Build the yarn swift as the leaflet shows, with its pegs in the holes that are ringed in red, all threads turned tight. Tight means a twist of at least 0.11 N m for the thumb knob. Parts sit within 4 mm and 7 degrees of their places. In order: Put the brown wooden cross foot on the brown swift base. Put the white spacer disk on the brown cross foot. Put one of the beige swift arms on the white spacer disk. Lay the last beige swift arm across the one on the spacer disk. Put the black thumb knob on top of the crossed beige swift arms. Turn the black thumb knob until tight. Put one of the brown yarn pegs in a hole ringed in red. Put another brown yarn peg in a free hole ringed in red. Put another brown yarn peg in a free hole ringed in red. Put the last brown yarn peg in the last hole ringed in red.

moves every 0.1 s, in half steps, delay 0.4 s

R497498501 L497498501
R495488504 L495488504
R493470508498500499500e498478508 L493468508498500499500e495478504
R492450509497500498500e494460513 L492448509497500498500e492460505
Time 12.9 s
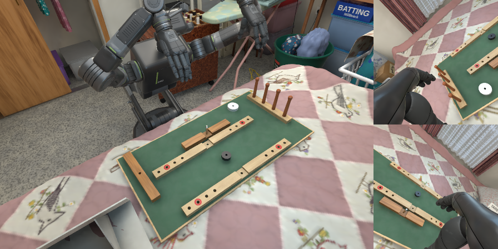C545 R488603424500600500553500415096t515488623i521606624m504606625r487607622l472604602e416597416 L562604478500600500447500585096t515512623i521394624m504394625r487393622l472396602e583609544

R492438509e493450515 L492438509e492452502
R496446502e496454514 L496448502e492456498
R502460497e495460511 L501458494e493462496
R504470493502500501500e493466508 L502470492e495470497
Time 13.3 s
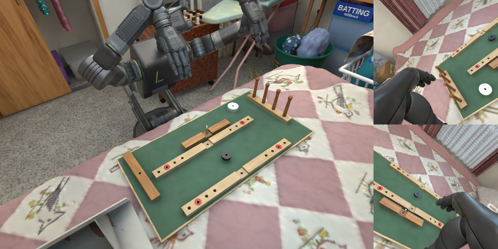C545 R488599424500600499553500415096t515488623i521606624m504606625r487607622l472604602e416595416 L561600479500600500447500585096t515512623i521394624m504394625r487393622l472396602e583608544

R502480492e490470505 L502480492502500501500e497474505
R501498494502500501500 L501496494e499490502
R500504496
R500504496
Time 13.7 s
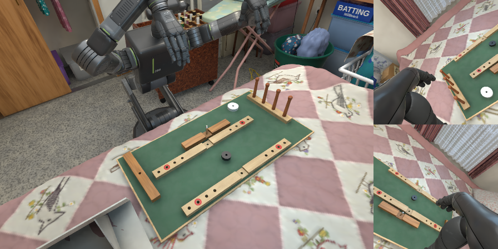C545 R488588425500600499553499415096t515488623i521606624m504606625r487607622l472604602e415584420 L561589479500600499447501585096t515512623i521394624m504394625r487393622l472396602e581598545

L497492501500500500500
L495492504
L495494504 B500499500
B503492501
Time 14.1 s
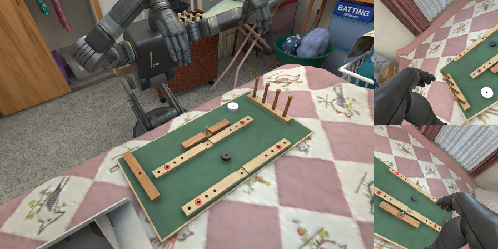C545 R489588424499600500553501415096t515488623i521606624m504606625r487607622l472604602e414581420 L562589478500600500447500585096t515512623i521394624m504394625r487393622l472396602e580595546

B507479502
B511465504
B515454505
B518447506
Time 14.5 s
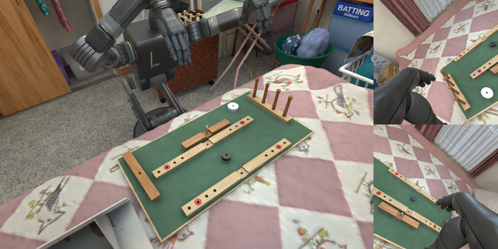C545 R488587424499600500553500415096t515488623i521606624m504606625r487607622l472604602e414581420 L561588478500600500447500585096t515512623i521394624m504394625r487393622l472396602e580595545

B519444506
B519445506
B518449506
B514458505
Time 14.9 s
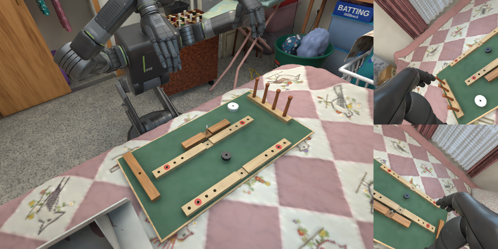C545 R479587411499600500554500416096t515488623i521606624m504606625r487607622l472604602e405582409 L551588466500600500446500584096t515512623i521394624m504394625r487393622l472396602e571594535

B510469504
B506482502
hold
hold
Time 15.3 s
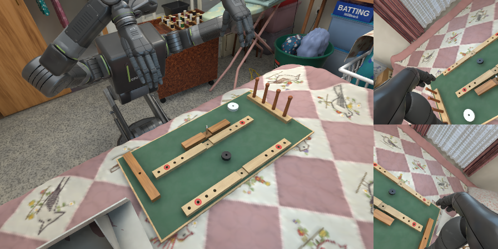C545 R467587394499600500555501417096t515488623i521606624m504606625r487607622l472604602e393581389 L539588451500600500444500583096t515512623i521394624m504394625r487393622l472396602e556595519

hold
hold
hold
hold
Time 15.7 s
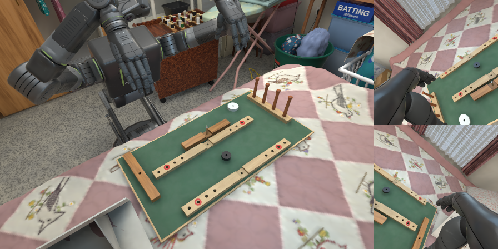C545 R462587388499600500556500417096t515488623i521606624m504606625r487607622l472604602e388581382 L533588444500600500444500583096t515512623i521394624m504394625r487393622l472396602e550595512

hold
hold
E500501
R497498501 E501512
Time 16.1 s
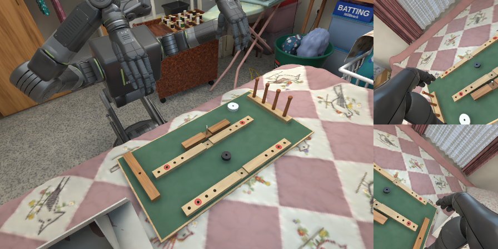C545 R463587388499600500556500417096t515488623i521606624m504606625r487607622l472604602e388581382 L534588444500600500444500583096t515512623i521394624m504394625r487393622l472396602e550595512

E502530
E503543
E502538
hold
L497498501
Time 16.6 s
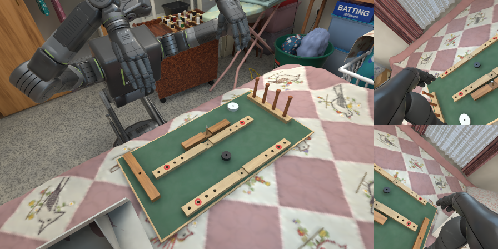C545 R463587388499600500556500417096t515488623i521606624m504606625r487607622l472604602e388581382 L534588445500600500444500583096t515512623i521394624m504394625r487393622l472396602e550595512

hold
hold
hold
hold
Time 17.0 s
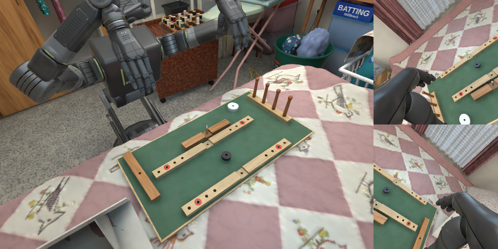C545 R463587388499600500556500417096t515488623i521606624m504606625r487607622l472604602e388581382 L534588445500600500444500583096t515512623i521394624m504394625r487393622l472396602e550595512

R481506511t500501500i500499500m500499500r500499500l500499500e480496501 L496514485t500499500i500501500m500501500r500501500l500501500e501496503
R461514522t500506501i500494501m500493500r500493500l500495503e456490502 L495536465500502500500t500494501i500506501m500507500r500507500l500505503e498496511
R439520534t500511501i500489501m500488500r500488500l500492504e428484507 L492560444t500489501i500511501m500512500r500512500l500508504e498494511
R422528544t500515501i500486501m500488500r500488500e408480515 L490576428500502500500t500485501i500514501m500512500r500512500e503504492
R413532550t500513500i500488500m500488500r500488500l501493503e399480521 L491588417500504500500t500487500i500512500m500512500r500512500l501507503e504520469
R414532549t500512500i500489500m500488500r500488500l501494503e413494519 L490590414498504499500t500488500i500511500m500512500r500512500l501506503e504528455
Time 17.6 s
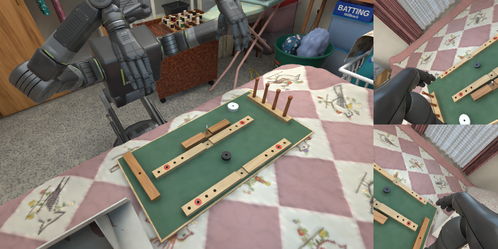C545 R462588389499600500556501417096t515488623i521605624m504606625r487607622l472604602e387581382 L534590443500600500444500583096t515512623i521395624m504394625r487393622l472396602e550595513

R426528542t500513500i500489500m500488500r500488500l500490503 L490590414498504499500t500495500i500502500m500502500r500507500l500508503
R441522535t500506500i500490500m500489500r500490500l500491502 L490590414t501483499i500508500m500505500r500505500l500509502
R457514524t500504500i500495500m500495500r500495500l500490500 L492590415498502499500t500498500i500503500m500504500l500501500
R472508517t500503500i500497500m500497500r500497500 L492592415498504499500t500491500i500506500r500502500l500501499
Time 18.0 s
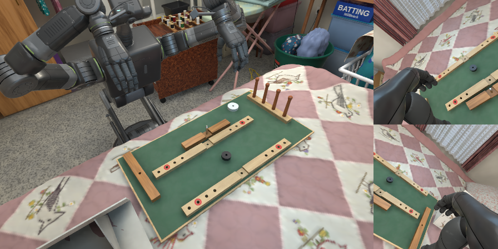C545 R447594397500600499556500417073t515503624i521590626m504592625r488592622l472596607e368577385 L533605429499600501446499584073t515497624i521410626m504408625r488408622l472404607e550595511

R484502509t500505500i500497500 L492590415t499505500i500499500
Rt500501500i500499500l499504499 L493588418497504501500i500499500l499499499
Rt500503500i500498500m500498500l499500500 L494588419l499497498
R501498503t500499500i500501500m500499500l500499500 L495582422498502499500l499497498
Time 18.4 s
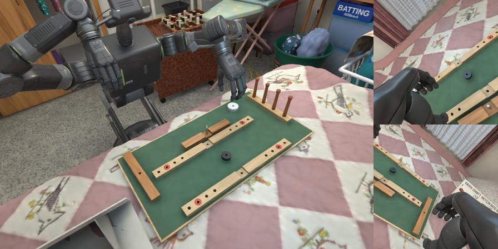C545 R434599404500600500556500417050t515514624i521578626m504579625r488579622l473582611e357579386 L531625410500600501448499585051t516483624i521418626m504416625r488416622l473416611e550602499

L493572428498502499500t500501500l499497498
Rt500499500 L494558438l499497498
L495540453l499496498
L497524469l499496498
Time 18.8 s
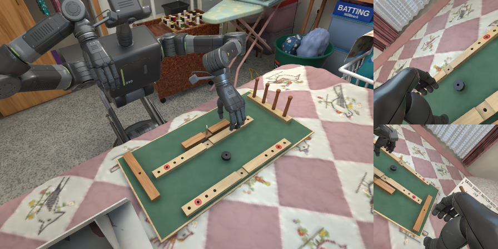C545 R432600405499600500556500417045t515517624i521576626m504578625r488578622l472582609e356579386 L530644392500600501450499587055t515488624i521418626m504418625r488417622l474418611e548611486

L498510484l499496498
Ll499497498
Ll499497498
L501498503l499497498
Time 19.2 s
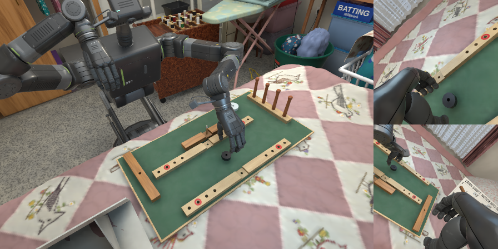C545 R432600405499600500556500417046t515516624i521577626m504577625r488578622l472580609e356579386 L529657379500600501451499587055t515488624i521418626m504418625r488417622l474419611e543618475

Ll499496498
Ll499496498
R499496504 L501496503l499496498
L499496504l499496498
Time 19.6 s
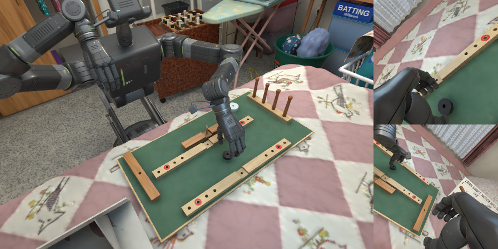C545 R432600405499600500556500417046t515516624i521577626m504577625r488578622l472580609e356579386 L528659377500600500451500587055t515488624i521418626m504418625r488417622l474419611e542618474

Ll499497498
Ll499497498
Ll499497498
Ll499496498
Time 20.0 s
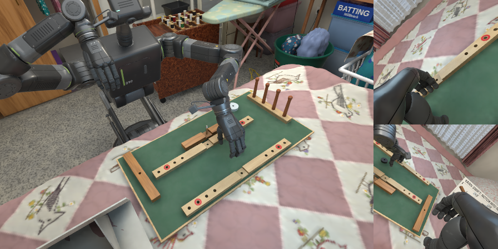C545 R432600405499600500556500417046t515516624i521577626m504577625r488578622l472580609e356579386 L528659377500600500451500587055t515488624i521418626m504418625r488417622l473419611e542619474

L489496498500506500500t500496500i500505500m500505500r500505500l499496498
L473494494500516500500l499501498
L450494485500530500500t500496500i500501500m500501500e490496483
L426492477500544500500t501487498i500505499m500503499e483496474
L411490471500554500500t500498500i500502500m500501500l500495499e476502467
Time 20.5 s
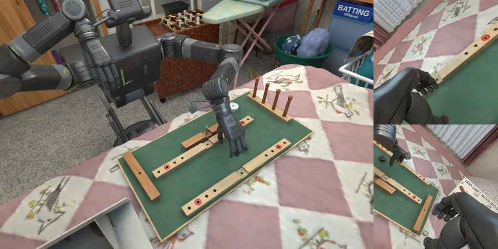C545 R432599406499600500556500417046t515516624i521577626m504577625r488578622l472580609e356579386 L528659377500600500451500587055t515488624i521418626m504418625r488417622l473419611e542619474

L405488470500558500500t500493499i500506499m500504499l500500499e472506462
L402488470500558500500t500506501i500498500m500499500l500501500e467506456
L402490470499558502500i500498500m500499500e461508454
L402488470499558502500t500505501e455506453
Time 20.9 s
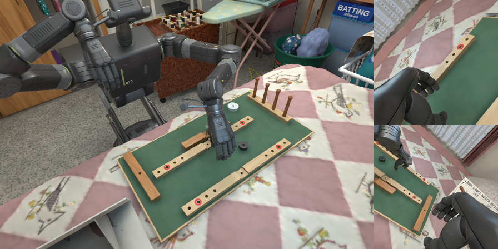C545 R432599406499600500556500417046t515516624i521577626m504577625r488578622l472580609e356579386 L516658373500600501475500597041t515479623i521423625m504422625r488422622l473420609e540618471

L402488473499558502500
L405492472500558500500
L405492470498558499500
L405492470497558501500
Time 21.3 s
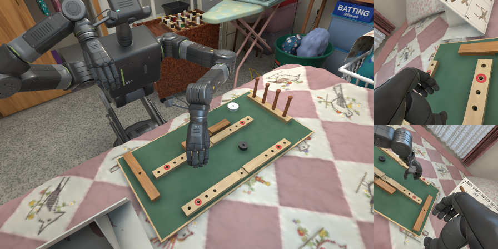C545 R432599405499600500556500417046t515516624i521577626m504577625r488578622l472580609e356579386 L495656366500600501518499598045t515483624i521423625m504423625r488422622l472420609e533619462

L404494471499558502500e406484442
L410504473500548500500e404470453
L424514478498532499500e416476463
L443522484497518501500e435494475
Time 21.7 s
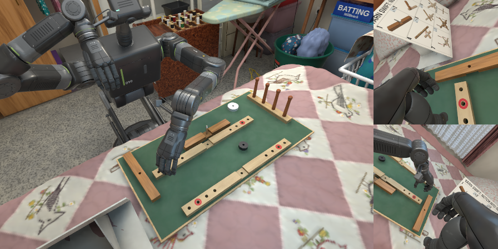C545 R432600405499600500556500417046t515516624i521577626m504577625r488578622l472580609e356579387 L474654359501600500558499582046t515484625i521423625m504423625r488422622l472420609e520620450

L463522490
L479514495
hold
hold
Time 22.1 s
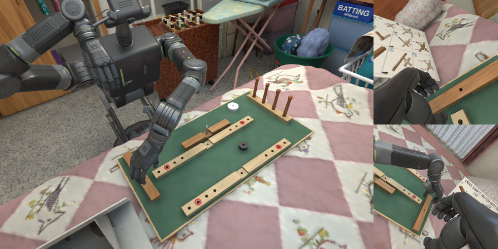C545 R432599405499600500556500417046t515516624i521577626m504577625r488578622l472580609e356579387 L456657353501600501580499560046t515484625i521423625m504423625r488422622l472420609e501616440

hold
hold
hold
hold
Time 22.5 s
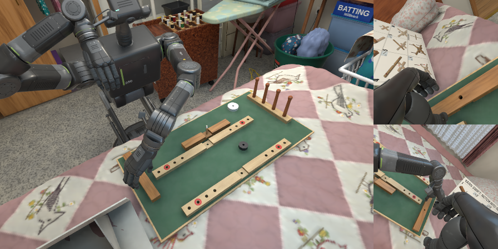C545 R432600405499600500556500417046t515516624i521577626m504577625r488578622l472580609e356579386 L452660352500600500581500559046t515484625i521423625m504423625r488422622l472420609e496617438

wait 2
L504514505
L504530505
R501498503 L504540505
L501536506
L501530506
L499522504
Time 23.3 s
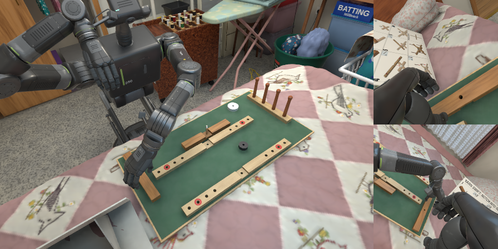C545 R432599406499600500556500417046t515516624i521577626m504577625r488578622l472580609e356579387 L452661352500600500581500559046t515484625i521423625m504423625r488422622l472420609e496618438

L499512504
hold
Lt500501500
L501498503
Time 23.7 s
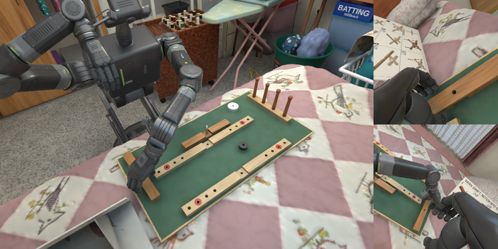C545 R432599405499600500556500417046t515516624i521577626m504577625r488578622l472580609e356579387 L453669352500600500580500559046t515484625i521423625m504423625r488422622l472420609e497623438

Lt500497500i500502500m500502500r500503500l500502500
Lt500495500i500505500m500504500r500505500l500504500
Lm500504500r500505500l500504500
Lt500496500i500504500m500504500r500505500l500504500
Lt500496500i500504500m500504500r500505500l500504500
Lt500496500i500504500m500504500r500505500l500505500
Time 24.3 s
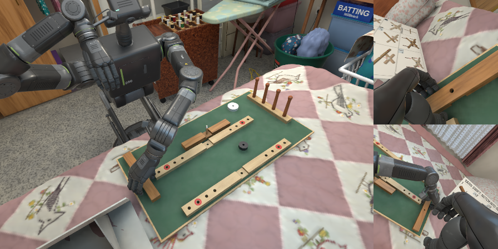C545 R432599405499600500556500417046t515516624i521577626m504577625r488578622l472580609e356579387 L453671352500600500581500559044t515482624i521423625m504423625r488422622l472420609e497624438

Lt500499500i500504500m500504500r500505500l500505500
Lt500501500i500499500m500504500r500501500l500505500
L501496503t500497499i500501500m500499500r500501500l500504500
L501490503t501483496i500507498m500501499r500502499
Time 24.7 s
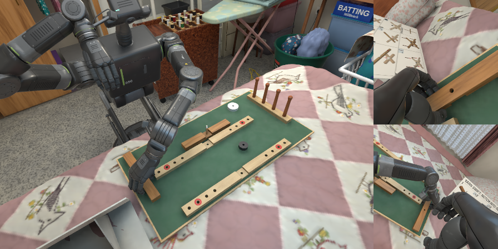C545 R432599405499600500556500417046t515516624i521577626m504577625r488578622l472580609e356579387 L453671352500600500581500559034t515477625i521429625m504428625r488429622l472426609e497624438

L501482503t502470490i500515496m500505498r500504499
L501466503t503463486i499519494m500510497r500506498
L502454504
L502454504i499520494l500501500
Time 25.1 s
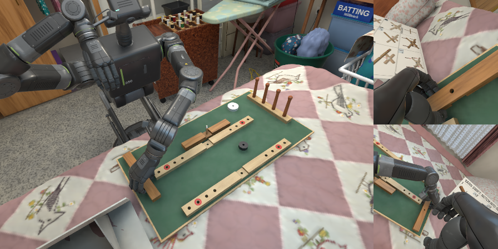C545 R432599405499600500556500417046t515516624i521577626m504577625r488578622l472580609e356579387 L453671352500600500581500559032t515478625i521430625m504431625r488431622l472431609e497624438

L501464503r501505499
L499480504
L499492504
hold
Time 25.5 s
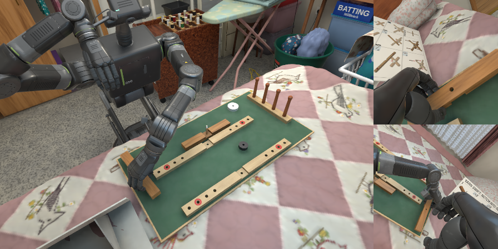C545 R432599405499600500556500417046t515516624i521577626m504577625r488578622l472580609e356579387 L453665352500600500581500559028t516474624i520431625m504431625r487432621l472433609e497621438

hold
L519488518e526490508
R503500502 L541480535e559486520
R519512501 L570472554500500500500e586488536
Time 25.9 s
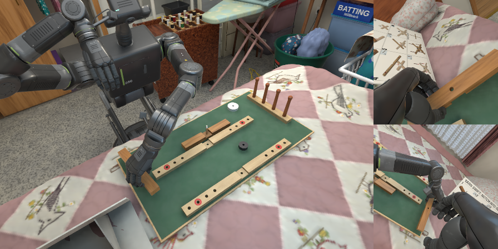C545 R432599405499600500556500417046t515516624i521577626m504577625r488578622l472580609e356579387 L453661352500600500580500559028t517474624i520430625m504431625r488432621l472434609e497619438

R539530495500500500500 L587468568t500466486i500521493e598492551
R564550487 L594468575e599492561
R582566483 L596468579502502501500e592492567
R590574481 L596470579e583494570
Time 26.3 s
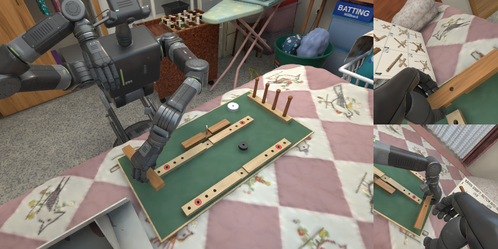C545 R432600405500600500556500417046t515516624i521577626m504577625r488578622l472580609e356579386 L457659355500600500581500559028t517474624i520430625m504431625r488432621l472434609e504617441

R593576480 L599468579e574496573
R593574480 L595466578e565496575
R593574480 L595466581500502500500e559496578
R593574480 L596468579e551498575
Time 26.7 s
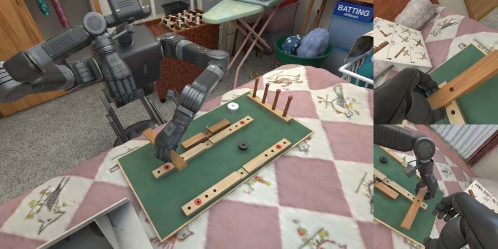C545 R447612402499600500556501417046t515516624i521577626m504577625r488578622l472580609e365581383 L478652372500600500581500559028t516474624i521431625m504431625r488432621l472434609e525615454

R594574479 L597466575503502499500e542496574
R594576479 L598470576503502499500e536498572
R591572479499500497500 L597468575e530498571
R588574480 L598468580e527498571
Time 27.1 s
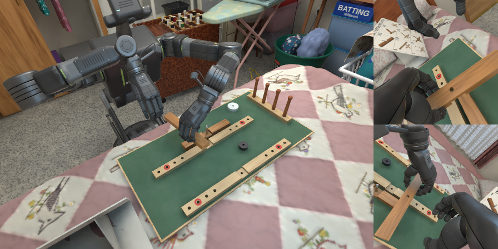C545 R466628397499600501556501417046t515516624i521577626m504577625r488578622l472580609e382586379 L499646389500600499581500558028t516474624i521431625m504431625r488432621l472434609e540614471

R587574479 L595470578e521498562
R577564479 L594470575502502501500e515496561
R564550483 L593468572e510494553
R544534489 L580474564e507494541
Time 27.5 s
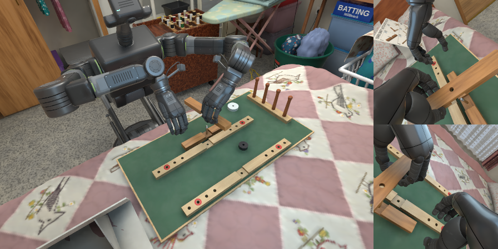C545 R487644393499600501556501417046t515516624i521577626m504577625r488578622l472580609e399593378 L520640405501600500582500557028t516474624i521431625m504431625r488432622l472434609e549613488

R527522492 L566478552
R511508495 L548484537501502498500
L529488525
R498498499 L513492513
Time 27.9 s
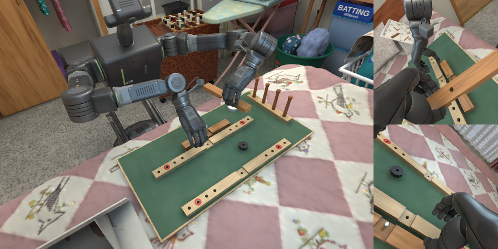C545 R501657389499600501556501417046t515516624i521577626m504577625r488578622l472580609e413602381 L538635419500600499582500557028t516474624i521431625m504431625r488432622l472434609e552612502

Lt500466486m501510496
hold
hold
hold
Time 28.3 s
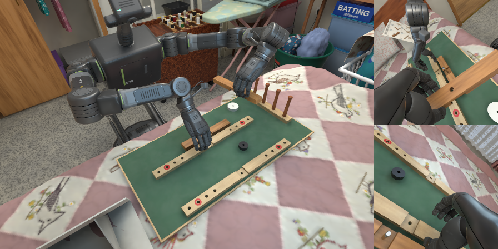C545 R505660388500600501556501417046t515516624i521577626m504577625r488578622l472580609e416604382 L550632428500600500583500556028t516474624i521431625m504431625r488432622l472434609e553612507

hold
R496496499 L494496498
hold
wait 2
R499514497
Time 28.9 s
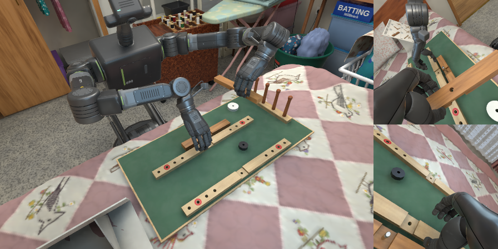C545 R505660388500600500556501417046t515516624i521577626m504577625r488578622l472580609e416604382 L550632428500600500583500556028t516474624i521431625m504431625r488432622l472434609e553612508

R502528494
R501534496 L496498499
R499528497
R500522500498498499500
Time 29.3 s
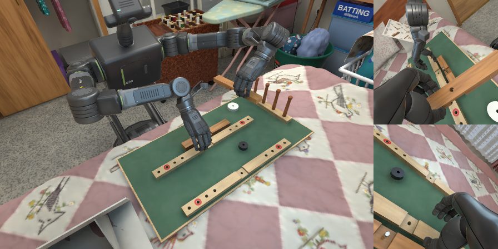C545 R505660388500600500556501417046t515516624i521577626m504577625r488578622l472580609e415604381 L549632428500600500583500556028t516474624i521431625m504431625r488432622l472434609e553612507

R499516502
R498508499
R501500496
R504498491
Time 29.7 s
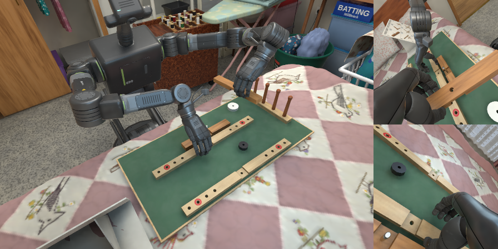C545 R505666387500600500556501417046t515516624i521577626m504577625r488578622l472580609e416608381 L549632428500600500583500556028t516474624i521431625m504431625r488432622l472434609e553612507

R506498487
R507498486t500502500
R506498487t500503500
R502494494
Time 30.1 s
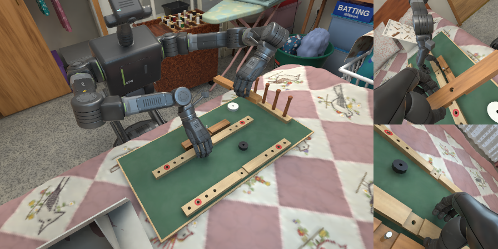C545 R506669387500600500557500418047t515515624i521577626m504577625r488578622l472580609e416609381 L549632428500600500583500556028t516474624i521431625m504431625r488432622l472434609e553612507

R497490501t500504500
R496490502
Rt500501500
Rt500499500
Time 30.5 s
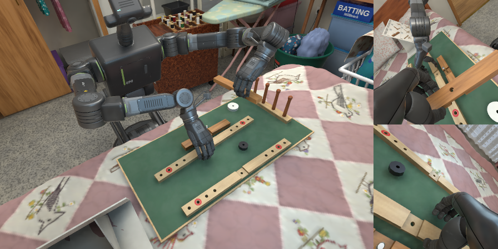C545 R508669384500600500557500418048t515514625i521577626m504577625r488578622l472580609e417609381 L549632428500600500583500556028t516474624i521431625m504431625r488432622l472434609e553612507

hold
R496498502 Lt499466487
R493498507500498500500
R489498512500494500500
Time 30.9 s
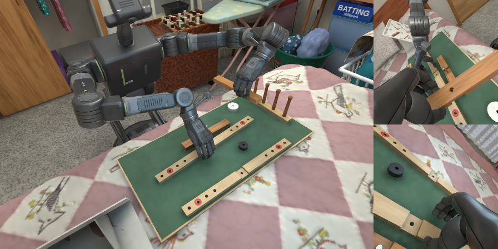C545 R508668384500600500557500418045t515517625i521577626m504577625r488578622l472580609e417609381 L549632428500600500583500556028t516474624i521431625m504431625r488432622l472434609e553612507

R489502512500494500500
R492510509500496500500
R495516504
R497514501
R499508502
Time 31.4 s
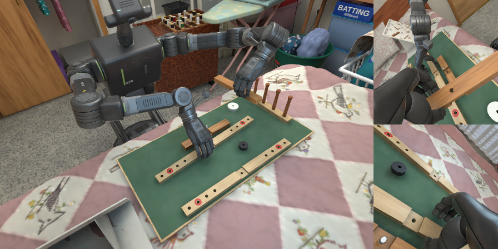C545 R507668385500600500558500419045t515517625i521577626m504577625r488578622l472580609e416609381 L549632428500600500583500556028t515474624i521431625m504431625r488432622l472434609e553612507

hold
hold
hold
Rt500505500i500495500m500495500r500495500l500494500 Lt501465486
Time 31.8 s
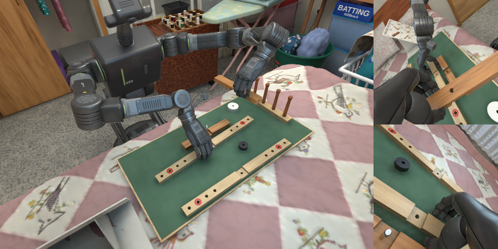C545 R506671386500600500560500420045t515517625i521577626m504577625r488578622l472580609e416610381 L549632428500600500583500556028t515474624i521431625m504431625r488432622l472434609e553612507

hold
Rt500505500i500494500m500495500r500495500l500494500
Rt500505500i500494500m500495500r500495500l500495500
Rt500504500i500494500m500495500r500495500l500495500
Rt500505500i500499500m500495500r500495500l500495500
Rt500507498i500496499m500499499r500494500l500495500
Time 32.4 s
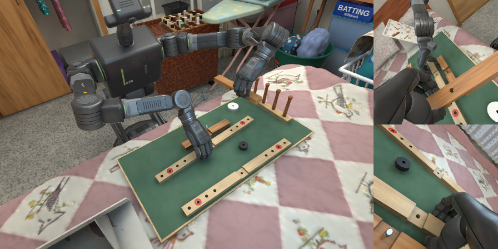C545 R506671386500600500560500420041t515519625i521575626m504574625r488576622l472577609e416610381 L549632428500600500583500556028t515474624i521431625m504431625r488432622l472434609e553612507

Rt502521494i500489497m500496498r500497499
Rt503534487i499482494m500492496r500495498
Rt504536486i499481494m500491497r500494498
R497492501t503536486i499480494m500490497r501495499l500499500
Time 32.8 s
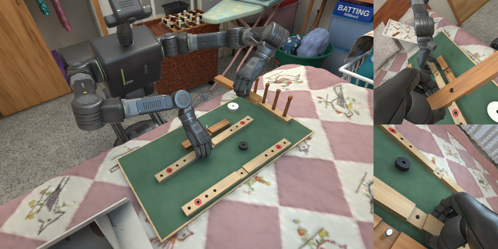C545 R506671386500600500560500420031t515523625i521569626m504569626r488569622l472569609e416610381 L549632428500600500583500556028t515474624i521431625m504431625r488432622l472434609e553612507

R497486501t503535486
R497474501i500479493r501495499
R497460501 Lt502466486m500509497
R497452501
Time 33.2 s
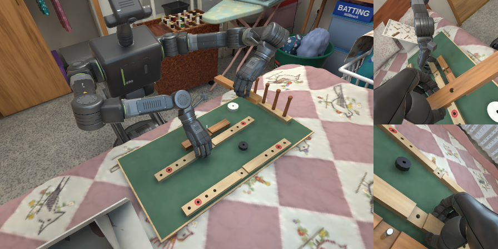C545 R506671386500600500560500420028t516525624i521568625m504569625r487568622l472566609e416610381 L549632428500600500583500556028t515474624i521431625m504431625r488432622l472434609e553612507

R497458501
R498472499
R497484498
hold
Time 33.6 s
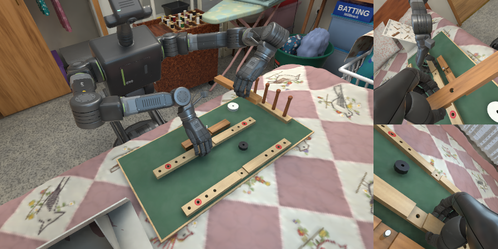C545 R506667386500600500560500420028t516526624i521569626m504569625r488568622l472565609e415608381 L549632428500600500583500556028t515474624i521431625m504431625r488432622l472434609e553612507

hold
hold
R478490493
R458482484501502498500
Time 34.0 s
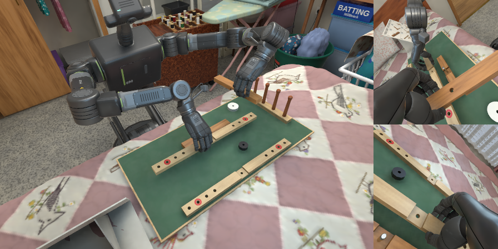C545 R506661386499600500560500420028t516526624i521569626m504569625r488568622l472565609e415605381 L549632428500600500583500556028t515474624i521431625m504431625r488432622l472434609e553612507

R439472476503512499500
R430466475503524499500
R443466481503532502500t501534486r500494498
R462470489503538502500 L496498499
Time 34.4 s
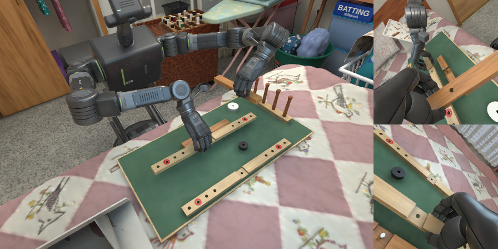C545 R506661386499600500560500420028t516526624i521569626m504569625r488568622l472565609e414605380 L549632428500600500583500556028t515474624i521431625m504431625r488432622l472434609e553612507

R472474491504542501500 L485504490
R475476490506542502500 L467510473502500501500
R472474488506542502500 L444518455503502502500
R472474488506540502500 L426524441503502502500e491504448
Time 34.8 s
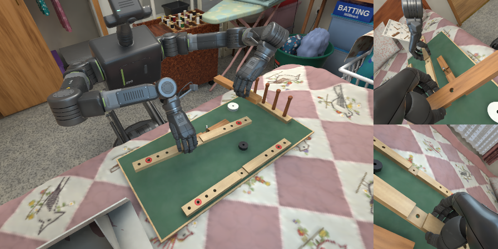C545 R492655380499600502547502412028t516526624i521569626m504569625r488568622l472565609e404601377 L549632428500600500583500556028t515474624i521431625m504431625r488432622l472434609e553612507

R470474487507542500500 L415528433503502502500e489504442
R471472490507540500500e501482506 L416528431503502502500e484506438
R468470490508540498500e496468509 L419530434503502502500
R468468490511540498500e491454513 L428526442502502501500
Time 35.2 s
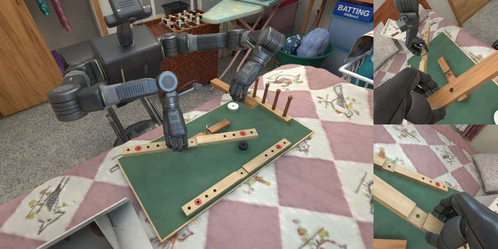C545 R486650378500600506518506402028t516526624i521569626m504568625r487568621l472565609e405598379 L543635422499600501583500556028t515474624i521431625m504431625r488432622l472434609e553613503

R466470487512540496500e488458511 L442530457501502503500
R465472484512540496500e483464510 L461536469
R464468485513540495500e480468508 L480534484
R461466486514538493500e473476504 L491534496500500500500
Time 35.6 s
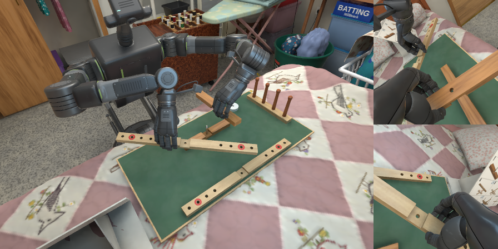C545 R481646376501599510491510401028t516526624i521569626m504569625r487568621l472565609e404594380 L528641409498600504584500554028t515474624i521431625m504431625r488432622l472434609e549614490

R460466485516536491500t500534487r501496499e466476504 L499526502
R458464484517536490500e463480502 L499514502
R455462484519534486500e457492495 L499508502
R453462483518532483500 L499506502
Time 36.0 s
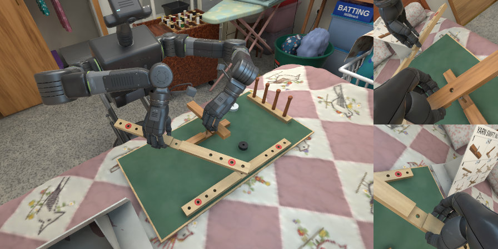C545 R475640374508598518463520409028t516526624i521569626m504568625r487568621l472565609e400585382 L517648400497600505584500554028t515474624i521431625m504431625r488432622l472434609e547617484

R450460481521530480500
R447458482522528478500
R449460483520522477500
R452464485517518478500
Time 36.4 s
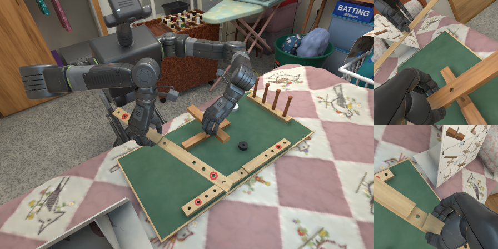C545 R466632370523593527440535428028t516526624i521569626m504569625r488568621l472565609e391581382 L517654400497600505584500554028t515474624i521431625m504431625r488432622l472434609e547619484

R465472488514512483500
R477482494509508489500
R489490498 L499498502t503466487r500505499
R497494501501502498500
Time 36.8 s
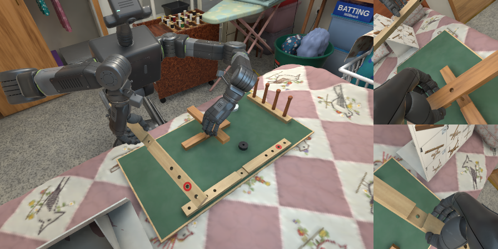C545 R456624366543584534434555448028t516526624i521569626m504569625r488568621l472565609e376583380 L517654400497600505584500554028t515474624i521431625m504431625r488432622l472434609e547619484

Rt500534486m501489496
hold
hold
hold
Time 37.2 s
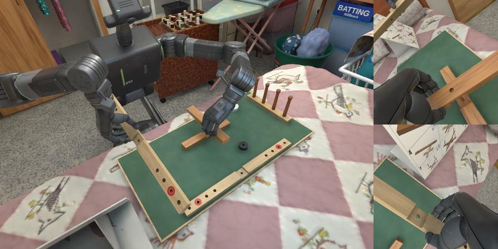C545 R451620364553577537436564457028t516526624i521569626m504569625r488568621l472565609e369585380 L517654400497600505584500554028t515474624i521431625m504431625r488432622l472434609e547619484

hold
R499498504 L502496504
hold
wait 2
L499504502
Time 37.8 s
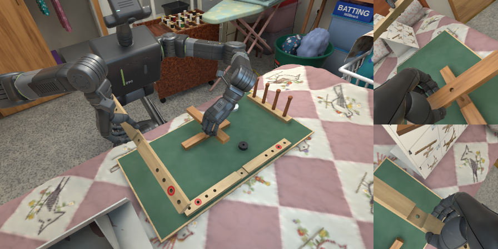C545 R451619364553576536436564458028t516526624i522569626m504569625r488568621l472565609e369585380 L517654400497600505584500554028t516474624i521431625m504431625r487432622l472434609e547619484

L499510502
L499512502
L499510502
L499512502
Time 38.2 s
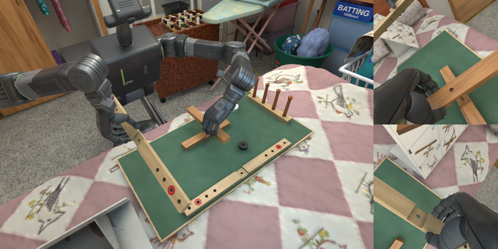C545 R451620364553577537436564458028t516526624i522569626m504569625r488568621l472565609e369585380 L517654400497600505584500554028t516474624i521431625m504431625r487432622l472434609e547619484

L499512502
L501510503
L501508503
hold
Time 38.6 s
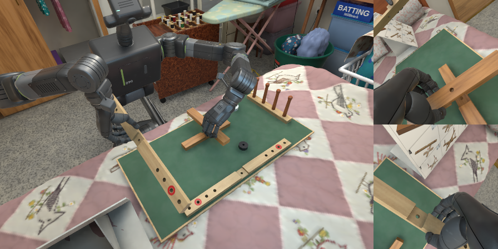C545 R451620364553577537436564458028t516526624i522569626m504569625r488568621l472565609e369585380 L517657400497600505584500554028t516474624i521431625m504431625r487432622l472434609e547621484

hold
hold
L499510502t501466486
L499526502500502500500
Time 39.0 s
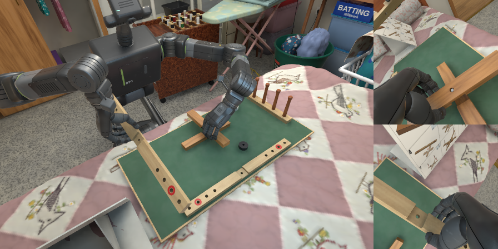C545 R451620364553577536436564458028t516526624i522569626m504569625r488568621l472565609e369585380 L517660400497600505584500554028t516474624i521431625m504431625r487432622l472434609e548622485

L498534503
L499530502502502501500
L499524502
L499518502500502500500
L499512502
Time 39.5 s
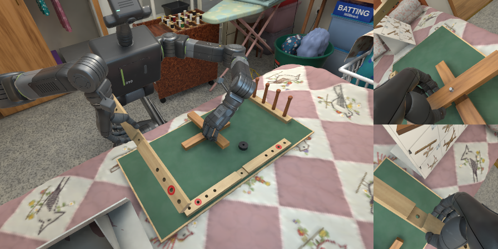C545 R451619364553577536436564458028t516526624i522569626m504569625r488568621l472565609e369585380 L517663400497600505585500553028t516474624i521431625m504431625r487432622l472434609e547624485

L499510502
hold
hold
hold
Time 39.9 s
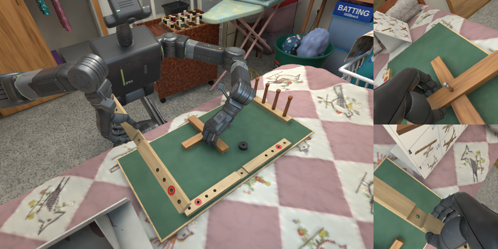C545 R451620364553577537436564458028t516526624i522569626m504569625r488568621l472565609e369585380 L517669400496600506585500552028t516474624i521431625m504431625r487432622l472434609e547627484

Lt500474491i499516495m501507498r500504499
Lt500491498i500505499m500502499r500501500
L499496502t500501500i500499500m500499500r500499500l500499500
Lt500501500i500499500m500499500r500498500l500498500
L499494502t500501500i500498500m500498500r500498500l500497500
L499490502t500501500i500498500m500498500r500497500l500497500
L499472502t500506499i500494500m500494500r500495500l500493500e499482497
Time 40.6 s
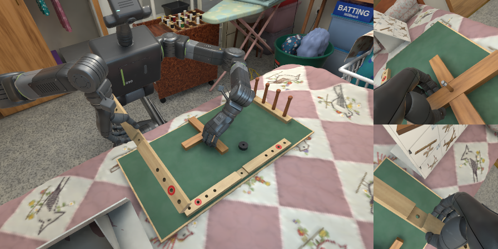C545 R451620364553577536436564458028t516526624i522569626m504569625r488568621l472565609e369585380 L517671400496600505586500552029t515475624i521431625m504431625r487432622l472434609e547628484

L499452504t500509499i500492500m500492500r500493500l500489500
R499496502 L507432514t500507500i500495500m500495500
L514424529500498500500t500503500i500499500
L529418551500494500500
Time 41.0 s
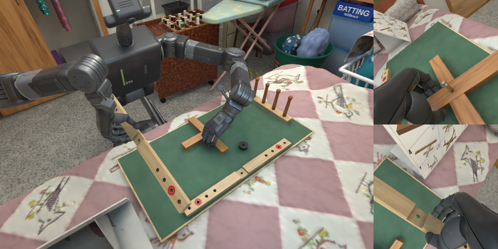C545 R451620364553577537436564458028t516526624i522569626m504569625r488568621l472565609e369585380 L517670400496600505586500552033t516477625i521429625m504429625r487430622l472431609e547628484

L539420572500486500500t500499500e524466569
L540444577498468499500e526474594
L539472574499450497500
L537490571499442497500
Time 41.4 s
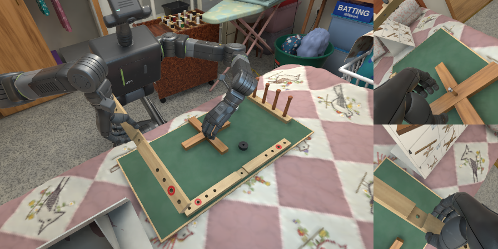C545 R451619364553576536436564458028t516526624i522569626m504569625r488568621l472565609e369585380 L518660402497600505586500552048t515485624i521422625m504422625r487423622l472421609e548622486

L535494567499440497500
L533496566499442497500
L533498566499442497500
L533500566498442496500
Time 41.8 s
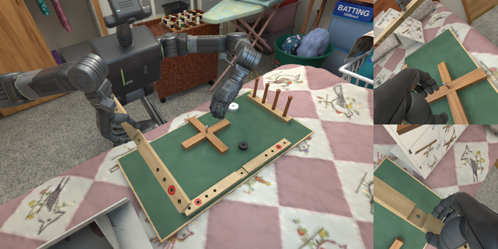C545 R451619365553576537436564458028t516526624i522569626m504569625r488568621l472565609e369585380 L527646418497600504572500570047t515484624i521423625m504422625r487422622l472420609e553616506

L534502564498442496500
Rt499534486i498478492m501489496 L534514564499448497500
L532530560501458498500
L526548551501474498500
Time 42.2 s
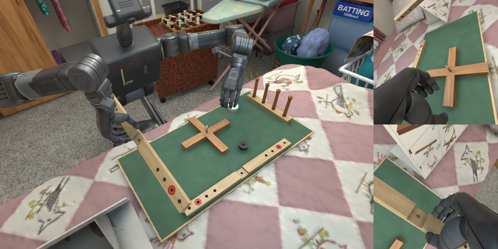C545 R451619364553577536436564458028t516526624i522569626m504569625r488568621l472565609e369585380 L535645432498600502535499594047t515484624i521423625m504422625r487422622l472420609e553616528

L520556542
L514548529500498500500
L508532517
L502514508
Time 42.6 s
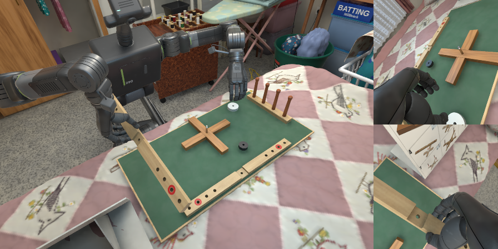C545 R451619365553577536436564458028t515526624i520569625m504569625r488568621l472565609e369585380 L542649445500600500497500600047t515484624i521423625m504422625r487422622l472420609e549618546

hold
Rt501534487r500495499 L497498501
hold
hold
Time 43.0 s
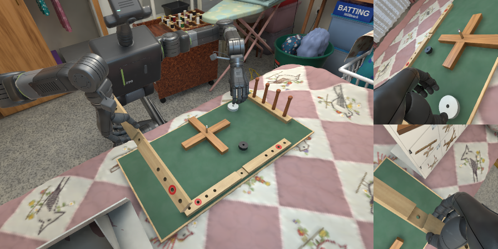C545 R451619365553577536436564458028t514526624i519569625m505569625r488568621l472565609e369585380 L546659452500600500493500600047t515484624i521423625m504422625r487422622l472420609e545619554

hold
L498496499
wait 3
L497514501t500506500i500494500m500494500r500493500l500494500
L497530501t500511500i500488500m500489500r500488500l500489499
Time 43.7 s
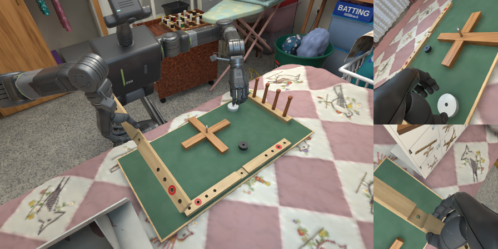C545 R451619365553577536436564458028t514526624i519568625m505568625r488568621l472565609e369585380 L546660452500600500493500600047t515484624i521423625m504422625r487422622l472420609e545619554

L499538502501498498500t500512500i500488500m500489500r500488500l501490499
L499538502
L497532501498500499500l500498499
L497524501
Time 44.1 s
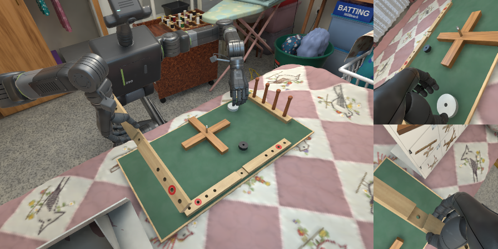C545 R451619365553577536436564458028t514526624i519568625m505568625r488568621l472565609e369585380 L546662452500600500493500600052t515487624i521419625m504419625r487419622l472416609e545619554

L498512503
hold
hold
hold
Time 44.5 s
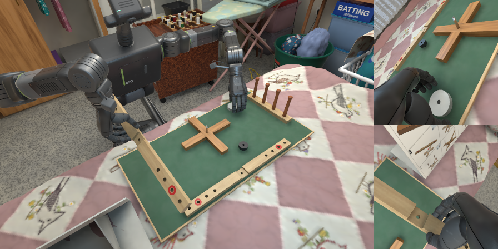C545 R451619364553577536436564458028t514526624i519568625m505568625r488568621l472565609e369585380 L546669452500600500492500600071t515497624i521410625m504410625r487409622l473408608e545620554

Lt500493500i500505500m500505500r500505500l500503500
Rt502534487i501478493m500490497
Li500505500m500505500l499502500
Lt500495500i500505500m500505500r500505500l499498499
Lt500495500i500505500m500505500r500505500l499497498
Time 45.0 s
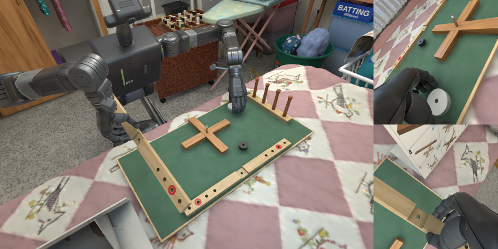C545 R451619365553577536436564458028t514526624i519568625m505568625r488568621l472565609e369585380 L546671452500600500492500600072t515497624i521410625m504410625r487409622l473411609e545620555

Li500505500m500505500r500505500l499495498
Lt499496500i500505500m500505500r500505500l499492498
Lt499496500i500505500m500505500r500505500
Lt500496500i500505500m500504500r500505500
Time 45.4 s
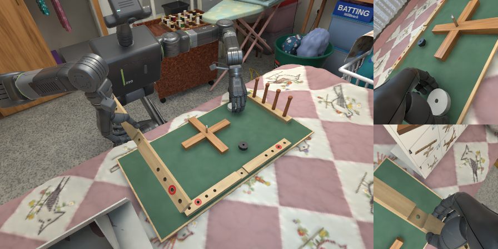C545 R451619365553577536436564458028t514526624i520569626m504569625r488568622l472565609e369585380 L546671452500600500492500600057t515489624i521417625m504417625r487416622l473418611e545620555

Lt500496500i500505500m500504500r500505500
L498494499t500501500i501500500m500504500r500505500
L497488501t500499500i500501500m500499500r500505500
L497476501t501485498i500507499m500502500
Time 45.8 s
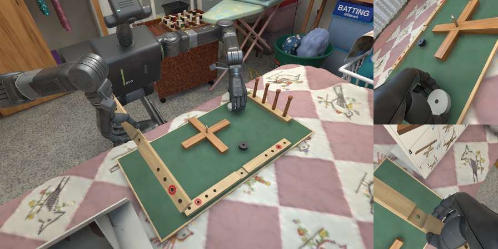C545 R451619365553577536436564458028t514526624i520569626m504569625r488568622l472565609e369585380 L546671452500600500492500600047t515485624i521422625m504423625r487421622l473412610e545620555

L498460499t502470493i499515497m500506498l500501500
L498456499t503463489i499520495m500510497
L497460501i499521495m500511497l500502500
L497472501t503465489i499523494m501513496r500502500l500502501
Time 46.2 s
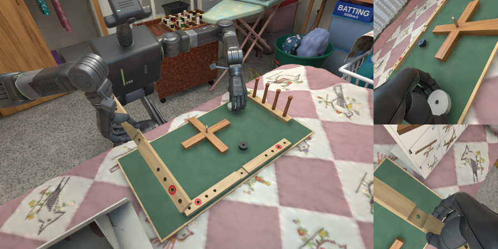C545 R451619364553577536436564458028t514526624i520569626m504569625r488568622l472565609e369585380 L546670452500600500492500600046t515485624i521423626m504425625r487428622l472410609e545620555

Ll500503501
hold
L499498502t502473493i499519496m501511498l500499500
Lt502476494i500517497m500510498l500498500
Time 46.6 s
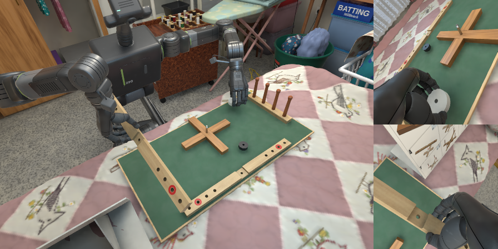C545 R451619365553577536436564458028t514526624i520569626m504569625r488568622l472565609e369585380 L546663452501600500492500600042t515481624i521423626m503424625r487429622l472411609e545620554

L493494493
L480486477l500499500
Rt503534487r500495499 L462476455e523492451
L447468435e530486424
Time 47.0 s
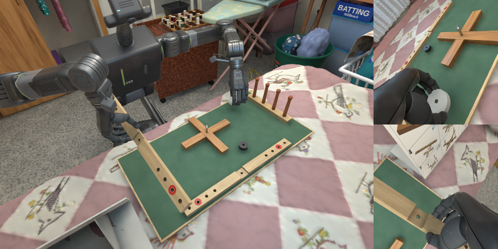C545 R451619364553577536436564458028t514526624i520569626m504569625r488568622l472565609e369585380 L546661452501600500492500600042t515481624i521424625m504425625r487431622l472414610e545620554

L436464423
L429466419
L429462416
L430460417498500499500e512478385
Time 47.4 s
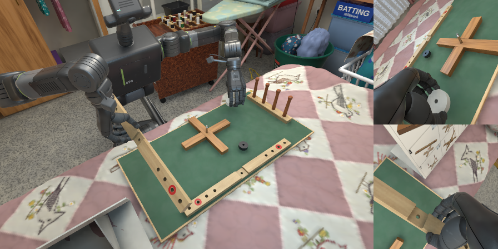C545 R451619365553577536436564458028t515526624i520569626m504569625r487568622l472565609e369585380 L541658445500600500492500600041t515481624i522425626m503425626r487431622l472412610e547619549

L431464420e504476390
L433466424e494474390
L442476432e490480404
L455488445
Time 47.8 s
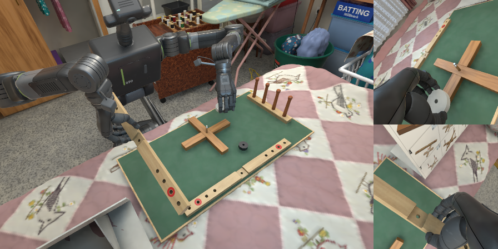C545 R451620364553577536436564458028t515526624i520569626m504568625r487568622l472565609e369585380 L526651427500600500492500600041t515481624i522425626m503425626r487431622l472412610e553616527

L472508467
L486524486
L496530499
L499520504
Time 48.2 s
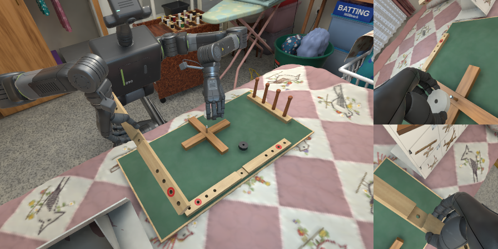C545 R451620364553577537436564458028t515526624i520569626m504568625r487568622l472565609e369585380 L514646411501600500492500600041t515481624i522425626m503425626r487431622l472412610e553611505

L501512503
L499508502
L499506502
L499502502
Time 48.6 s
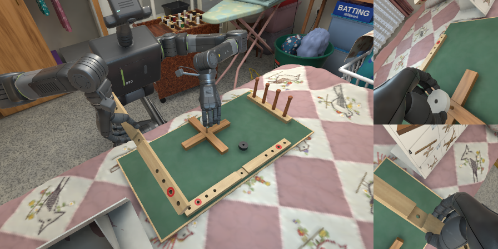C545 R451619364553577536436564458028t516526624i520569626m504568625r487568622l472565609e369585380 L511650408501600500492500600041t515481624i522425626m503425626r487431622l472412610e552612499

hold
hold
L499504502
Rt501534487r500496499 L499510502i498516497m502511497
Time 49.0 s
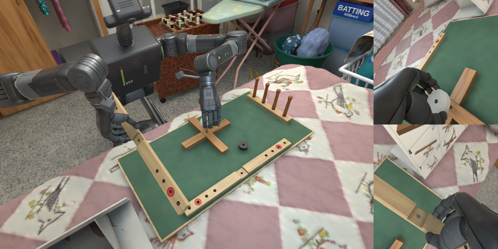C545 R451619364553577536436564458028t516526624i520569626m504568625r487568622l472565609e369585380 L511652408501600500492500600041t515481624i522425626m503425626r487431622l472412610e552614499

L501512503
L501512503
L499510502
L499510502
L499510502
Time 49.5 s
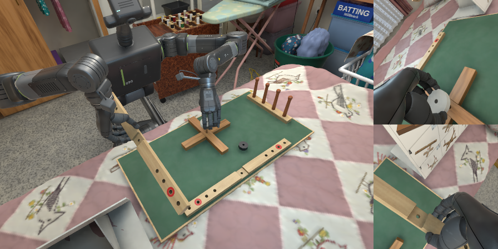C545 R451619364553577536436564458028t515526624i520569626m504568625r487568622l472565609e369585380 L511654408501600500492500600041t515481624i522425626m504425626r487431622l472412610e552614499

L499510502
hold
hold
hold
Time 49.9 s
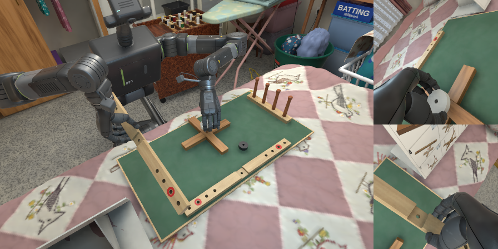C545 R451619364553577536436564458028t515526624i520569626m504568625r487568622l472565609e369585380 L511657408501600500492500600041t515481624i522425626m504425626r487431622l472412610e552616499

L499508502498500499500
L499518502
L498526503
L499536504500500500500t503472493i498517496m501511497e501514503
L499544504500500500500t503467490i499518495m500510497e501516506
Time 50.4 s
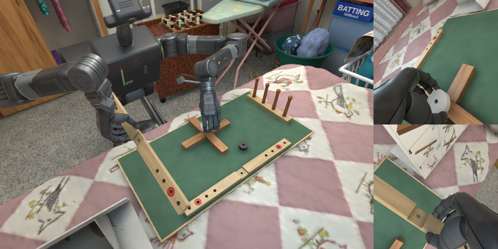C545 R451619364553577536436564458028t515526624i520569626m504568625r487568622l472565609e369585380 L511658408501600500492500600041t515481624i522425626m504425626r487431622l472412610e552617499

L502520501t503464489i499520495m500511497e501510506
Rt500534487 L499508502t502471492i499516496m500509497e502506504
Lt502475494i498514497m501509498
hold
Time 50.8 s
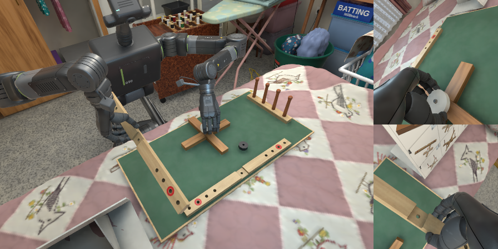C545 R451620364553577536436564458028t515526624i520569626m504568625r487568622l472565609e369585380 L511663408501600499492501600041t515481624i522425626m504425625r487431622l472412610e552619500

hold
L499496502t501487498i500508499m500505499
Lt499500500i501500500m499500500
L501494503t500501500i500499500m500499500r500499500
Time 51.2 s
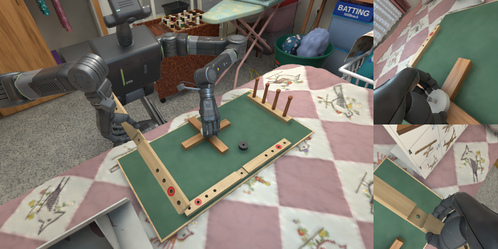C545 R451619364553577536436564458028t515526624i520569626m504568625r487568622l472565609e369585380 L511666408502600498492502600041t515481624i522425625m503425625r487431622l472412610e552620500

Lt500501500i500498500m500498500r500498500l500498499
L499494502t500501500i500498500m501498500r500497500l500497499
L499492502t500502500i500498500m500497500r500496500l500496499
L499472502t500508500i499492500m500492500r500488500l499490496
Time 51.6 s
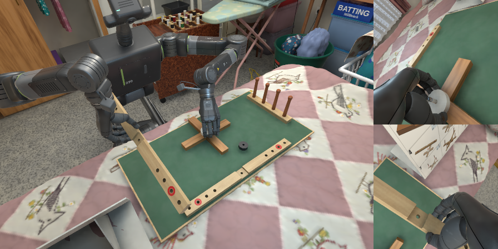C545 R451619364553577536436564458028t515526624i520569626m504568625r487568622l472565609e369585380 L511666408502600498492502600043t515482624i522425626m503424626r487431622l472412610e552620500

L503454499t500513500i499488500m500488500r500486500l500489495
L518448481500492500500r500486500l500490495
L536456457500482500500r500490500l500495498
L557470430501474503500l500500501e486484449
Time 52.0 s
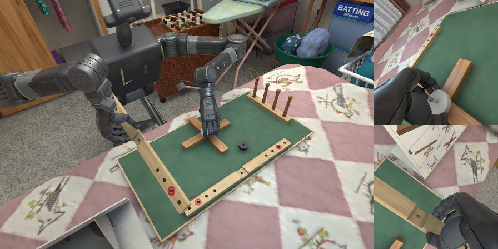C545 R451619364553577536436564458028t515526624i520569626m504568625r487568622l472565609e369585380 L511665408502600498492502600048t515485624i522422626m503421626r487427622l472409609e552620500

L572486414502468501500m501500500e480488436
L579494408500464500500l500503502e476494428
L580494407500462500500l500502501e469496424
L579496408500464500500l500502501e461496418
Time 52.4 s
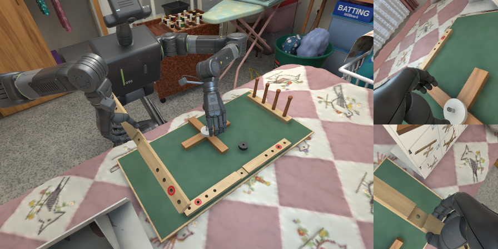C545 R451619364553577536436564458028t515526624i520569626m504568625r487568622l472565609e369585380 L516655402501600498484502599071t515497624i521410626m503410626r487411622l472398604e552616497

L576500409500466500500l500503501e453498416
L566514424499476497500l500503501
L554522438499484497500l500503501
L536524457498492499500l500504502
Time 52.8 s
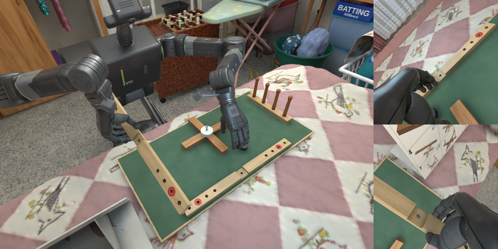C545 R451620364553577536436564458028t515526624i520569626m504568625r487568622l472565609e369585380 L533654382500600500459500591072t515497624i521410626m504410626r487409622l472402606e547614483

L522520474
L509512489l500501501
hold
hold
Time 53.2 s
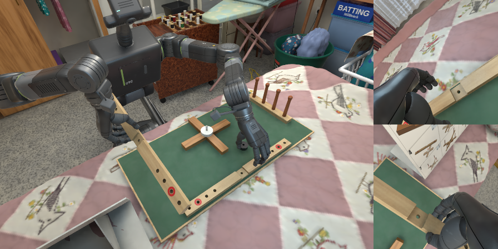C545 R451620364553577536436564458028t515526624i520569626m504568625r487568622l472565609e369585380 L547657366499600501445499583072t515497624i521410626m504410626r487409622l472406607e538614467

hold
hold
hold
hold
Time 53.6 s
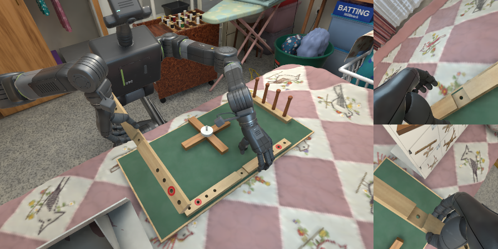C545 R451619364553577536436564458028t515526624i520569626m504568625r487568622l472565609e369585380 L548660363500600501444499583072t515497624i521410626m504410626r487409622l472409609e535616464

L501498506
hold
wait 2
L499514502t500494500i500504500m500505500r500505500l500506501
L499530502t500489500i500510500m500511500r500510500l500511501
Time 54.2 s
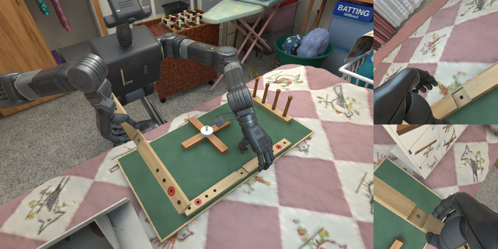C545 R451619364553576537436564458028t515526624i520569626m504568625r487568622l472565609e369585380 L549660364500600500444500583072t515497624i521410626m504410626r487409622l472409609e535616464

L501538503t500488500i500511500m500512500r500511500l500509500
L501536503t500497500i500501500m500501500r500505500l500501499
L498530503t501485498i500506499m500504499r500504500l500500499
L498524503t500498500i500503500
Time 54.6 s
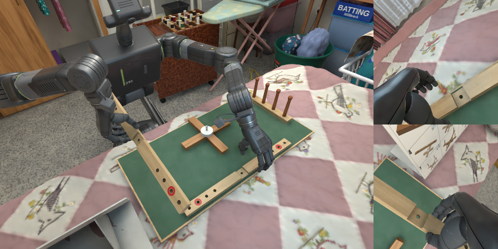C545 R451619364553576536436564458028t515526624i520569626m504568625r487568622l472565609e369585380 L549662364500600500444500583067t515494624i521412626m504412626r487412622l473414610e535617464

Lt500493499i500506499m500505499
L501502503t500504501i500501500m500501500
hold
Li500499500
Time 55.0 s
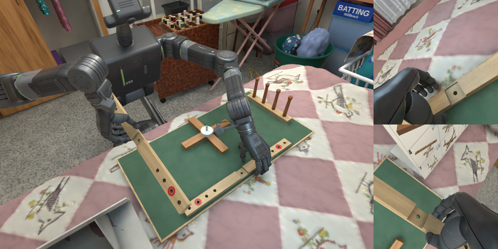C545 R451620364553577537436564458028t515526624i520569626m504568625r487568622l472565609e369585380 L548670364500600500444500583045t515481624i521421625m504420625r487421622l473419610e535621464

Lt500498500i500502500m500502500r500503500l500502500
Lt500495500i500505500m500504500r500506500l500504500
Lt500495500m500504500
Lt500495500i500504500m500504500r500506500l500504500
Lt500496500i500504500m500504500r500506500l500504500
Lt500496500i500504500m500504500r500506500l500504500
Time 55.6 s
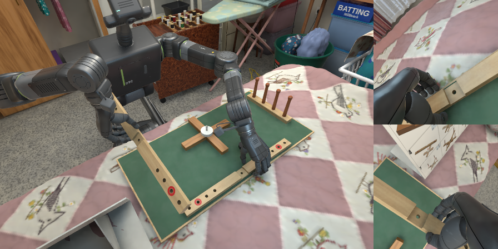C545 R451619364553577536436564458028t515526624i520569626m504568625r487568622l472565609e369585380 L549671364500600500444500583045t515483625i521423625m504423625r487422622l473420609e535622464

Lt500500499i500504500m500504500r500503500l500504500
Li500499500m500504500r500501499l500504500
Lm500505500l500505500
L498492503t500494499i500503499m500500499r500502499l500505500
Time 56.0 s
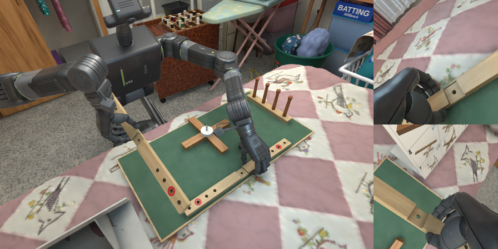C545 R451619364553576537436564458028t515526624i520569626m504568625r487568622l472565609e369585380 L549671364500600500444500583033t515477625i521430625m504429625r487430622l473426609e535622464

L498484503t501479495i500511497m500503498
L501468503t503467489i499518495m500507497r501504499e496480495
L501454503t503464487i499519495m500510497r501505499
L501452503498498499500t503466487i499519494
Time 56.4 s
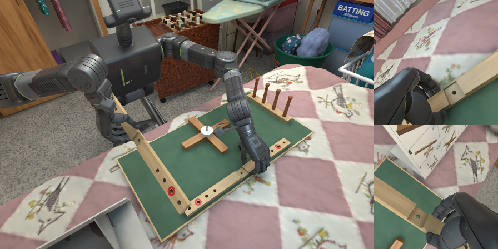C545 R451620364553576537436564458028t515526624i520569626m504568625r487568622l472565609e369585380 L549671364500600500444500583032t515479624i521431625m504432625r487432622l473430609e535622464

L498464503i500521494m500511497l500501500
L499478502500500500500i500521493r500505499
hold
hold
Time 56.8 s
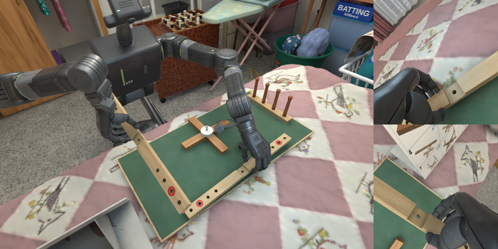C545 R451619364553576536436564458028t515526624i520569626m504568625r487568622l472565609e369585380 L549665364500600500444500583028t516475624i521432625m504432625r488432621l473434609e535618464

hold
L488488521
L477482542
L465472566
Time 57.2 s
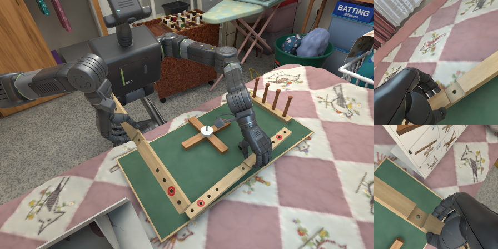C545 R451620364553576537436564458028t515526624i520569626m504568625r487568622l472565609e369585380 L548661364500600501444500583028t517475624i522432626m504432625r487433621l473435609e535617464

L455466585498502503500e544484568
L449460594497504505500t500467487m501510496e542482577
L447460597497504505500e536486575
L446460599497504505500e530490573
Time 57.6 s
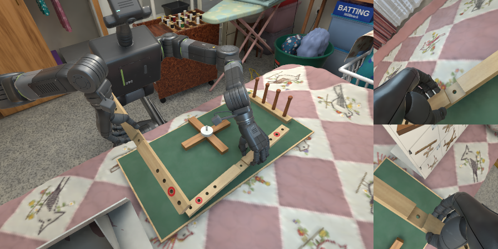C545 R451620364553576537436564458028t515526624i520569626m504568625r487568622l472565609e369585380 L547660366500600500444500583028t517475624i522432626m504432625r487433621l473435609e538616468

L446462599497504505500e524488572
L446460594497504505500e519486566
L448464588497504505500e515488561
L457480575499504504500
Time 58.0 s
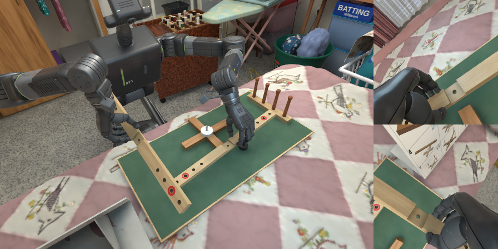C545 R451619364553576537436564458028t515526624i520569626m504568625r487568622l472565609e369585380 L537654383499600498445501584028t517475624i522432626m504432625r487433621l473435609e547612484

L468494558499504504500
L482516534
L494530513
L498528503
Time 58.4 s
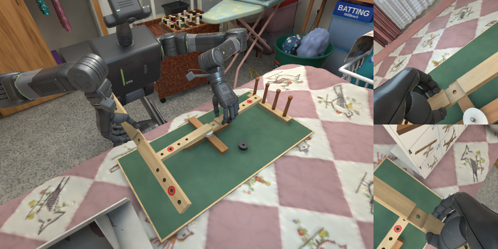C545 R451620364553576537436564458028t515526624i520569626m504568625r487568622l472565609e369585380 L524645406496600494448503585028t516475624i522432626m504432625r487433621l473435609e552610499

L499516502
L499510502
L499506502
L499502502
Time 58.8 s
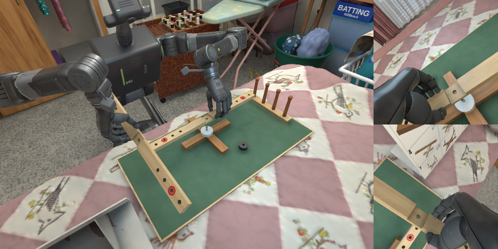C545 R451619364553577536436564458028t515526624i520569626m504568625r487568622l472565609e369585380 L520648413495600494449503586028t516475624i522432626m504432625r487433622l473435609e553612505

hold
hold
hold
L499502502
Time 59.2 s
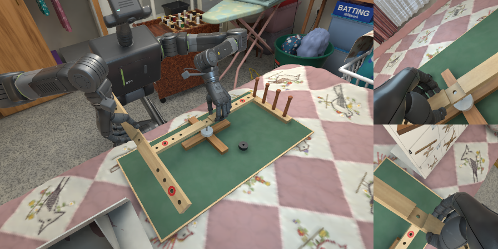C545 R451619364553577536436564458028t515526624i520569626m504568625r487568622l472565609e369585380 L520652413494600494449502586028t516475624i522432626m504432625r487433622l473435609e553613505

L499508502
L499512502t499467487r501505499
L499510502
L499508502
L499508502
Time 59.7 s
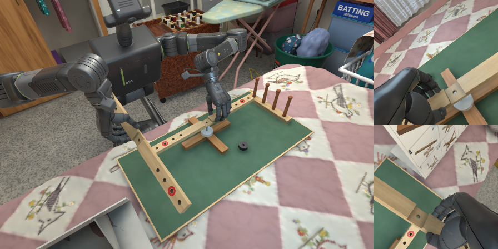C545 R451619364553577536436564458028t515526624i520569626m504568625r487568622l472565609e369585380 L520652413494600494449502586028t516475624i522432626m504432625r487433622l473435609e553614505

L499510502
L501510503
hold
L499498502
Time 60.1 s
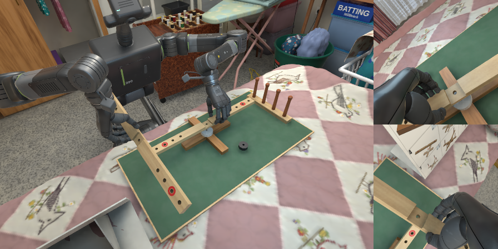C545 R451619364553577536436564458028t515526624i520569626m504568625r487568622l472565609e369585380 L520655413494600494449502586028t515475624i522432625m504432625r488433622l473435609e553615505

hold
hold
hold
L499506502499498502500
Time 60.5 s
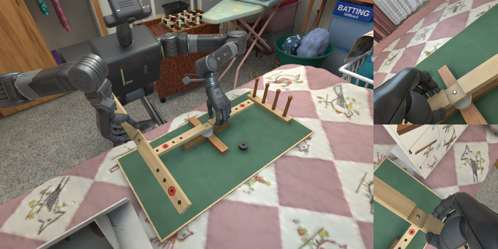C545 R451620364553577536436564458028t515526624i520569626m504568625r487568622l472565609e369585380 L520657413494600494449502586028t515475624i522432626m504432625r488433622l473435609e553616505

L499514502
L501520503498498503500
L498520503498498503500t502467488r500507498e501506503
L499510502499498502500
L499500502
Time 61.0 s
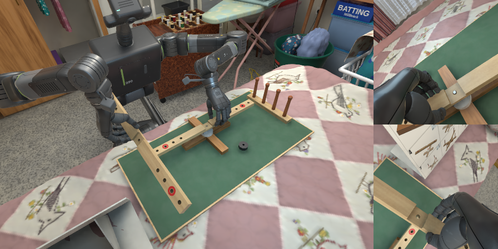C545 R451619364553577536436564458028t515526624i520569626m504568625r487568622l472565609e369585380 L520657413494600494449502586028t515475624i522432625m504432625r488433622l473435609e553617505

hold
hold
Lt501474492i498515495m500507498r500505498
Lt500491498i499505499m500502499r500502500
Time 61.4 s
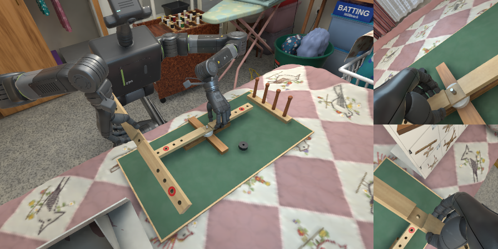C545 R451620364553577537436564458028t515526624i520569626m504568625r487568622l472565609e369585380 L520662413492599493447502585028t515475624i522432625m504432625r488433622l473435609e553618506

Rt500533487i501478492m499490496 L499496502t500501500i500499500m500499500r500499500l500499500
L499494502t500501500i501499500r500498500l500498500
Lt500501500i501498500m500498500r500498500l500497500
Ri499480493 L499490502t500501500i501498500m500498500r500497500l500497500
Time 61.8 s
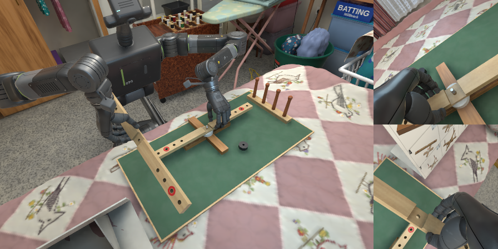C545 R451619364553577536436564458028t515526624i520569626m504568625r487568622l472565609e369585380 L520662413492599493447502585028t515476624i521432625m504432625r487433622l473435609e553618506

L499474502t500506500i500495500m500494500r500494500l500493500
R501496503499500497500 L497454501t500510500i500490500m500489500r500489500l500487500
R506494506504500491500 L497442498499508497500t500513500i499486500m500485500r500485500l500482500
R512494511511500483500 L496436492499520494500t500510500i499489500r500488500l500485500
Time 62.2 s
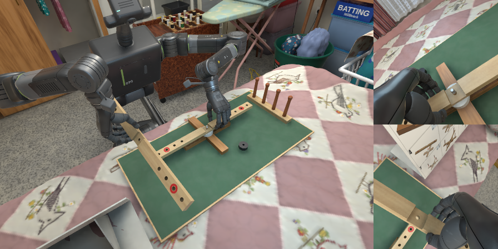C545 R451619364553577536436564458028t514525624i523568625m503568625r487568622l472565609e369585380 L520661413492599493447502585033t515478624i522430625m504431625r487431622l473433609e553618506

R520492516517500475500 L494442484496536492500
R527490521521500468500t502534487m501491497e484522494 L491450477494548491500e497484501
R530490523523500465500e483524493 L492456476495552489500
R532490524522500464500 L491454474492554490500
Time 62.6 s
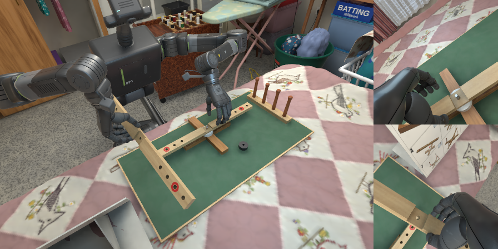C545 R452619365556573538439568459028t514525624i523568625m503568625r487568622l472565609e368586380 L520652413493600493451503587057t515489624i522418626m504417625r487417622l472416610e553615506

R530492523522500464500 L491454474488554492500
R530490523523500465500 L492450473483554496500
R529492525522500467500 L491450474481552499500
R531494526523500465500t503534488r501495498 L493448474481552504500
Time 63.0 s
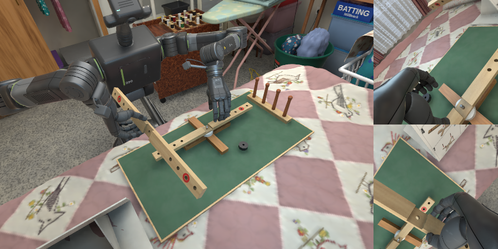C545 R459617370571552548456585472028t514525624i523568625m503568625r487568622l472565609e365590379 L518642408497600491484509598064t515493624i521414626m504414625r487413622l473411609e553611506

R532492524522500464500 L492448473478550507500
R532492524522500464500 L493446471473550511500e496520471
R534492525522498467500 L493446471471546514500
R534494525523498465500 L494442469471544519500
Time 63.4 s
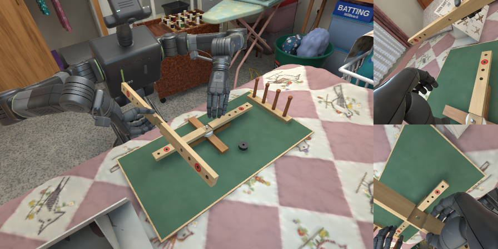C545 R467615375580524554479597487028t514525624i523568625m503568625r487568622l472565609e361598377 L516631401494598481523520595064t515493624i521414626m504414625r487413622l473411609e553612504

R533494527523500465500e502542494 L493442467470540523500
R533494527523500465500 L493442464468536527500
R535492526522500464500 L493440464468532529500
R535492526521500466500t503534487i497479493r500496499 L493444467470526530500
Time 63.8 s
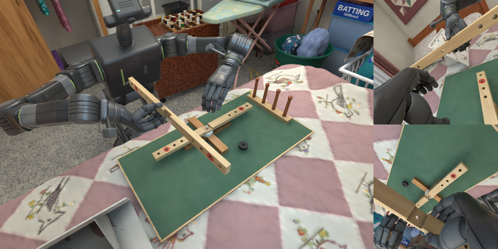C545 R474612380582494556505600504028t515525625i523568625m503568625r488568621l472565609e360607375 L514619394476592468551540576064t515493624i521414626m504414625r487413622l473411609e552616498

R532494524520500470500 L495452472475518529500
R528494523519500472500 L494462477479514527500
R521494519514500478500 L494472484484510520500
R513496513510500485500 L495482489489506512500e486502478
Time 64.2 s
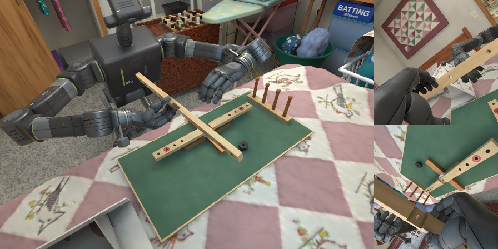C545 R482610385577464553530593521028t514525625i523568625m503568625r488568621l472565609e361616374 L512606386449575458557566549064t515493624i521414626m504414625r487413622l473411609e548623485

R506496509 L497488498
L497494501499500502500
R501496503498500499500
L499498502
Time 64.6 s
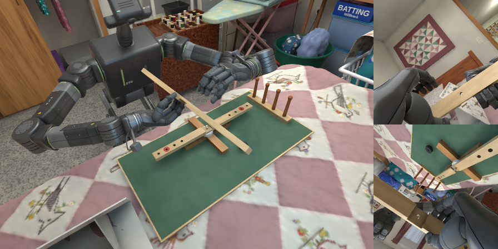C545 R487609388569446547544584531028t515525624i522568625m503568625r487568621l472565609e365627373 L511599381434560454549580535064t515493624i521414626m504414625r487413622l473411609e543627475

R499498502 L496500502t500496500i500502500m500503500r500502500l500501500
L483510500500494500500t500494500i500504500m500505500r500504500l500503500
L469522496503488499500t500494500i500504500r500505500l500503500
L464528493503490499500t500496500i500504500m500504500r500505500l500504500
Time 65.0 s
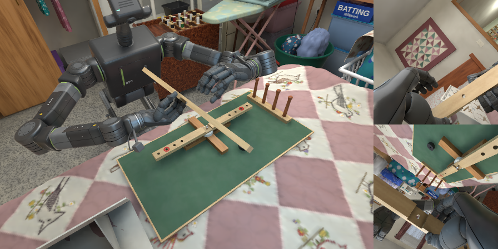C545 R488608389568442546547582533028t515525624i522568625m503568625r487568621l472565609e366629373 L511598381432557454547582533064t515493624i521414626m504414625r487413622l473411609e542627474

L467524488500494500500t500496500i500502500m500501500l500504500
L473522487500496500500t500488499i500506500m500503500
L479516488t500498500i500502500m500501500
L487508494t500503500
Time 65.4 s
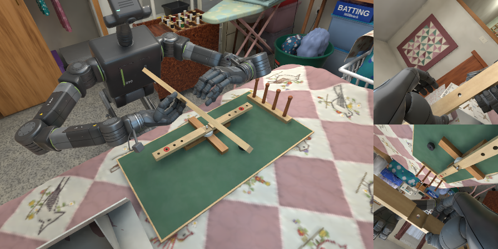C545 R488609389568442546547582533028t515525624i522568625m503568625r487568621l472565609e366629373 L507602379435558451545581536054t515487624i521418626m504418625r487418622l473415610e543630476

hold
Li500499500
Rt504534487m501490497
Lt500497500i500503500m500502500r500503500l500501500
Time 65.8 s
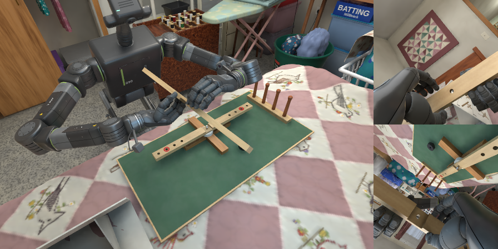C545 R487609389568442546547582533028t515525624i522568625m503568625r487568621l472565609e366629373 L501606376436558450545581537044t515481624i521422626m504421625r487420622l473418610e542633476

Lt500495500i500505500m500505500r500505500l500503500
Li500505500r500505500l500503500
Lt500496500i500506500m500505500r500506500l500503500
Lt500496500i500506500m500505500r500506500l500503500
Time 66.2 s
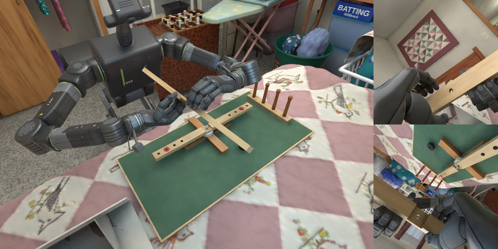C545 R487609389568442546547582533028t515525625i522568625m503568625r487568621l472565609e366629373 L501606376436558450545581537050t515486624i521421626m504420625r487420622l473418610e542633476

Lt500496500i500506500m500505500r500506500l500503500
Lt500496500i500506500m500505500r500506500l500503500
L499498502t500496500i500506500m500505500r500506500l500504500
Lt500501500i500501499m500505500r500506500
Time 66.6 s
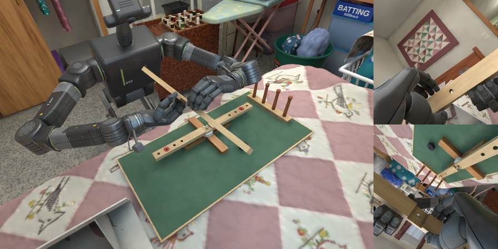C545 R487609389568442546547582533028t516525625i522568625m503568625r487567621l472565609e366629373 L501606376436558450545581537040t515481624i521427626m504426625r487426622l473421610e542633476

Li500500499m500505500r500501499l500504500
Rt501534487i499477492r500498500 Lt500492499i500506499m500501500r500502499l500506500
Lt501476494i500513497m500503498r501503499l500510500
Lt503464488i499519494m500506497r501504499
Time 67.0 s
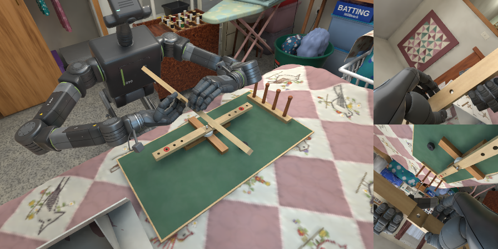C545 R487609389568442546547582533028t516525625i522568625m503568625r487567621l472565609e366629373 L501606376436558450545581537031t515479625i521432626m504432625r487433622l473425610e542633476

Rt500526491i498483494m501493497 Lt503462485i499521492m500509496r501506498
Rt500509498i499494499m500498499r500499500 Lt503463486i499522492
R497498501t500499500i500501500m500501500r500501500l500501500
Rt500499500i501501500m500501500r500502500l500502500
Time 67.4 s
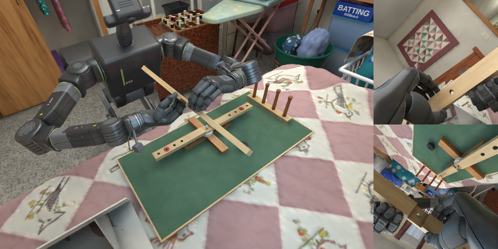C545 R487609389568442546547582533028t516525625i522568625m503568625r487567621l472565609e366629373 L501606376436558450545581537029t515478624i521434626m504433625r487434622l472435610e542633475

Rt500499500i500502500m500502500r500502500l500503500
R499500502t500498500i500502500m500502500r500503500l500503500
R496502499t500494500i500505500m500506500r500506500l500507500
R484510492t499490500i500510500m500510500r500511500l501512500
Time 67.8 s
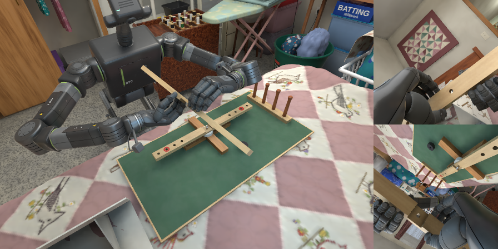C545 R487609389567442546547582533030t517524625i522570626m503569625r487567621l472565609e366629373 L501606376436558450545581537028t516477624i521434626m504434625r488435622l473438609e542633475

R471520483t499487500i499513500m500514500r500513500l500517500
R459530475t499491500i499508500m500509500r500510500
R455534474499500502500l500507500
R453528473494498508500
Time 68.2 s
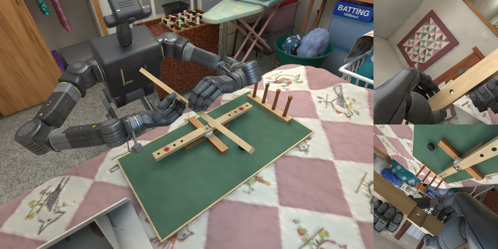C545 R487609388567442546547582533039t517520625i522574626m503573625r487573622l472571609e365629374 L501607376436558450545581537028t516477624i521434626m504434625r488435621l473438609e542633475

R452518478486496517500m501500500e468470505
R454502486477494530500
R457490493469494539500 L501498506
R457484493465494544500 L505508513504502493500
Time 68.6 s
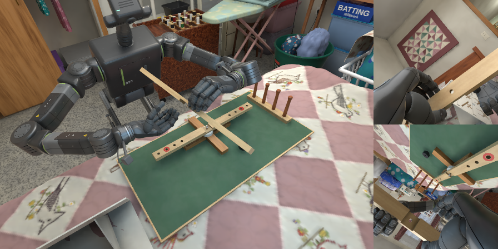C545 R478616383568444546546583532060t515509625i521584626m503584625r487584622l472587609e359633375 L501607376436558450545581537028t516477624i521434626m504434625r488435621l473438609e542634476

R458486491465494544500 L510524521511502483500
R460486492464494546500 L516538530518504473500e515470520
R460486495464492546500 L519546537521504468500
R459484497464490543500 L520548538522506467500
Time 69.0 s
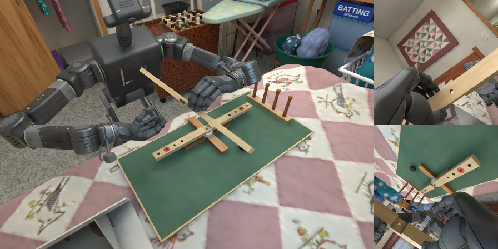C545 R470618380575465556529594520060t515509625i521584626m504584625r487584622l472587609e353623376 L501607376436558450545581537028t516477624i521434626m504434625r488435621l473438609e542634476

R457484495462488542500 L519552537523506465500
R457486495460484541500e531444501 L519552537523506465500
R456486494462482539500e527444503 L519552537522504464500
R456486497460482538500 L519552537522504464500
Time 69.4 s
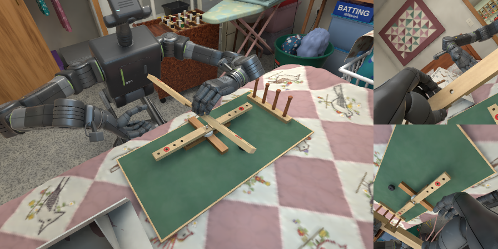C545 R459617377576511564492599492061t515509625i521584626m504584625r487584622l472587609e353610377 L505617383449576460561565546028t516477624i521434626m504434625r488435621l473438609e545629480

R456484497458480537500 L517550536523506465500
R455486499459478535500e515452513 L517552536522506467500e502478501
R453488498459476533500e503440524 L515552534522506467500e501480503
R451490498458472530500e489446527 L513552531519504472500e501488503
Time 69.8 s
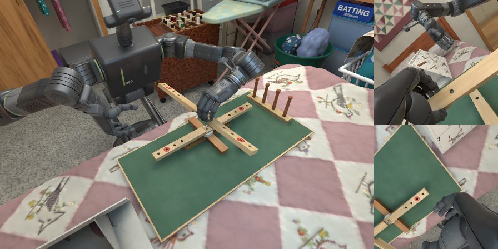C545 R449616375561550562466587463061t515509625i521584626m504584625r487584622l472587609e357599378 L510629391470592476576539552028t516477624i521434626m504434625r488435621l473438609e547624483

R446490498458468527500e484466520 L509550523514502478500
R443490495458466523500e476486515 L507546512508502488500
R440490496458466520500 L502542504503502495500
R437490496461462515500 L499530502
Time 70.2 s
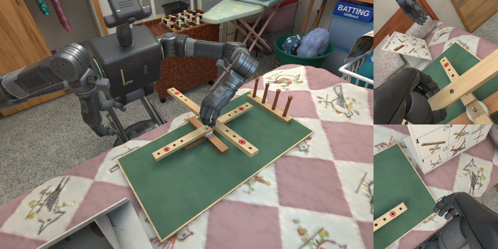C545 R438615373535579550456561434061t515509625i521584626m504584625r487584622l472587609e359588381 L515642398493599493585510552028t516477624i521434626m504434625r488435621l473438609e548620485

R433490496463458512500 L499516502
R431490495468456508500 L499508502
R434492494473454504500 L499506502
R441492494479458503500 L499504502i499523492r500504499
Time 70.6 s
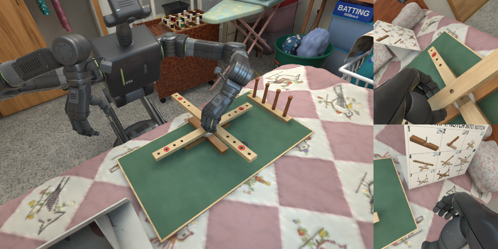C545 R425614371511595528469530410061t515509625i521584626m504584625r487584622l472587609e353583385 L516652401501600498586501552028t516477624i521434626m504434625r488435621l473438609e548621486

R452494497484466502500
R465496498489476502500
R477496499492484502500
hold
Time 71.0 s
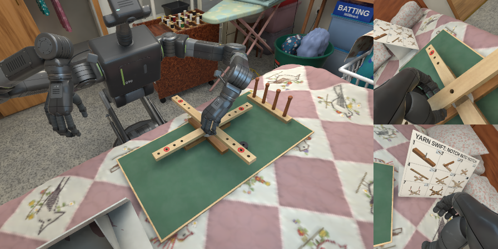C545 R410612369501600508499508400061t515509625i521584626m504584625r487584622l472587609e338590389 L516655401501600498586501552028t516477624i521434626m504434625r488435621l473438609e548623486

R498498503
hold
hold
hold
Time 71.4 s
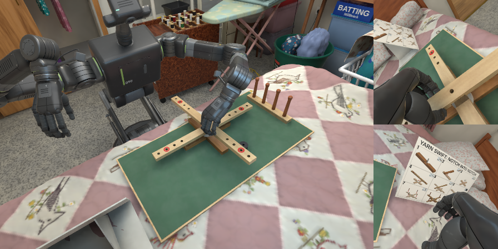C545 R403612367499600500516500401061t515509625i521584626m504584625r487584622l472587609e329598393 L516655401501600498586501552028t516477624i521434626m504434625r487435621l473438609e548623486

hold
L502496501505502503500
L504498501508502506500
L503498499508502506500
L502500501505502503500
L501500503
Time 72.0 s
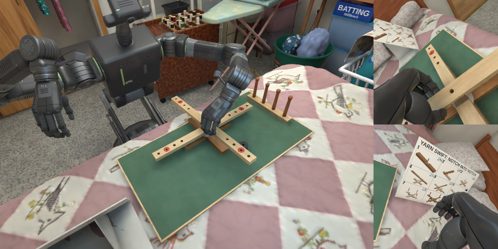C545 R403612367499600500516500401061t515509625i521584626m504584625r487584622l472587609e328598394 L516655401501600498586501552028t516477624i521434626m504434625r487435621l473438609e548623486

L499502504
Lt501464486i500524491m501508498
hold
hold
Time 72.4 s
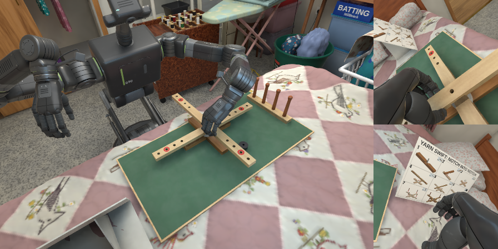C545 R403612367499600500515500401061t515509625i521584626m504584625r487584622l472587609e328598394 L516655400497600503586501550028t516477624i520434626m504434625r487435621l473438609e547623483

L502504501
L500510500
L499512502
L498510503
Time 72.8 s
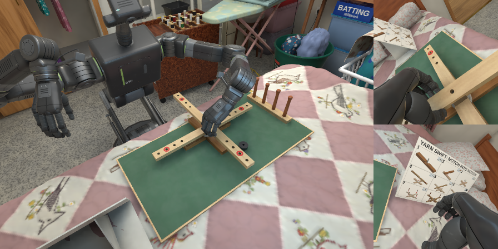C545 R403612368499600500515500401061t515509625i521584626m504584625r487584622l472587609e328598394 L516656401497600503587501550028t515477624i523434626m504434625r487434622l473438609e547623483

L501510503
L501510503
L502508501
hold
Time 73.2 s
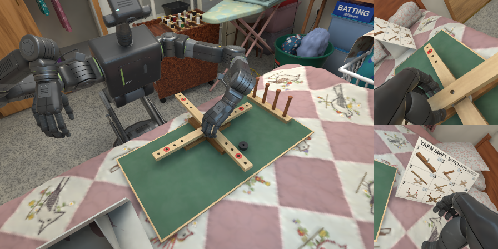C545 R403612367499600500515500401061t515509625i521584626m504584625r487584622l472587609e328598394 L516658400497600503586501550028t515477624i523434626m505434625r487434622l473438609e547624483

hold
Lt503464486i497524491r500506498
hold
L501496503
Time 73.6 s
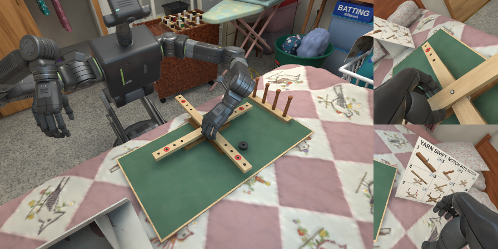C545 R403612367499600500515500401061t515509625i521584626m504584625r487584622l472587609e328598394 L516660400497600503586501550028t515477624i523434626m505433625r487434622l473438609e547626484

hold
L501494503
hold
hold
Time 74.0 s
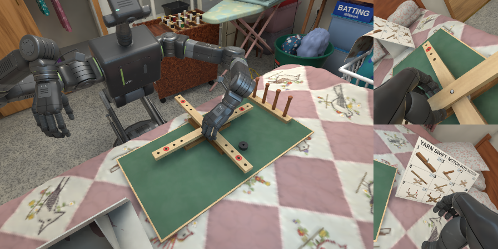C545 R403612368499600500515500401061t515509625i521584626m504584625r487584622l472587609e328598394 L516660400497600503586501550028t515477624i522434626m505434625r487434622l473438609e547626484

hold
L501502503
L499508502501500503500
L499512502501498503500
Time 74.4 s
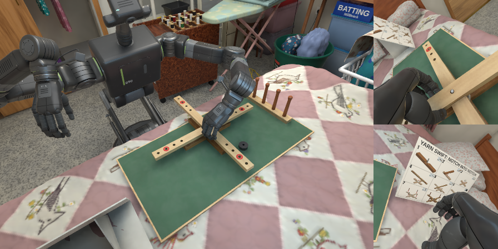C545 R403612367499600500515500401061t515509625i521584626m504584625r487584622l472587609e328598394 L517660400497600503587501550028t516477624i521434626m504434625r487435621l473438609e547626484

L499510502
L501504503
hold
hold
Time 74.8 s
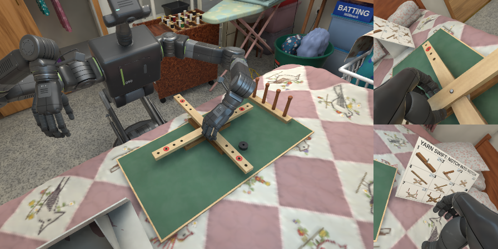C545 R403612368499600500515500401061t515509625i521584626m504584625r487584622l472587609e328598394 L516661400496600503586502550028t516477624i522434626m504434625r487434621l473438609e547626484

Lt502472492i499519494m500506498r501503499
L499496502t500490498i499506498m500502499r500501500
L499494502t500501500i500499500m500499500r500499500l500499500
L501494503t500501500r500499500l500498500
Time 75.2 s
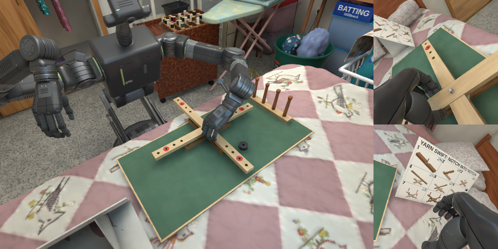C545 R403612368499600500515500401061t515509625i521584626m504584625r487584622l472587609e328598394 L516663400496600503586502551028t516477624i521434626m504434625r487435621l473438609e547627484

L501494503t500501500i500498500m500498500r500498500l500497500
L501492503t500501500i500498500m500497500r500497500l500497500
L499472502t500504500i500494500m500494500r500494500l500493500
L499452502500498500500t500507499i500490499m500490500r500489500l500485500
L504448501500486500500t499510500i500488500m500487500r500488500l500486500e504472505
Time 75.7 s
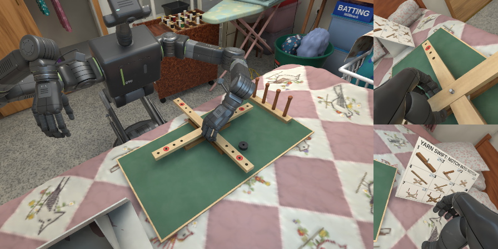C545 R403612367499600500515500401061t515509625i521584626m504584625r487584622l472587609e328598394 L516662400496600503586502551032t516479625i521432626m504433625r487433621l473437610e547627484

L510456499500472500500t499507500i500491500m500491500r500490500l501489499e509474516
L517474497500456500500t500503500i500496500l500493499e513482528
L519492496501446498500
L522498496499440497500
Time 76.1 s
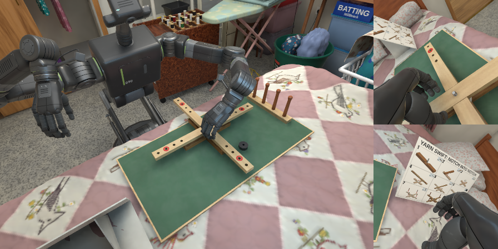C545 R403612367499600500515500401061t515509625i521584626m504584625r487584622l472587609e328598394 L516657400496600503586502551042t516483625i521426626m504426626r487427621l472428610e547625483

L522498496499440497500
L522498493498440499500
L522498493500440500500
L521500495501440498500e502478511
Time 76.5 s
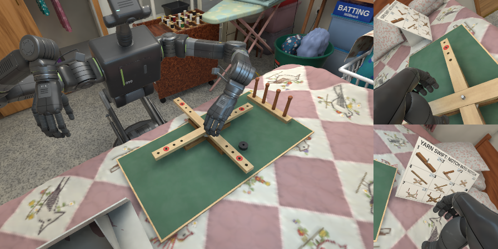C545 R403612367499600500515500401061t515509625i521584626m504584625r487584622l472587609e328598393 L519652399496600503567501574056t515489624i521418626m504417626r487417621l473416609e549620489

L521498495501440498500e501476506
L522498493499438497500e498480499
L522500493501438498500e497486491
L521498495501440498500e494486484
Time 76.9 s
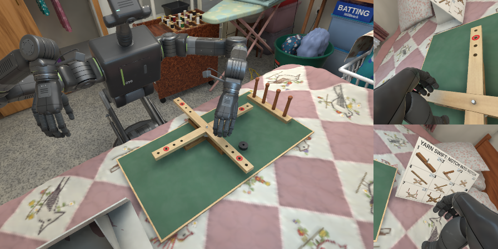C545 R403612368499600500515500401061t515509625i521584626m504584625r487584622l472587609e328598393 L524652397496600501528500596056t515489624i521418626m504417626r487417621l472415609e551618495

L521500495501440498500e492488476
L520498492499440497500e490488472
L522500493499440497500e486488464
L522498493501438498500e483488460
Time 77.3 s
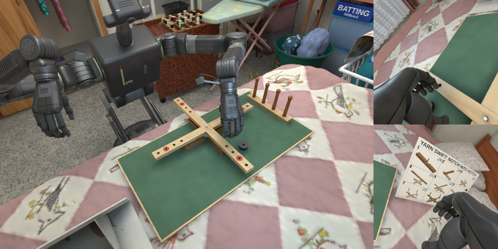C545 R403612368499600500515500401061t515509625i521584626m504584625r487584622l472587609e328598393 L529652395497600500484499599056t515489624i521418626m504417626r487417621l472415609e551613495

L521498495501438498500e481490456
L521500495501440498500e479492452
L524500492501444498500e479496457
L534514489501454498500e481504463
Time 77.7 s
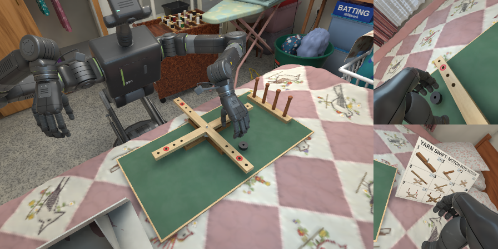C545 R403612367499600500515500401061t515509625i521584626m504584625r487584622l472587609e328598393 L534652393499600500443500582056t515489624i521418626m504417626r487417621l472415609e549611489

L543524486499468497500
L539528488500482500500
L529522493
L516512498
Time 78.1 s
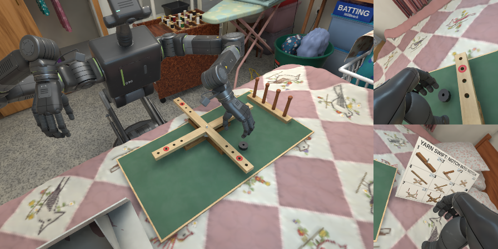C545 R403612367499600500515500401061t515509625i521584626m504584625r487584622l472587609e328598393 L539653392499600500413499550056t515489624i521418626m504417626r487417621l472415609e545609480

L504502501
hold
hold
hold
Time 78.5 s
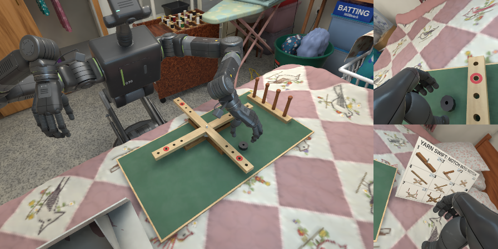C545 R403612367499600500515500401061t515509625i521584626m504584625r487584622l472587609e328598393 L547658389499600500407499536056t515489624i521418626m504417626r487417621l472415609e543612476

L501498503
L501498503
L501500503
hold
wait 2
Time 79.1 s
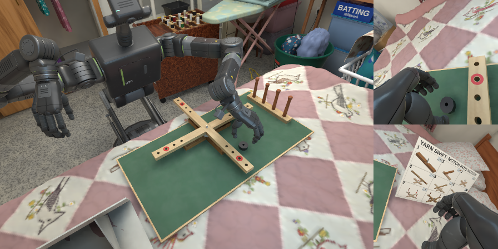C545 R403612367499600500515500401061t515509625i521584626m504584625r487584622l472587609e328598393 L547659389500600500407500536056t515489624i521418626m504417626r487417621l472415609e543612476

L502514501500498500500
L500530500
L500540500
L499538502
L499532502
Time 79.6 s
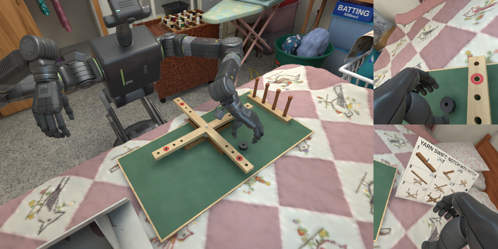C545 R403612367499600500515500401061t515509625i521584626m504584625r487584622l472587609e328598393 L547659389500600500407500536056t515489624i521418626m504417626r487417621l472415609e543612476

L501524503
L501512503
Le498496499
hold
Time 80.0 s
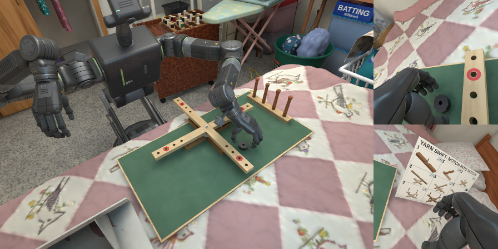C545 R403612367499600500515500401061t515509625i521584626m504584625r487584622l472587609e328598393 L547667388500600500406500535056t515489624i521418626m504417626r487417621l472415609e543616475

hold
Lt500496500i500503500m500503500r500503500l500504500
Lt500494500i500505500m500505500r500505500l500507500
Lm500505500
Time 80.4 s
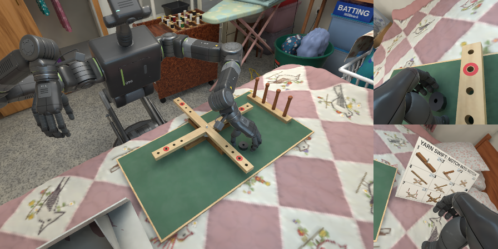C545 R403612367499600500515500401061t515509625i521584626m504584625r487584622l472587609e328598393 L547670388500600500406500535056t515489624i521418626m504417626r487417621l472415609e543617475

Lt499495500i500505500m500505500r500505500l500506500
Lt499496500i500506500m500505500r500505500l500506500
Lt500496500i500506500m500505500r500505500l500506500
Lt500496500i500506500m500505500r500505500l500506500
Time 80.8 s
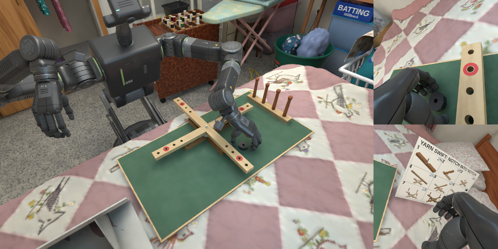C545 R403612367499600500515500401061t515509625i521584626m504584625r487584622l472587609e328598394 L547670388500600500406500535051t516486624i521420626m504420626r487420622l472419609e543617475

Lt500496500i500506500m500506500r500505500l500505500
Lt500496500i500506500m500506500r500505500l500505500
Lt500501500i500501500m500506500r500505500l500505500
Lt500498499i500502499m500501499r500506500l500504500
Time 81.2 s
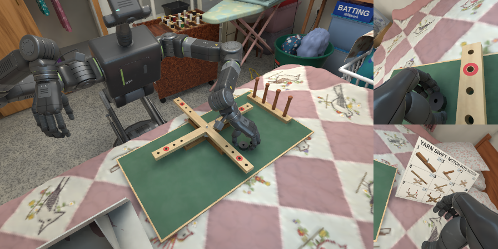C545 R403612367499600500515500401061t515509625i521584626m504584625r487584622l472587609e328598394 L547670388500600500406500535039t515481624i521427626m504426626r487426622l472427609e543617475

L501492503t501490498i499506498m500501499r500506500
L501484503t501480496i499510498m500503499
L500468500t502476494i499512497m500505498
L500456500t502479495i499513497m500506498
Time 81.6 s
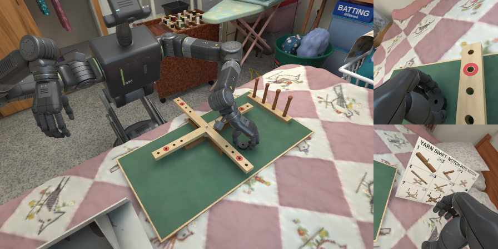C545 R403612367499600500515500401061t515509625i521584626m504584625r487584622l472587609e328598394 L547670388500600500406500535032t515479625i521432626m504432626r487432622l472433609e543617475

L499456502t501479494i499515496m500508497r500502500l500502500
L501466503
L501480503
hold
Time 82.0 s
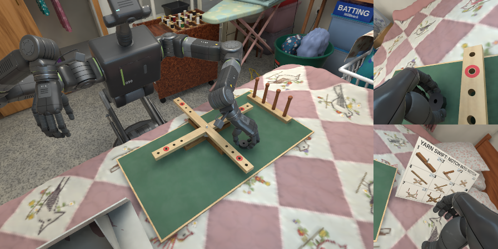C545 R403612367499600500515500401061t515509625i521584626m504584625r487584622l472587609e328598394 L547667388500600500406500535029t515476624i521432626m504431626r487438622l472435609e543616475

hold
hold
L486490510498490499500
L467480521498478499500
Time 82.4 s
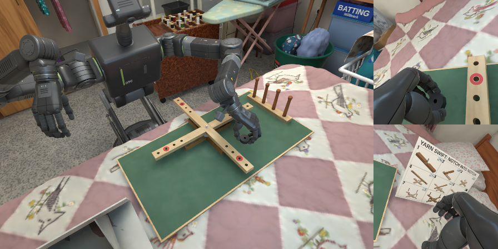C545 R403612368499600500515500401061t515509625i521584626m504584625r487584622l472587609e328598394 L547660388500600500406500535029t515476624i521432626m504432625r487439622l472437609e543613475

L444468533501464498500e485476480
L428460543501454498500e477462473
L418454546501448498500e468444469
L414454549500444500500e459430465
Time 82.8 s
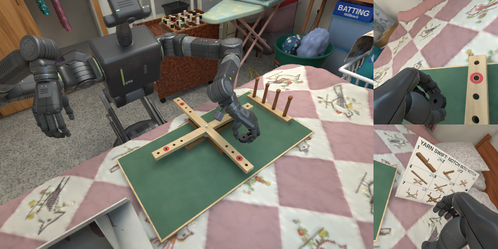C545 R403612367499600500515500401061t515509625i521584626m504584625r487584622l472587609e328598393 L545659389500600500405500531029t515476624i521432626m504432625r487440622l472437609e543613475

L418454546500446500500e454424469
L424458545500450500500e452426475
L437470537502458501500e453440476
L451490530502466501500e465462481
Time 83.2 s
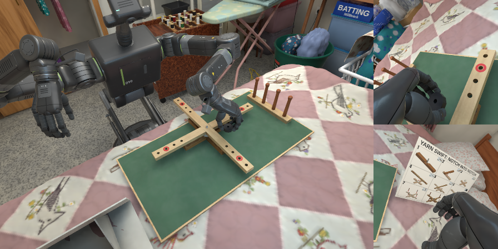C545 R403612367499600500515500401061t515509625i521584626m504584625r487584622l472587609e328598393 L530651398501600500400501497029t515476624i521432626m504432625r487440622l472437609e538605470

L472516520502480501500e478482486
L492530509e488492489
L499528504e492494497
L501516503t500480495i500515496e489490495
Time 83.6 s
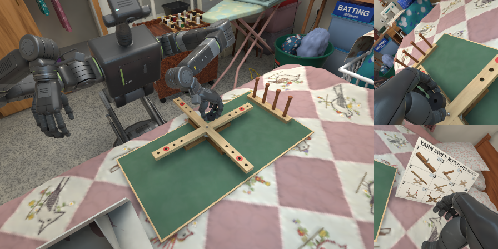C545 R403612367500600500515500401061t515509625i521584626m504584625r487584622l472587609e328598393 L516645405502600499406502467029t515476624i521432626m504432625r487440622l472437609e529590466

L501510503e492492497
L501508503e493496496
L501504503e493496496
hold
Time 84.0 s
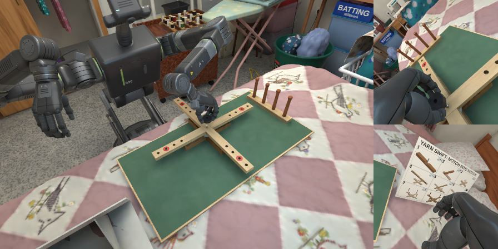C545 R403612367499600500515500401061t515509625i521584626m504584625r487584622l472587609e328598393 L513650408502600500409502459029t515476624i521432626m504432625r487440622l472437609e526587464

hold
hold
L502504501
L502510501e492496494
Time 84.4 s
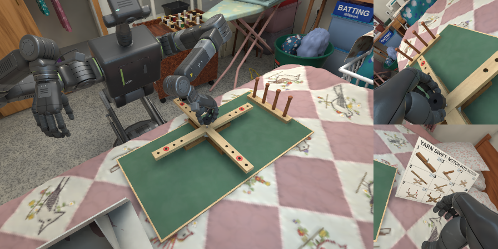C545 R403612367499600500515500401061t515509625i521584626m504584625r487584622l472587609e328598393 L513652408502600500409502459029t514476624i522433626m504432625r487440622l472437609e525585464

L503514502t502479494i499513496e491492496
L501512503e492496494
L499514504e493500493
L501512503e497506493
L501506503
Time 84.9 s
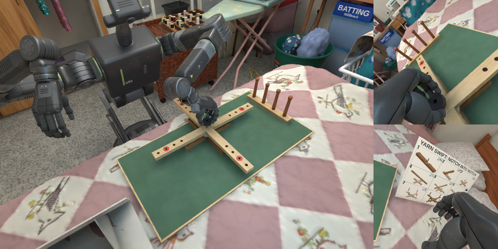C545 R403612367499600500515500401061t515509625i521584626m504584625r487584622l472587609e328598393 L513654408502600500409502459029t514476624i522433626m504432625r487440622l472437609e524585463

hold
hold
L501500503500512500500
L499500502500530500500t503479494
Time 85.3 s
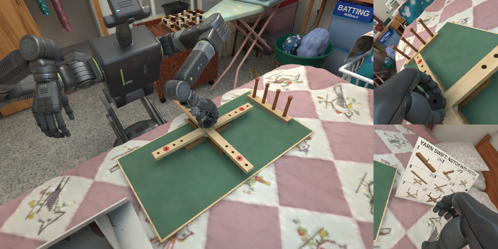C545 R403612367500600500515500401061t515509625i521584626m504584625r487584622l472587609e328598393 L513656408502600500409502459028t514476624i522433626m504432625r487440622l472437609e523584463

L499500502500550500500
L499500502500568500500
L499500502500588500500e534488549
L497500501500600500500
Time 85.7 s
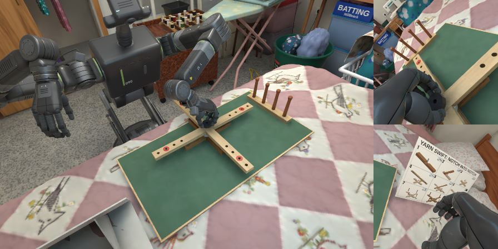C545 R403612367500600500515500401061t515509625i521584626m504584625r487584622l472587609e328598393 L513657408502600500407502464028t514476624i522433626m504432625r487440622l472437609e524584463

L497500501500606500500e552500576
L498500503499606502500
L498500503499606502500e555524587
L498500503498604499500
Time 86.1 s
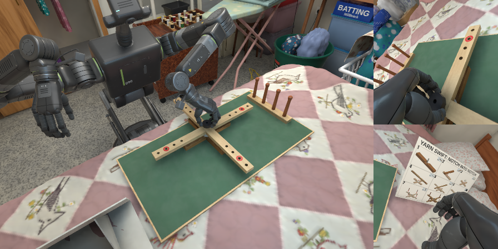C545 R403612368500600500515500401061t515509625i521584626m504584625r487584622l472587609e329598393 L512657407502600500402502518028t514476624i522433626m504432625r487440622l472437609e529582471

L498500503498598499500e541532576
L499500504499590502500e526520561
L499500504499580502500
L499500504499574502500
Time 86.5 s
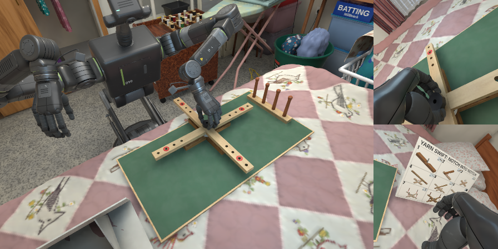C545 R403612368499600500515501401061t515509625i521584626m504584625r487584622l472587609e328598393 L511657407501600499442501582028t514476624i522434625m504432625r487440622l472437609e541584488

L499500504499570502500
L499500504499570502500e521566505
L499500504499574502500e523592494
L501500503501576503500e517602478
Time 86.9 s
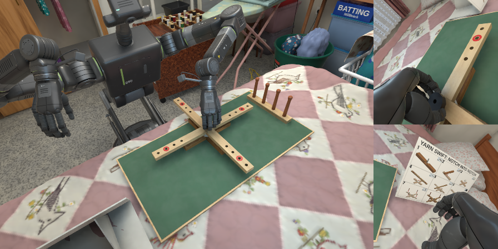C545 R403612368499600500515500401061t515509625i521584626m504584625r487584622l472587609e328598393 L511657408500600499503501600028t515476624i522434625m504432625r487440622l472437609e547589501

L502500504502584501500e505588457
L501500506502598501500
L501500506501596503500
L499500504501582503500
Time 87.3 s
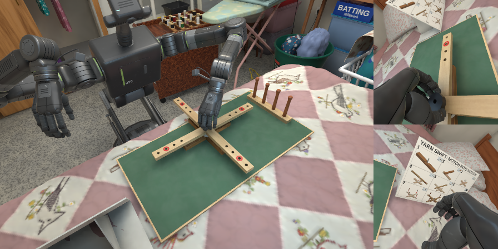C545 R403612368499600500515500401061t515509625i521584626m504584625r487584622l472587609e328598393 L511657409499600499553502585028t515476624i522434625m504432625r487440622l472437609e551602503

L499500504500562500500
L501500503500544500500e483500457
L501500503502524501500
hold
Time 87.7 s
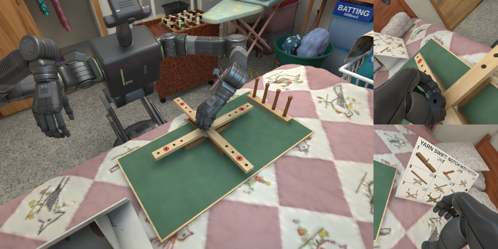C545 R403612367499600500515500401061t515509625i521584626m504584625r487584622l472587609e328598393 L511657409498600499594502535028t515475624i522434625m504432625r487440622l472437609e550616492

hold
Lt501482495m501507498
L498498503501500498500t500492498i499505498m501503499
Lt500501500i500499500m500499500
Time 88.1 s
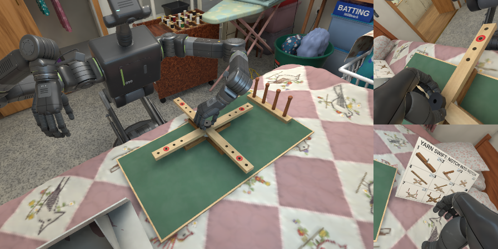C545 R403612368500600500515500401061t515509625i521584626m504584625r487584622l472587609e328598393 L512657409498600500600502509028t515476624i522434625m504432625r487440622l472437609e547616484

L499496504500498500500r500499500l500499500
L501496503500486500500t500501500i500498500m500498500r500498500l500498500
L501496503500472500500t500501500i500498500m500498500r500497500l500497500
L502496501500450500500t500503500i500496500m500496500r500495500l500495500
L502496501499432502500t500508500i500489500m500491500r500487500l500487501e520490557
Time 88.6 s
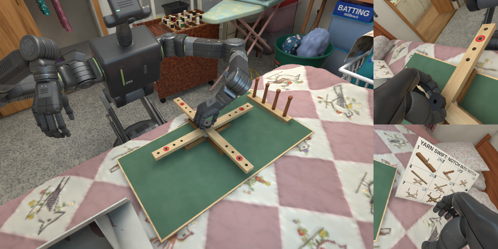C545 R403612367499600500515500401061t515509625i521584626m504584625r487584622l472587609e328598393 L512657409498600500600502508029t515477624i522433625m504432625r487440622l472437609e547616483

L502498501499414502500t500508500i499487500m500491500r501488500l500487500
L502498501500402500500i499492500m500494500r500489500l500487500e515464568
L500496500499408502500i499498500r500492500e505440554
L498496499499418502500i500501500e495418540
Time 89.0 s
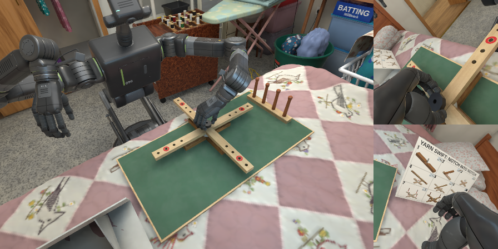C545 R403612367499600500515500401061t515509625i521584626m504584625r487584622l472587609e328598393 L512657409499600500596501529035t515479624i522430625m504428625r487436622l472434609e549616488

L500496500499424502500
L499496502500426500500e488442504
L499500502502426501500
L500498500500426500500e480452477
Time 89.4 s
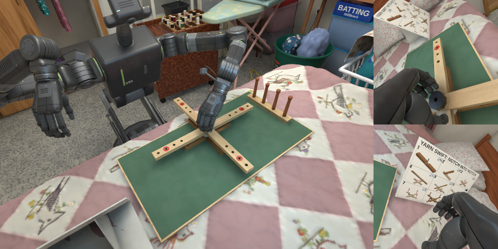C545 R403612368499600500515500401061t515509625i521584626m504584625r487584622l472587609e328598393 L512657409499600500564501577052t515486624i521419625m504420625r487423622l472419609e552608502

L500498500500422500500
L501496498500416500500e472462448
L501496498502408501500
L501496498502398501500e454466414
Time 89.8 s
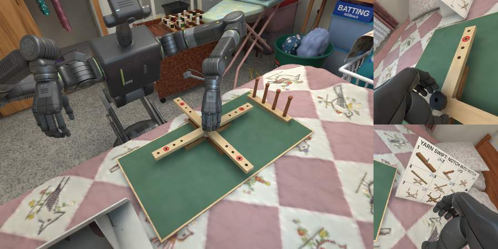C545 R403612368499600500515500401061t515509625i521584626m504584625r487584622l472587609e328598393 L512656409499600499507501600052t515487624i521419625m504420625r487419622l472418609e549595504

L500498500503390499500
L501498498503390499500e438476403
L498498499503396499500
L499496502503410499500
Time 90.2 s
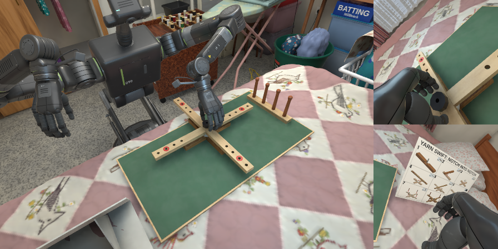C545 R403612368499600500515500401061t515509625i521584626m504584625r487584622l472587609e328598393 L512656408499600498456501590052t515487624i521420626m504420625r487419622l472417609e544587494

L498498503503430499500
L499498502502452501500
L499498502502472501500
L501500503502488501500
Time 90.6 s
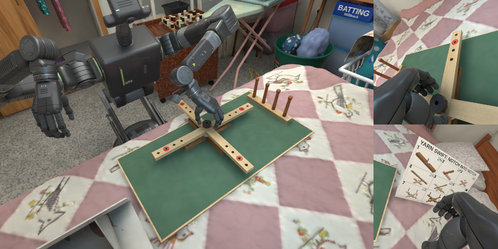C545 R403612367499600500515500401061t515509625i521584626m504584625r487584622l472587609e328598393 L513656407500600498403500525052t515487624i521420626m504420625r487419622l472417609e532582475

hold
hold
hold
Lt500494500i500505500m500505500r500505500l500505500
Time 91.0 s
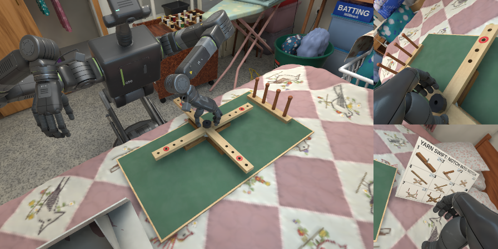C545 R403612367499600500515500401061t515509625i521584626m504584625r487584622l472587609e328598393 L513656407500600500401500486052t515487624i521420626m504420625r487419622l472417609e527583468

L501500503500498500500t500489500i500511500m500511500r500511500l500510500
Lt500488500i500512500m500512500r500512500l500512500
L501500503t500489500i500513500m500512500r500512500l500512500
L501500503t500499500i500506500m500505500r500506500l500506500
L501502503500502500500t501496499i500501499m500500499
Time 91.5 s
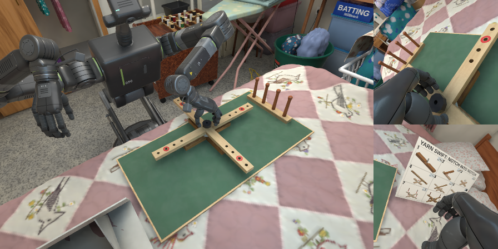C545 R403612367499600500515500401061t515509625i521584626m504584625r487584622l472587609e328598393 L513656407500600500401500485047t515484624i521422626m504422625r487422622l472420609e527584467

L499502502500514500500t501487497i499504498m501501498e501494506
L499500502500528500500t502479494i499507497m501503498
L499500502500548500500i499508498m500505498
L501500503499568502500t501480495i500511497m500508498r500503500l500503500
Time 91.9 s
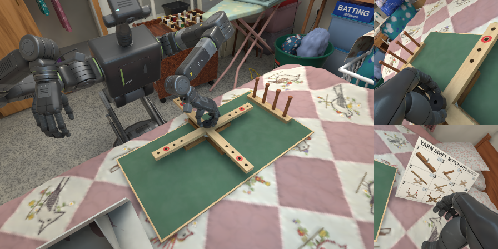C545 R403612367500600500515500401061t515509625i521584626m504584625r487584622l472587609e328598393 L513656407500600500401500484031t515478625i521433626m504432626r487435622l472433609e527584467

L501498503499586502500e542500559
L499498502500598500500t500481495
L496500502500604500500e553518579
L496500502499604502500
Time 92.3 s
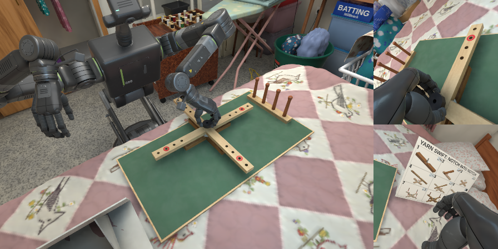C545 R403612367500600500515500401061t515509625i521584626m504584625r487584622l472587609e328598393 L512657407500600501401500511028t516475624i521432625m504431625r487435622l472433609e529583470

L498500503499604502500e546530582
L498500503499600502500
L498498503497592501500
L498498503497580501500
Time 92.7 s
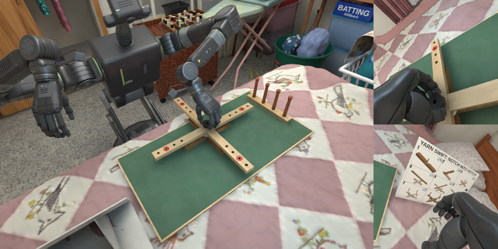C545 R403612368500600500515500401061t515509625i521584626m504584625r487584622l472587609e328598393 L511657407500600501432499573027t516475624i521434625m504432625r487438622l472436609e539584484

L498500503499574502500
L499500502499574502500t499480494i499509498
L499498502499576502500e520576499
L501500503499578502500e517596482
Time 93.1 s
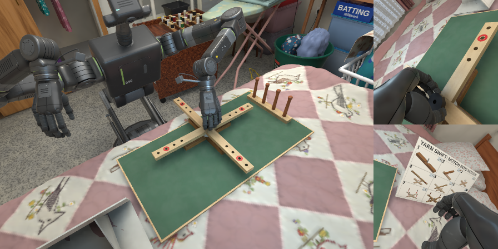C545 R403612368499600500515500401061t515509625i521584626m504584625r487584622l472587609e328598393 L511657408501600501495499600027t516475624i521434625m504432625r487438622l472436609e547591499

L501500506502588501500e507594464
L501500506502598501500
L499500504502602501500
L499500504500600500500
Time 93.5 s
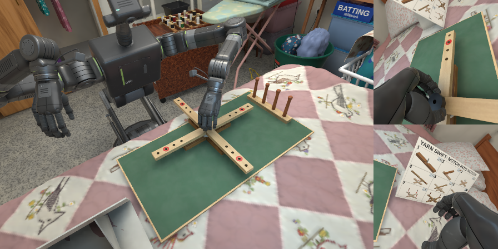C545 R403612368499600500515500401061t515509625i521584626m504584625r487584622l472587609e328598393 L511657408501600500548500588027t516475624i521434625m504432625r487438622l472436609e551601502

L499500504500588500500e471510425
L499500504502574501500
R499498502 L498500503502554501500
L497500505503534499500
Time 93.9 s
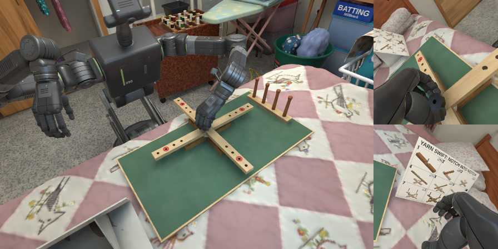C545 R403612367499600500515500401061t515509625i521584626m504584625r487584622l472587609e328598393 L511657409501600500593499537027t516475624i521434625m503431625r487438622l472436609e550615492

L497500505503516499500
hold
hold
L498498503t499487497i500506498m501505498
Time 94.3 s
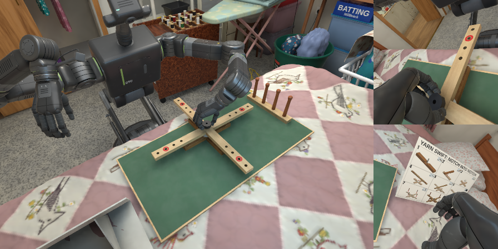C545 R403612367499600500515500401061t515509625i521584626m504584625r487584622l472587609e328598394 L512657410500600499600500493027t516475624i521434625m503432625r487438622l472436609e545617480

Lt500497500i500501500m500501500
L498496503t500501500i500499500m500499500r500499500l500499500
L498496503500498500500t500501500i500498500m500498500r500498500l500498500
L499496502500488500500t500501500i500498500m500498500r500497500l500497500
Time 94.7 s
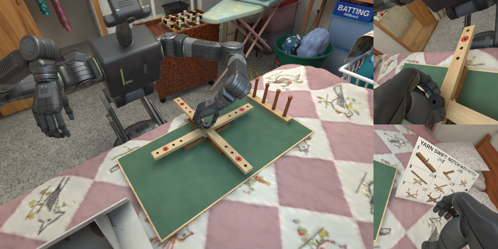C545 R403612367499600500515500401061t515509625i521584626m504584625r487584622l472587609e328598394 L512657410500600500599500486027t515475624i521434625m503431625r487438622l472436609e544617478

L499496502500472500500t500501500i500497500m500497500r500497500l500497500e512494522
L501496503500450500500t500505500i500492500m500494500r500491500l500491500
L502496501498432499500t500510500i500489500m500491500r500486500l500487500
L502498501498418499500r500486500l501488500
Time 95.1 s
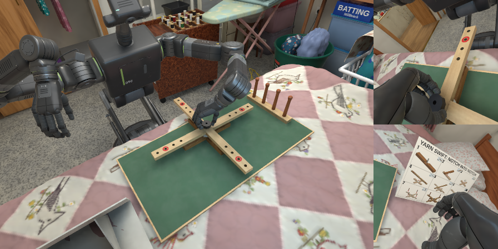C545 R403612367499600500515500401061t515509625i521584626m504584625r487584622l472587609e328598394 L511657410500600500599500487032t515478624i521433625m504430625r487437622l472434609e544617478

L502498501500408500500t500504500i500495500l501491500e524484572
L502498501500406500500
L501498498497406501500
L498496499497410501500e505466542
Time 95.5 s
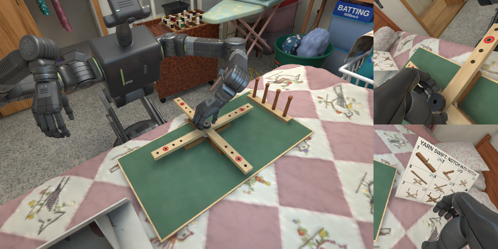C545 R403612367500600500515500401061t515509625i521584626m504584625r487584622l472587609e328598393 L511656409501600500596499527047t515485624i521423625m504422626r487425622l472423610e548616486

L500496500499414502500
L500496500500416500500
L498498499500418500500e497486491
L498498499500414500500
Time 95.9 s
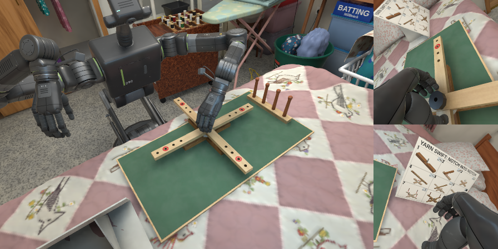C545 R403612367499600500515500401061t515509625i521584626m504584625r487584622l472587609e328598393 L512656409501600501563499578052t515487624i521420625m504420626r487419622l473417610e552612500

L501498498500406500500
L501496498500404500500
L499496497498404499500
L499496497501404498500
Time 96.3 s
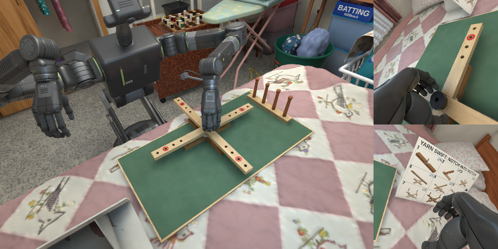C545 R403612367499600500515500401061t515509625i521584626m504584625r487584622l472587609e328598393 L512656408500600501507499600052t515487624i521420625m504420626r487419622l473417610e552606502

L501496498501402498500e454470411
L500496500501408498500
L499496502501418498500e454474433
L499498502502432501500e454464447
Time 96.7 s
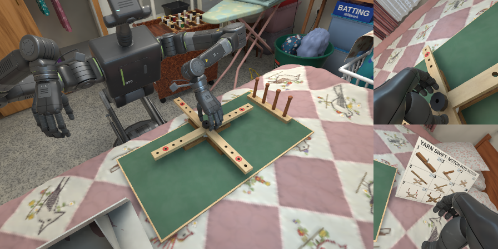C545 R403612367499600500515500401061t515509625i521584626m504584625r487584622l472587609e328598393 L512656407499600500435500576052t515487624i521420625m504420626r487419622l473417610e548603490

L501496503501452498500e462458467
L502498504501470498500
Le488490489
hold
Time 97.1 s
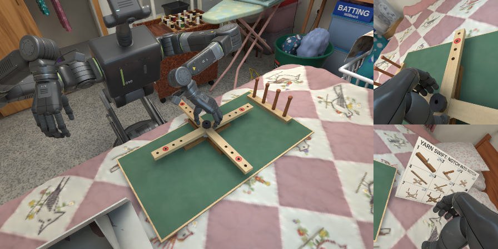C545 R403612367499600500515500401061t515509625i521584626m504584625r487584622l472587609e328598393 L512656407500600499403500523052t515487624i521420625m504420626r487419622l473417610e539598474

hold
hold
Lt500494500i500505500m500506500r500505500l500503500
L502500501499500502500t500488500i500510500m500511500r500511500l500509500
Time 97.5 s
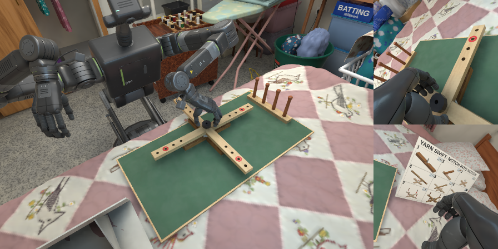C545 R403612367499600500515500401061t515509625i521584626m504584625r487584622l472587609e328598393 L512656407501600500400501504052t515487624i521420625m504420626r487419622l473417610e534592470

L502502501t500488500i500512500m500512500r500512500l500510500
L502502501t500489500i500512500m500513500r500512500l500510500
L501502503t500501500i500506501m500502500r500506500l500508500
L501502503500502500500t501493498i500501499m501501498
L501504503502514501500t502484496i500503498m501502498
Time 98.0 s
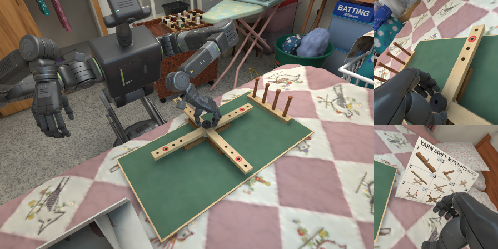C545 R403612367500600500515500401061t515509625i521584626m504584625r487584622l472587609e328598393 L512656407500600500400500504042t515482624i521425625m504425626r487424622l473420610e533592470

L501502503500528500500t502478494i499506497m501504498
L501500503500548500500t501480495i499507498
L501500503500568500500t501480495i499509498m500508498r500502500l500503500e529500546
L499498502500586500500t500481495i500510498
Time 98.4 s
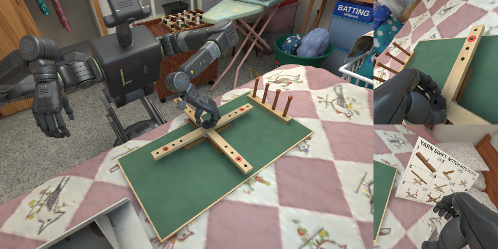C545 R403612367499600500515500401061t515509625i521584626m504584625r487584622l472587609e328598393 L512656407500600500400500506030t515477624i521433626m504431625r487435622l473432610e534592470

L499498502500598500500
L498500503499602502500e545524583
L498500503499602502500
L498500503497598501500
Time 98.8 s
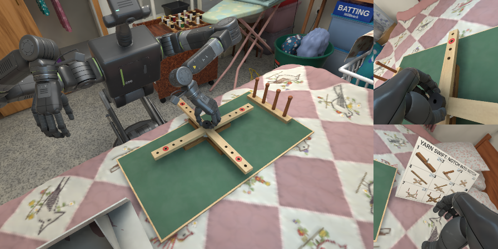C545 R403612367500600500515500401061t515509625i521584626m504584625r487584622l472587609e328598393 L512657407500600501411499545028t516475624i521433625m504431625r487435622l473434610e538592476

L498500503497594501500e519518554
L499500504499588502500
L499500504499582502500
L499500502499580502500
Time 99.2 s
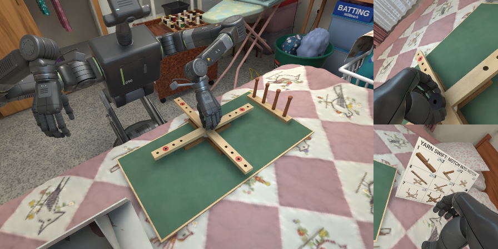C545 R403612368500600500515500401061t515509625i521584626m504584625r487584622l472587609e328598393 L511657407500600501463499593027t516475624i521434625m503432625r487436622l473435610e547596493

L499500502499584502500t499480495i499508498e509562489
L499500502499586502500e506580473
L499500504499592502500
L499500504499600502500
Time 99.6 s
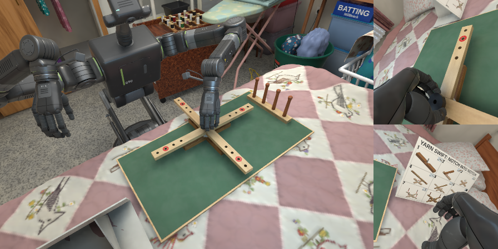C545 R403612367499600500515500401061t515509625i521584626m504584625r487584622l472587609e328598393 L510657408500600501525499597027t516475624i521434625m503432625r487436622l473435610e550601502

L499500504500602500500
L499500504500604500500
L498500503501596503500e465506419
L498500503501582503500t498480494e466490429
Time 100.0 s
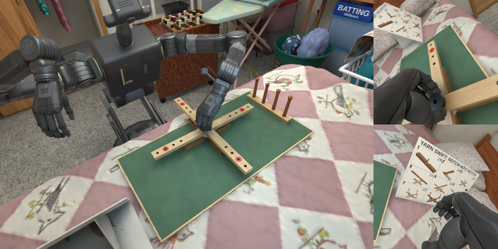C545 R403612367499600500515500401061t515509625i521584626m504584625r487584622l472587609e328598393 L511657409501600500578499562027t516475624i521433625m503432625r487436622l473435610e551614497

L498500503500562500500
L496500502501544498500
L496500502500526500500
hold
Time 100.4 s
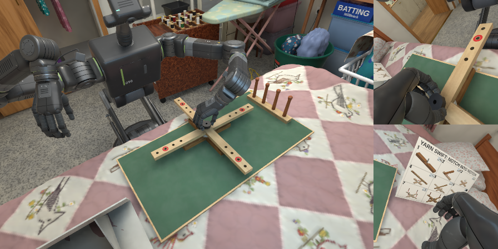C545 R403612367499600500515500401061t515509625i521584626m504584625r487584622l472587609e328598393 L511657409500600500600500497027t516475624i521434625m503432625r487436622l473435610e546618482

hold
Lt499482495i500507498m501507498
L499498502t499492498i500503499m500503499
Lt500501500i500499500m500499500
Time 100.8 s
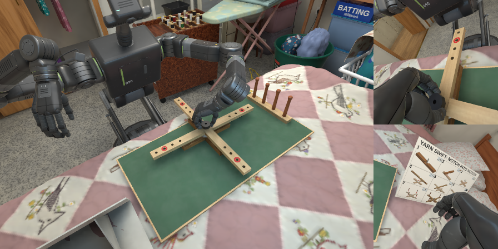C545 R403612367499600500515500401061t515509625i521584626m504584625r487584622l472587609e328598393 L511657409500600499595500470027t515475624i521434625m503431625r487436622l473435610e542616473

L499496502500498500500t500501500r500499500l500499500
L499496502500488500500t500501500i500498500m500498500r500498500l500498500
L501496503500472500500t500501500i500498500m500498500r500497500l500496500
L501498503500450500500t500503500i500496500m500496500r500495500l500495500e522496539
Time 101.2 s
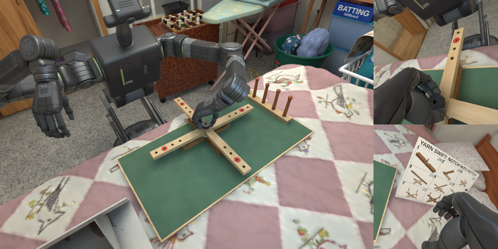C545 R403612367499600500515500401061t515509625i521584626m504584625r487584622l472587609e328598393 L511657409500600500595500470028t515475624i521433625m503431626r487436622l473435610e542616473

L502498501500432500500t500509500i500489500m500492500r500489500l500487500
L502496501500418500500t500509500i500487500m500492500r500489500l500486500
L500496500498408499500t500506500i500492500m501494500r500489500l500489499e529490575
L500496500498404499500i500498500
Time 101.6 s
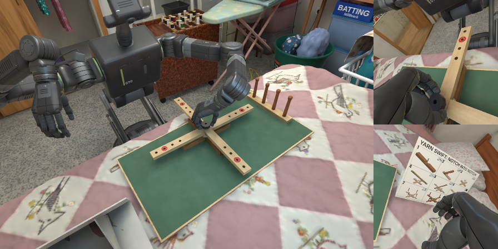C545 R403612367500600500515500401061t515509625i521584626m504584625r487584622l472587609e328598393 L511656409500600500599500484033t515478624i521431625m503428626r487434622l473432610e543616475

L500496500497404501500
L500498500499406502500e512470554
L500496500499412502500
L500496500497414501500
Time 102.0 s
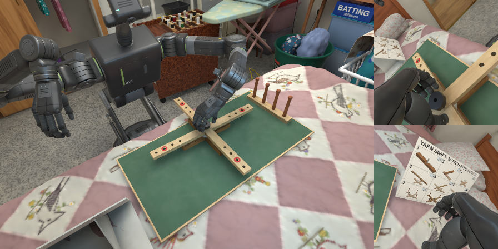C545 R403612367499600500515500401061t515509625i521584626m504584625r487584622l472587609e328598393 L511656409501600501590498544052t515486624i521419625m504420626r487421622l473418609e549615489

L498496499498416499500
L497498501500416500500e495482489
L498498499500412500500
L501498498500406500500
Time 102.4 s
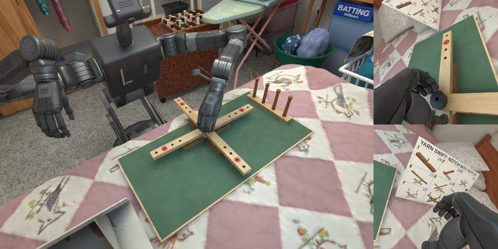C545 R403612367499600500515501401061t515509625i521584626m504584625r487584622l472587609e328598393 L511656408500600501543499590052t515487624i521419625m504420626r487419622l473417609e552609501

L499498497500404500500
L498496499498404499500
L498496499500404500500e462478417
L500496500501408498500e453470416
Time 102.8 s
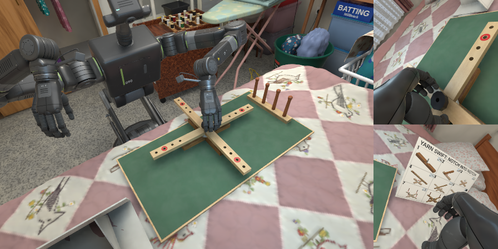C545 R403612367499600500515500401061t515509625i521584626m504584625r487584622l472587609e328598393 L511656408500600501490499599052t515487624i521419625m504420626r487419622l473417609e551604500

L500498500501416498500
L500498500501432498500e464488442
L501498503502452501500
L501498503503472499500
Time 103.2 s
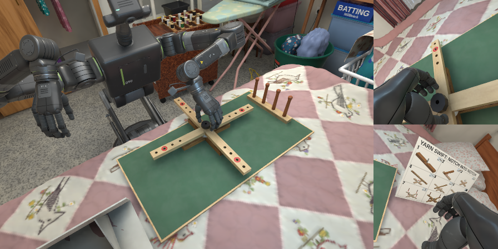C545 R403612367499600500515500401061t515509625i521584626m504584625r487584622l472587609e328598393 L511656407499600500422500563052t515487624i521419625m504420626r487419622l473417609e545600485

L501498503501488498500
L501498503500496500500
hold
hold
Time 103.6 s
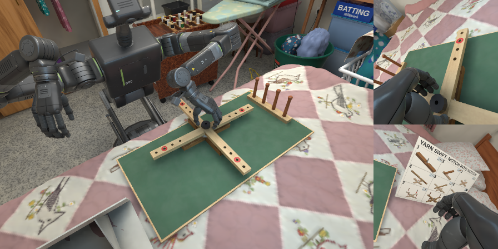C545 R403612367499600500515501401061t515509625i521584626m504584625r487584622l472587609e328598393 L511656406500600499404500526052t515487624i521419625m504420626r487419622l473417609e538597473

L501500503t500494500i500505500m500506500r500505500l500506500
L501502503t500488500i500511500m500511500r500511500l500512500
L501502503t500487500i500512500m500513500r500512500l500513500
L501502503t500489500i500512500m500513500r500513500l500513500
L501502503500498500500t500500499i500506500m500502499r500506500l500505500
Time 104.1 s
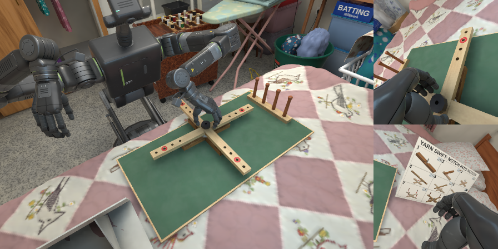C545 R403612367499600500515500401061t515509625i521584626m504584625r487584622l472587609e328598393 L511656406500600500402500520052t515487624i521419625m504420626r487419622l473417609e537597472

L501504503500500500500t501494498i500500499
L501504503502514501500t501485496i499503498m500502498
L501500503500530500500t502478494i499507497m500505498
L501500503500550500500t501480495
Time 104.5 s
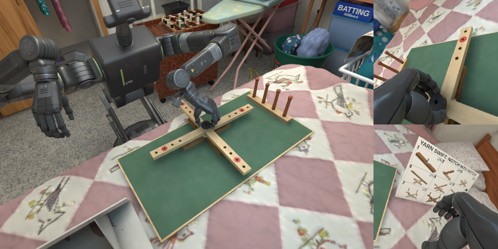C545 R403612367500600500515500401061t515509625i521584626m504584625r487584622l472587609e328598393 L511656406500600500402500521031t515478625i521432626m504432626r487432622l472431609e537597472

L499500502500568500500t501480495i500510498m500507498r500502500l500502500e530500552
L499500502499584502500t500481495
L499500502499596502500
L498500503500600500500e537524578
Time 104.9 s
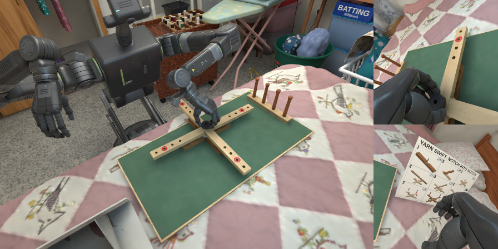C545 R403612367500600500515500401061t515509625i521584626m504584625r487584622l472587609e328598393 L511657406500600501404500527030t516476624i521432625m504431625r487435622l472433609e538597474

L498500503498600499500
L498500503497596501500
L498500503499592502500
L498500503499588502500e509522526
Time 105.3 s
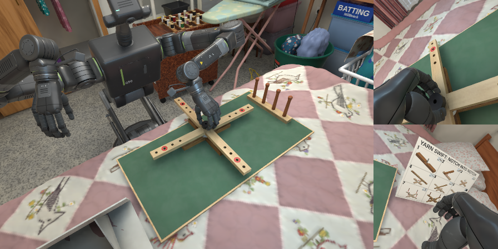C545 R403612368500600500515500401061t515509625i521584626m504584625r487584622l472587609e328598393 L510657407499600501437499578028t516475624i521433625m503431625r487437622l472435609e546600487

L498500503499588502500
L498500503499586502500
L498500503499588502500
L498500503499592502500t499481495m501507498
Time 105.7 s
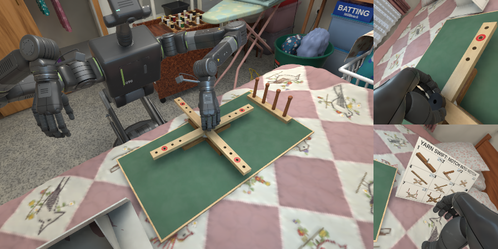C545 R403612368499600500515500401061t515509625i521584626m504584625r487584622l472587609e328598393 L510657407501600501501499600028t516475624i521433625m503432625r487437622l472435609e551605499

L498500503499596502500
L499500504500600500500
L499500504500604500500
L499500504500600500500e465508416
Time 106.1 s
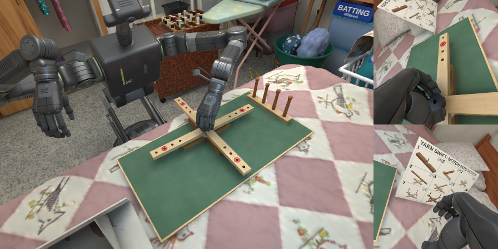C545 R403612367499600500515500401061t515509625i521584626m504584625r487584622l472587609e328598393 L510657408501600501561499580028t516475624i521433625m503432625r487437622l472435609e552611499

L498500503502590501500
L498500503502576501500
L498500503502554501500
L498500503500536500500e480494469
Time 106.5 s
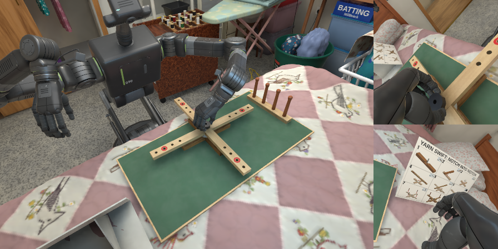C545 R403612367499600500515500401061t515509625i521584626m504584625r487584622l472587609e328598393 L510657409501600500598499520028t515475624i521434625m504432625r487437622l472435609e548617485

L498500503500518500500
hold
hold
Lt499481495i500507498
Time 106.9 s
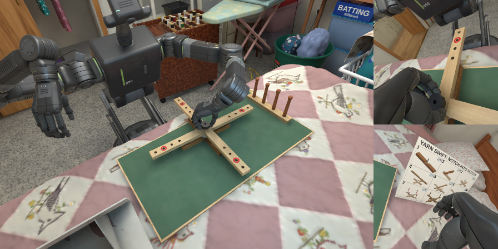C545 R403612367499600500515500401061t515509625i521584626m504584625r487584622l472587609e328598393 L511657409500600500594500467028t515475624i521434625m504432625r487437622l472435609e541617472

Lt499491498i500503499m500503499
L498498503t500501500i499500500m500500501
Li500499500m500499500r500499500l500499500
L501496503500500500500t500501500i500498500m500498500r500498500l500498500
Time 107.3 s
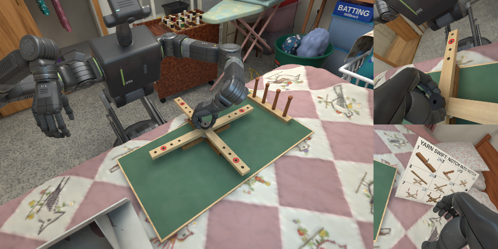C545 R403612367499600500515500401061t515509625i521584626m504584625r487584622l472587609e328598393 L511657409500600500592500460028t515475624i521434625m504432625r487437622l472435609e540616471

L501496503500488500500t500501500i500497500m500497499r500497500l500497500
L501496503500472500500t500503500i500496500m500496500r500496500l500496500
L501498503500450500500t500509500i500490500m500492500r500487500l500486500
L502498501500430500500t500509500i500490500m500492500r500486500l500486500e531500554
L502498501498414499500t500506500l500489500
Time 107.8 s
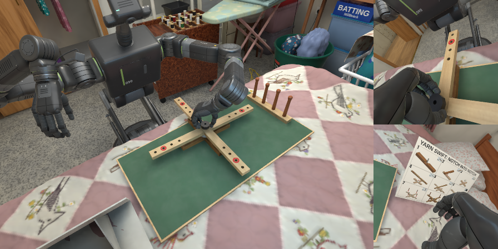C545 R403612367499600500515500401061t515509625i521584626m504584625r487584622l472587609e328598393 L511657409500600500592500460032t515478624i521432625m504430625r487435622l472434609e540616471

L502496501498402499500r500495499
L502498501499396502500e532486584
L500498500499396502500
L500496500497402501500e514464562
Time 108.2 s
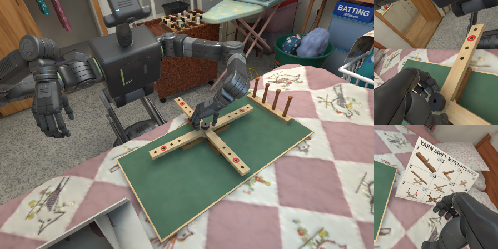C545 R403612367500600500515500401061t515509625i521584626m504584625r487584622l472587609e328598394 L510657409500600501600500493047t515485624i521423625m504423625r487424622l472421609e544617478

L499496502497410501500
L499496502498416499500e499458526
L498498499500418500500
L498496499498418499500e490456493
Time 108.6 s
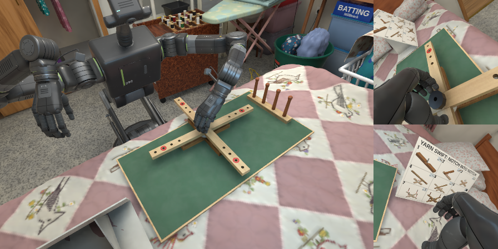C545 R403612367499600500515500401061t515509625i521584626m504584625r487584622l472587609e328598393 L511657408500600501572499569052t515487624i521420625m504420625r487419621l472417609e551614495

L499498502500416500500
L500496500499414502500e481462463
L500496500498408499500
L500498500498400499500
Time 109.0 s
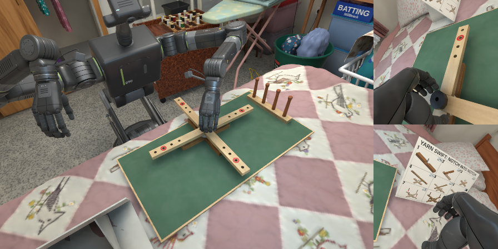C545 R403612367499600500515500401061t515509625i521584626m504584625r487584622l472587609e328598393 L511657408500600501519499598052t515487624i521420625m504420625r487419621l472417609e551605502

L498498499500396500500e461476414
L499498497500394500500
L500496500501392498500e446478408
L499500502503394499500
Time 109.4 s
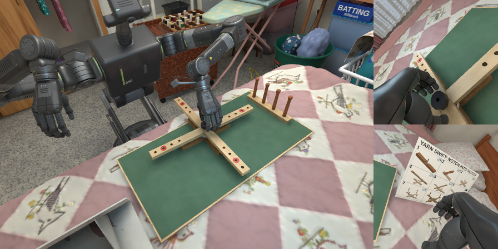C545 R403612368499600500515500401061t515509625i521584626m504584625r487584622l472587609e328598393 L511656408500600500456500590052t515487624i521420625m504420625r487419621l472417609e548597495

L500498500503400499500e438472427
L499498502502416501500e437460443
L498494503500434500500e445466460
L498498503500454500500e460478470
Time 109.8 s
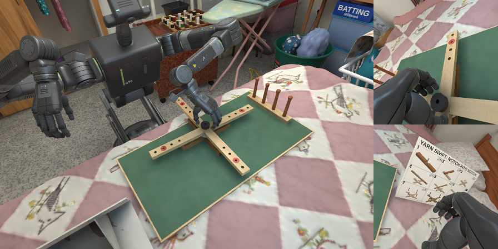C545 R403612367499600500515500401061t515509625i521584626m504584625r487584622l472587609e328598393 L511656407500600499406500533052t515487624i521420625m504420625r487419621l472417609e539593478

L502500501500474500500
L502496501500490500500
hold
Le495498497
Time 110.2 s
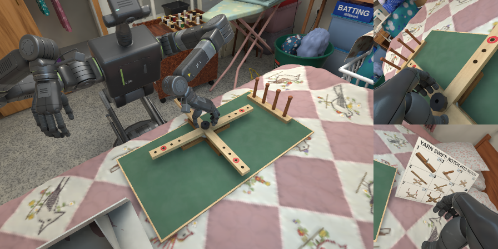C545 R403612368499600500515500401061t515509625i521584626m504584625r487584622l472587609e328598393 L511656407500600500403500477052t515487624i521420625m504420625r487419621l472417609e527586465

hold
hold
hold
L503498502t500493500i500505500m500505500r500506500l500506500
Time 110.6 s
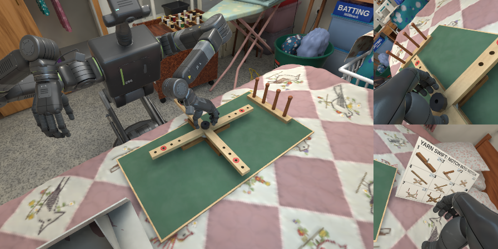C545 R403612367499600500515500401061t515509625i521584626m504584625r487584622l472587609e328598393 L511656407500600500405500469052t515487624i521420625m504420625r487419621l472417609e525585464

L504500501t500488500i500511500m500511500r500511500l500511500
L504502501t500487500i500511500m500512500r500512500l500512500
L501502503t500489500i500511500m500512500r500512500l500512500
Lt500501500i500508500
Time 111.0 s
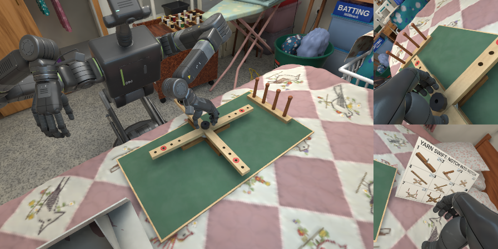C545 R403612367500600500515500401061t515509625i521584626m504584625r487584622l472587609e328598393 L511656407500600500405500470052t515487624i521421625m504420625r487419621l472417609e524584464

L501500503500502500500t501496499i500499500m500499500r500502500l501502500
L501502503500514500500t501487496i500502498m501501498
L499502502500530500500t502477494i499505498m501502498
L501500503500550500500t501480495m500504498l500499500
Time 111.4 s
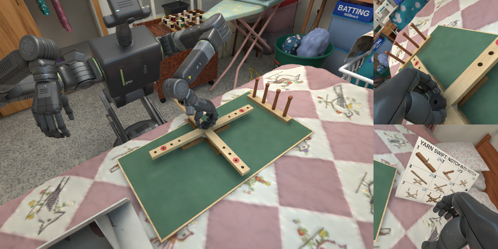C545 R403612367500600500515500401061t515509625i521584626m504584625r487584622l472587609e328598393 L511656407500600500405500470030t515477625i521433625m504432626r487434621l472432609e524585464

L502498501500568500500t500481495i499510498m500507498r500502500l500502500e526486539
L502498501500582500500m500508498
L501500503500592500500
L499498502499596502500e551508571
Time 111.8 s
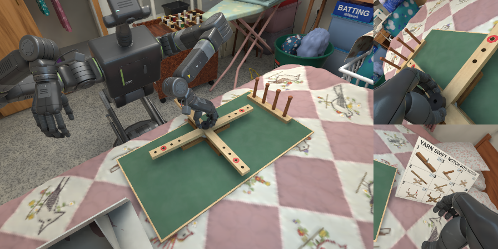C545 R403612367500600500515500401061t515509625i521584626m504584625r487584622l472587609e328598393 L511657406500600500401500485028t516475624i521432625m504431625r487434621l473433609e525585465

L498500503499598502500
L498500503499598502500e549520578
L498500503499598502500
L499500504497596501500
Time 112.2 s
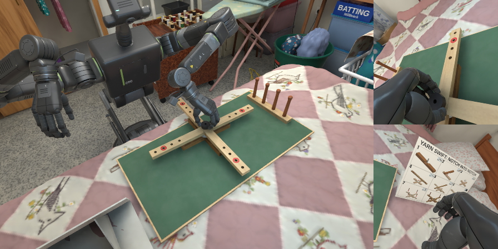C545 R403612367500600500515500401061t515509625i521584626m504584625r487584622l472587609e328598393 L510657406500600501411500545027t516475624i520433625m503432625r487436621l473435609e533583475

L499500504497592501500t499481495i500509498
L501500503497586501500e519526539
L501500503500578500500
L501498503500576500500e518548512
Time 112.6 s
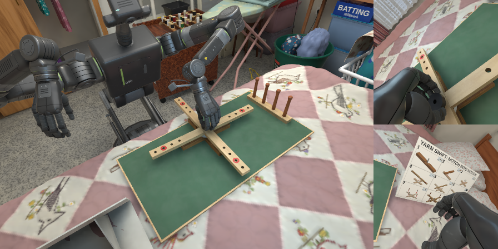C545 R403612367499600500515500401061t515509625i521584626m504584625r487584622l472587609e328598393 L509657407500600501461499592027t516475624i520433625m503432625r487436621l473435609e543587491

L499500502499578502500e523582501
L501500503499578502500e519596486
L502500504499584502500
L502500504499592502500
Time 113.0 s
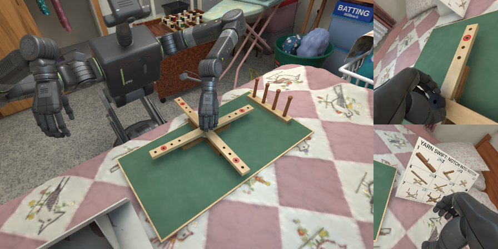C545 R403612368500600500515500401061t515509625i521584626m504584625r487584622l472587609e328598393 L509657407501600501514499599027t515475624i521434625m503432625r487436621l473435609e548593500

L501500503499590502500
L501500503500578500500
L501500503500562500500
L499500502502544501500
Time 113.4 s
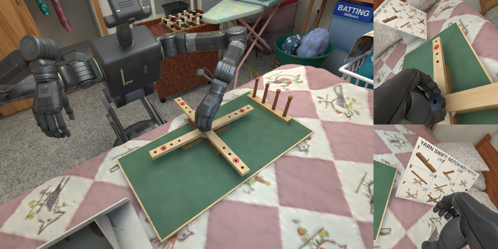C545 R403612367499600500515500401061t515509625i521584626m504584625r487584622l472587609e328598393 L509657408501600500566499575027t515475624i521434625m503432625r487436621l473435609e551609498

L499500502502524501500
hold
hold
L497498501t499483495i500507498m501506498
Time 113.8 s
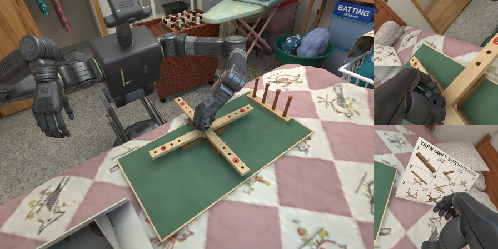C545 R403612367499600500515500401061t515509625i521584626m504584625r487584622l472587609e328598393 L510657409500600500597500524027t515475624i521434625m503432625r487436621l473435609e549615487

Lt499492498i500503499m500503499
L499496502t500501500i500499500m500499500
L499496502500498500500r500499500l500499500
L499496502500488500500t500501500i500498500m500498500r500498500l500498500
L499496502498472499500t500501500i500498500m500498500r500497500l500497500e509492523
L502496501498450499500t500503500i500496500m500496500r500495500l500495500
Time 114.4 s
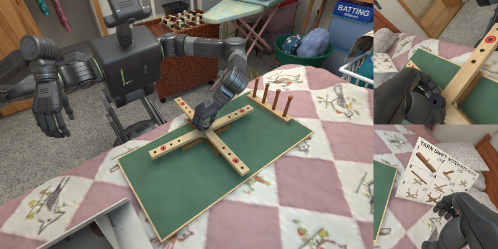C545 R403612367499600500515500401061t515509625i521584626m504584625r487584622l472587609e328598393 L510657409500600500598500517028t515475624i521434625m504432625r487436621l473435609e547616484

L502496501500432500500t500509500i500490500m500491500r500486500l500486500
L502498501499418502500i500490500m500491500r500488500l500486500e514474555
L501498498499410502500t500506500i500492500r500490500
L500496500498410499500m501498500
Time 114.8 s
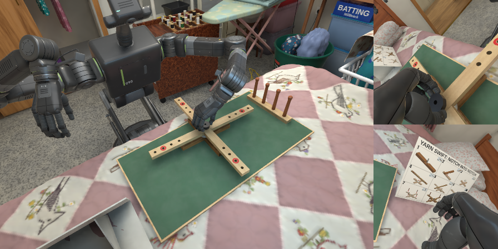C545 R403612367499600500515500401061t515509625i521584626m504584625r487584622l472587609e328598393 L509657408501600500595499532033t515479624i521431625m503429625r487434621l473432609e548615486

L500498500498416499500
L500496500497420501500
L498498499499418502500t500499500
L498498499500416500500e494490477
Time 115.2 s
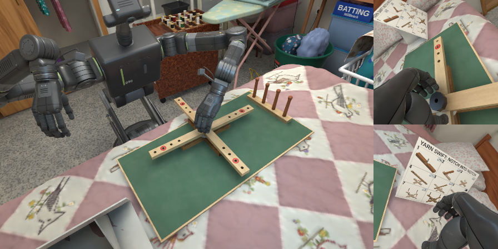C545 R403612368499600500515500401061t515509625i521584626m504584625r487584622l472587609e328598394 L510656408500600501559499581052t515487624i521421625m503420625r487420621l473418609e551610498

L501496498500410500500
L501496498500404500500
L501496498500402500500e468474423
L501498498500406500500
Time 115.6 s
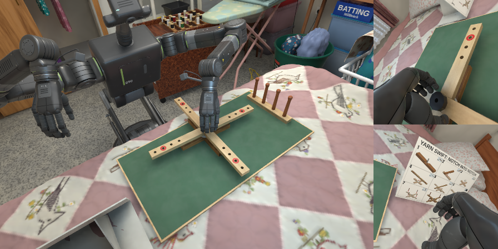C545 R403612367499600500515500401061t515509625i521584626m504584625r487584622l472587609e328598393 L510657407500600500503500600052t515487624i521420625m504420625r487419621l473418609e551603501

L501498498501414498500e460478423
L500498500501428498500e458472433
L499496502501448498500
L499496502501468498500
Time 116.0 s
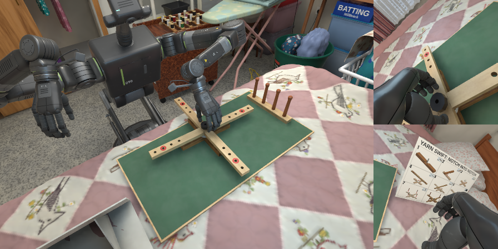C545 R403612367499600500515500401061t515509625i521584626m504584625r487584622l472587609e328598393 L510656406499600500439500579052t515486624i521420625m504420625r487419621l473418609e547600490

L501498503502484501500
hold
L501498503500500500500
hold
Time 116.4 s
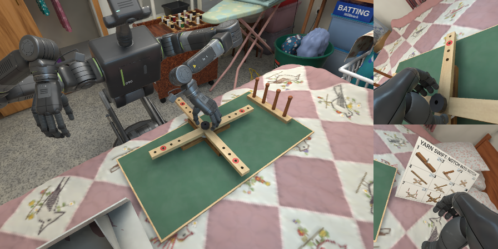C545 R403612367500600500515500401061t515509625i521584626m504584625r487584622l472587609e328598393 L510656406500600499410501543052t515486624i521420625m504420625r487419621l473418609e540595477

Lt500496500i500504500m500504500r501504500l500503500
L502500501t500490500i500509500m500510500r501509500l500509500
Lt500488500i500512500m500512500r500512500l500511500
L501502503t500489500i500511500m500512500r500512500l500511500
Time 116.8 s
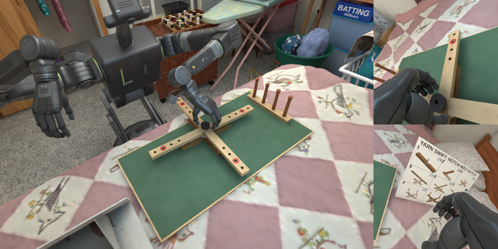C545 R403612367499600500515500401061t515509625i521584626m504584625r487584622l472587609e328598393 L510656406500600500408500539052t515486624i521420625m504420625r487419621l473418609e539595475

L501502503t500497500i500511500m500511500r500512500l500511500
Lt500496499i500499500m500501499r500503500l500504500
L501504503500504500500t501487497i499502499m500502498
L498504503500516500500t502478494i499505498m500503497
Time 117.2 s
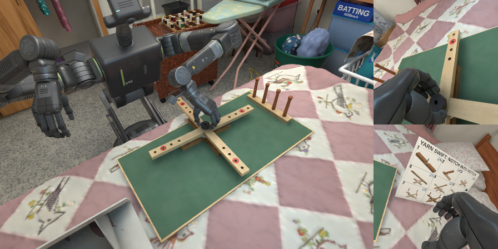C545 R403612367499600500515500401061t515509625i521584626m504584625r487584622l472587609e328598393 L510656406500600500408500540033t515478625i521430625m504430625r488430621l473427609e539595475

L501502503500532500500i500507498
L501502503500554500500t501479494i500510497m500508498r500503500l500502500e526506544
L502502504500574500500
L501502503500590500500e539520574
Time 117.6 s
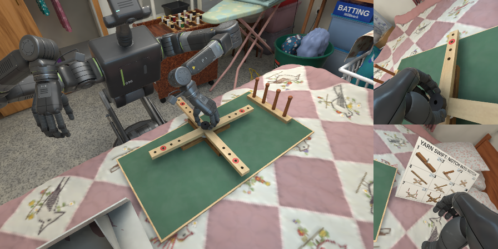C545 R403612367499600500515500401061t515509625i521584626m504584625r487584622l472587609e328598393 L510657406500600500409500541030t515477624i521432625m504431625r487435622l473434609e539595475

L499502504500600500500m501508498
L499502504499598502500e530526571
L501502506499594502500e518514556
L501502506499588502500
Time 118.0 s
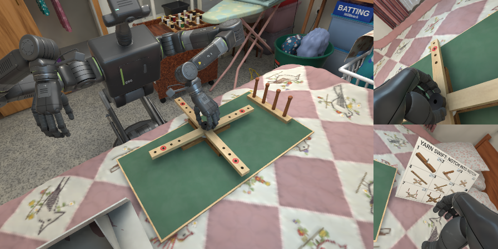C545 R403612368500600500515500401061t515509625i521584626m504584625r487584622l472587609e328598393 L510657406500600500435500576028t516475624i521433625m503432625r487437622l473435609e544597484

L501502503499584502500
L501502503499582502500t498480495
L501502503500582500500e507566486
L501502503500584500500e503580471
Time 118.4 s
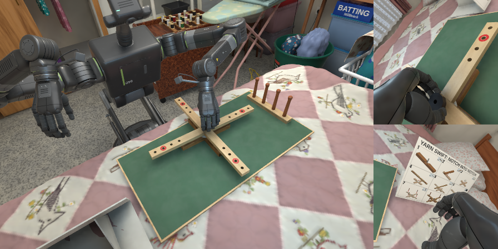C545 R403612367500600500515500401061t515509625i521584626m504584625r487584622l472587609e328598393 L509657407500600501500499600027t517475624i521433625m504432625r487438621l473435609e550600498

L501502503499582502500
L501502503499576502500
L499502502499560502500
L499502502499542502500
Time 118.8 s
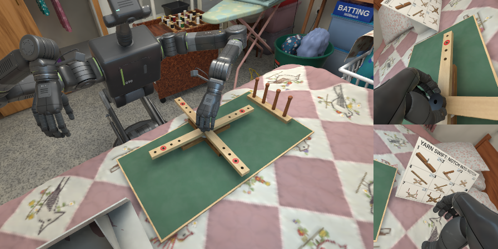C545 R403612368499600500515500401061t515509625i521584626m504584625r487584622l472587609e328598393 L509657407501600501556499583028t516475624i521433625m504432625r487438621l473435609e552609499

L499502502500522500500
L499502502500510500500t496480494
hold
hold
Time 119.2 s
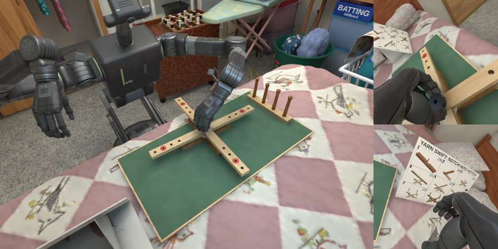C545 R403612367499600500515500401061t515509625i521584626m504584625r487584622l472587609e328598393 L510657408500600500588500547027t517475624i521433625m504432625r487438621l473435609e550618492

L499502502500512500500t495477492i500511497m501509497
L499504502500524500500t496472490i499513496m501510496
L499504502500528500500t496471490i499514496
L497504501502528501500
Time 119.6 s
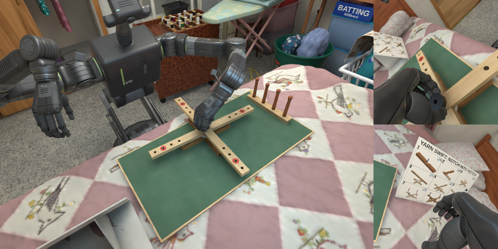C545 R403612367499600500515500401061t515509625i521584626m504584625r487584622l472587609e328598393 L510657408500600500591500542027t517475624i521433625m504432625r487438621l473435609e550618490

L497504501502528501500t495472490m501511496
L499504502500530500500e489498473
L499506502500530500500
L499506502500530500500
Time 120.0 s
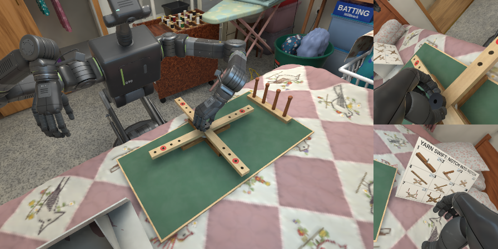C545 R403612367499600500515500401061t515509625i521584626m504584625r487584622l472587609e328598393 L510657408500600499595500530026t518474624i521433625m504432625r487438622l473435609e548619487

L499506502500530500500
L499508502500528500500
L498508503501518498500t492473490i500515496
hold
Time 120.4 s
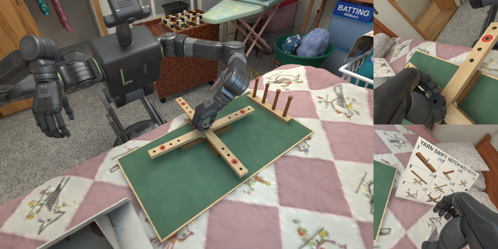C545 R403612367499600500515500401061t515509625i521584626m504584625r487584622l472587609e328598393 L510657408500600500599500511026t517474624i521433625m504432625r487438622l473435609e546619482

L499506504t489473490
L501506503502504501500
hold
hold
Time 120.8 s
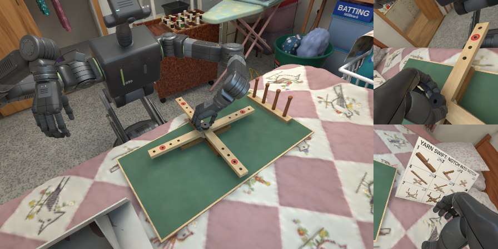C545 R403612367499600500515500401061t515509625i521584626m504584625r487584622l472587609e328598393 L510657408500600500600500494025t520473624i521433625m503432625r487438621l473435609e544619478

Lt496481494i500511497m501508498
L498504503t496493498i500504499m501503499
Lt500501500i500499500m500499500r500499500l500499500
L499502504t499501500r500498500l500498500
L499500504t499501500i500498500m500498500r500497500l500497500
L501494503t499502500i500498500m500498500r500497500l500497500
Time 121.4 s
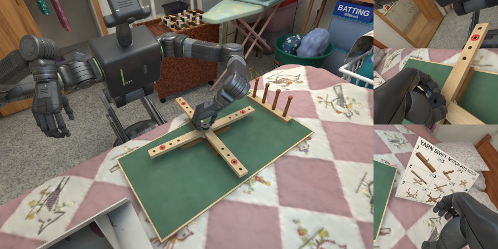C545 R403612367499600500515500401061t515509625i521584626m504584625r487584622l472587609e328598393 L510657408500600500600500494025t520473624i521433625m503432625r487438621l473435609e544619477

L501476503t498506500i500494500m500494500r500493500l500493500
L501458503t497512500i500489500m500488500r500486500l500485500
L508446510498492499500t496511500i500490500m501491500r500485500l500486500e503472509
L521442519498482499500e513470528
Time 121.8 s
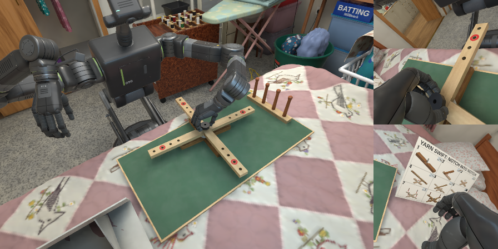C545 R403612367499600500515500401061t515509625i521584626m504584625r487584622l472587609e328598393 L510657408500600500600500493030t521475624i521431625m503430625r487436622l473433609e544619477

L539452536500466500500e526478558
L550462551501454503500t499501500e534488583
L559464556499446502500
L559464556500446500500
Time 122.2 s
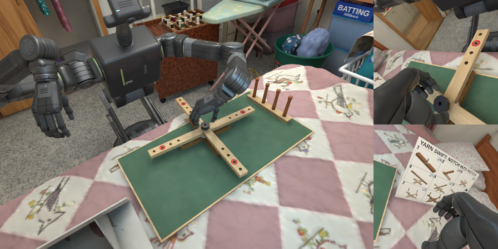C545 R403612367500600500515500401061t515509625i521584626m504584625r487584622l472587609e328598393 L511650409500600500600500495050t518485624i521421625m503420625r487423622l473419610e544616478

L559466556500446500500
L560464557500446500500
L560466557500446500500
L559468556500446500500e501488585
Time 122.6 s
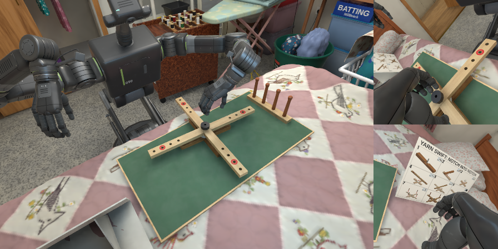C545 R403612367500600500515500401061t515509625i521584626m504584625r487584622l472587609e328598394 L520641418500600500597500526054t516488624i521419625m504419625r487418622l473417610e551612494

L556468552500448500500
L551468549500452500500
L544474542500458500500
L535480533500466500500
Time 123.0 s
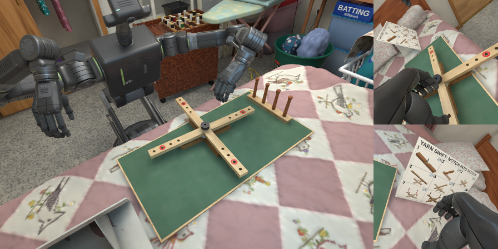C545 R403612367499600500515500401061t515509625i521584626m504584625r487584622l472587609e328598394 L532635428500600500582500558054t516488624i521419625m504419625r487418622l473417610e554611514

L525484524500476500500
L516488516501484498500
L506494509
hold
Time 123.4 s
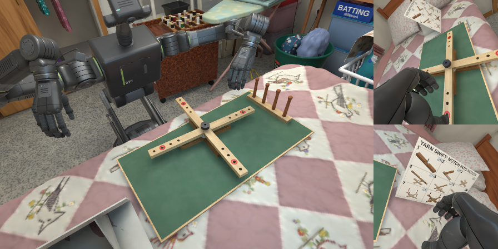C545 R403612368499600500515500401061t515509625i521584626m504584625r487584622l472587609e328598393 L544628439500600499552501585054t516488624i521419625m504419625r487418622l473417610e552610529

L499498502
hold
hold
hold
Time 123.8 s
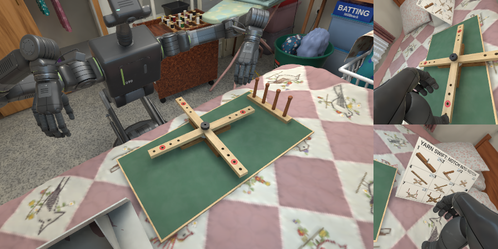C545 R403612368499600500515500401061t515509625i521584626m504584625r487584622l472587609e328598393 L548626443500600500540500592054t516488624i521419625m504419625r487418622l473417610e552610533

hold
L497498501
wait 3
Li500498500
Lt499505502i501492502m500496501r500506499l500501500
Lt499514501i501484501m501488501r501526488l502517498
Lt500520500i502483500m502480501r502538468l505537485
Lt500518498i502485498m502480500r502533455l506541463
Li501490498m501486499r502515459l504525457
Ll501507467
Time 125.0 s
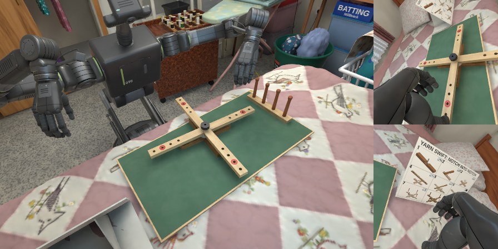C545 R403612368499600500515500401061t515509625i521584626m504584625r487584622l472587609e328598393 L548626443500600500541500591061t515491625i522413626m504417626r487422621l473418610e552610533

hold
hold
L513498513500492500500t500491502i500506501m500506500r500500499l501500498
L530500530500484500500t500485502i500512501m500511500r500500499
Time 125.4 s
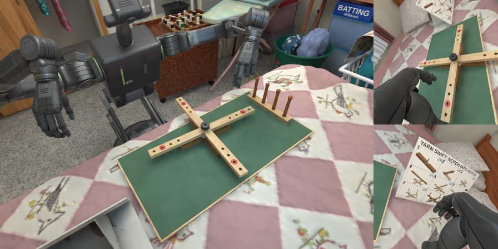C545 R403612368499600500515500401061t515509625i521584626m504584625r487584622l472587609e328598393 L548626443500600500541500591096t515511623i523395625m506395626r490460571l479462569e552610533

L552502552499476502500t500485501m500511500
L567504565500470500500t500490500i501506499m500511500
L576506570500466500500t500492499i501507499m500511500
L574508569500466500500t500490500i500510500m500512500
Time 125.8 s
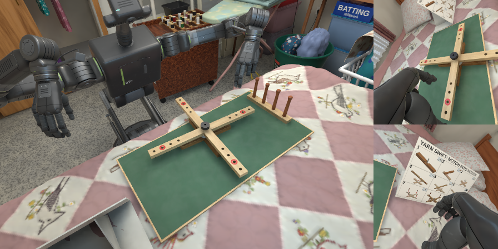C545 R403612367499600500515500401061t515509625i521584626m504584625r487584622l472587609e328598393 L549626444500600500539500592096t515510624i523397625m506395626r490460567l479461560e551610534

L565518561500470500500t500488500i500510500m500512500
L550530548501476498500t500489500i500511500m500512500
L527546528501486498500t500491500i500511500m500511500
L508558513t500499499i500502499m500503499
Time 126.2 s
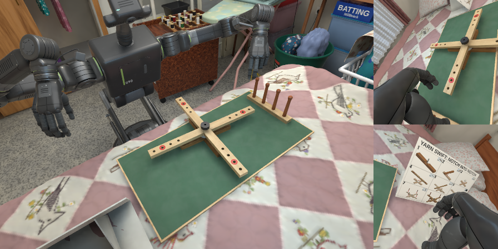C545 R403612368499600500515500401061t515509625i521584626m504584625r487584622l472587609e328598393 L565627458500600500515500599066t515493625i524411626m506412626r490460566l479461560e549613545

L501556503t501488498i499507499m500507498r500500498l500500498
L497546501500500500500t500498500i500503500m500502500r499500500l499500500
L497536501t500494499i500505499m500504499r500500499l500500499
L497524501t501485496i499510498m500509498r500499498l500499498
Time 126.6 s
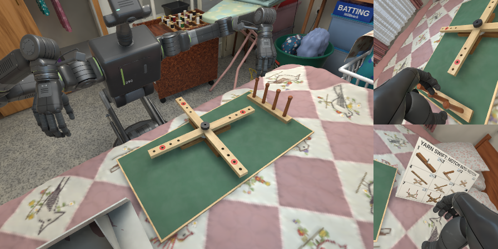C545 R403612368499600500515500401061t515509625i521584626m504584625r487584622l472587609e328598393 L574636466500600500501500600039t515480625i524425626m506426626r490460566l479461560e545616554

L496512499t500503500i500500501m500499500r500500501l501500501
Li500497501
Li501495501l500500502
Lm500498501
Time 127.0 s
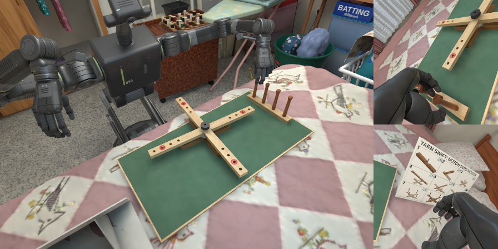C545 R403612368499600500515500401061t515509625i521584626m504584625r487584622l472587609e328598393 L574645466500600500501500600029t515474624i523430625m506430624r490460565l478461559e543618557

Lt500501501
hold
hold
hold
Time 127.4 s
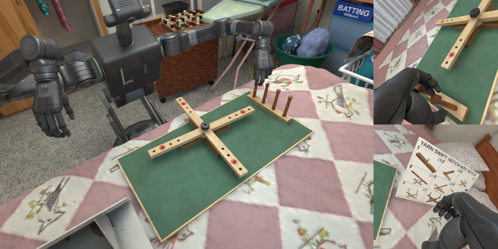C545 R403612368499600500515500401061t515509625i521584626m504584625r487584622l472587609e328598393 L574647466500600500501500600033t515477624i524429625m506429625r490460566l479461560e543618557

hold
hold
hold
hold
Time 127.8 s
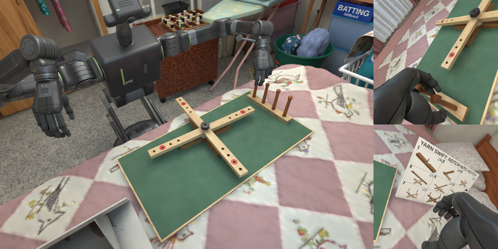C545 R403612368499600500515500401061t515509625i521584626m504584625r487584622l472587609e328598393 L574647466500600500501500600034t515478625i524429625m506428625r490460566l478461560e543618557

hold
Lt500498500
L499496502t500494500i500505500m500505500
L499494502
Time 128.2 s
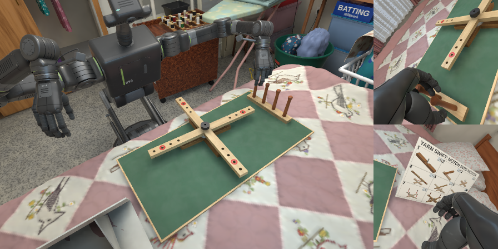C545 R403612368499600500515500401061t515509625i521584626m504584625r487584622l472587609e328598393 L574647466500600500501500600034t515478625i524429625m506428625r490460566l478461560e543618557

Lt500494500i500505500m500505500
Lt500495500i500505500m500505500
Lt500495500i500505500m500505500
Lt500495500i500505500m500505500
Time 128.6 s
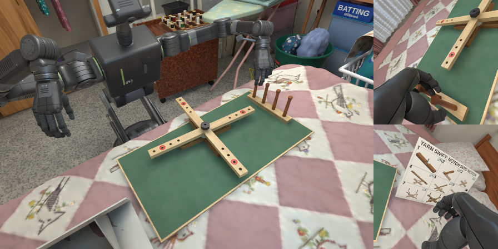C545 R403612368499600500515500401061t515509625i521584626m504584625r487584622l472587609e328598393 L574647466500600500501500600028t515474625i524431625m506431625r490460566l478461560e543618557

Lt500495500i500505500m500505500
Lt500495500i500505500m500505500
Lt500495500i500505500m500505500
Lt500499500i500506500m500503500
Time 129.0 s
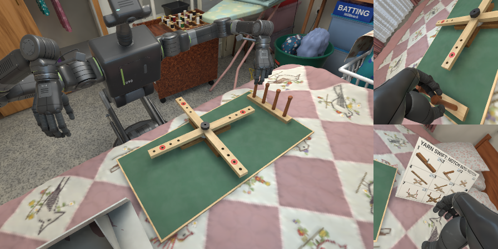C545 R403612368499600500515500401061t515509625i521584626m504584625r487584622l472587609e328598393 L574646466500600500501500600016t515468625i524438625m506437625r490460566l478461560e543618557

Lt500496498i499502499m500502499
Lt500491497i499502499m500503498r500500498l501500498
Lt501486495i499503498m500505497r500500497
L500494500t501489497m500504498l501500497
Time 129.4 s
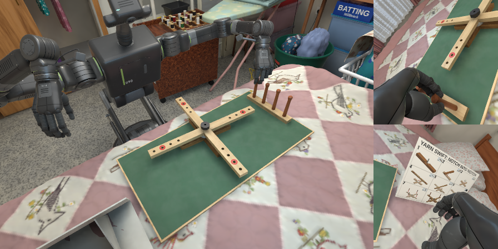C545 R403612368499600500515500401061t515509625i521584626m504584625r487584622l472587609e328598393 L574646466500600500501500600007t515464625i524442626m506441626r490460566l478461560e543618557

L500480500m500505498r500500497
L498460499r500500497l501500497
L492440497r500500497
L485426490
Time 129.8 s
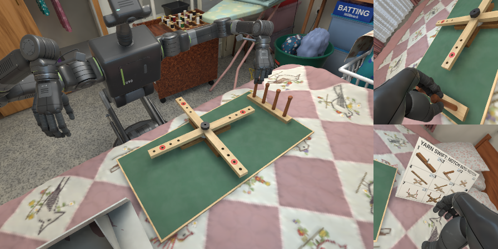C545 R403612368499600500515500401061t515509625i521584626m504584625r487584622l472587609e328598393 L574646466500600500501500600005t515462624i524443625m506442625r490460564l479461558e543618557

L463418475500502500500i499505498m500506497r500499497l500500498e516482470
L441420458500504500500l500500498e518476462
L419448441500506500500t501490496r500499497l500500498e519476457
L407482430500506500500t501489496l500499498e518482459
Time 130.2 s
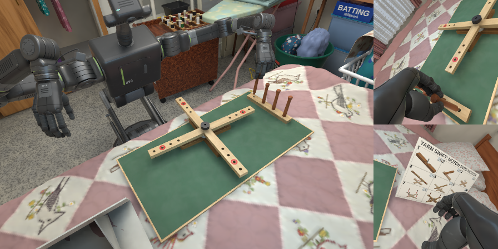C545 R403612368499600500515500401061t515509625i521584626m504584625r487584622l472587609e328598393 L574639466500600500501500600004t515462624i524443625m506442626r490460561l479460555e544617555

L400496423497506501500r500499498e516484455
L399496425497508501500e516482448
L399496425497508501500e515480438
L397496424497508501500r499499499l500499499e513476427
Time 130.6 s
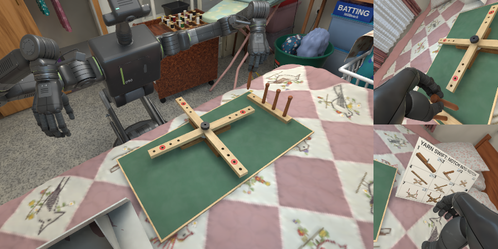C545 R403612368499600500515500401061t515509625i521584626m504584625r487584622l472587609e328598394 L560624456500600500504500600004t515462624i524444625m507442625r490459558l479460553e548613547

L400498423499508502500e511478418
L400498423498508503500e506472415
L400500423497506501500
L399496425497506501500
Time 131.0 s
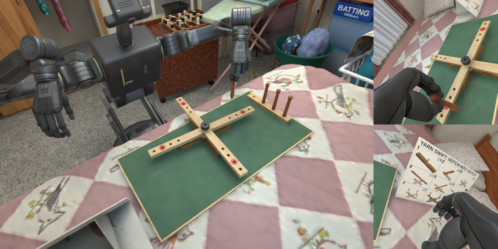C545 R403612368499600500515500401061t515509625i521584626m504584625r487584622l472587609e328598393 L539624439500600499509501600004t515462624i524444625m507442625r490459557l478459551e551609536

L398496426497508501500
L400498426497508501500e480474400
L400498426497508501500e472472399
L402498427496508502500e467478403
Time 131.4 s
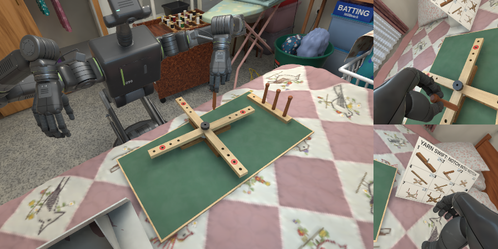C545 R403612367499600500515500401061t515509625i521584626m504584625r487584622l472587609e328598393 L518624422499600498514502599004t515462624i524444625m507442625r490458556l478458551e552603518

L402502427496508502500e458480402
L404500428497506501500
L408498433497506501500
L418502443497506501500t502490497r500499500
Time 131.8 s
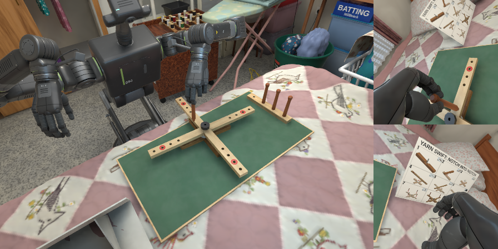C545 R403612367499600500515500401061t515509625i521584626m504584625r487584622l472587609e328598394 L499624408499600497520503598004t515462624i524444625m507442625r490458556l478458551e548597496

L438514456497504501500
L457524471
L475524483e484506477
L487516494e492502490
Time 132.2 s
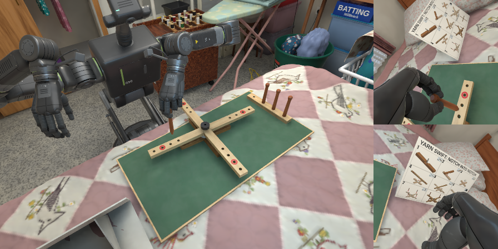C545 R403612367499600500515500401061t515509625i521584626m504584625r487584622l472587609e328598393 L476625390498600496525504597004t515462624i524444625m507442625r490458556l478458551e538593475

L496508499
L499504502
hold
hold
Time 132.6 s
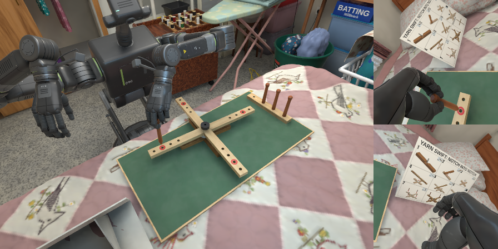C545 R403612367499600500515500401061t515509625i521584626m504584625r487584622l472587609e328598393 L467630384498600496526505596004t516462624i524444625m507442625r490457556l478458551e531594466

L501498503
hold
hold
hold
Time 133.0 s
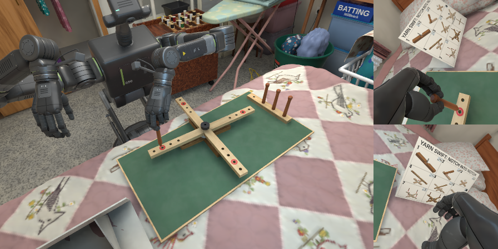C545 R403612367499600500515500401061t515509625i521584626m504584625r487584622l472587609e328598393 L467631383498600495526505596004t516462624i524444625m507442625r490457556l478458551e531594465

hold
L502498504
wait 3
L502504504
L504510508
L504514508
L504512505
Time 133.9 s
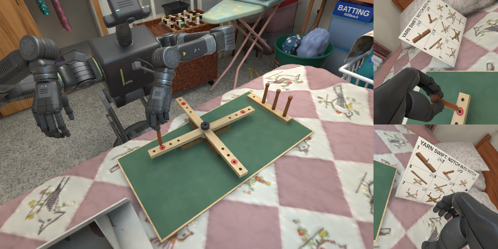C545 R403612367499600500515500401061t515509625i521584626m504584625r487584622l472587609e328598393 L467631384498600495526505596004t516462624i524444625m507442625r490457556l478458551e531594465

L503510502
L501510503
L498510503
L498510503
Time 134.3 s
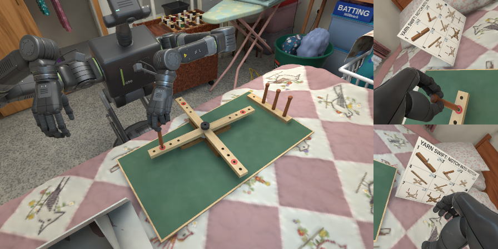C545 R403612367499600500515500401061t515509625i521584626m504584625r487584622l472587609e328598393 L468634384498600495526505596004t516462624i524444625m507442625r490457556l478458551e532595466

L498508503
L497508505503500499500
L496508507
L497508505503500499500
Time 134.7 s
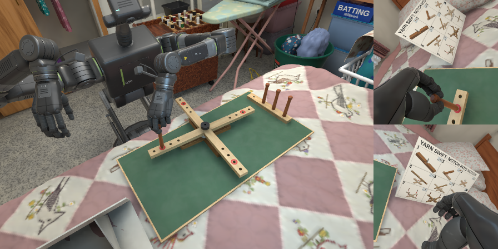C545 R403612367499600500515500401061t515509625i521584626m504584625r487584622l472587609e328598393 L468636384498600495526505596004t516462624i524444625m507442625r490457556l478458551e532597466

hold
hold
hold
Lt501495499i499502500m500503499
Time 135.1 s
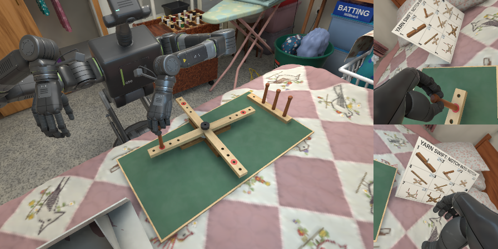C545 R403612367499600500515500401061t515509625i521584626m504584625r487584622l472587609e328598393 L467639385498600497526504596004t516462624i524444625m507442625r490457556l478458551e532598465

Lt500499500i500501500m500501500
Lt500501500i500499500m500499500
Lt500501500i500498500m500498500
Lt500502500i500497500m500497500
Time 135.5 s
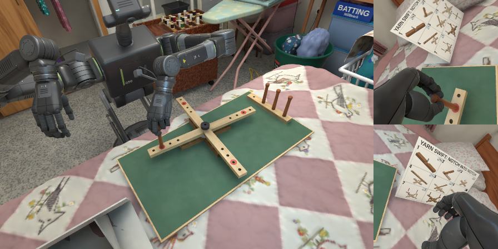C545 R403612367499600500515500401061t515509625i521584626m504584625r487584622l472587609e328598393 L467639385498600498526503596004t516462624i524444625m507442625r490457556l478458551e532598465

Lt500503500i500497500m500497500
Lt500509500i500492500m500492500r500500503l500501503
Lt499512500i500489500m500489500r500501504
Lm500492500r500502507l501502506
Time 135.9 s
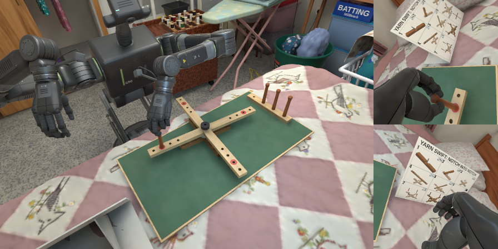C545 R403612367499600500515500401061t515509625i521584626m504584625r487584622l472587609e328598393 L467639385498600498526503596008t516464625i524442625m507440625r490457556l478458551e532598465

Li499494500l501501504
Lr500500503l500500503
Lr500500502l500500502
Lr500500502
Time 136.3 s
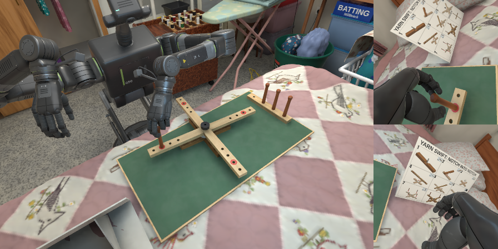C545 R403612367499600500515500401061t515509625i521584626m504584625r487584622l472587609e328598393 L467639385498600498526503596027t515474625i524432625m507431625r490458559l478459553e532598465

hold
L501486503l501500501
L501466503r500501501
L501446503e492474502
L501436506l500500501e491466506
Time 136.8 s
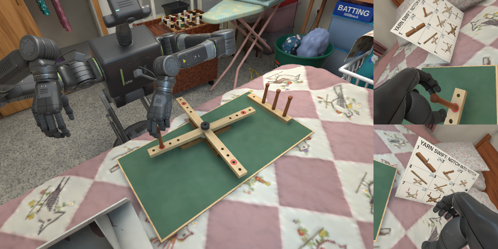C545 R403612367499600500515500401061t515509625i521584626m504584625r487584622l472587609e328598393 L467639385498600498526503596033t515477625i523428625m507429625r490459565l478461558e532598465

L517444514
L545462530500498500500
L575482546500494500500
L596494557500494500500
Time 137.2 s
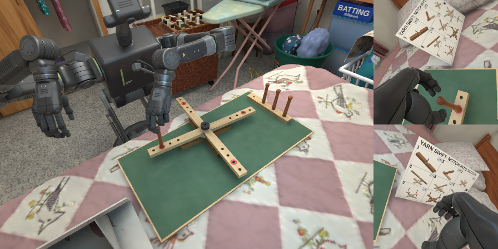C545 R403612367499600500515500401061t515509625i521584626m504584625r487584622l472587609e328598393 L467631385498600497526503596033t515477625i523428625m507429625r490460566l479461559e531595465

L602500564500494500500e554516585
L600502562503494499500
L599500561503494499500
L600502562503494499500
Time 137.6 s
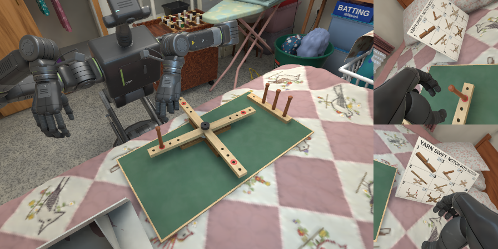C545 R403612367500600500515500401061t515509625i521584626m504584625r487584622l472587609e328598393 L478625392498600497524503597033t515477625i523428625m507429625r490460566l479461560e536592473

L602502564501494498500e529524587
L603500562501492498500e521520587
L603500562501492498500e516524583
L603502562502494501500e511526577
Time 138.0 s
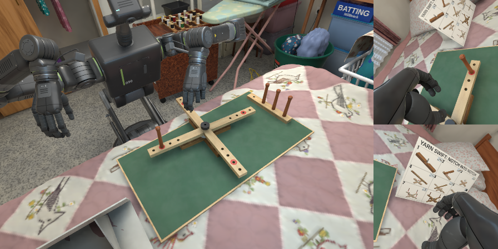C545 R403612367500600500515500401061t515509625i521584626m504584625r487584622l472587609e328598393 L497625403498600498520503598033t515477625i523428625m507429625r490460566l479461560e547597491

L603504562502494501500e506526577
L601502561501494498500e501520570
L600502562501494498500
L600500562501494498500
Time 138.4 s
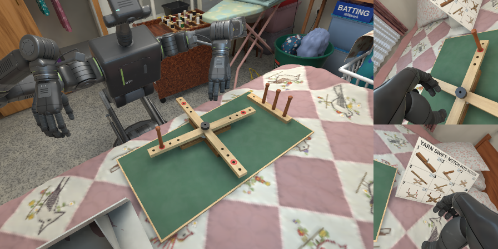C545 R403612368500600500515500401061t515509625i521584626m504584625r487584622l472587609e328598393 L522626418499600498514502599033t515477625i523428625m507429625r490460566l479461560e552602511

L601502561501492498500
L601500561501492498500
L601500561503494499500
L600502562503494499500
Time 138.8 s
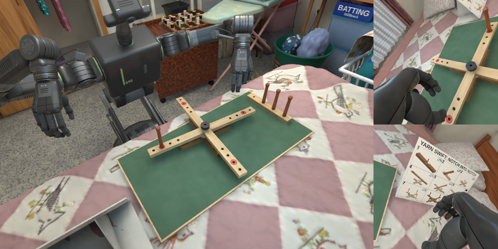C545 R403612368499600500515500401061t515509625i521584626m504584625r487584622l472587609e328598393 L544627431499600499510501600033t515477625i523428625m507429625r490460566l479461560e552607526

L594506558501494498500e495504521
L586512551501494498500e495500518
L564526538
L533548522501498498500
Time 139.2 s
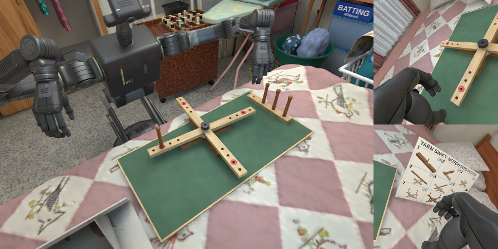C545 R403612368499600500515500401061t515509625i521584626m504584625r487584622l472587609e328598393 L563627443499600500505501600033t515477625i523428625m507429625r490460566l479461560e551611536

L511560509
L501558503
L498546499
L498536499
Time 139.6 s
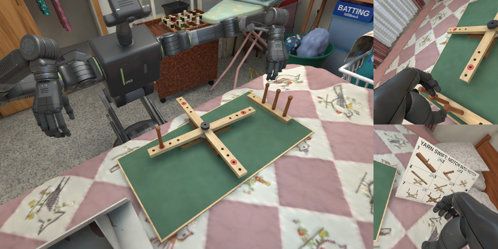C545 R403612368499600500515500401061t515509625i521584626m504584625r487584622l472587609e328598393 L582632454500600500502500600033t515477625i523428625m507429625r490460566l479461560e550612540

L497522501
hold
L499498502
hold
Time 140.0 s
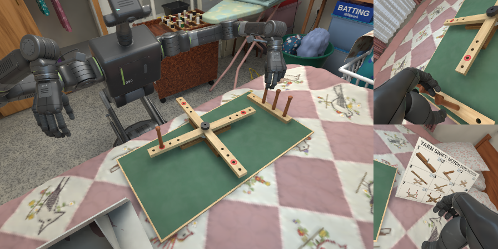C545 R403612368499600500515500401061t515509625i521584626m504584625r487584622l472587609e328598393 L583644454500600501501499600033t515477625i523428625m507429625r490460566l479461560e549615543

hold
hold
hold
L497496498
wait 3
Lt500494500i500505500m500505500
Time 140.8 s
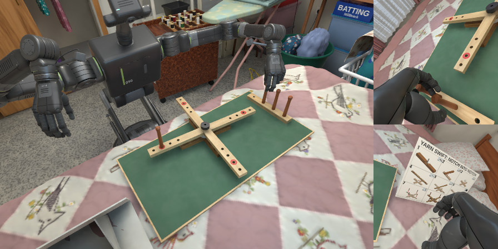C545 R403612368499600500515500401061t515509625i521584626m504584625r487584622l472587609e328598393 L583647454500600500501500600033t515477625i523428625m507429625r490460566l479461560e549616544

hold
Lt500494500i500505500m500505500
Lt500495500i500505500m500505500
Lt500495500i500505500m500505500
Lt500495500i500505500m500505500
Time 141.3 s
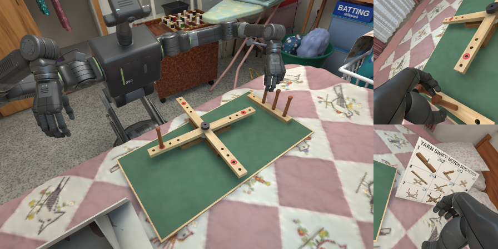C545 R403612368499600500515500401061t515509625i521584626m504584625r487584622l472587609e328598393 L583646454500600500501500600032t515476625i523429625m507430625r490460566l479461560e549616544

Lt500495500i500505500m500506500
Lt500495500i500505500m500506500
Lt500495500i500506500m500506500
Lt500499500i500506500m500506500
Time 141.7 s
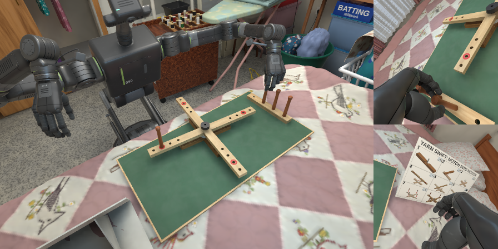C545 R403612368499600500515500401061t515509625i521584626m504584625r487584622l472587609e328598393 L583646454500600500501500600017t515469625i523436626m507437626r490460566l479461560e549616544

L497488501t500495498i500502499m499502499
L497474501t501490496i499503498m499502497r500499498l500500498
L497454498t501485495i499503498m499503497r500500497l501500497
L493436493t501488496i499505498r500500497
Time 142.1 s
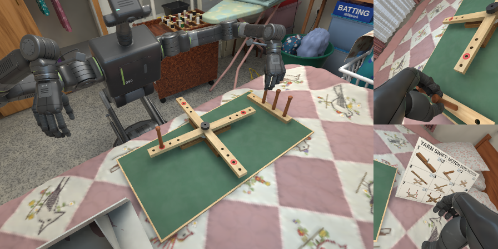C545 R403612368499600500515500401061t515509625i521584626m504584625r487584622l472587609e328598393 L583646454500600500501500600007t515465625i524442626m507443626r490460566l479461560e549616544

L484422477500498500500i499507497m500504498r500500497l501499497
L476414457i498508497r500500497e511470452
L461426433498496499500r500500497l500500498e511464440
L449458411498492499500r500500497l500500498e509472441
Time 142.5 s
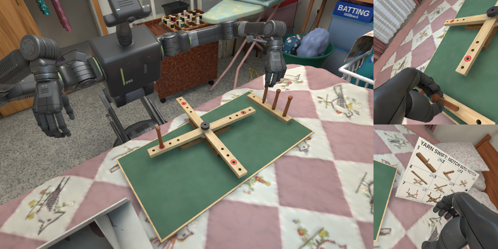C545 R403612368499600500515500401061t515509625i521584626m504584625r487584622l472587609e328598393 L583643454500600500501500600005t515463624i524442626m506444625r490460565l478461559e550615543

L441486398497490501500
L439498394497490501500m500503499r500499497l500499498
L438496396498490499500
L438496396498490499500
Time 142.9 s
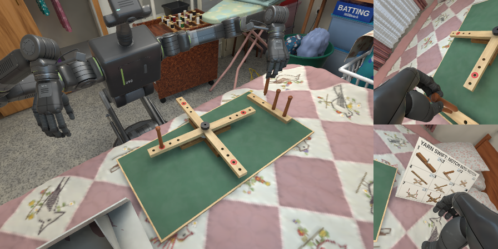C545 R403612368499600500515500401061t515509625i521584626m504584625r487584622l472587609e328598393 L578626445500600500499500600003t515462624i524442625m506445624r490460561l479460555e552610533

L440496395497490501500r500499499l500499498e491476417
L442498396497490501500
L439496397497490498500
L439500397497492498500r500499499
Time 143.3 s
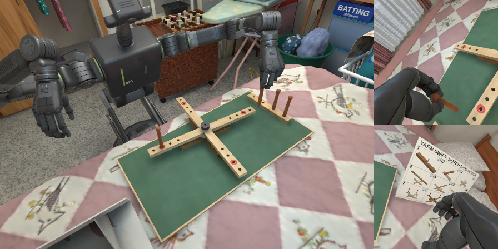C545 R403612367499600500515500401061t515509625i521584626m504584625r487584622l472587609e328598393 L565624422500600499492501600003t515462624i524442625m506445625r490459558l478459553e553606518

L439498397498492499500
L439498397497490501500e456480401
L443498402496490499500e452484407
L448498412497492498500e449490415
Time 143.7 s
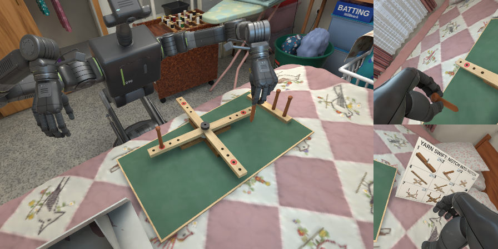C545 R403612368499600500515500401061t515509625i521584626m504584625r487584622l472587609e328598393 L554624402500600498485502599003t515462624i524442625m506445625r490458557l478458551e550601499

L460510430498494499500e455498431
L471520447
L482526466
L491520484
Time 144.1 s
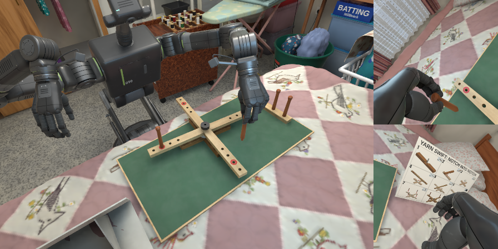C545 R403612367499600500515500401061t515509625i521584626m504584625r487584622l472587609e328598393 L540624377500600497478503598003t515462624i524442625m506445625r490458556l478458551e541597478

L496512495
L499508502
hold
L501500503
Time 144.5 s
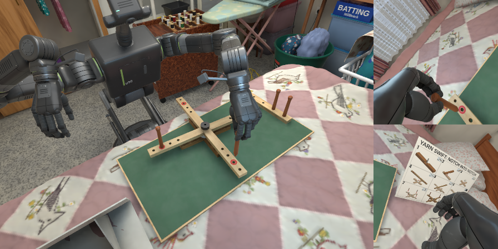C545 R403612367500600500515500401061t515509625i521584626m504584625r487584622l472587609e328598393 L533628364501600497475503597003t515462624i524442625m506445625r490458556l478458551e534598467

hold
hold
hold
Lt500491497i498509497m500502499r499499500
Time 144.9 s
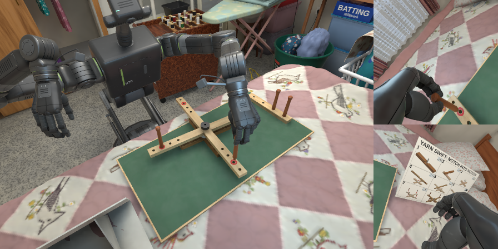C545 R403612367499600500515500401061t515509625i521584626m504584625r487584622l472587609e328598393 L533631363501600496475504597003t515462624i524442625m506445625r490458556l478458551e534599466

hold
L501498506
L503498507
hold
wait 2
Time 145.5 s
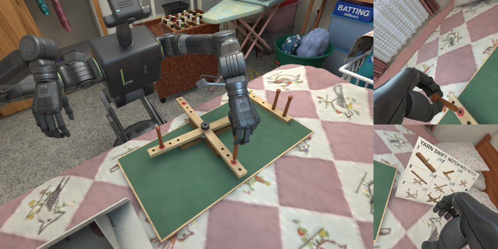C545 R403612367499600500515500401061t515509625i521584626m504584625r487584622l472587609e328598393 L533631363501600496476504597003t515462624i524442625m506445625r490457556l478458551e534599466

L498506503
L497512505
L498514503
L499512502
L501510503
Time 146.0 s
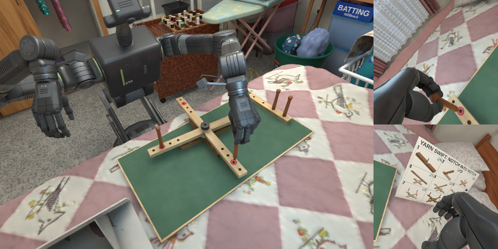C545 R403612367499600500515500401061t515509625i521584626m504584625r487584622l472587609e328598393 L533631363501600496476504597003t515462624i524442625m506445625r490457556l478458551e534599466

L499510504
L499510504
L501510503499498502500
L501508503
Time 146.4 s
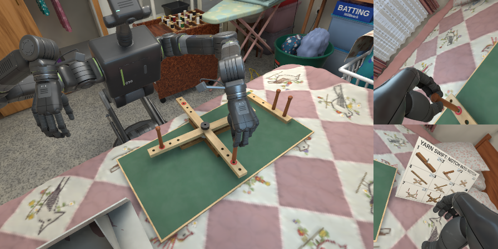C545 R403612367499600500515500401061t515509625i521584626m504584625r487584622l472587609e328598393 L532634363501600496476504597003t515462624i524442625m506445625r490457556l478458551e535601467

L499508502498500503500
L499508502
L499508502498500503500
hold
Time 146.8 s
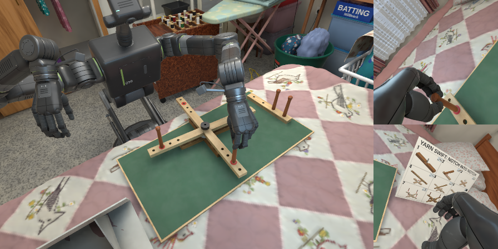C545 R403612367499600500515500401061t515509625i521584626m504584625r487584622l472587609e328598393 L532636363501600496475504597003t515462624i524442625m506445625r490457556l478458551e535602467

hold
L501498503
hold
hold
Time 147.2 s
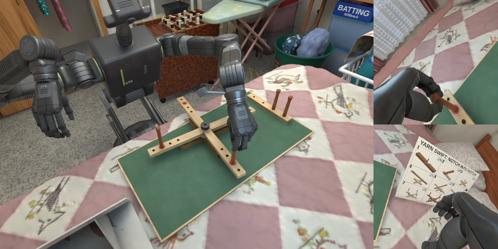C545 R403612367499600500515500401061t515509625i521584626m504584625r487584622l472587609e328598393 L532639363499600495475505597003t515462624i524442625m506445625r490457556l478458551e536604468

hold
Lt501496499i499505499m500501500
Lt501500500i500501500m500501500
Lt500501500i500499500m500499500
Lt500501500i500498500m500498500
Lt499502500i500498500m500497500
Lt500503500i500497500m500496500
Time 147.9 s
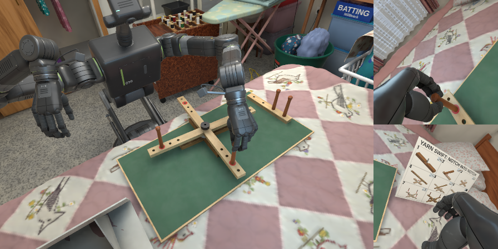C545 R403612367499600500515500401061t515509625i521584626m504584625r487584622l472587609e328598393 L532639363498600495475505597004t515462624i524442626m506445625r490457556l478458551e536604468

Lt500509500i500492499m500490500r500502503l500501503
Lt500512500i500489499m500487500r501503504
Li500492499r500502506l501502506
Lt500506500i500496500l501501503
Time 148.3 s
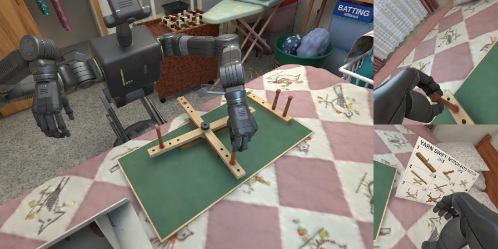C545 R403612367499600500515500401061t515509625i521584626m504584625r487584622l472587609e328598393 L532639363498600495475505597008t515464624i524439626m506443625r490457556l478458551e536604468

Ll501502503
Lr500500502l501501503
L501486503r500500502
L499466502r500500502l500500502
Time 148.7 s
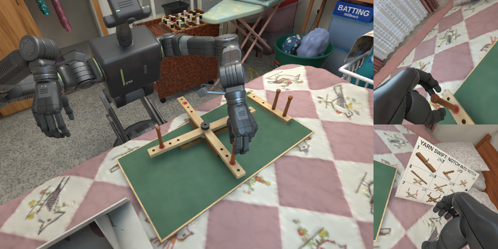C545 R403612367499600500515500401061t515509625i521584626m504584625r487584622l472587609e328598393 L532639363498600495475505597031t515476624i524429625m506430625r490460561l478460555e536604468

L499446502r500500502
L499436504e484466492
L514444522500502500500
L534462547500504500500
L556484571503506499500
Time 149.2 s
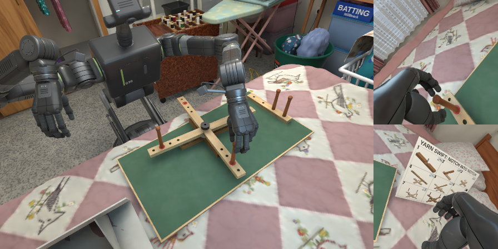C545 R403612367499600500515500401061t515509625i521584626m504584625r487584622l472587609e328598393 L532636363498600495475505597033t515477624i524429625m506429625r490460564l479461559e536603467

L568494589503508499500
L572502597503510499500e549514586
L574504598502510501500e543514587
L571502596502510501500
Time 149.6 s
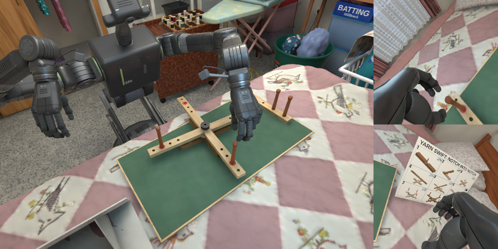C545 R403612367500600500515500401061t515509625i521584626m504584625r487584622l472587609e328598394 L535625367499600495476505597033t515477624i524429625m506429625r490460566l479461559e536598470

L573502600503510499500
L571504598503510499500
L570504597503508499500
L570504597503508499500e512512568
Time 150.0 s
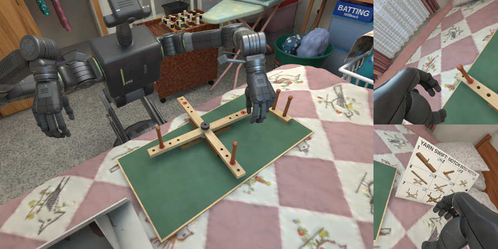C545 R403612367499600500515500401061t515509625i521584626m504584625r487584622l472587609e328598393 L550626387499600496482503598033t515477624i524429625m506429625r490460566l479461559e547600488

L571502598503510499500e508510563
L572502597503510499500e503512560
L574504598503510499500e501514552
L567506593503508499500e499512548
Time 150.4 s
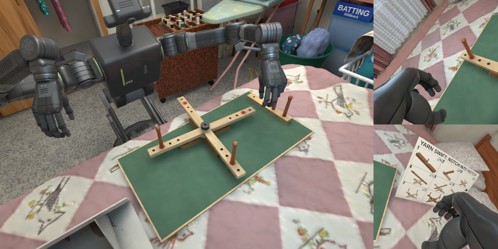C545 R403612368500600500515500401061t515509625i521584626m504584625r487584622l472587609e328598393 L565627407499600498489502599033t515477624i524429625m506429625r490460566l479461559e552605505

L560512583501508498500e499512540
L545528562
L525548534502502501500
L510560514502502501500
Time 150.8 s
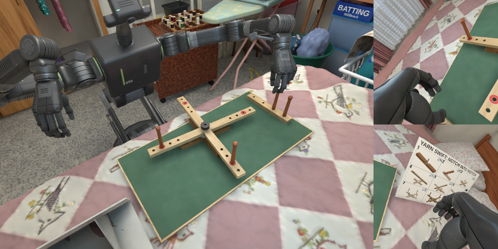C545 R403612368499600500515500401061t515509625i521584626m504584625r487584622l472587609e328598394 L581628428500600499496501600033t515477624i524429625m506429625r490460566l479461559e553608519

L501558503
L497546501
L497536501
L499522502
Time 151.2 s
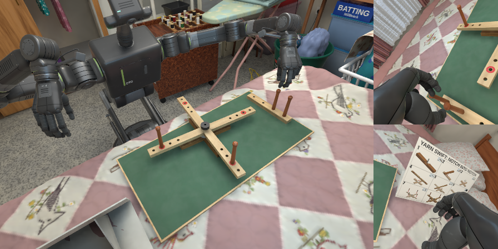C545 R403612368499600500515500401061t515509625i521584626m504584625r487584622l472587609e329599393 L591634442500600500500500600033t515477624i524429625m506429625r490460566l479461559e553611526

hold
L497498501
L497498501
hold
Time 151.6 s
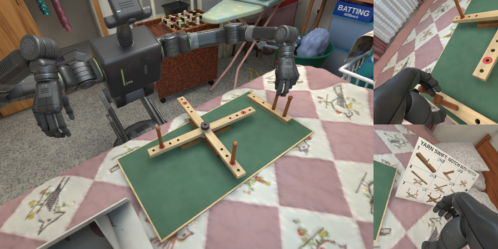C545 R403612368499600500515500401061t515509625i521584626m504584625r487584622l472587609e329599393 L591645442500600500501500600033t515477624i524429625m506429625r490460566l479461559e553615529

hold
hold
L498496499
L497496498
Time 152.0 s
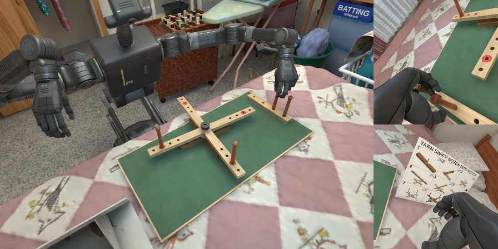C545 R403612368499600500515500401061t515509625i521584626m504584625r487584622l472587609e329599393 L591647442500600500501500600033t515477624i524429625m506429625r490460566l479461559e553616529

hold
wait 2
Lt500495500i500504500m501504500
hold
Li500504500m500504500
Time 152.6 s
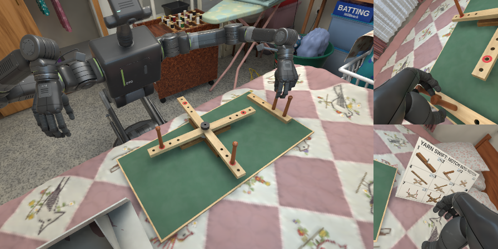C545 R403612368499600500515500401061t515509625i521584626m504584625r487584622l472587609e329599393 L591647441500600500501500600033t515477624i524429625m506429625r490460566l479461559e553616529

Lt500496500i500504500m500504500
Lt500496500i500504500m500504500
Lt500496500i500504500m500504500
Lt500496500i500504500m500504500
Lt500496500i500504500m500504500
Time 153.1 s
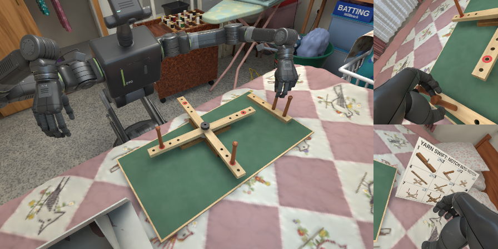C545 R403612368499600500515500401061t515509625i521584626m504584625r487584622l472587609e329599393 L591647441500600500501500600024t515473624i524433625m506433625r490460566l479461559e553616529

Lt500496500i500505500m500504500
Lt500496500i500505500m500504500
Lt500496500i500505500m500504500
Lt500501500i499505500m500499500
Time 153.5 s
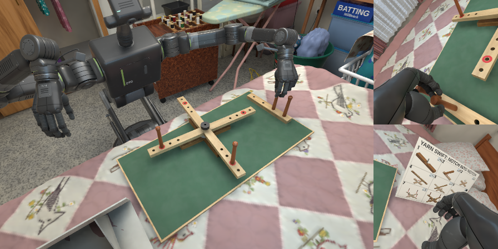C545 R403612368499600500515500401061t515509625i521584626m504584625r487584622l472587609e329599393 L591647441500600500501500600014t515468624i524438625m506438625r490460566l479461559e553616529

L499488502t500501500i499505500m500499500
L499474502t500495498i499501499m500502499
L496452502t501489497i499501499m500505499r500500498l500499498
L489436502t501492498i500499499m500504499r500500497l501500497e498476492
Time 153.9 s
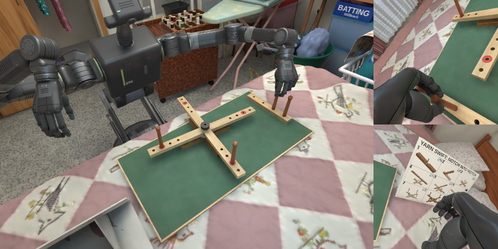C545 R403612368499600500515500401061t515509625i521584626m504584625r487584622l472587609e329599393 L591647441500600500501500600007t515465625i524443626m506442625r490460566l479461559e553616529

L472422503500502500500i500501499l501499497e498472492
L447414503500508500500t500494498i500503499m499505498r500500497l501499498e498474496
L422430505500518500500t500493498r500500497l500500498e497482508
L398464509500528500500m499506497l500500498e496496524
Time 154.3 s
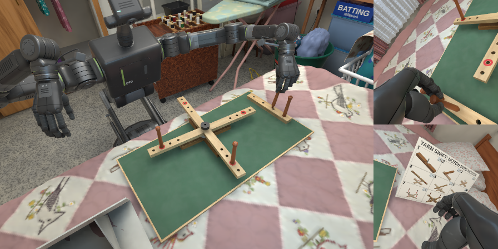C545 R403612368499600500515500401061t515509625i521584626m504584625r487584622l472587609e329599393 L591640442500600500501500600005t515463624i523444625m507441626r490460565l478461558e553615528

L384488511499534502500t500492497i499503499r500500497l500500498e495506533
L377496514499536502500t500491497i499503499m500507497l501499498
L376498513498536503500t500490497r500499497l500499498
L376498513498536503500t499490497l500499498
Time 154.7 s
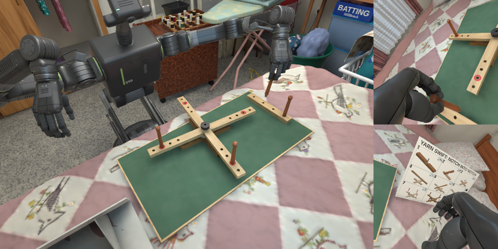C545 R403612368499600500515501401061t515509625i521584626m504584625r487584622l472587609e328598393 L578625442500600500510500599004t516463624i524445625m506442626r490460561l479460555e552609529

L374498512498538503500i499503499
L374498512499538502500r500499499l500499499
L377498511499536502500e501494491
L376498513499536504500e502490487
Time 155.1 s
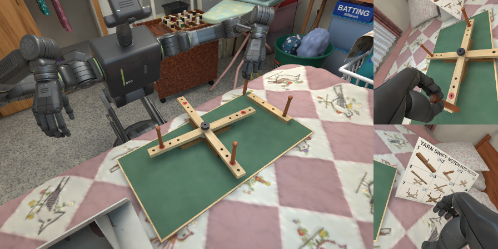C545 R403612368499600500515500401061t515509625i521584626m504584625r487584622l472587609e328598393 L555625444500600499532501595004t516462624i524445625m506442625r490460558l479460553e551611535

L374498512499536504500t499491497r500499499
L376500513498536503500
L383500513498534503500
L393502512499532502500
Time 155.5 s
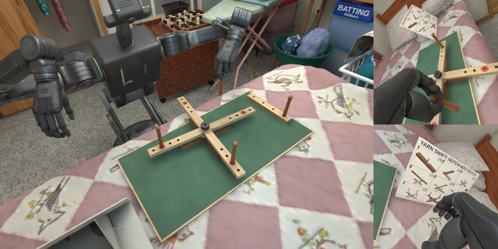C545 R403612367499600500515500401061t515509625i521584626m504584625r487584622l472587609e328598393 L526624447499600498559502581003t515462624i523445625m506442626r490458557l478458551e551611535

L414510510501522503500e502490461
L436522505501512503500e503496481
L459526504
L478520504499502502500
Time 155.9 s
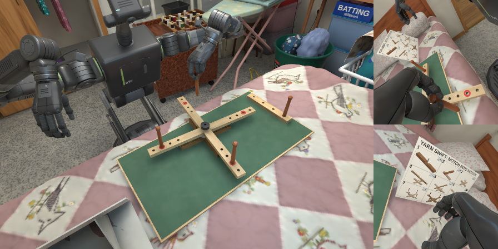C545 R403612367499600500515500401061t515509625i521584626m504584625r487584622l472587609e328598393 L501625450497600498577504564003t515462624i523445625m506442626r490458556l478458551e552609529

L491512503
L496508502
hold
hold
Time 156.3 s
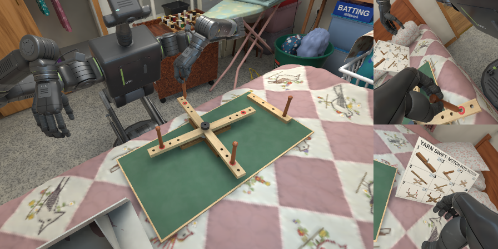C545 R403612367499600500515500401061t515509625i521584626m504584625r487584622l472587609e328598393 L489629450497600498582504557003t515462624i523445625m506442626r490458556l478458551e553608523

Lt498491497m500508496
hold
hold
L502506501
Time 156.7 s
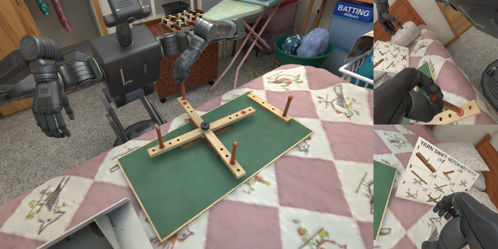C545 R403612367499600500515500401061t515509625i521584626m504584625r487584622l472587609e328598393 L488631451496600498582504557003t515462624i523445625m506442626r490458556l478458551e553608523

L504512498
L502514497
L501512498
L499512502
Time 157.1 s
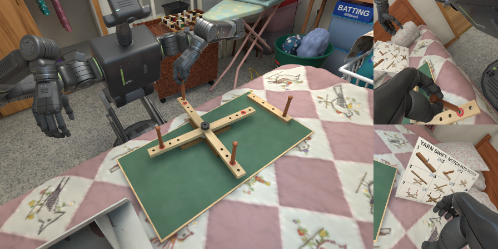C545 R403612367499600500515500401061t515509625i521584626m504584625r487584622l472587609e328598393 L488631450496600498582505557004t515462624i523446625m506442625r490458556l478458551e553608523

L501510503
L501510503
L499510504497500501500
L498510506496500499500i500501499
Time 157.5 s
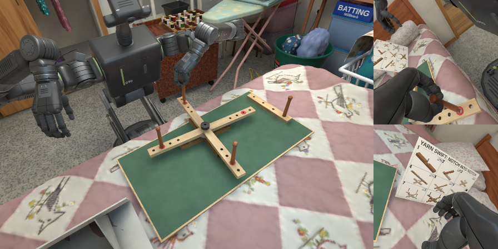C545 R403612367499600500515500401061t515509625i521584626m504584625r487584622l472587609e328598393 L488634450496600498582505557004t515462624i523446625m506442625r490458556l478458551e553610523

L498510506496500499500
L497508505496500499500
L497506505496500499500
L499504504497500501500t499495499i500500501m499507497
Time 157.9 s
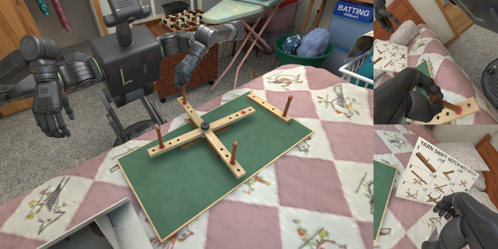C545 R403612367499600500515500401061t515509625i521584626m504584625r487584622l472587609e328598393 L488637450496600497582505556004t515462624i523446625m506442625r490458556l478458551e553611525

hold
Lt499494498
hold
hold
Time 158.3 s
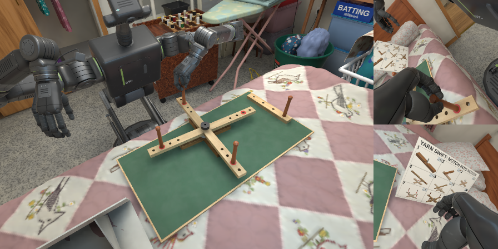C545 R403612367499600500515500401061t515509625i521584626m504584625r487584622l472587609e328598393 L488639451496600494582506556004t515462624i524445624m506442625r490458556l478458551e553612527

L501498503
L504498505
L504498505
L502498504
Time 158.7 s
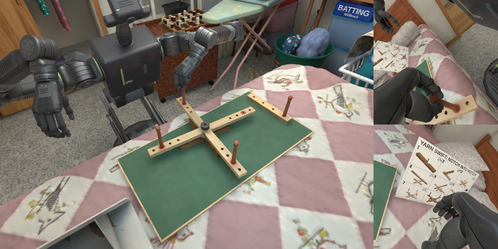C545 R403612367499600500515500401061t515509625i521584626m504584625r487584622l472587609e328598393 L488639451496600494582507556004t515463624i524445625m506442625r490458556l478458551e553613527

hold
hold
Lt499494498i500501499m500506497
Lt499497500m500503499
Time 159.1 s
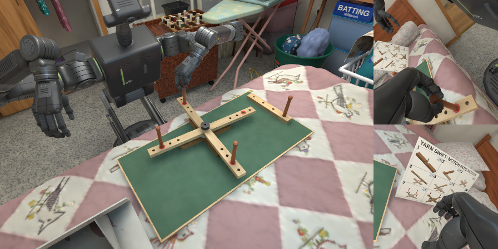C545 R403612367499600500515500401061t515509625i521584626m504584625r487584622l472587609e328598393 L489639451496600494582507556004t515463624i524445625m506442625r490458556l478458551e553613528

Lt500501500i500499500m500499500
hold
Lt500501500i500497501m500498500
Lt500502500m500498500
Lt500503500i500496500m500497500
Lt500509500i500490500m500492500r500502503l500500502
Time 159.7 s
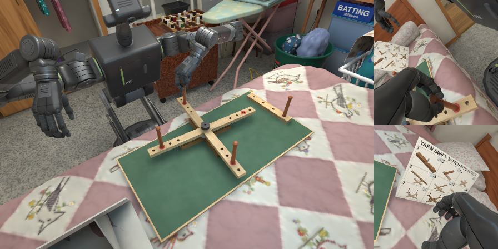C545 R403612367499600500515500401061t515509625i521584626m504584625r487584622l472587609e328598393 L489639451496600494582507556005t514464625i524445625m506442625r490458556l478458551e553613528

Lt500512500i500487500m500489500r500502506l501502505
Lm500492500r500502506l500501503
Lt501505500r500500503l501502505
Lm501499500r500500502l500501504
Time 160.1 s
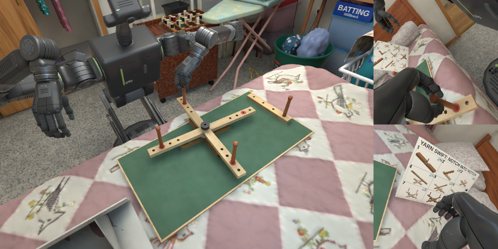C545 R403612367499600500515500401061t515509625i521584626m504584625r487584622l472587609e328598393 L489639451496600494582507556010t514466624i524442626m506439625r490458556l478458551e553613528

Lr500500502
Ll500500502
Lr500500502
L499486502r500500502
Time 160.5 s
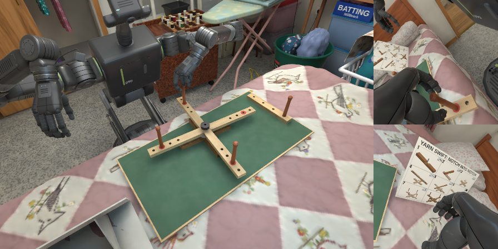C545 R403612367499600500515500401061t515509625i521584626m504584625r487584622l472587609e328598393 L489639451496600494582507556033t514477625i524429626m506429625r490460562l478460555e553613528

L499464502
L502446501
L502436501e499474487
L524446497500494500500e497478498
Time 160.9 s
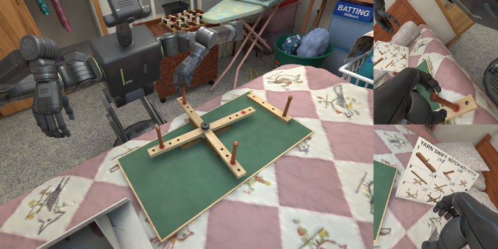C545 R403612367499600500515500401061t515509625i521584626m504584625r487584622l472587609e328598393 L489639451496600494582507556034t515477625i524429626m507429626r490460564l478461559e553613528

L558468489501484498500e497494515
L589488483503476499500e498508525
L610496480502472501500e496510531
L617500480503472499500
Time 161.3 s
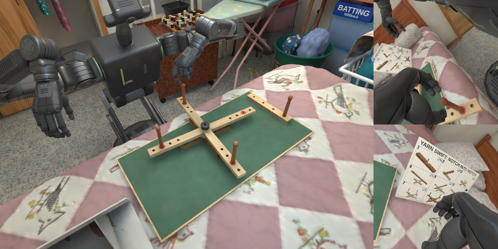C545 R403612367499600500515500401061t515509625i521584626m504584625r487584622l472587609e328598393 L490628451496600494582507557034t515477625i524429626m507429626r490460566l478461559e553609526

L617500480501472498500
L618502478501470498500
L618504478501470498500
L617504477504470498500
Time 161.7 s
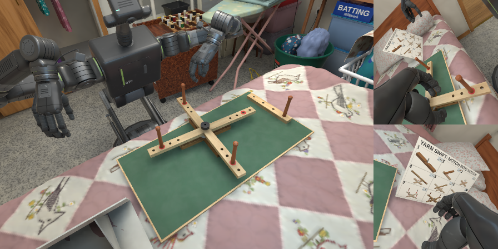C545 R403612367499600500515500401061t515509625i521584626m504584625r487584622l472587609e328598393 L510625447496600495571506570034t515477625i524429626m507429626r490460566l478461559e552609531

L618504475504470498500
L615502476502470497500e504494476
L617502477502470497500e503490473
L617500477501470498500e503490466
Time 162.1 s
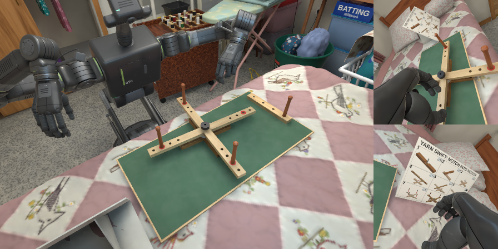C545 R403612368499600500515500401061t515509625i521584626m504584625r487584622l472587609e328598393 L535626442498600496554505584034t515477625i524429626m507429626r490460566l478461559e552611533

L618502475501470498500e503490459
L616502474502470497500
L616502474502470497500
L609502477502472497500
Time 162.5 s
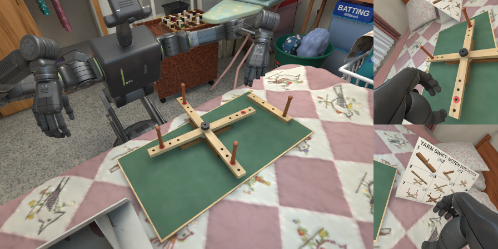C545 R403612368499600500515500401061t515509625i521584626m504584625r487584622l472587609e328598393 L561627437499600498534503594034t515477625i524429626m507429626r490460566l478461559e553611529

L602510481502474497500
L573528484499480497500
L541552489499490497500
L516562494499496497500
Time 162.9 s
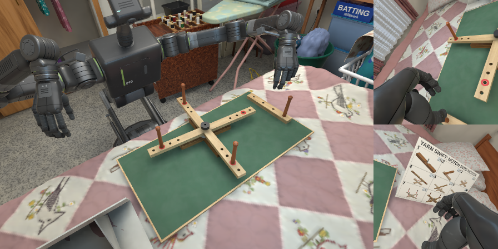C545 R403612367499600500515500401061t515509625i521584626m504584625r487584622l472587609e328599393 L583628433499600499516501599034t515477625i524429626m507429626r490460566l478461559e553608518

L504558498
L497546501e503516514
L497536501
L499522502
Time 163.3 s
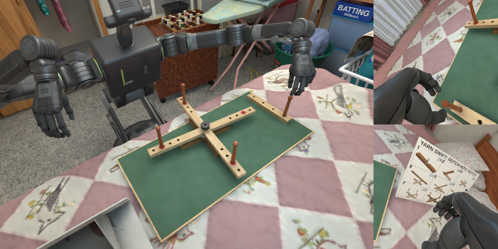C545 R403612367499600500515500401061t515509625i521584626m504584625r487584622l472587609e328598393 L599635430499600500502500600034t515477625i524429626m507429626r490460566l478461559e553609508

hold
hold
L497496501
hold
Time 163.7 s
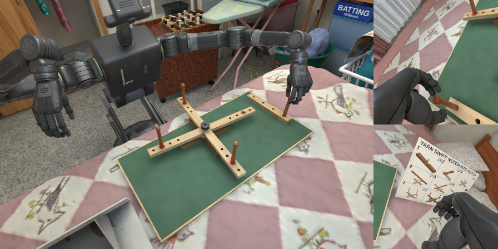C545 R403612368499600500515500401061t515509625i521584626m504584625r487584622l472587609e328598393 L600645429500600500501500600034t515477625i524429626m507429626r490460566l478461559e554613511

hold
Lt500496500i500505500m500504500
Lt500494500i500506500m500506500
Li500506500
Lt500495500i500506500m500506500
Lt500495500i500506500m500506500
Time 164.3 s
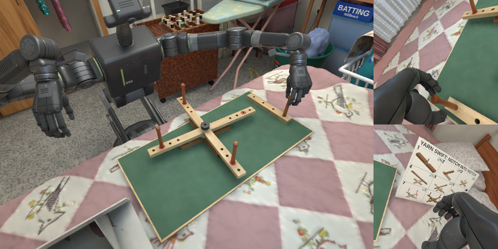C545 R403612368499600500515500401061t515509625i521584626m504584625r487584622l472587609e328598393 L600647429500600500501500600033t515477625i524429626m507429626r490460566l478461559e554614511

Li500506500m500506500
Lt500495500i500507500m500506500
Lt500495500i500507500m500506500
Lt500495500i500507500m500506500
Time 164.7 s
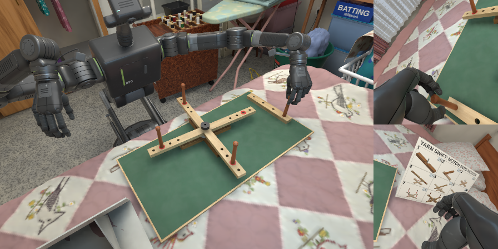C545 R403612368499600500515500401061t515509625i521584626m504584625r487584622l472587609e328598393 L600647429500600500501500600019t515471625i524437626m507436626r490460566l478461559e554614511

Lt500500499i500502499m500506499
Lt500496498i499504498m500502498
Lt501490497i498504498m499502498r500500499l501500499
Lt501486496i499505498m499502498r500500497l501500497
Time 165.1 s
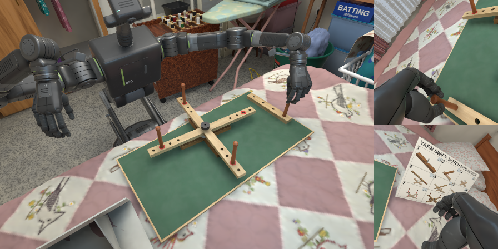C545 R403612368499600500515500401061t515509625i521584626m504584625r487584622l472587609e328598393 L600647429500600500501500600007t515466625i524444626m507443626r490460566l478461559e554614511

Lt501489498i499504499
L499492502t501491497i499506498m500504498r500500497
L499480502t501492498r500500497l500500498
L496462499l500500498
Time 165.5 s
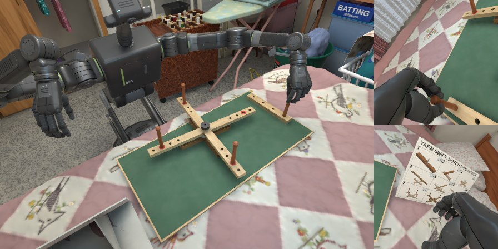C545 R403612368499600500515500401061t515509625i521584626m504584625r487584622l472587609e328598393 L600647429500600500501500600005t515465624i524446626m506445625r490460565l479461559e554614511

L490444501r500500497l500499498
L482432502t501491497r500500497l500499498
L464418500i498506498l500499498
L443418498500498500500r500499498l500499498
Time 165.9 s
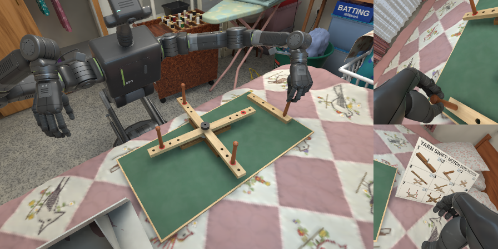C545 R403612368499600500515500401061t515509625i521584626m504584625r487584622l472587609e328598393 L600645429500600500501500600004t515464624i525446626m506444625r490460561l479461556e554613511

L415442501498494499500t501490497l500499498e500484543
L394474504496492499500t502489497m500505498e501498563
L381490505496492499500i498507497r499499499e499506562
L382498503496494502500e499508545
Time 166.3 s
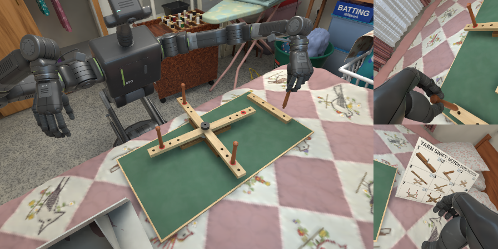C545 R403612368499600500515500401061t515509625i521584626m504584625r487584622l472587609e328598393 L596632429500600500501500600004t515464624i525446626m506444625r491460558l479460553e553608511

L396504500496494502500r499499499e499508531
L416510499497494501500r500499499e498504525
L437516501
L456524502499500502500
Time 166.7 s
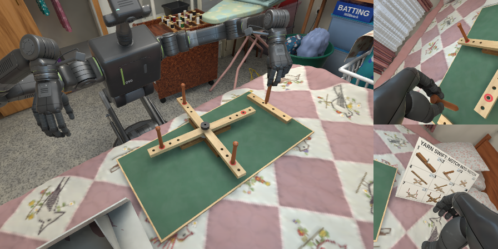C545 R403612368499600500515500401061t515509625i521584626m504584625r487584622l472587609e328598394 L572624429502600497495503600004t515464624i524446626m507444625r490459557l478459551e553607522

L476524500
L489516502
L496508502
L496504502
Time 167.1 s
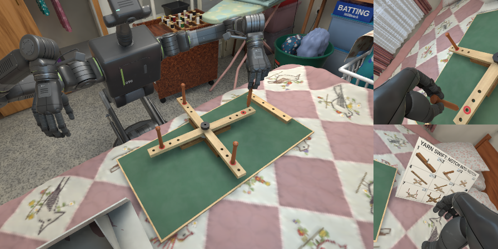C545 R403612368499600500515500401061t515509625i521584626m504584625r487584622l472587609e328598393 L556627429502600496492505600004t515464624i524446626m507444625r490458556l478459551e552608528

hold
hold
hold
L501506503
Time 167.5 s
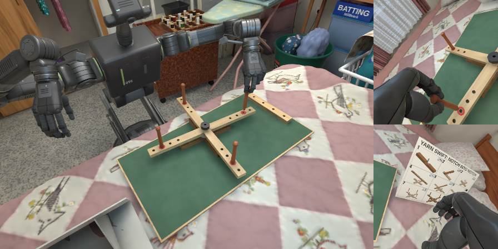C545 R403612367499600500515500401061t515509625i521584626m504584625r487584622l472587609e328598393 L554631429501600495492505600004t515464624i524446626m507444625r490458556l478459551e552609529

L501512506
L500514507
L501512506
L501512503
L499510502
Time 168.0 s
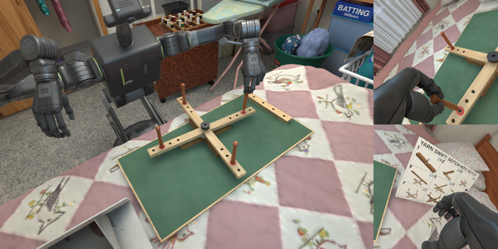C545 R403612367499600500515500401061t515509625i521584626m504584625r487584622l472587609e328598393 L554632429501600495492505600004t515464624i524446626m507444625r490458556l478459551e552610530

L497510501
L498510499501500498500
L498510499
L498508496501500498500
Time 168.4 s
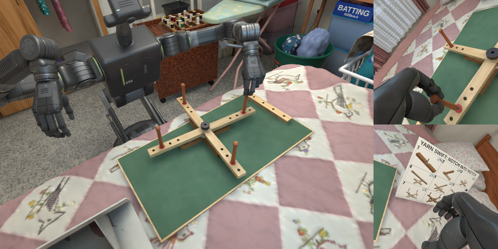C545 R403612368499600500515500401061t515509625i521584626m504584625r487584622l472587609e328598393 L554635430501600495492505600004t515464624i524446626m507444625r490458556l478459551e552611531

L498506496503500499500
L499506497503500499500
L499504497501500498500
hold
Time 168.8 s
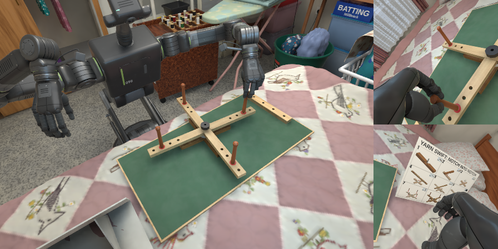C545 R403612368499600500515500401061t515509625i521584626m504584625r487584622l472587609e328598393 L554638429502600496492504600004t515464624i524446626m507444625r490458556l478459551e552612531

hold
hold
Lr500499500
Lt501495498i499503499m500503499
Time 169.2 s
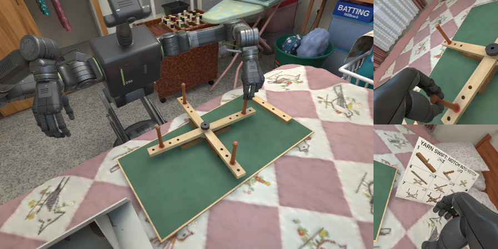C545 R403612367499600500515500401061t515509625i521584626m504584625r487584622l472587609e328598393 L554639429502600498492502600004t515464624i524446626m507444625r490458556l478459551e553612530

Lt500501500i500499500m500499500r500501500
Lr500501500
Lt500501500i500498500m500498500
Lt500502500i500498500m500498500
Lt500503500i500497500m500496500
Lt500509500i500489500m500491500r500501502l500501503
Lt500513500i499485500m500486500r500501506
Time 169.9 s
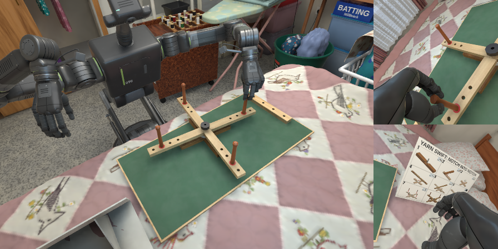C545 R403612368499600500515500401061t515509625i521584626m504584625r487584622l472587609e328598393 L554639428502600498492503600007t515466624i525445626m507443625r490458556l478459551e553612530

Lt500516500i499482500m500484500l501503504
Lt500512500i499486500m500487500l501501504
Lr500500502l501501504
Lr500500502
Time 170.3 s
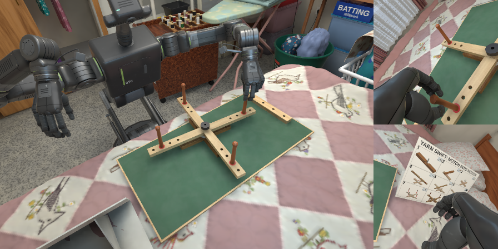C545 R403612367499600500515500401061t515509625i521584626m504584625r487584622l472587609e328598393 L554639428502600498492503600020t515472625i525437626m507436625r490459558l478459553e553612530

Lr500500502l500500502
Lr500500502
L499484502r500500502l500500501
L499466502
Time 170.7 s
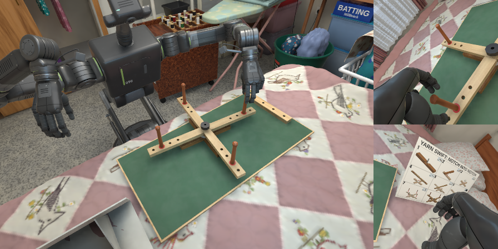C545 R403612368499600500515500401061t515509625i521584626m504584625r487584622l472587609e328598393 L554639428502600498492503600050t515486625i523421626m507421625r490459563l479461558e553612530

L499450502
L499442502
L499440509
L502442523e497478501
L510452550e494488530
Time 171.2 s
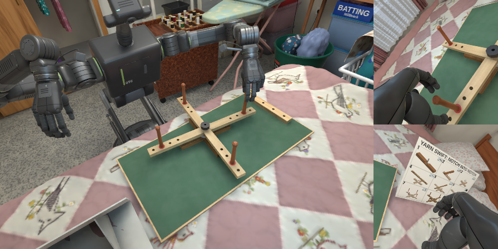C545 R403612368499600500515500401061t515509625i521584626m504584625r487584622l472587609e328598393 L554638428502600497492503600051t515486625i523420626m507421625r490459565l479461559e553611529

L520464581e490504558
L524474600
L525474603
L521476591
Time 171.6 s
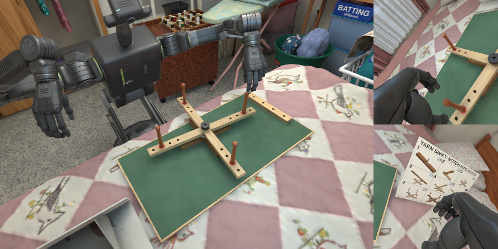C545 R403612367499600500515500401061t515509625i521584626m504584625r487584622l472587609e328598393 L554624430502600498492503600051t515486625i523420626m507421625r490459566l479461559e552607528

L519480576
L513484557
L508488539
L503492524
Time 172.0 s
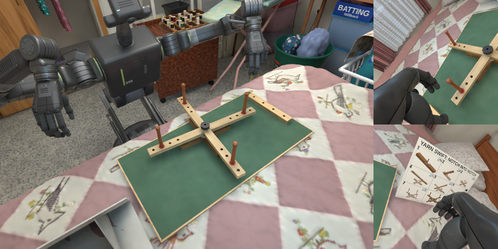C545 R403612368499600500515500401061t515509625i521584626m504584625r487584622l472587609e328598393 L558619447503600497492503600051t515486625i523420626m507421625r490459566l479461559e549610542

hold
hold
hold
hold
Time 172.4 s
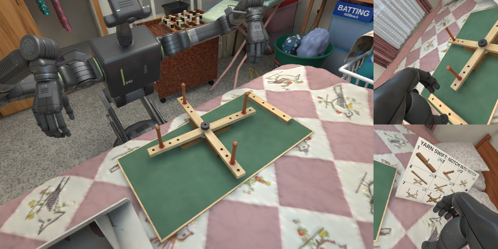C545 R403612368499600500515500401061t515509625i521584626m504584625r487584622l472587609e328598393 L562615462502600497492503600051t515486625i523420626m507421625r490459566l479461559e547612549

L499498502
hold
hold
hold
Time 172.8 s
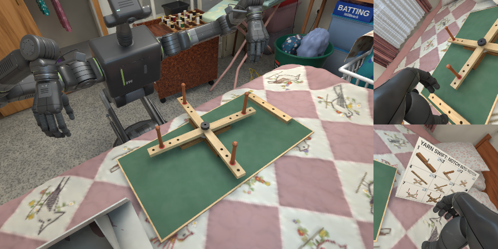C545 R403612368499600500515500401061t515509625i521584626m504584625r487584622l472587609e328598393 L562615463502600497492503600051t515486625i523420626m507421625r490459566l479461559e546612550

hold
hold
hold
hold
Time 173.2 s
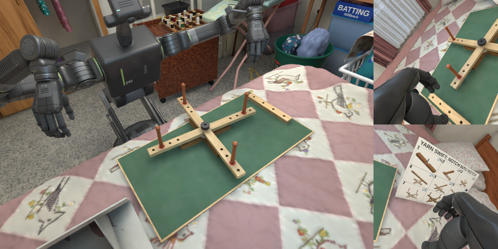C545 R403612368499600500515500401061t515509625i521584626m504584625r487584622l472587609e328598393 L562615463502600498492503600051t515486625i523420626m507421625r490459566l479461559e546612550

hold
hold
hold
hold
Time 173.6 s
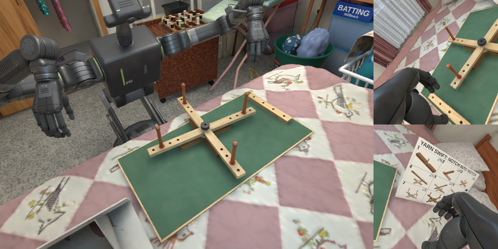C545 R403612368499600500515500401061t515509625i521584626m504584625r487584622l472587609e328598393 L562615463502600498492503600051t515486625i523420626m507421625r490459566l479461559e546612550

done
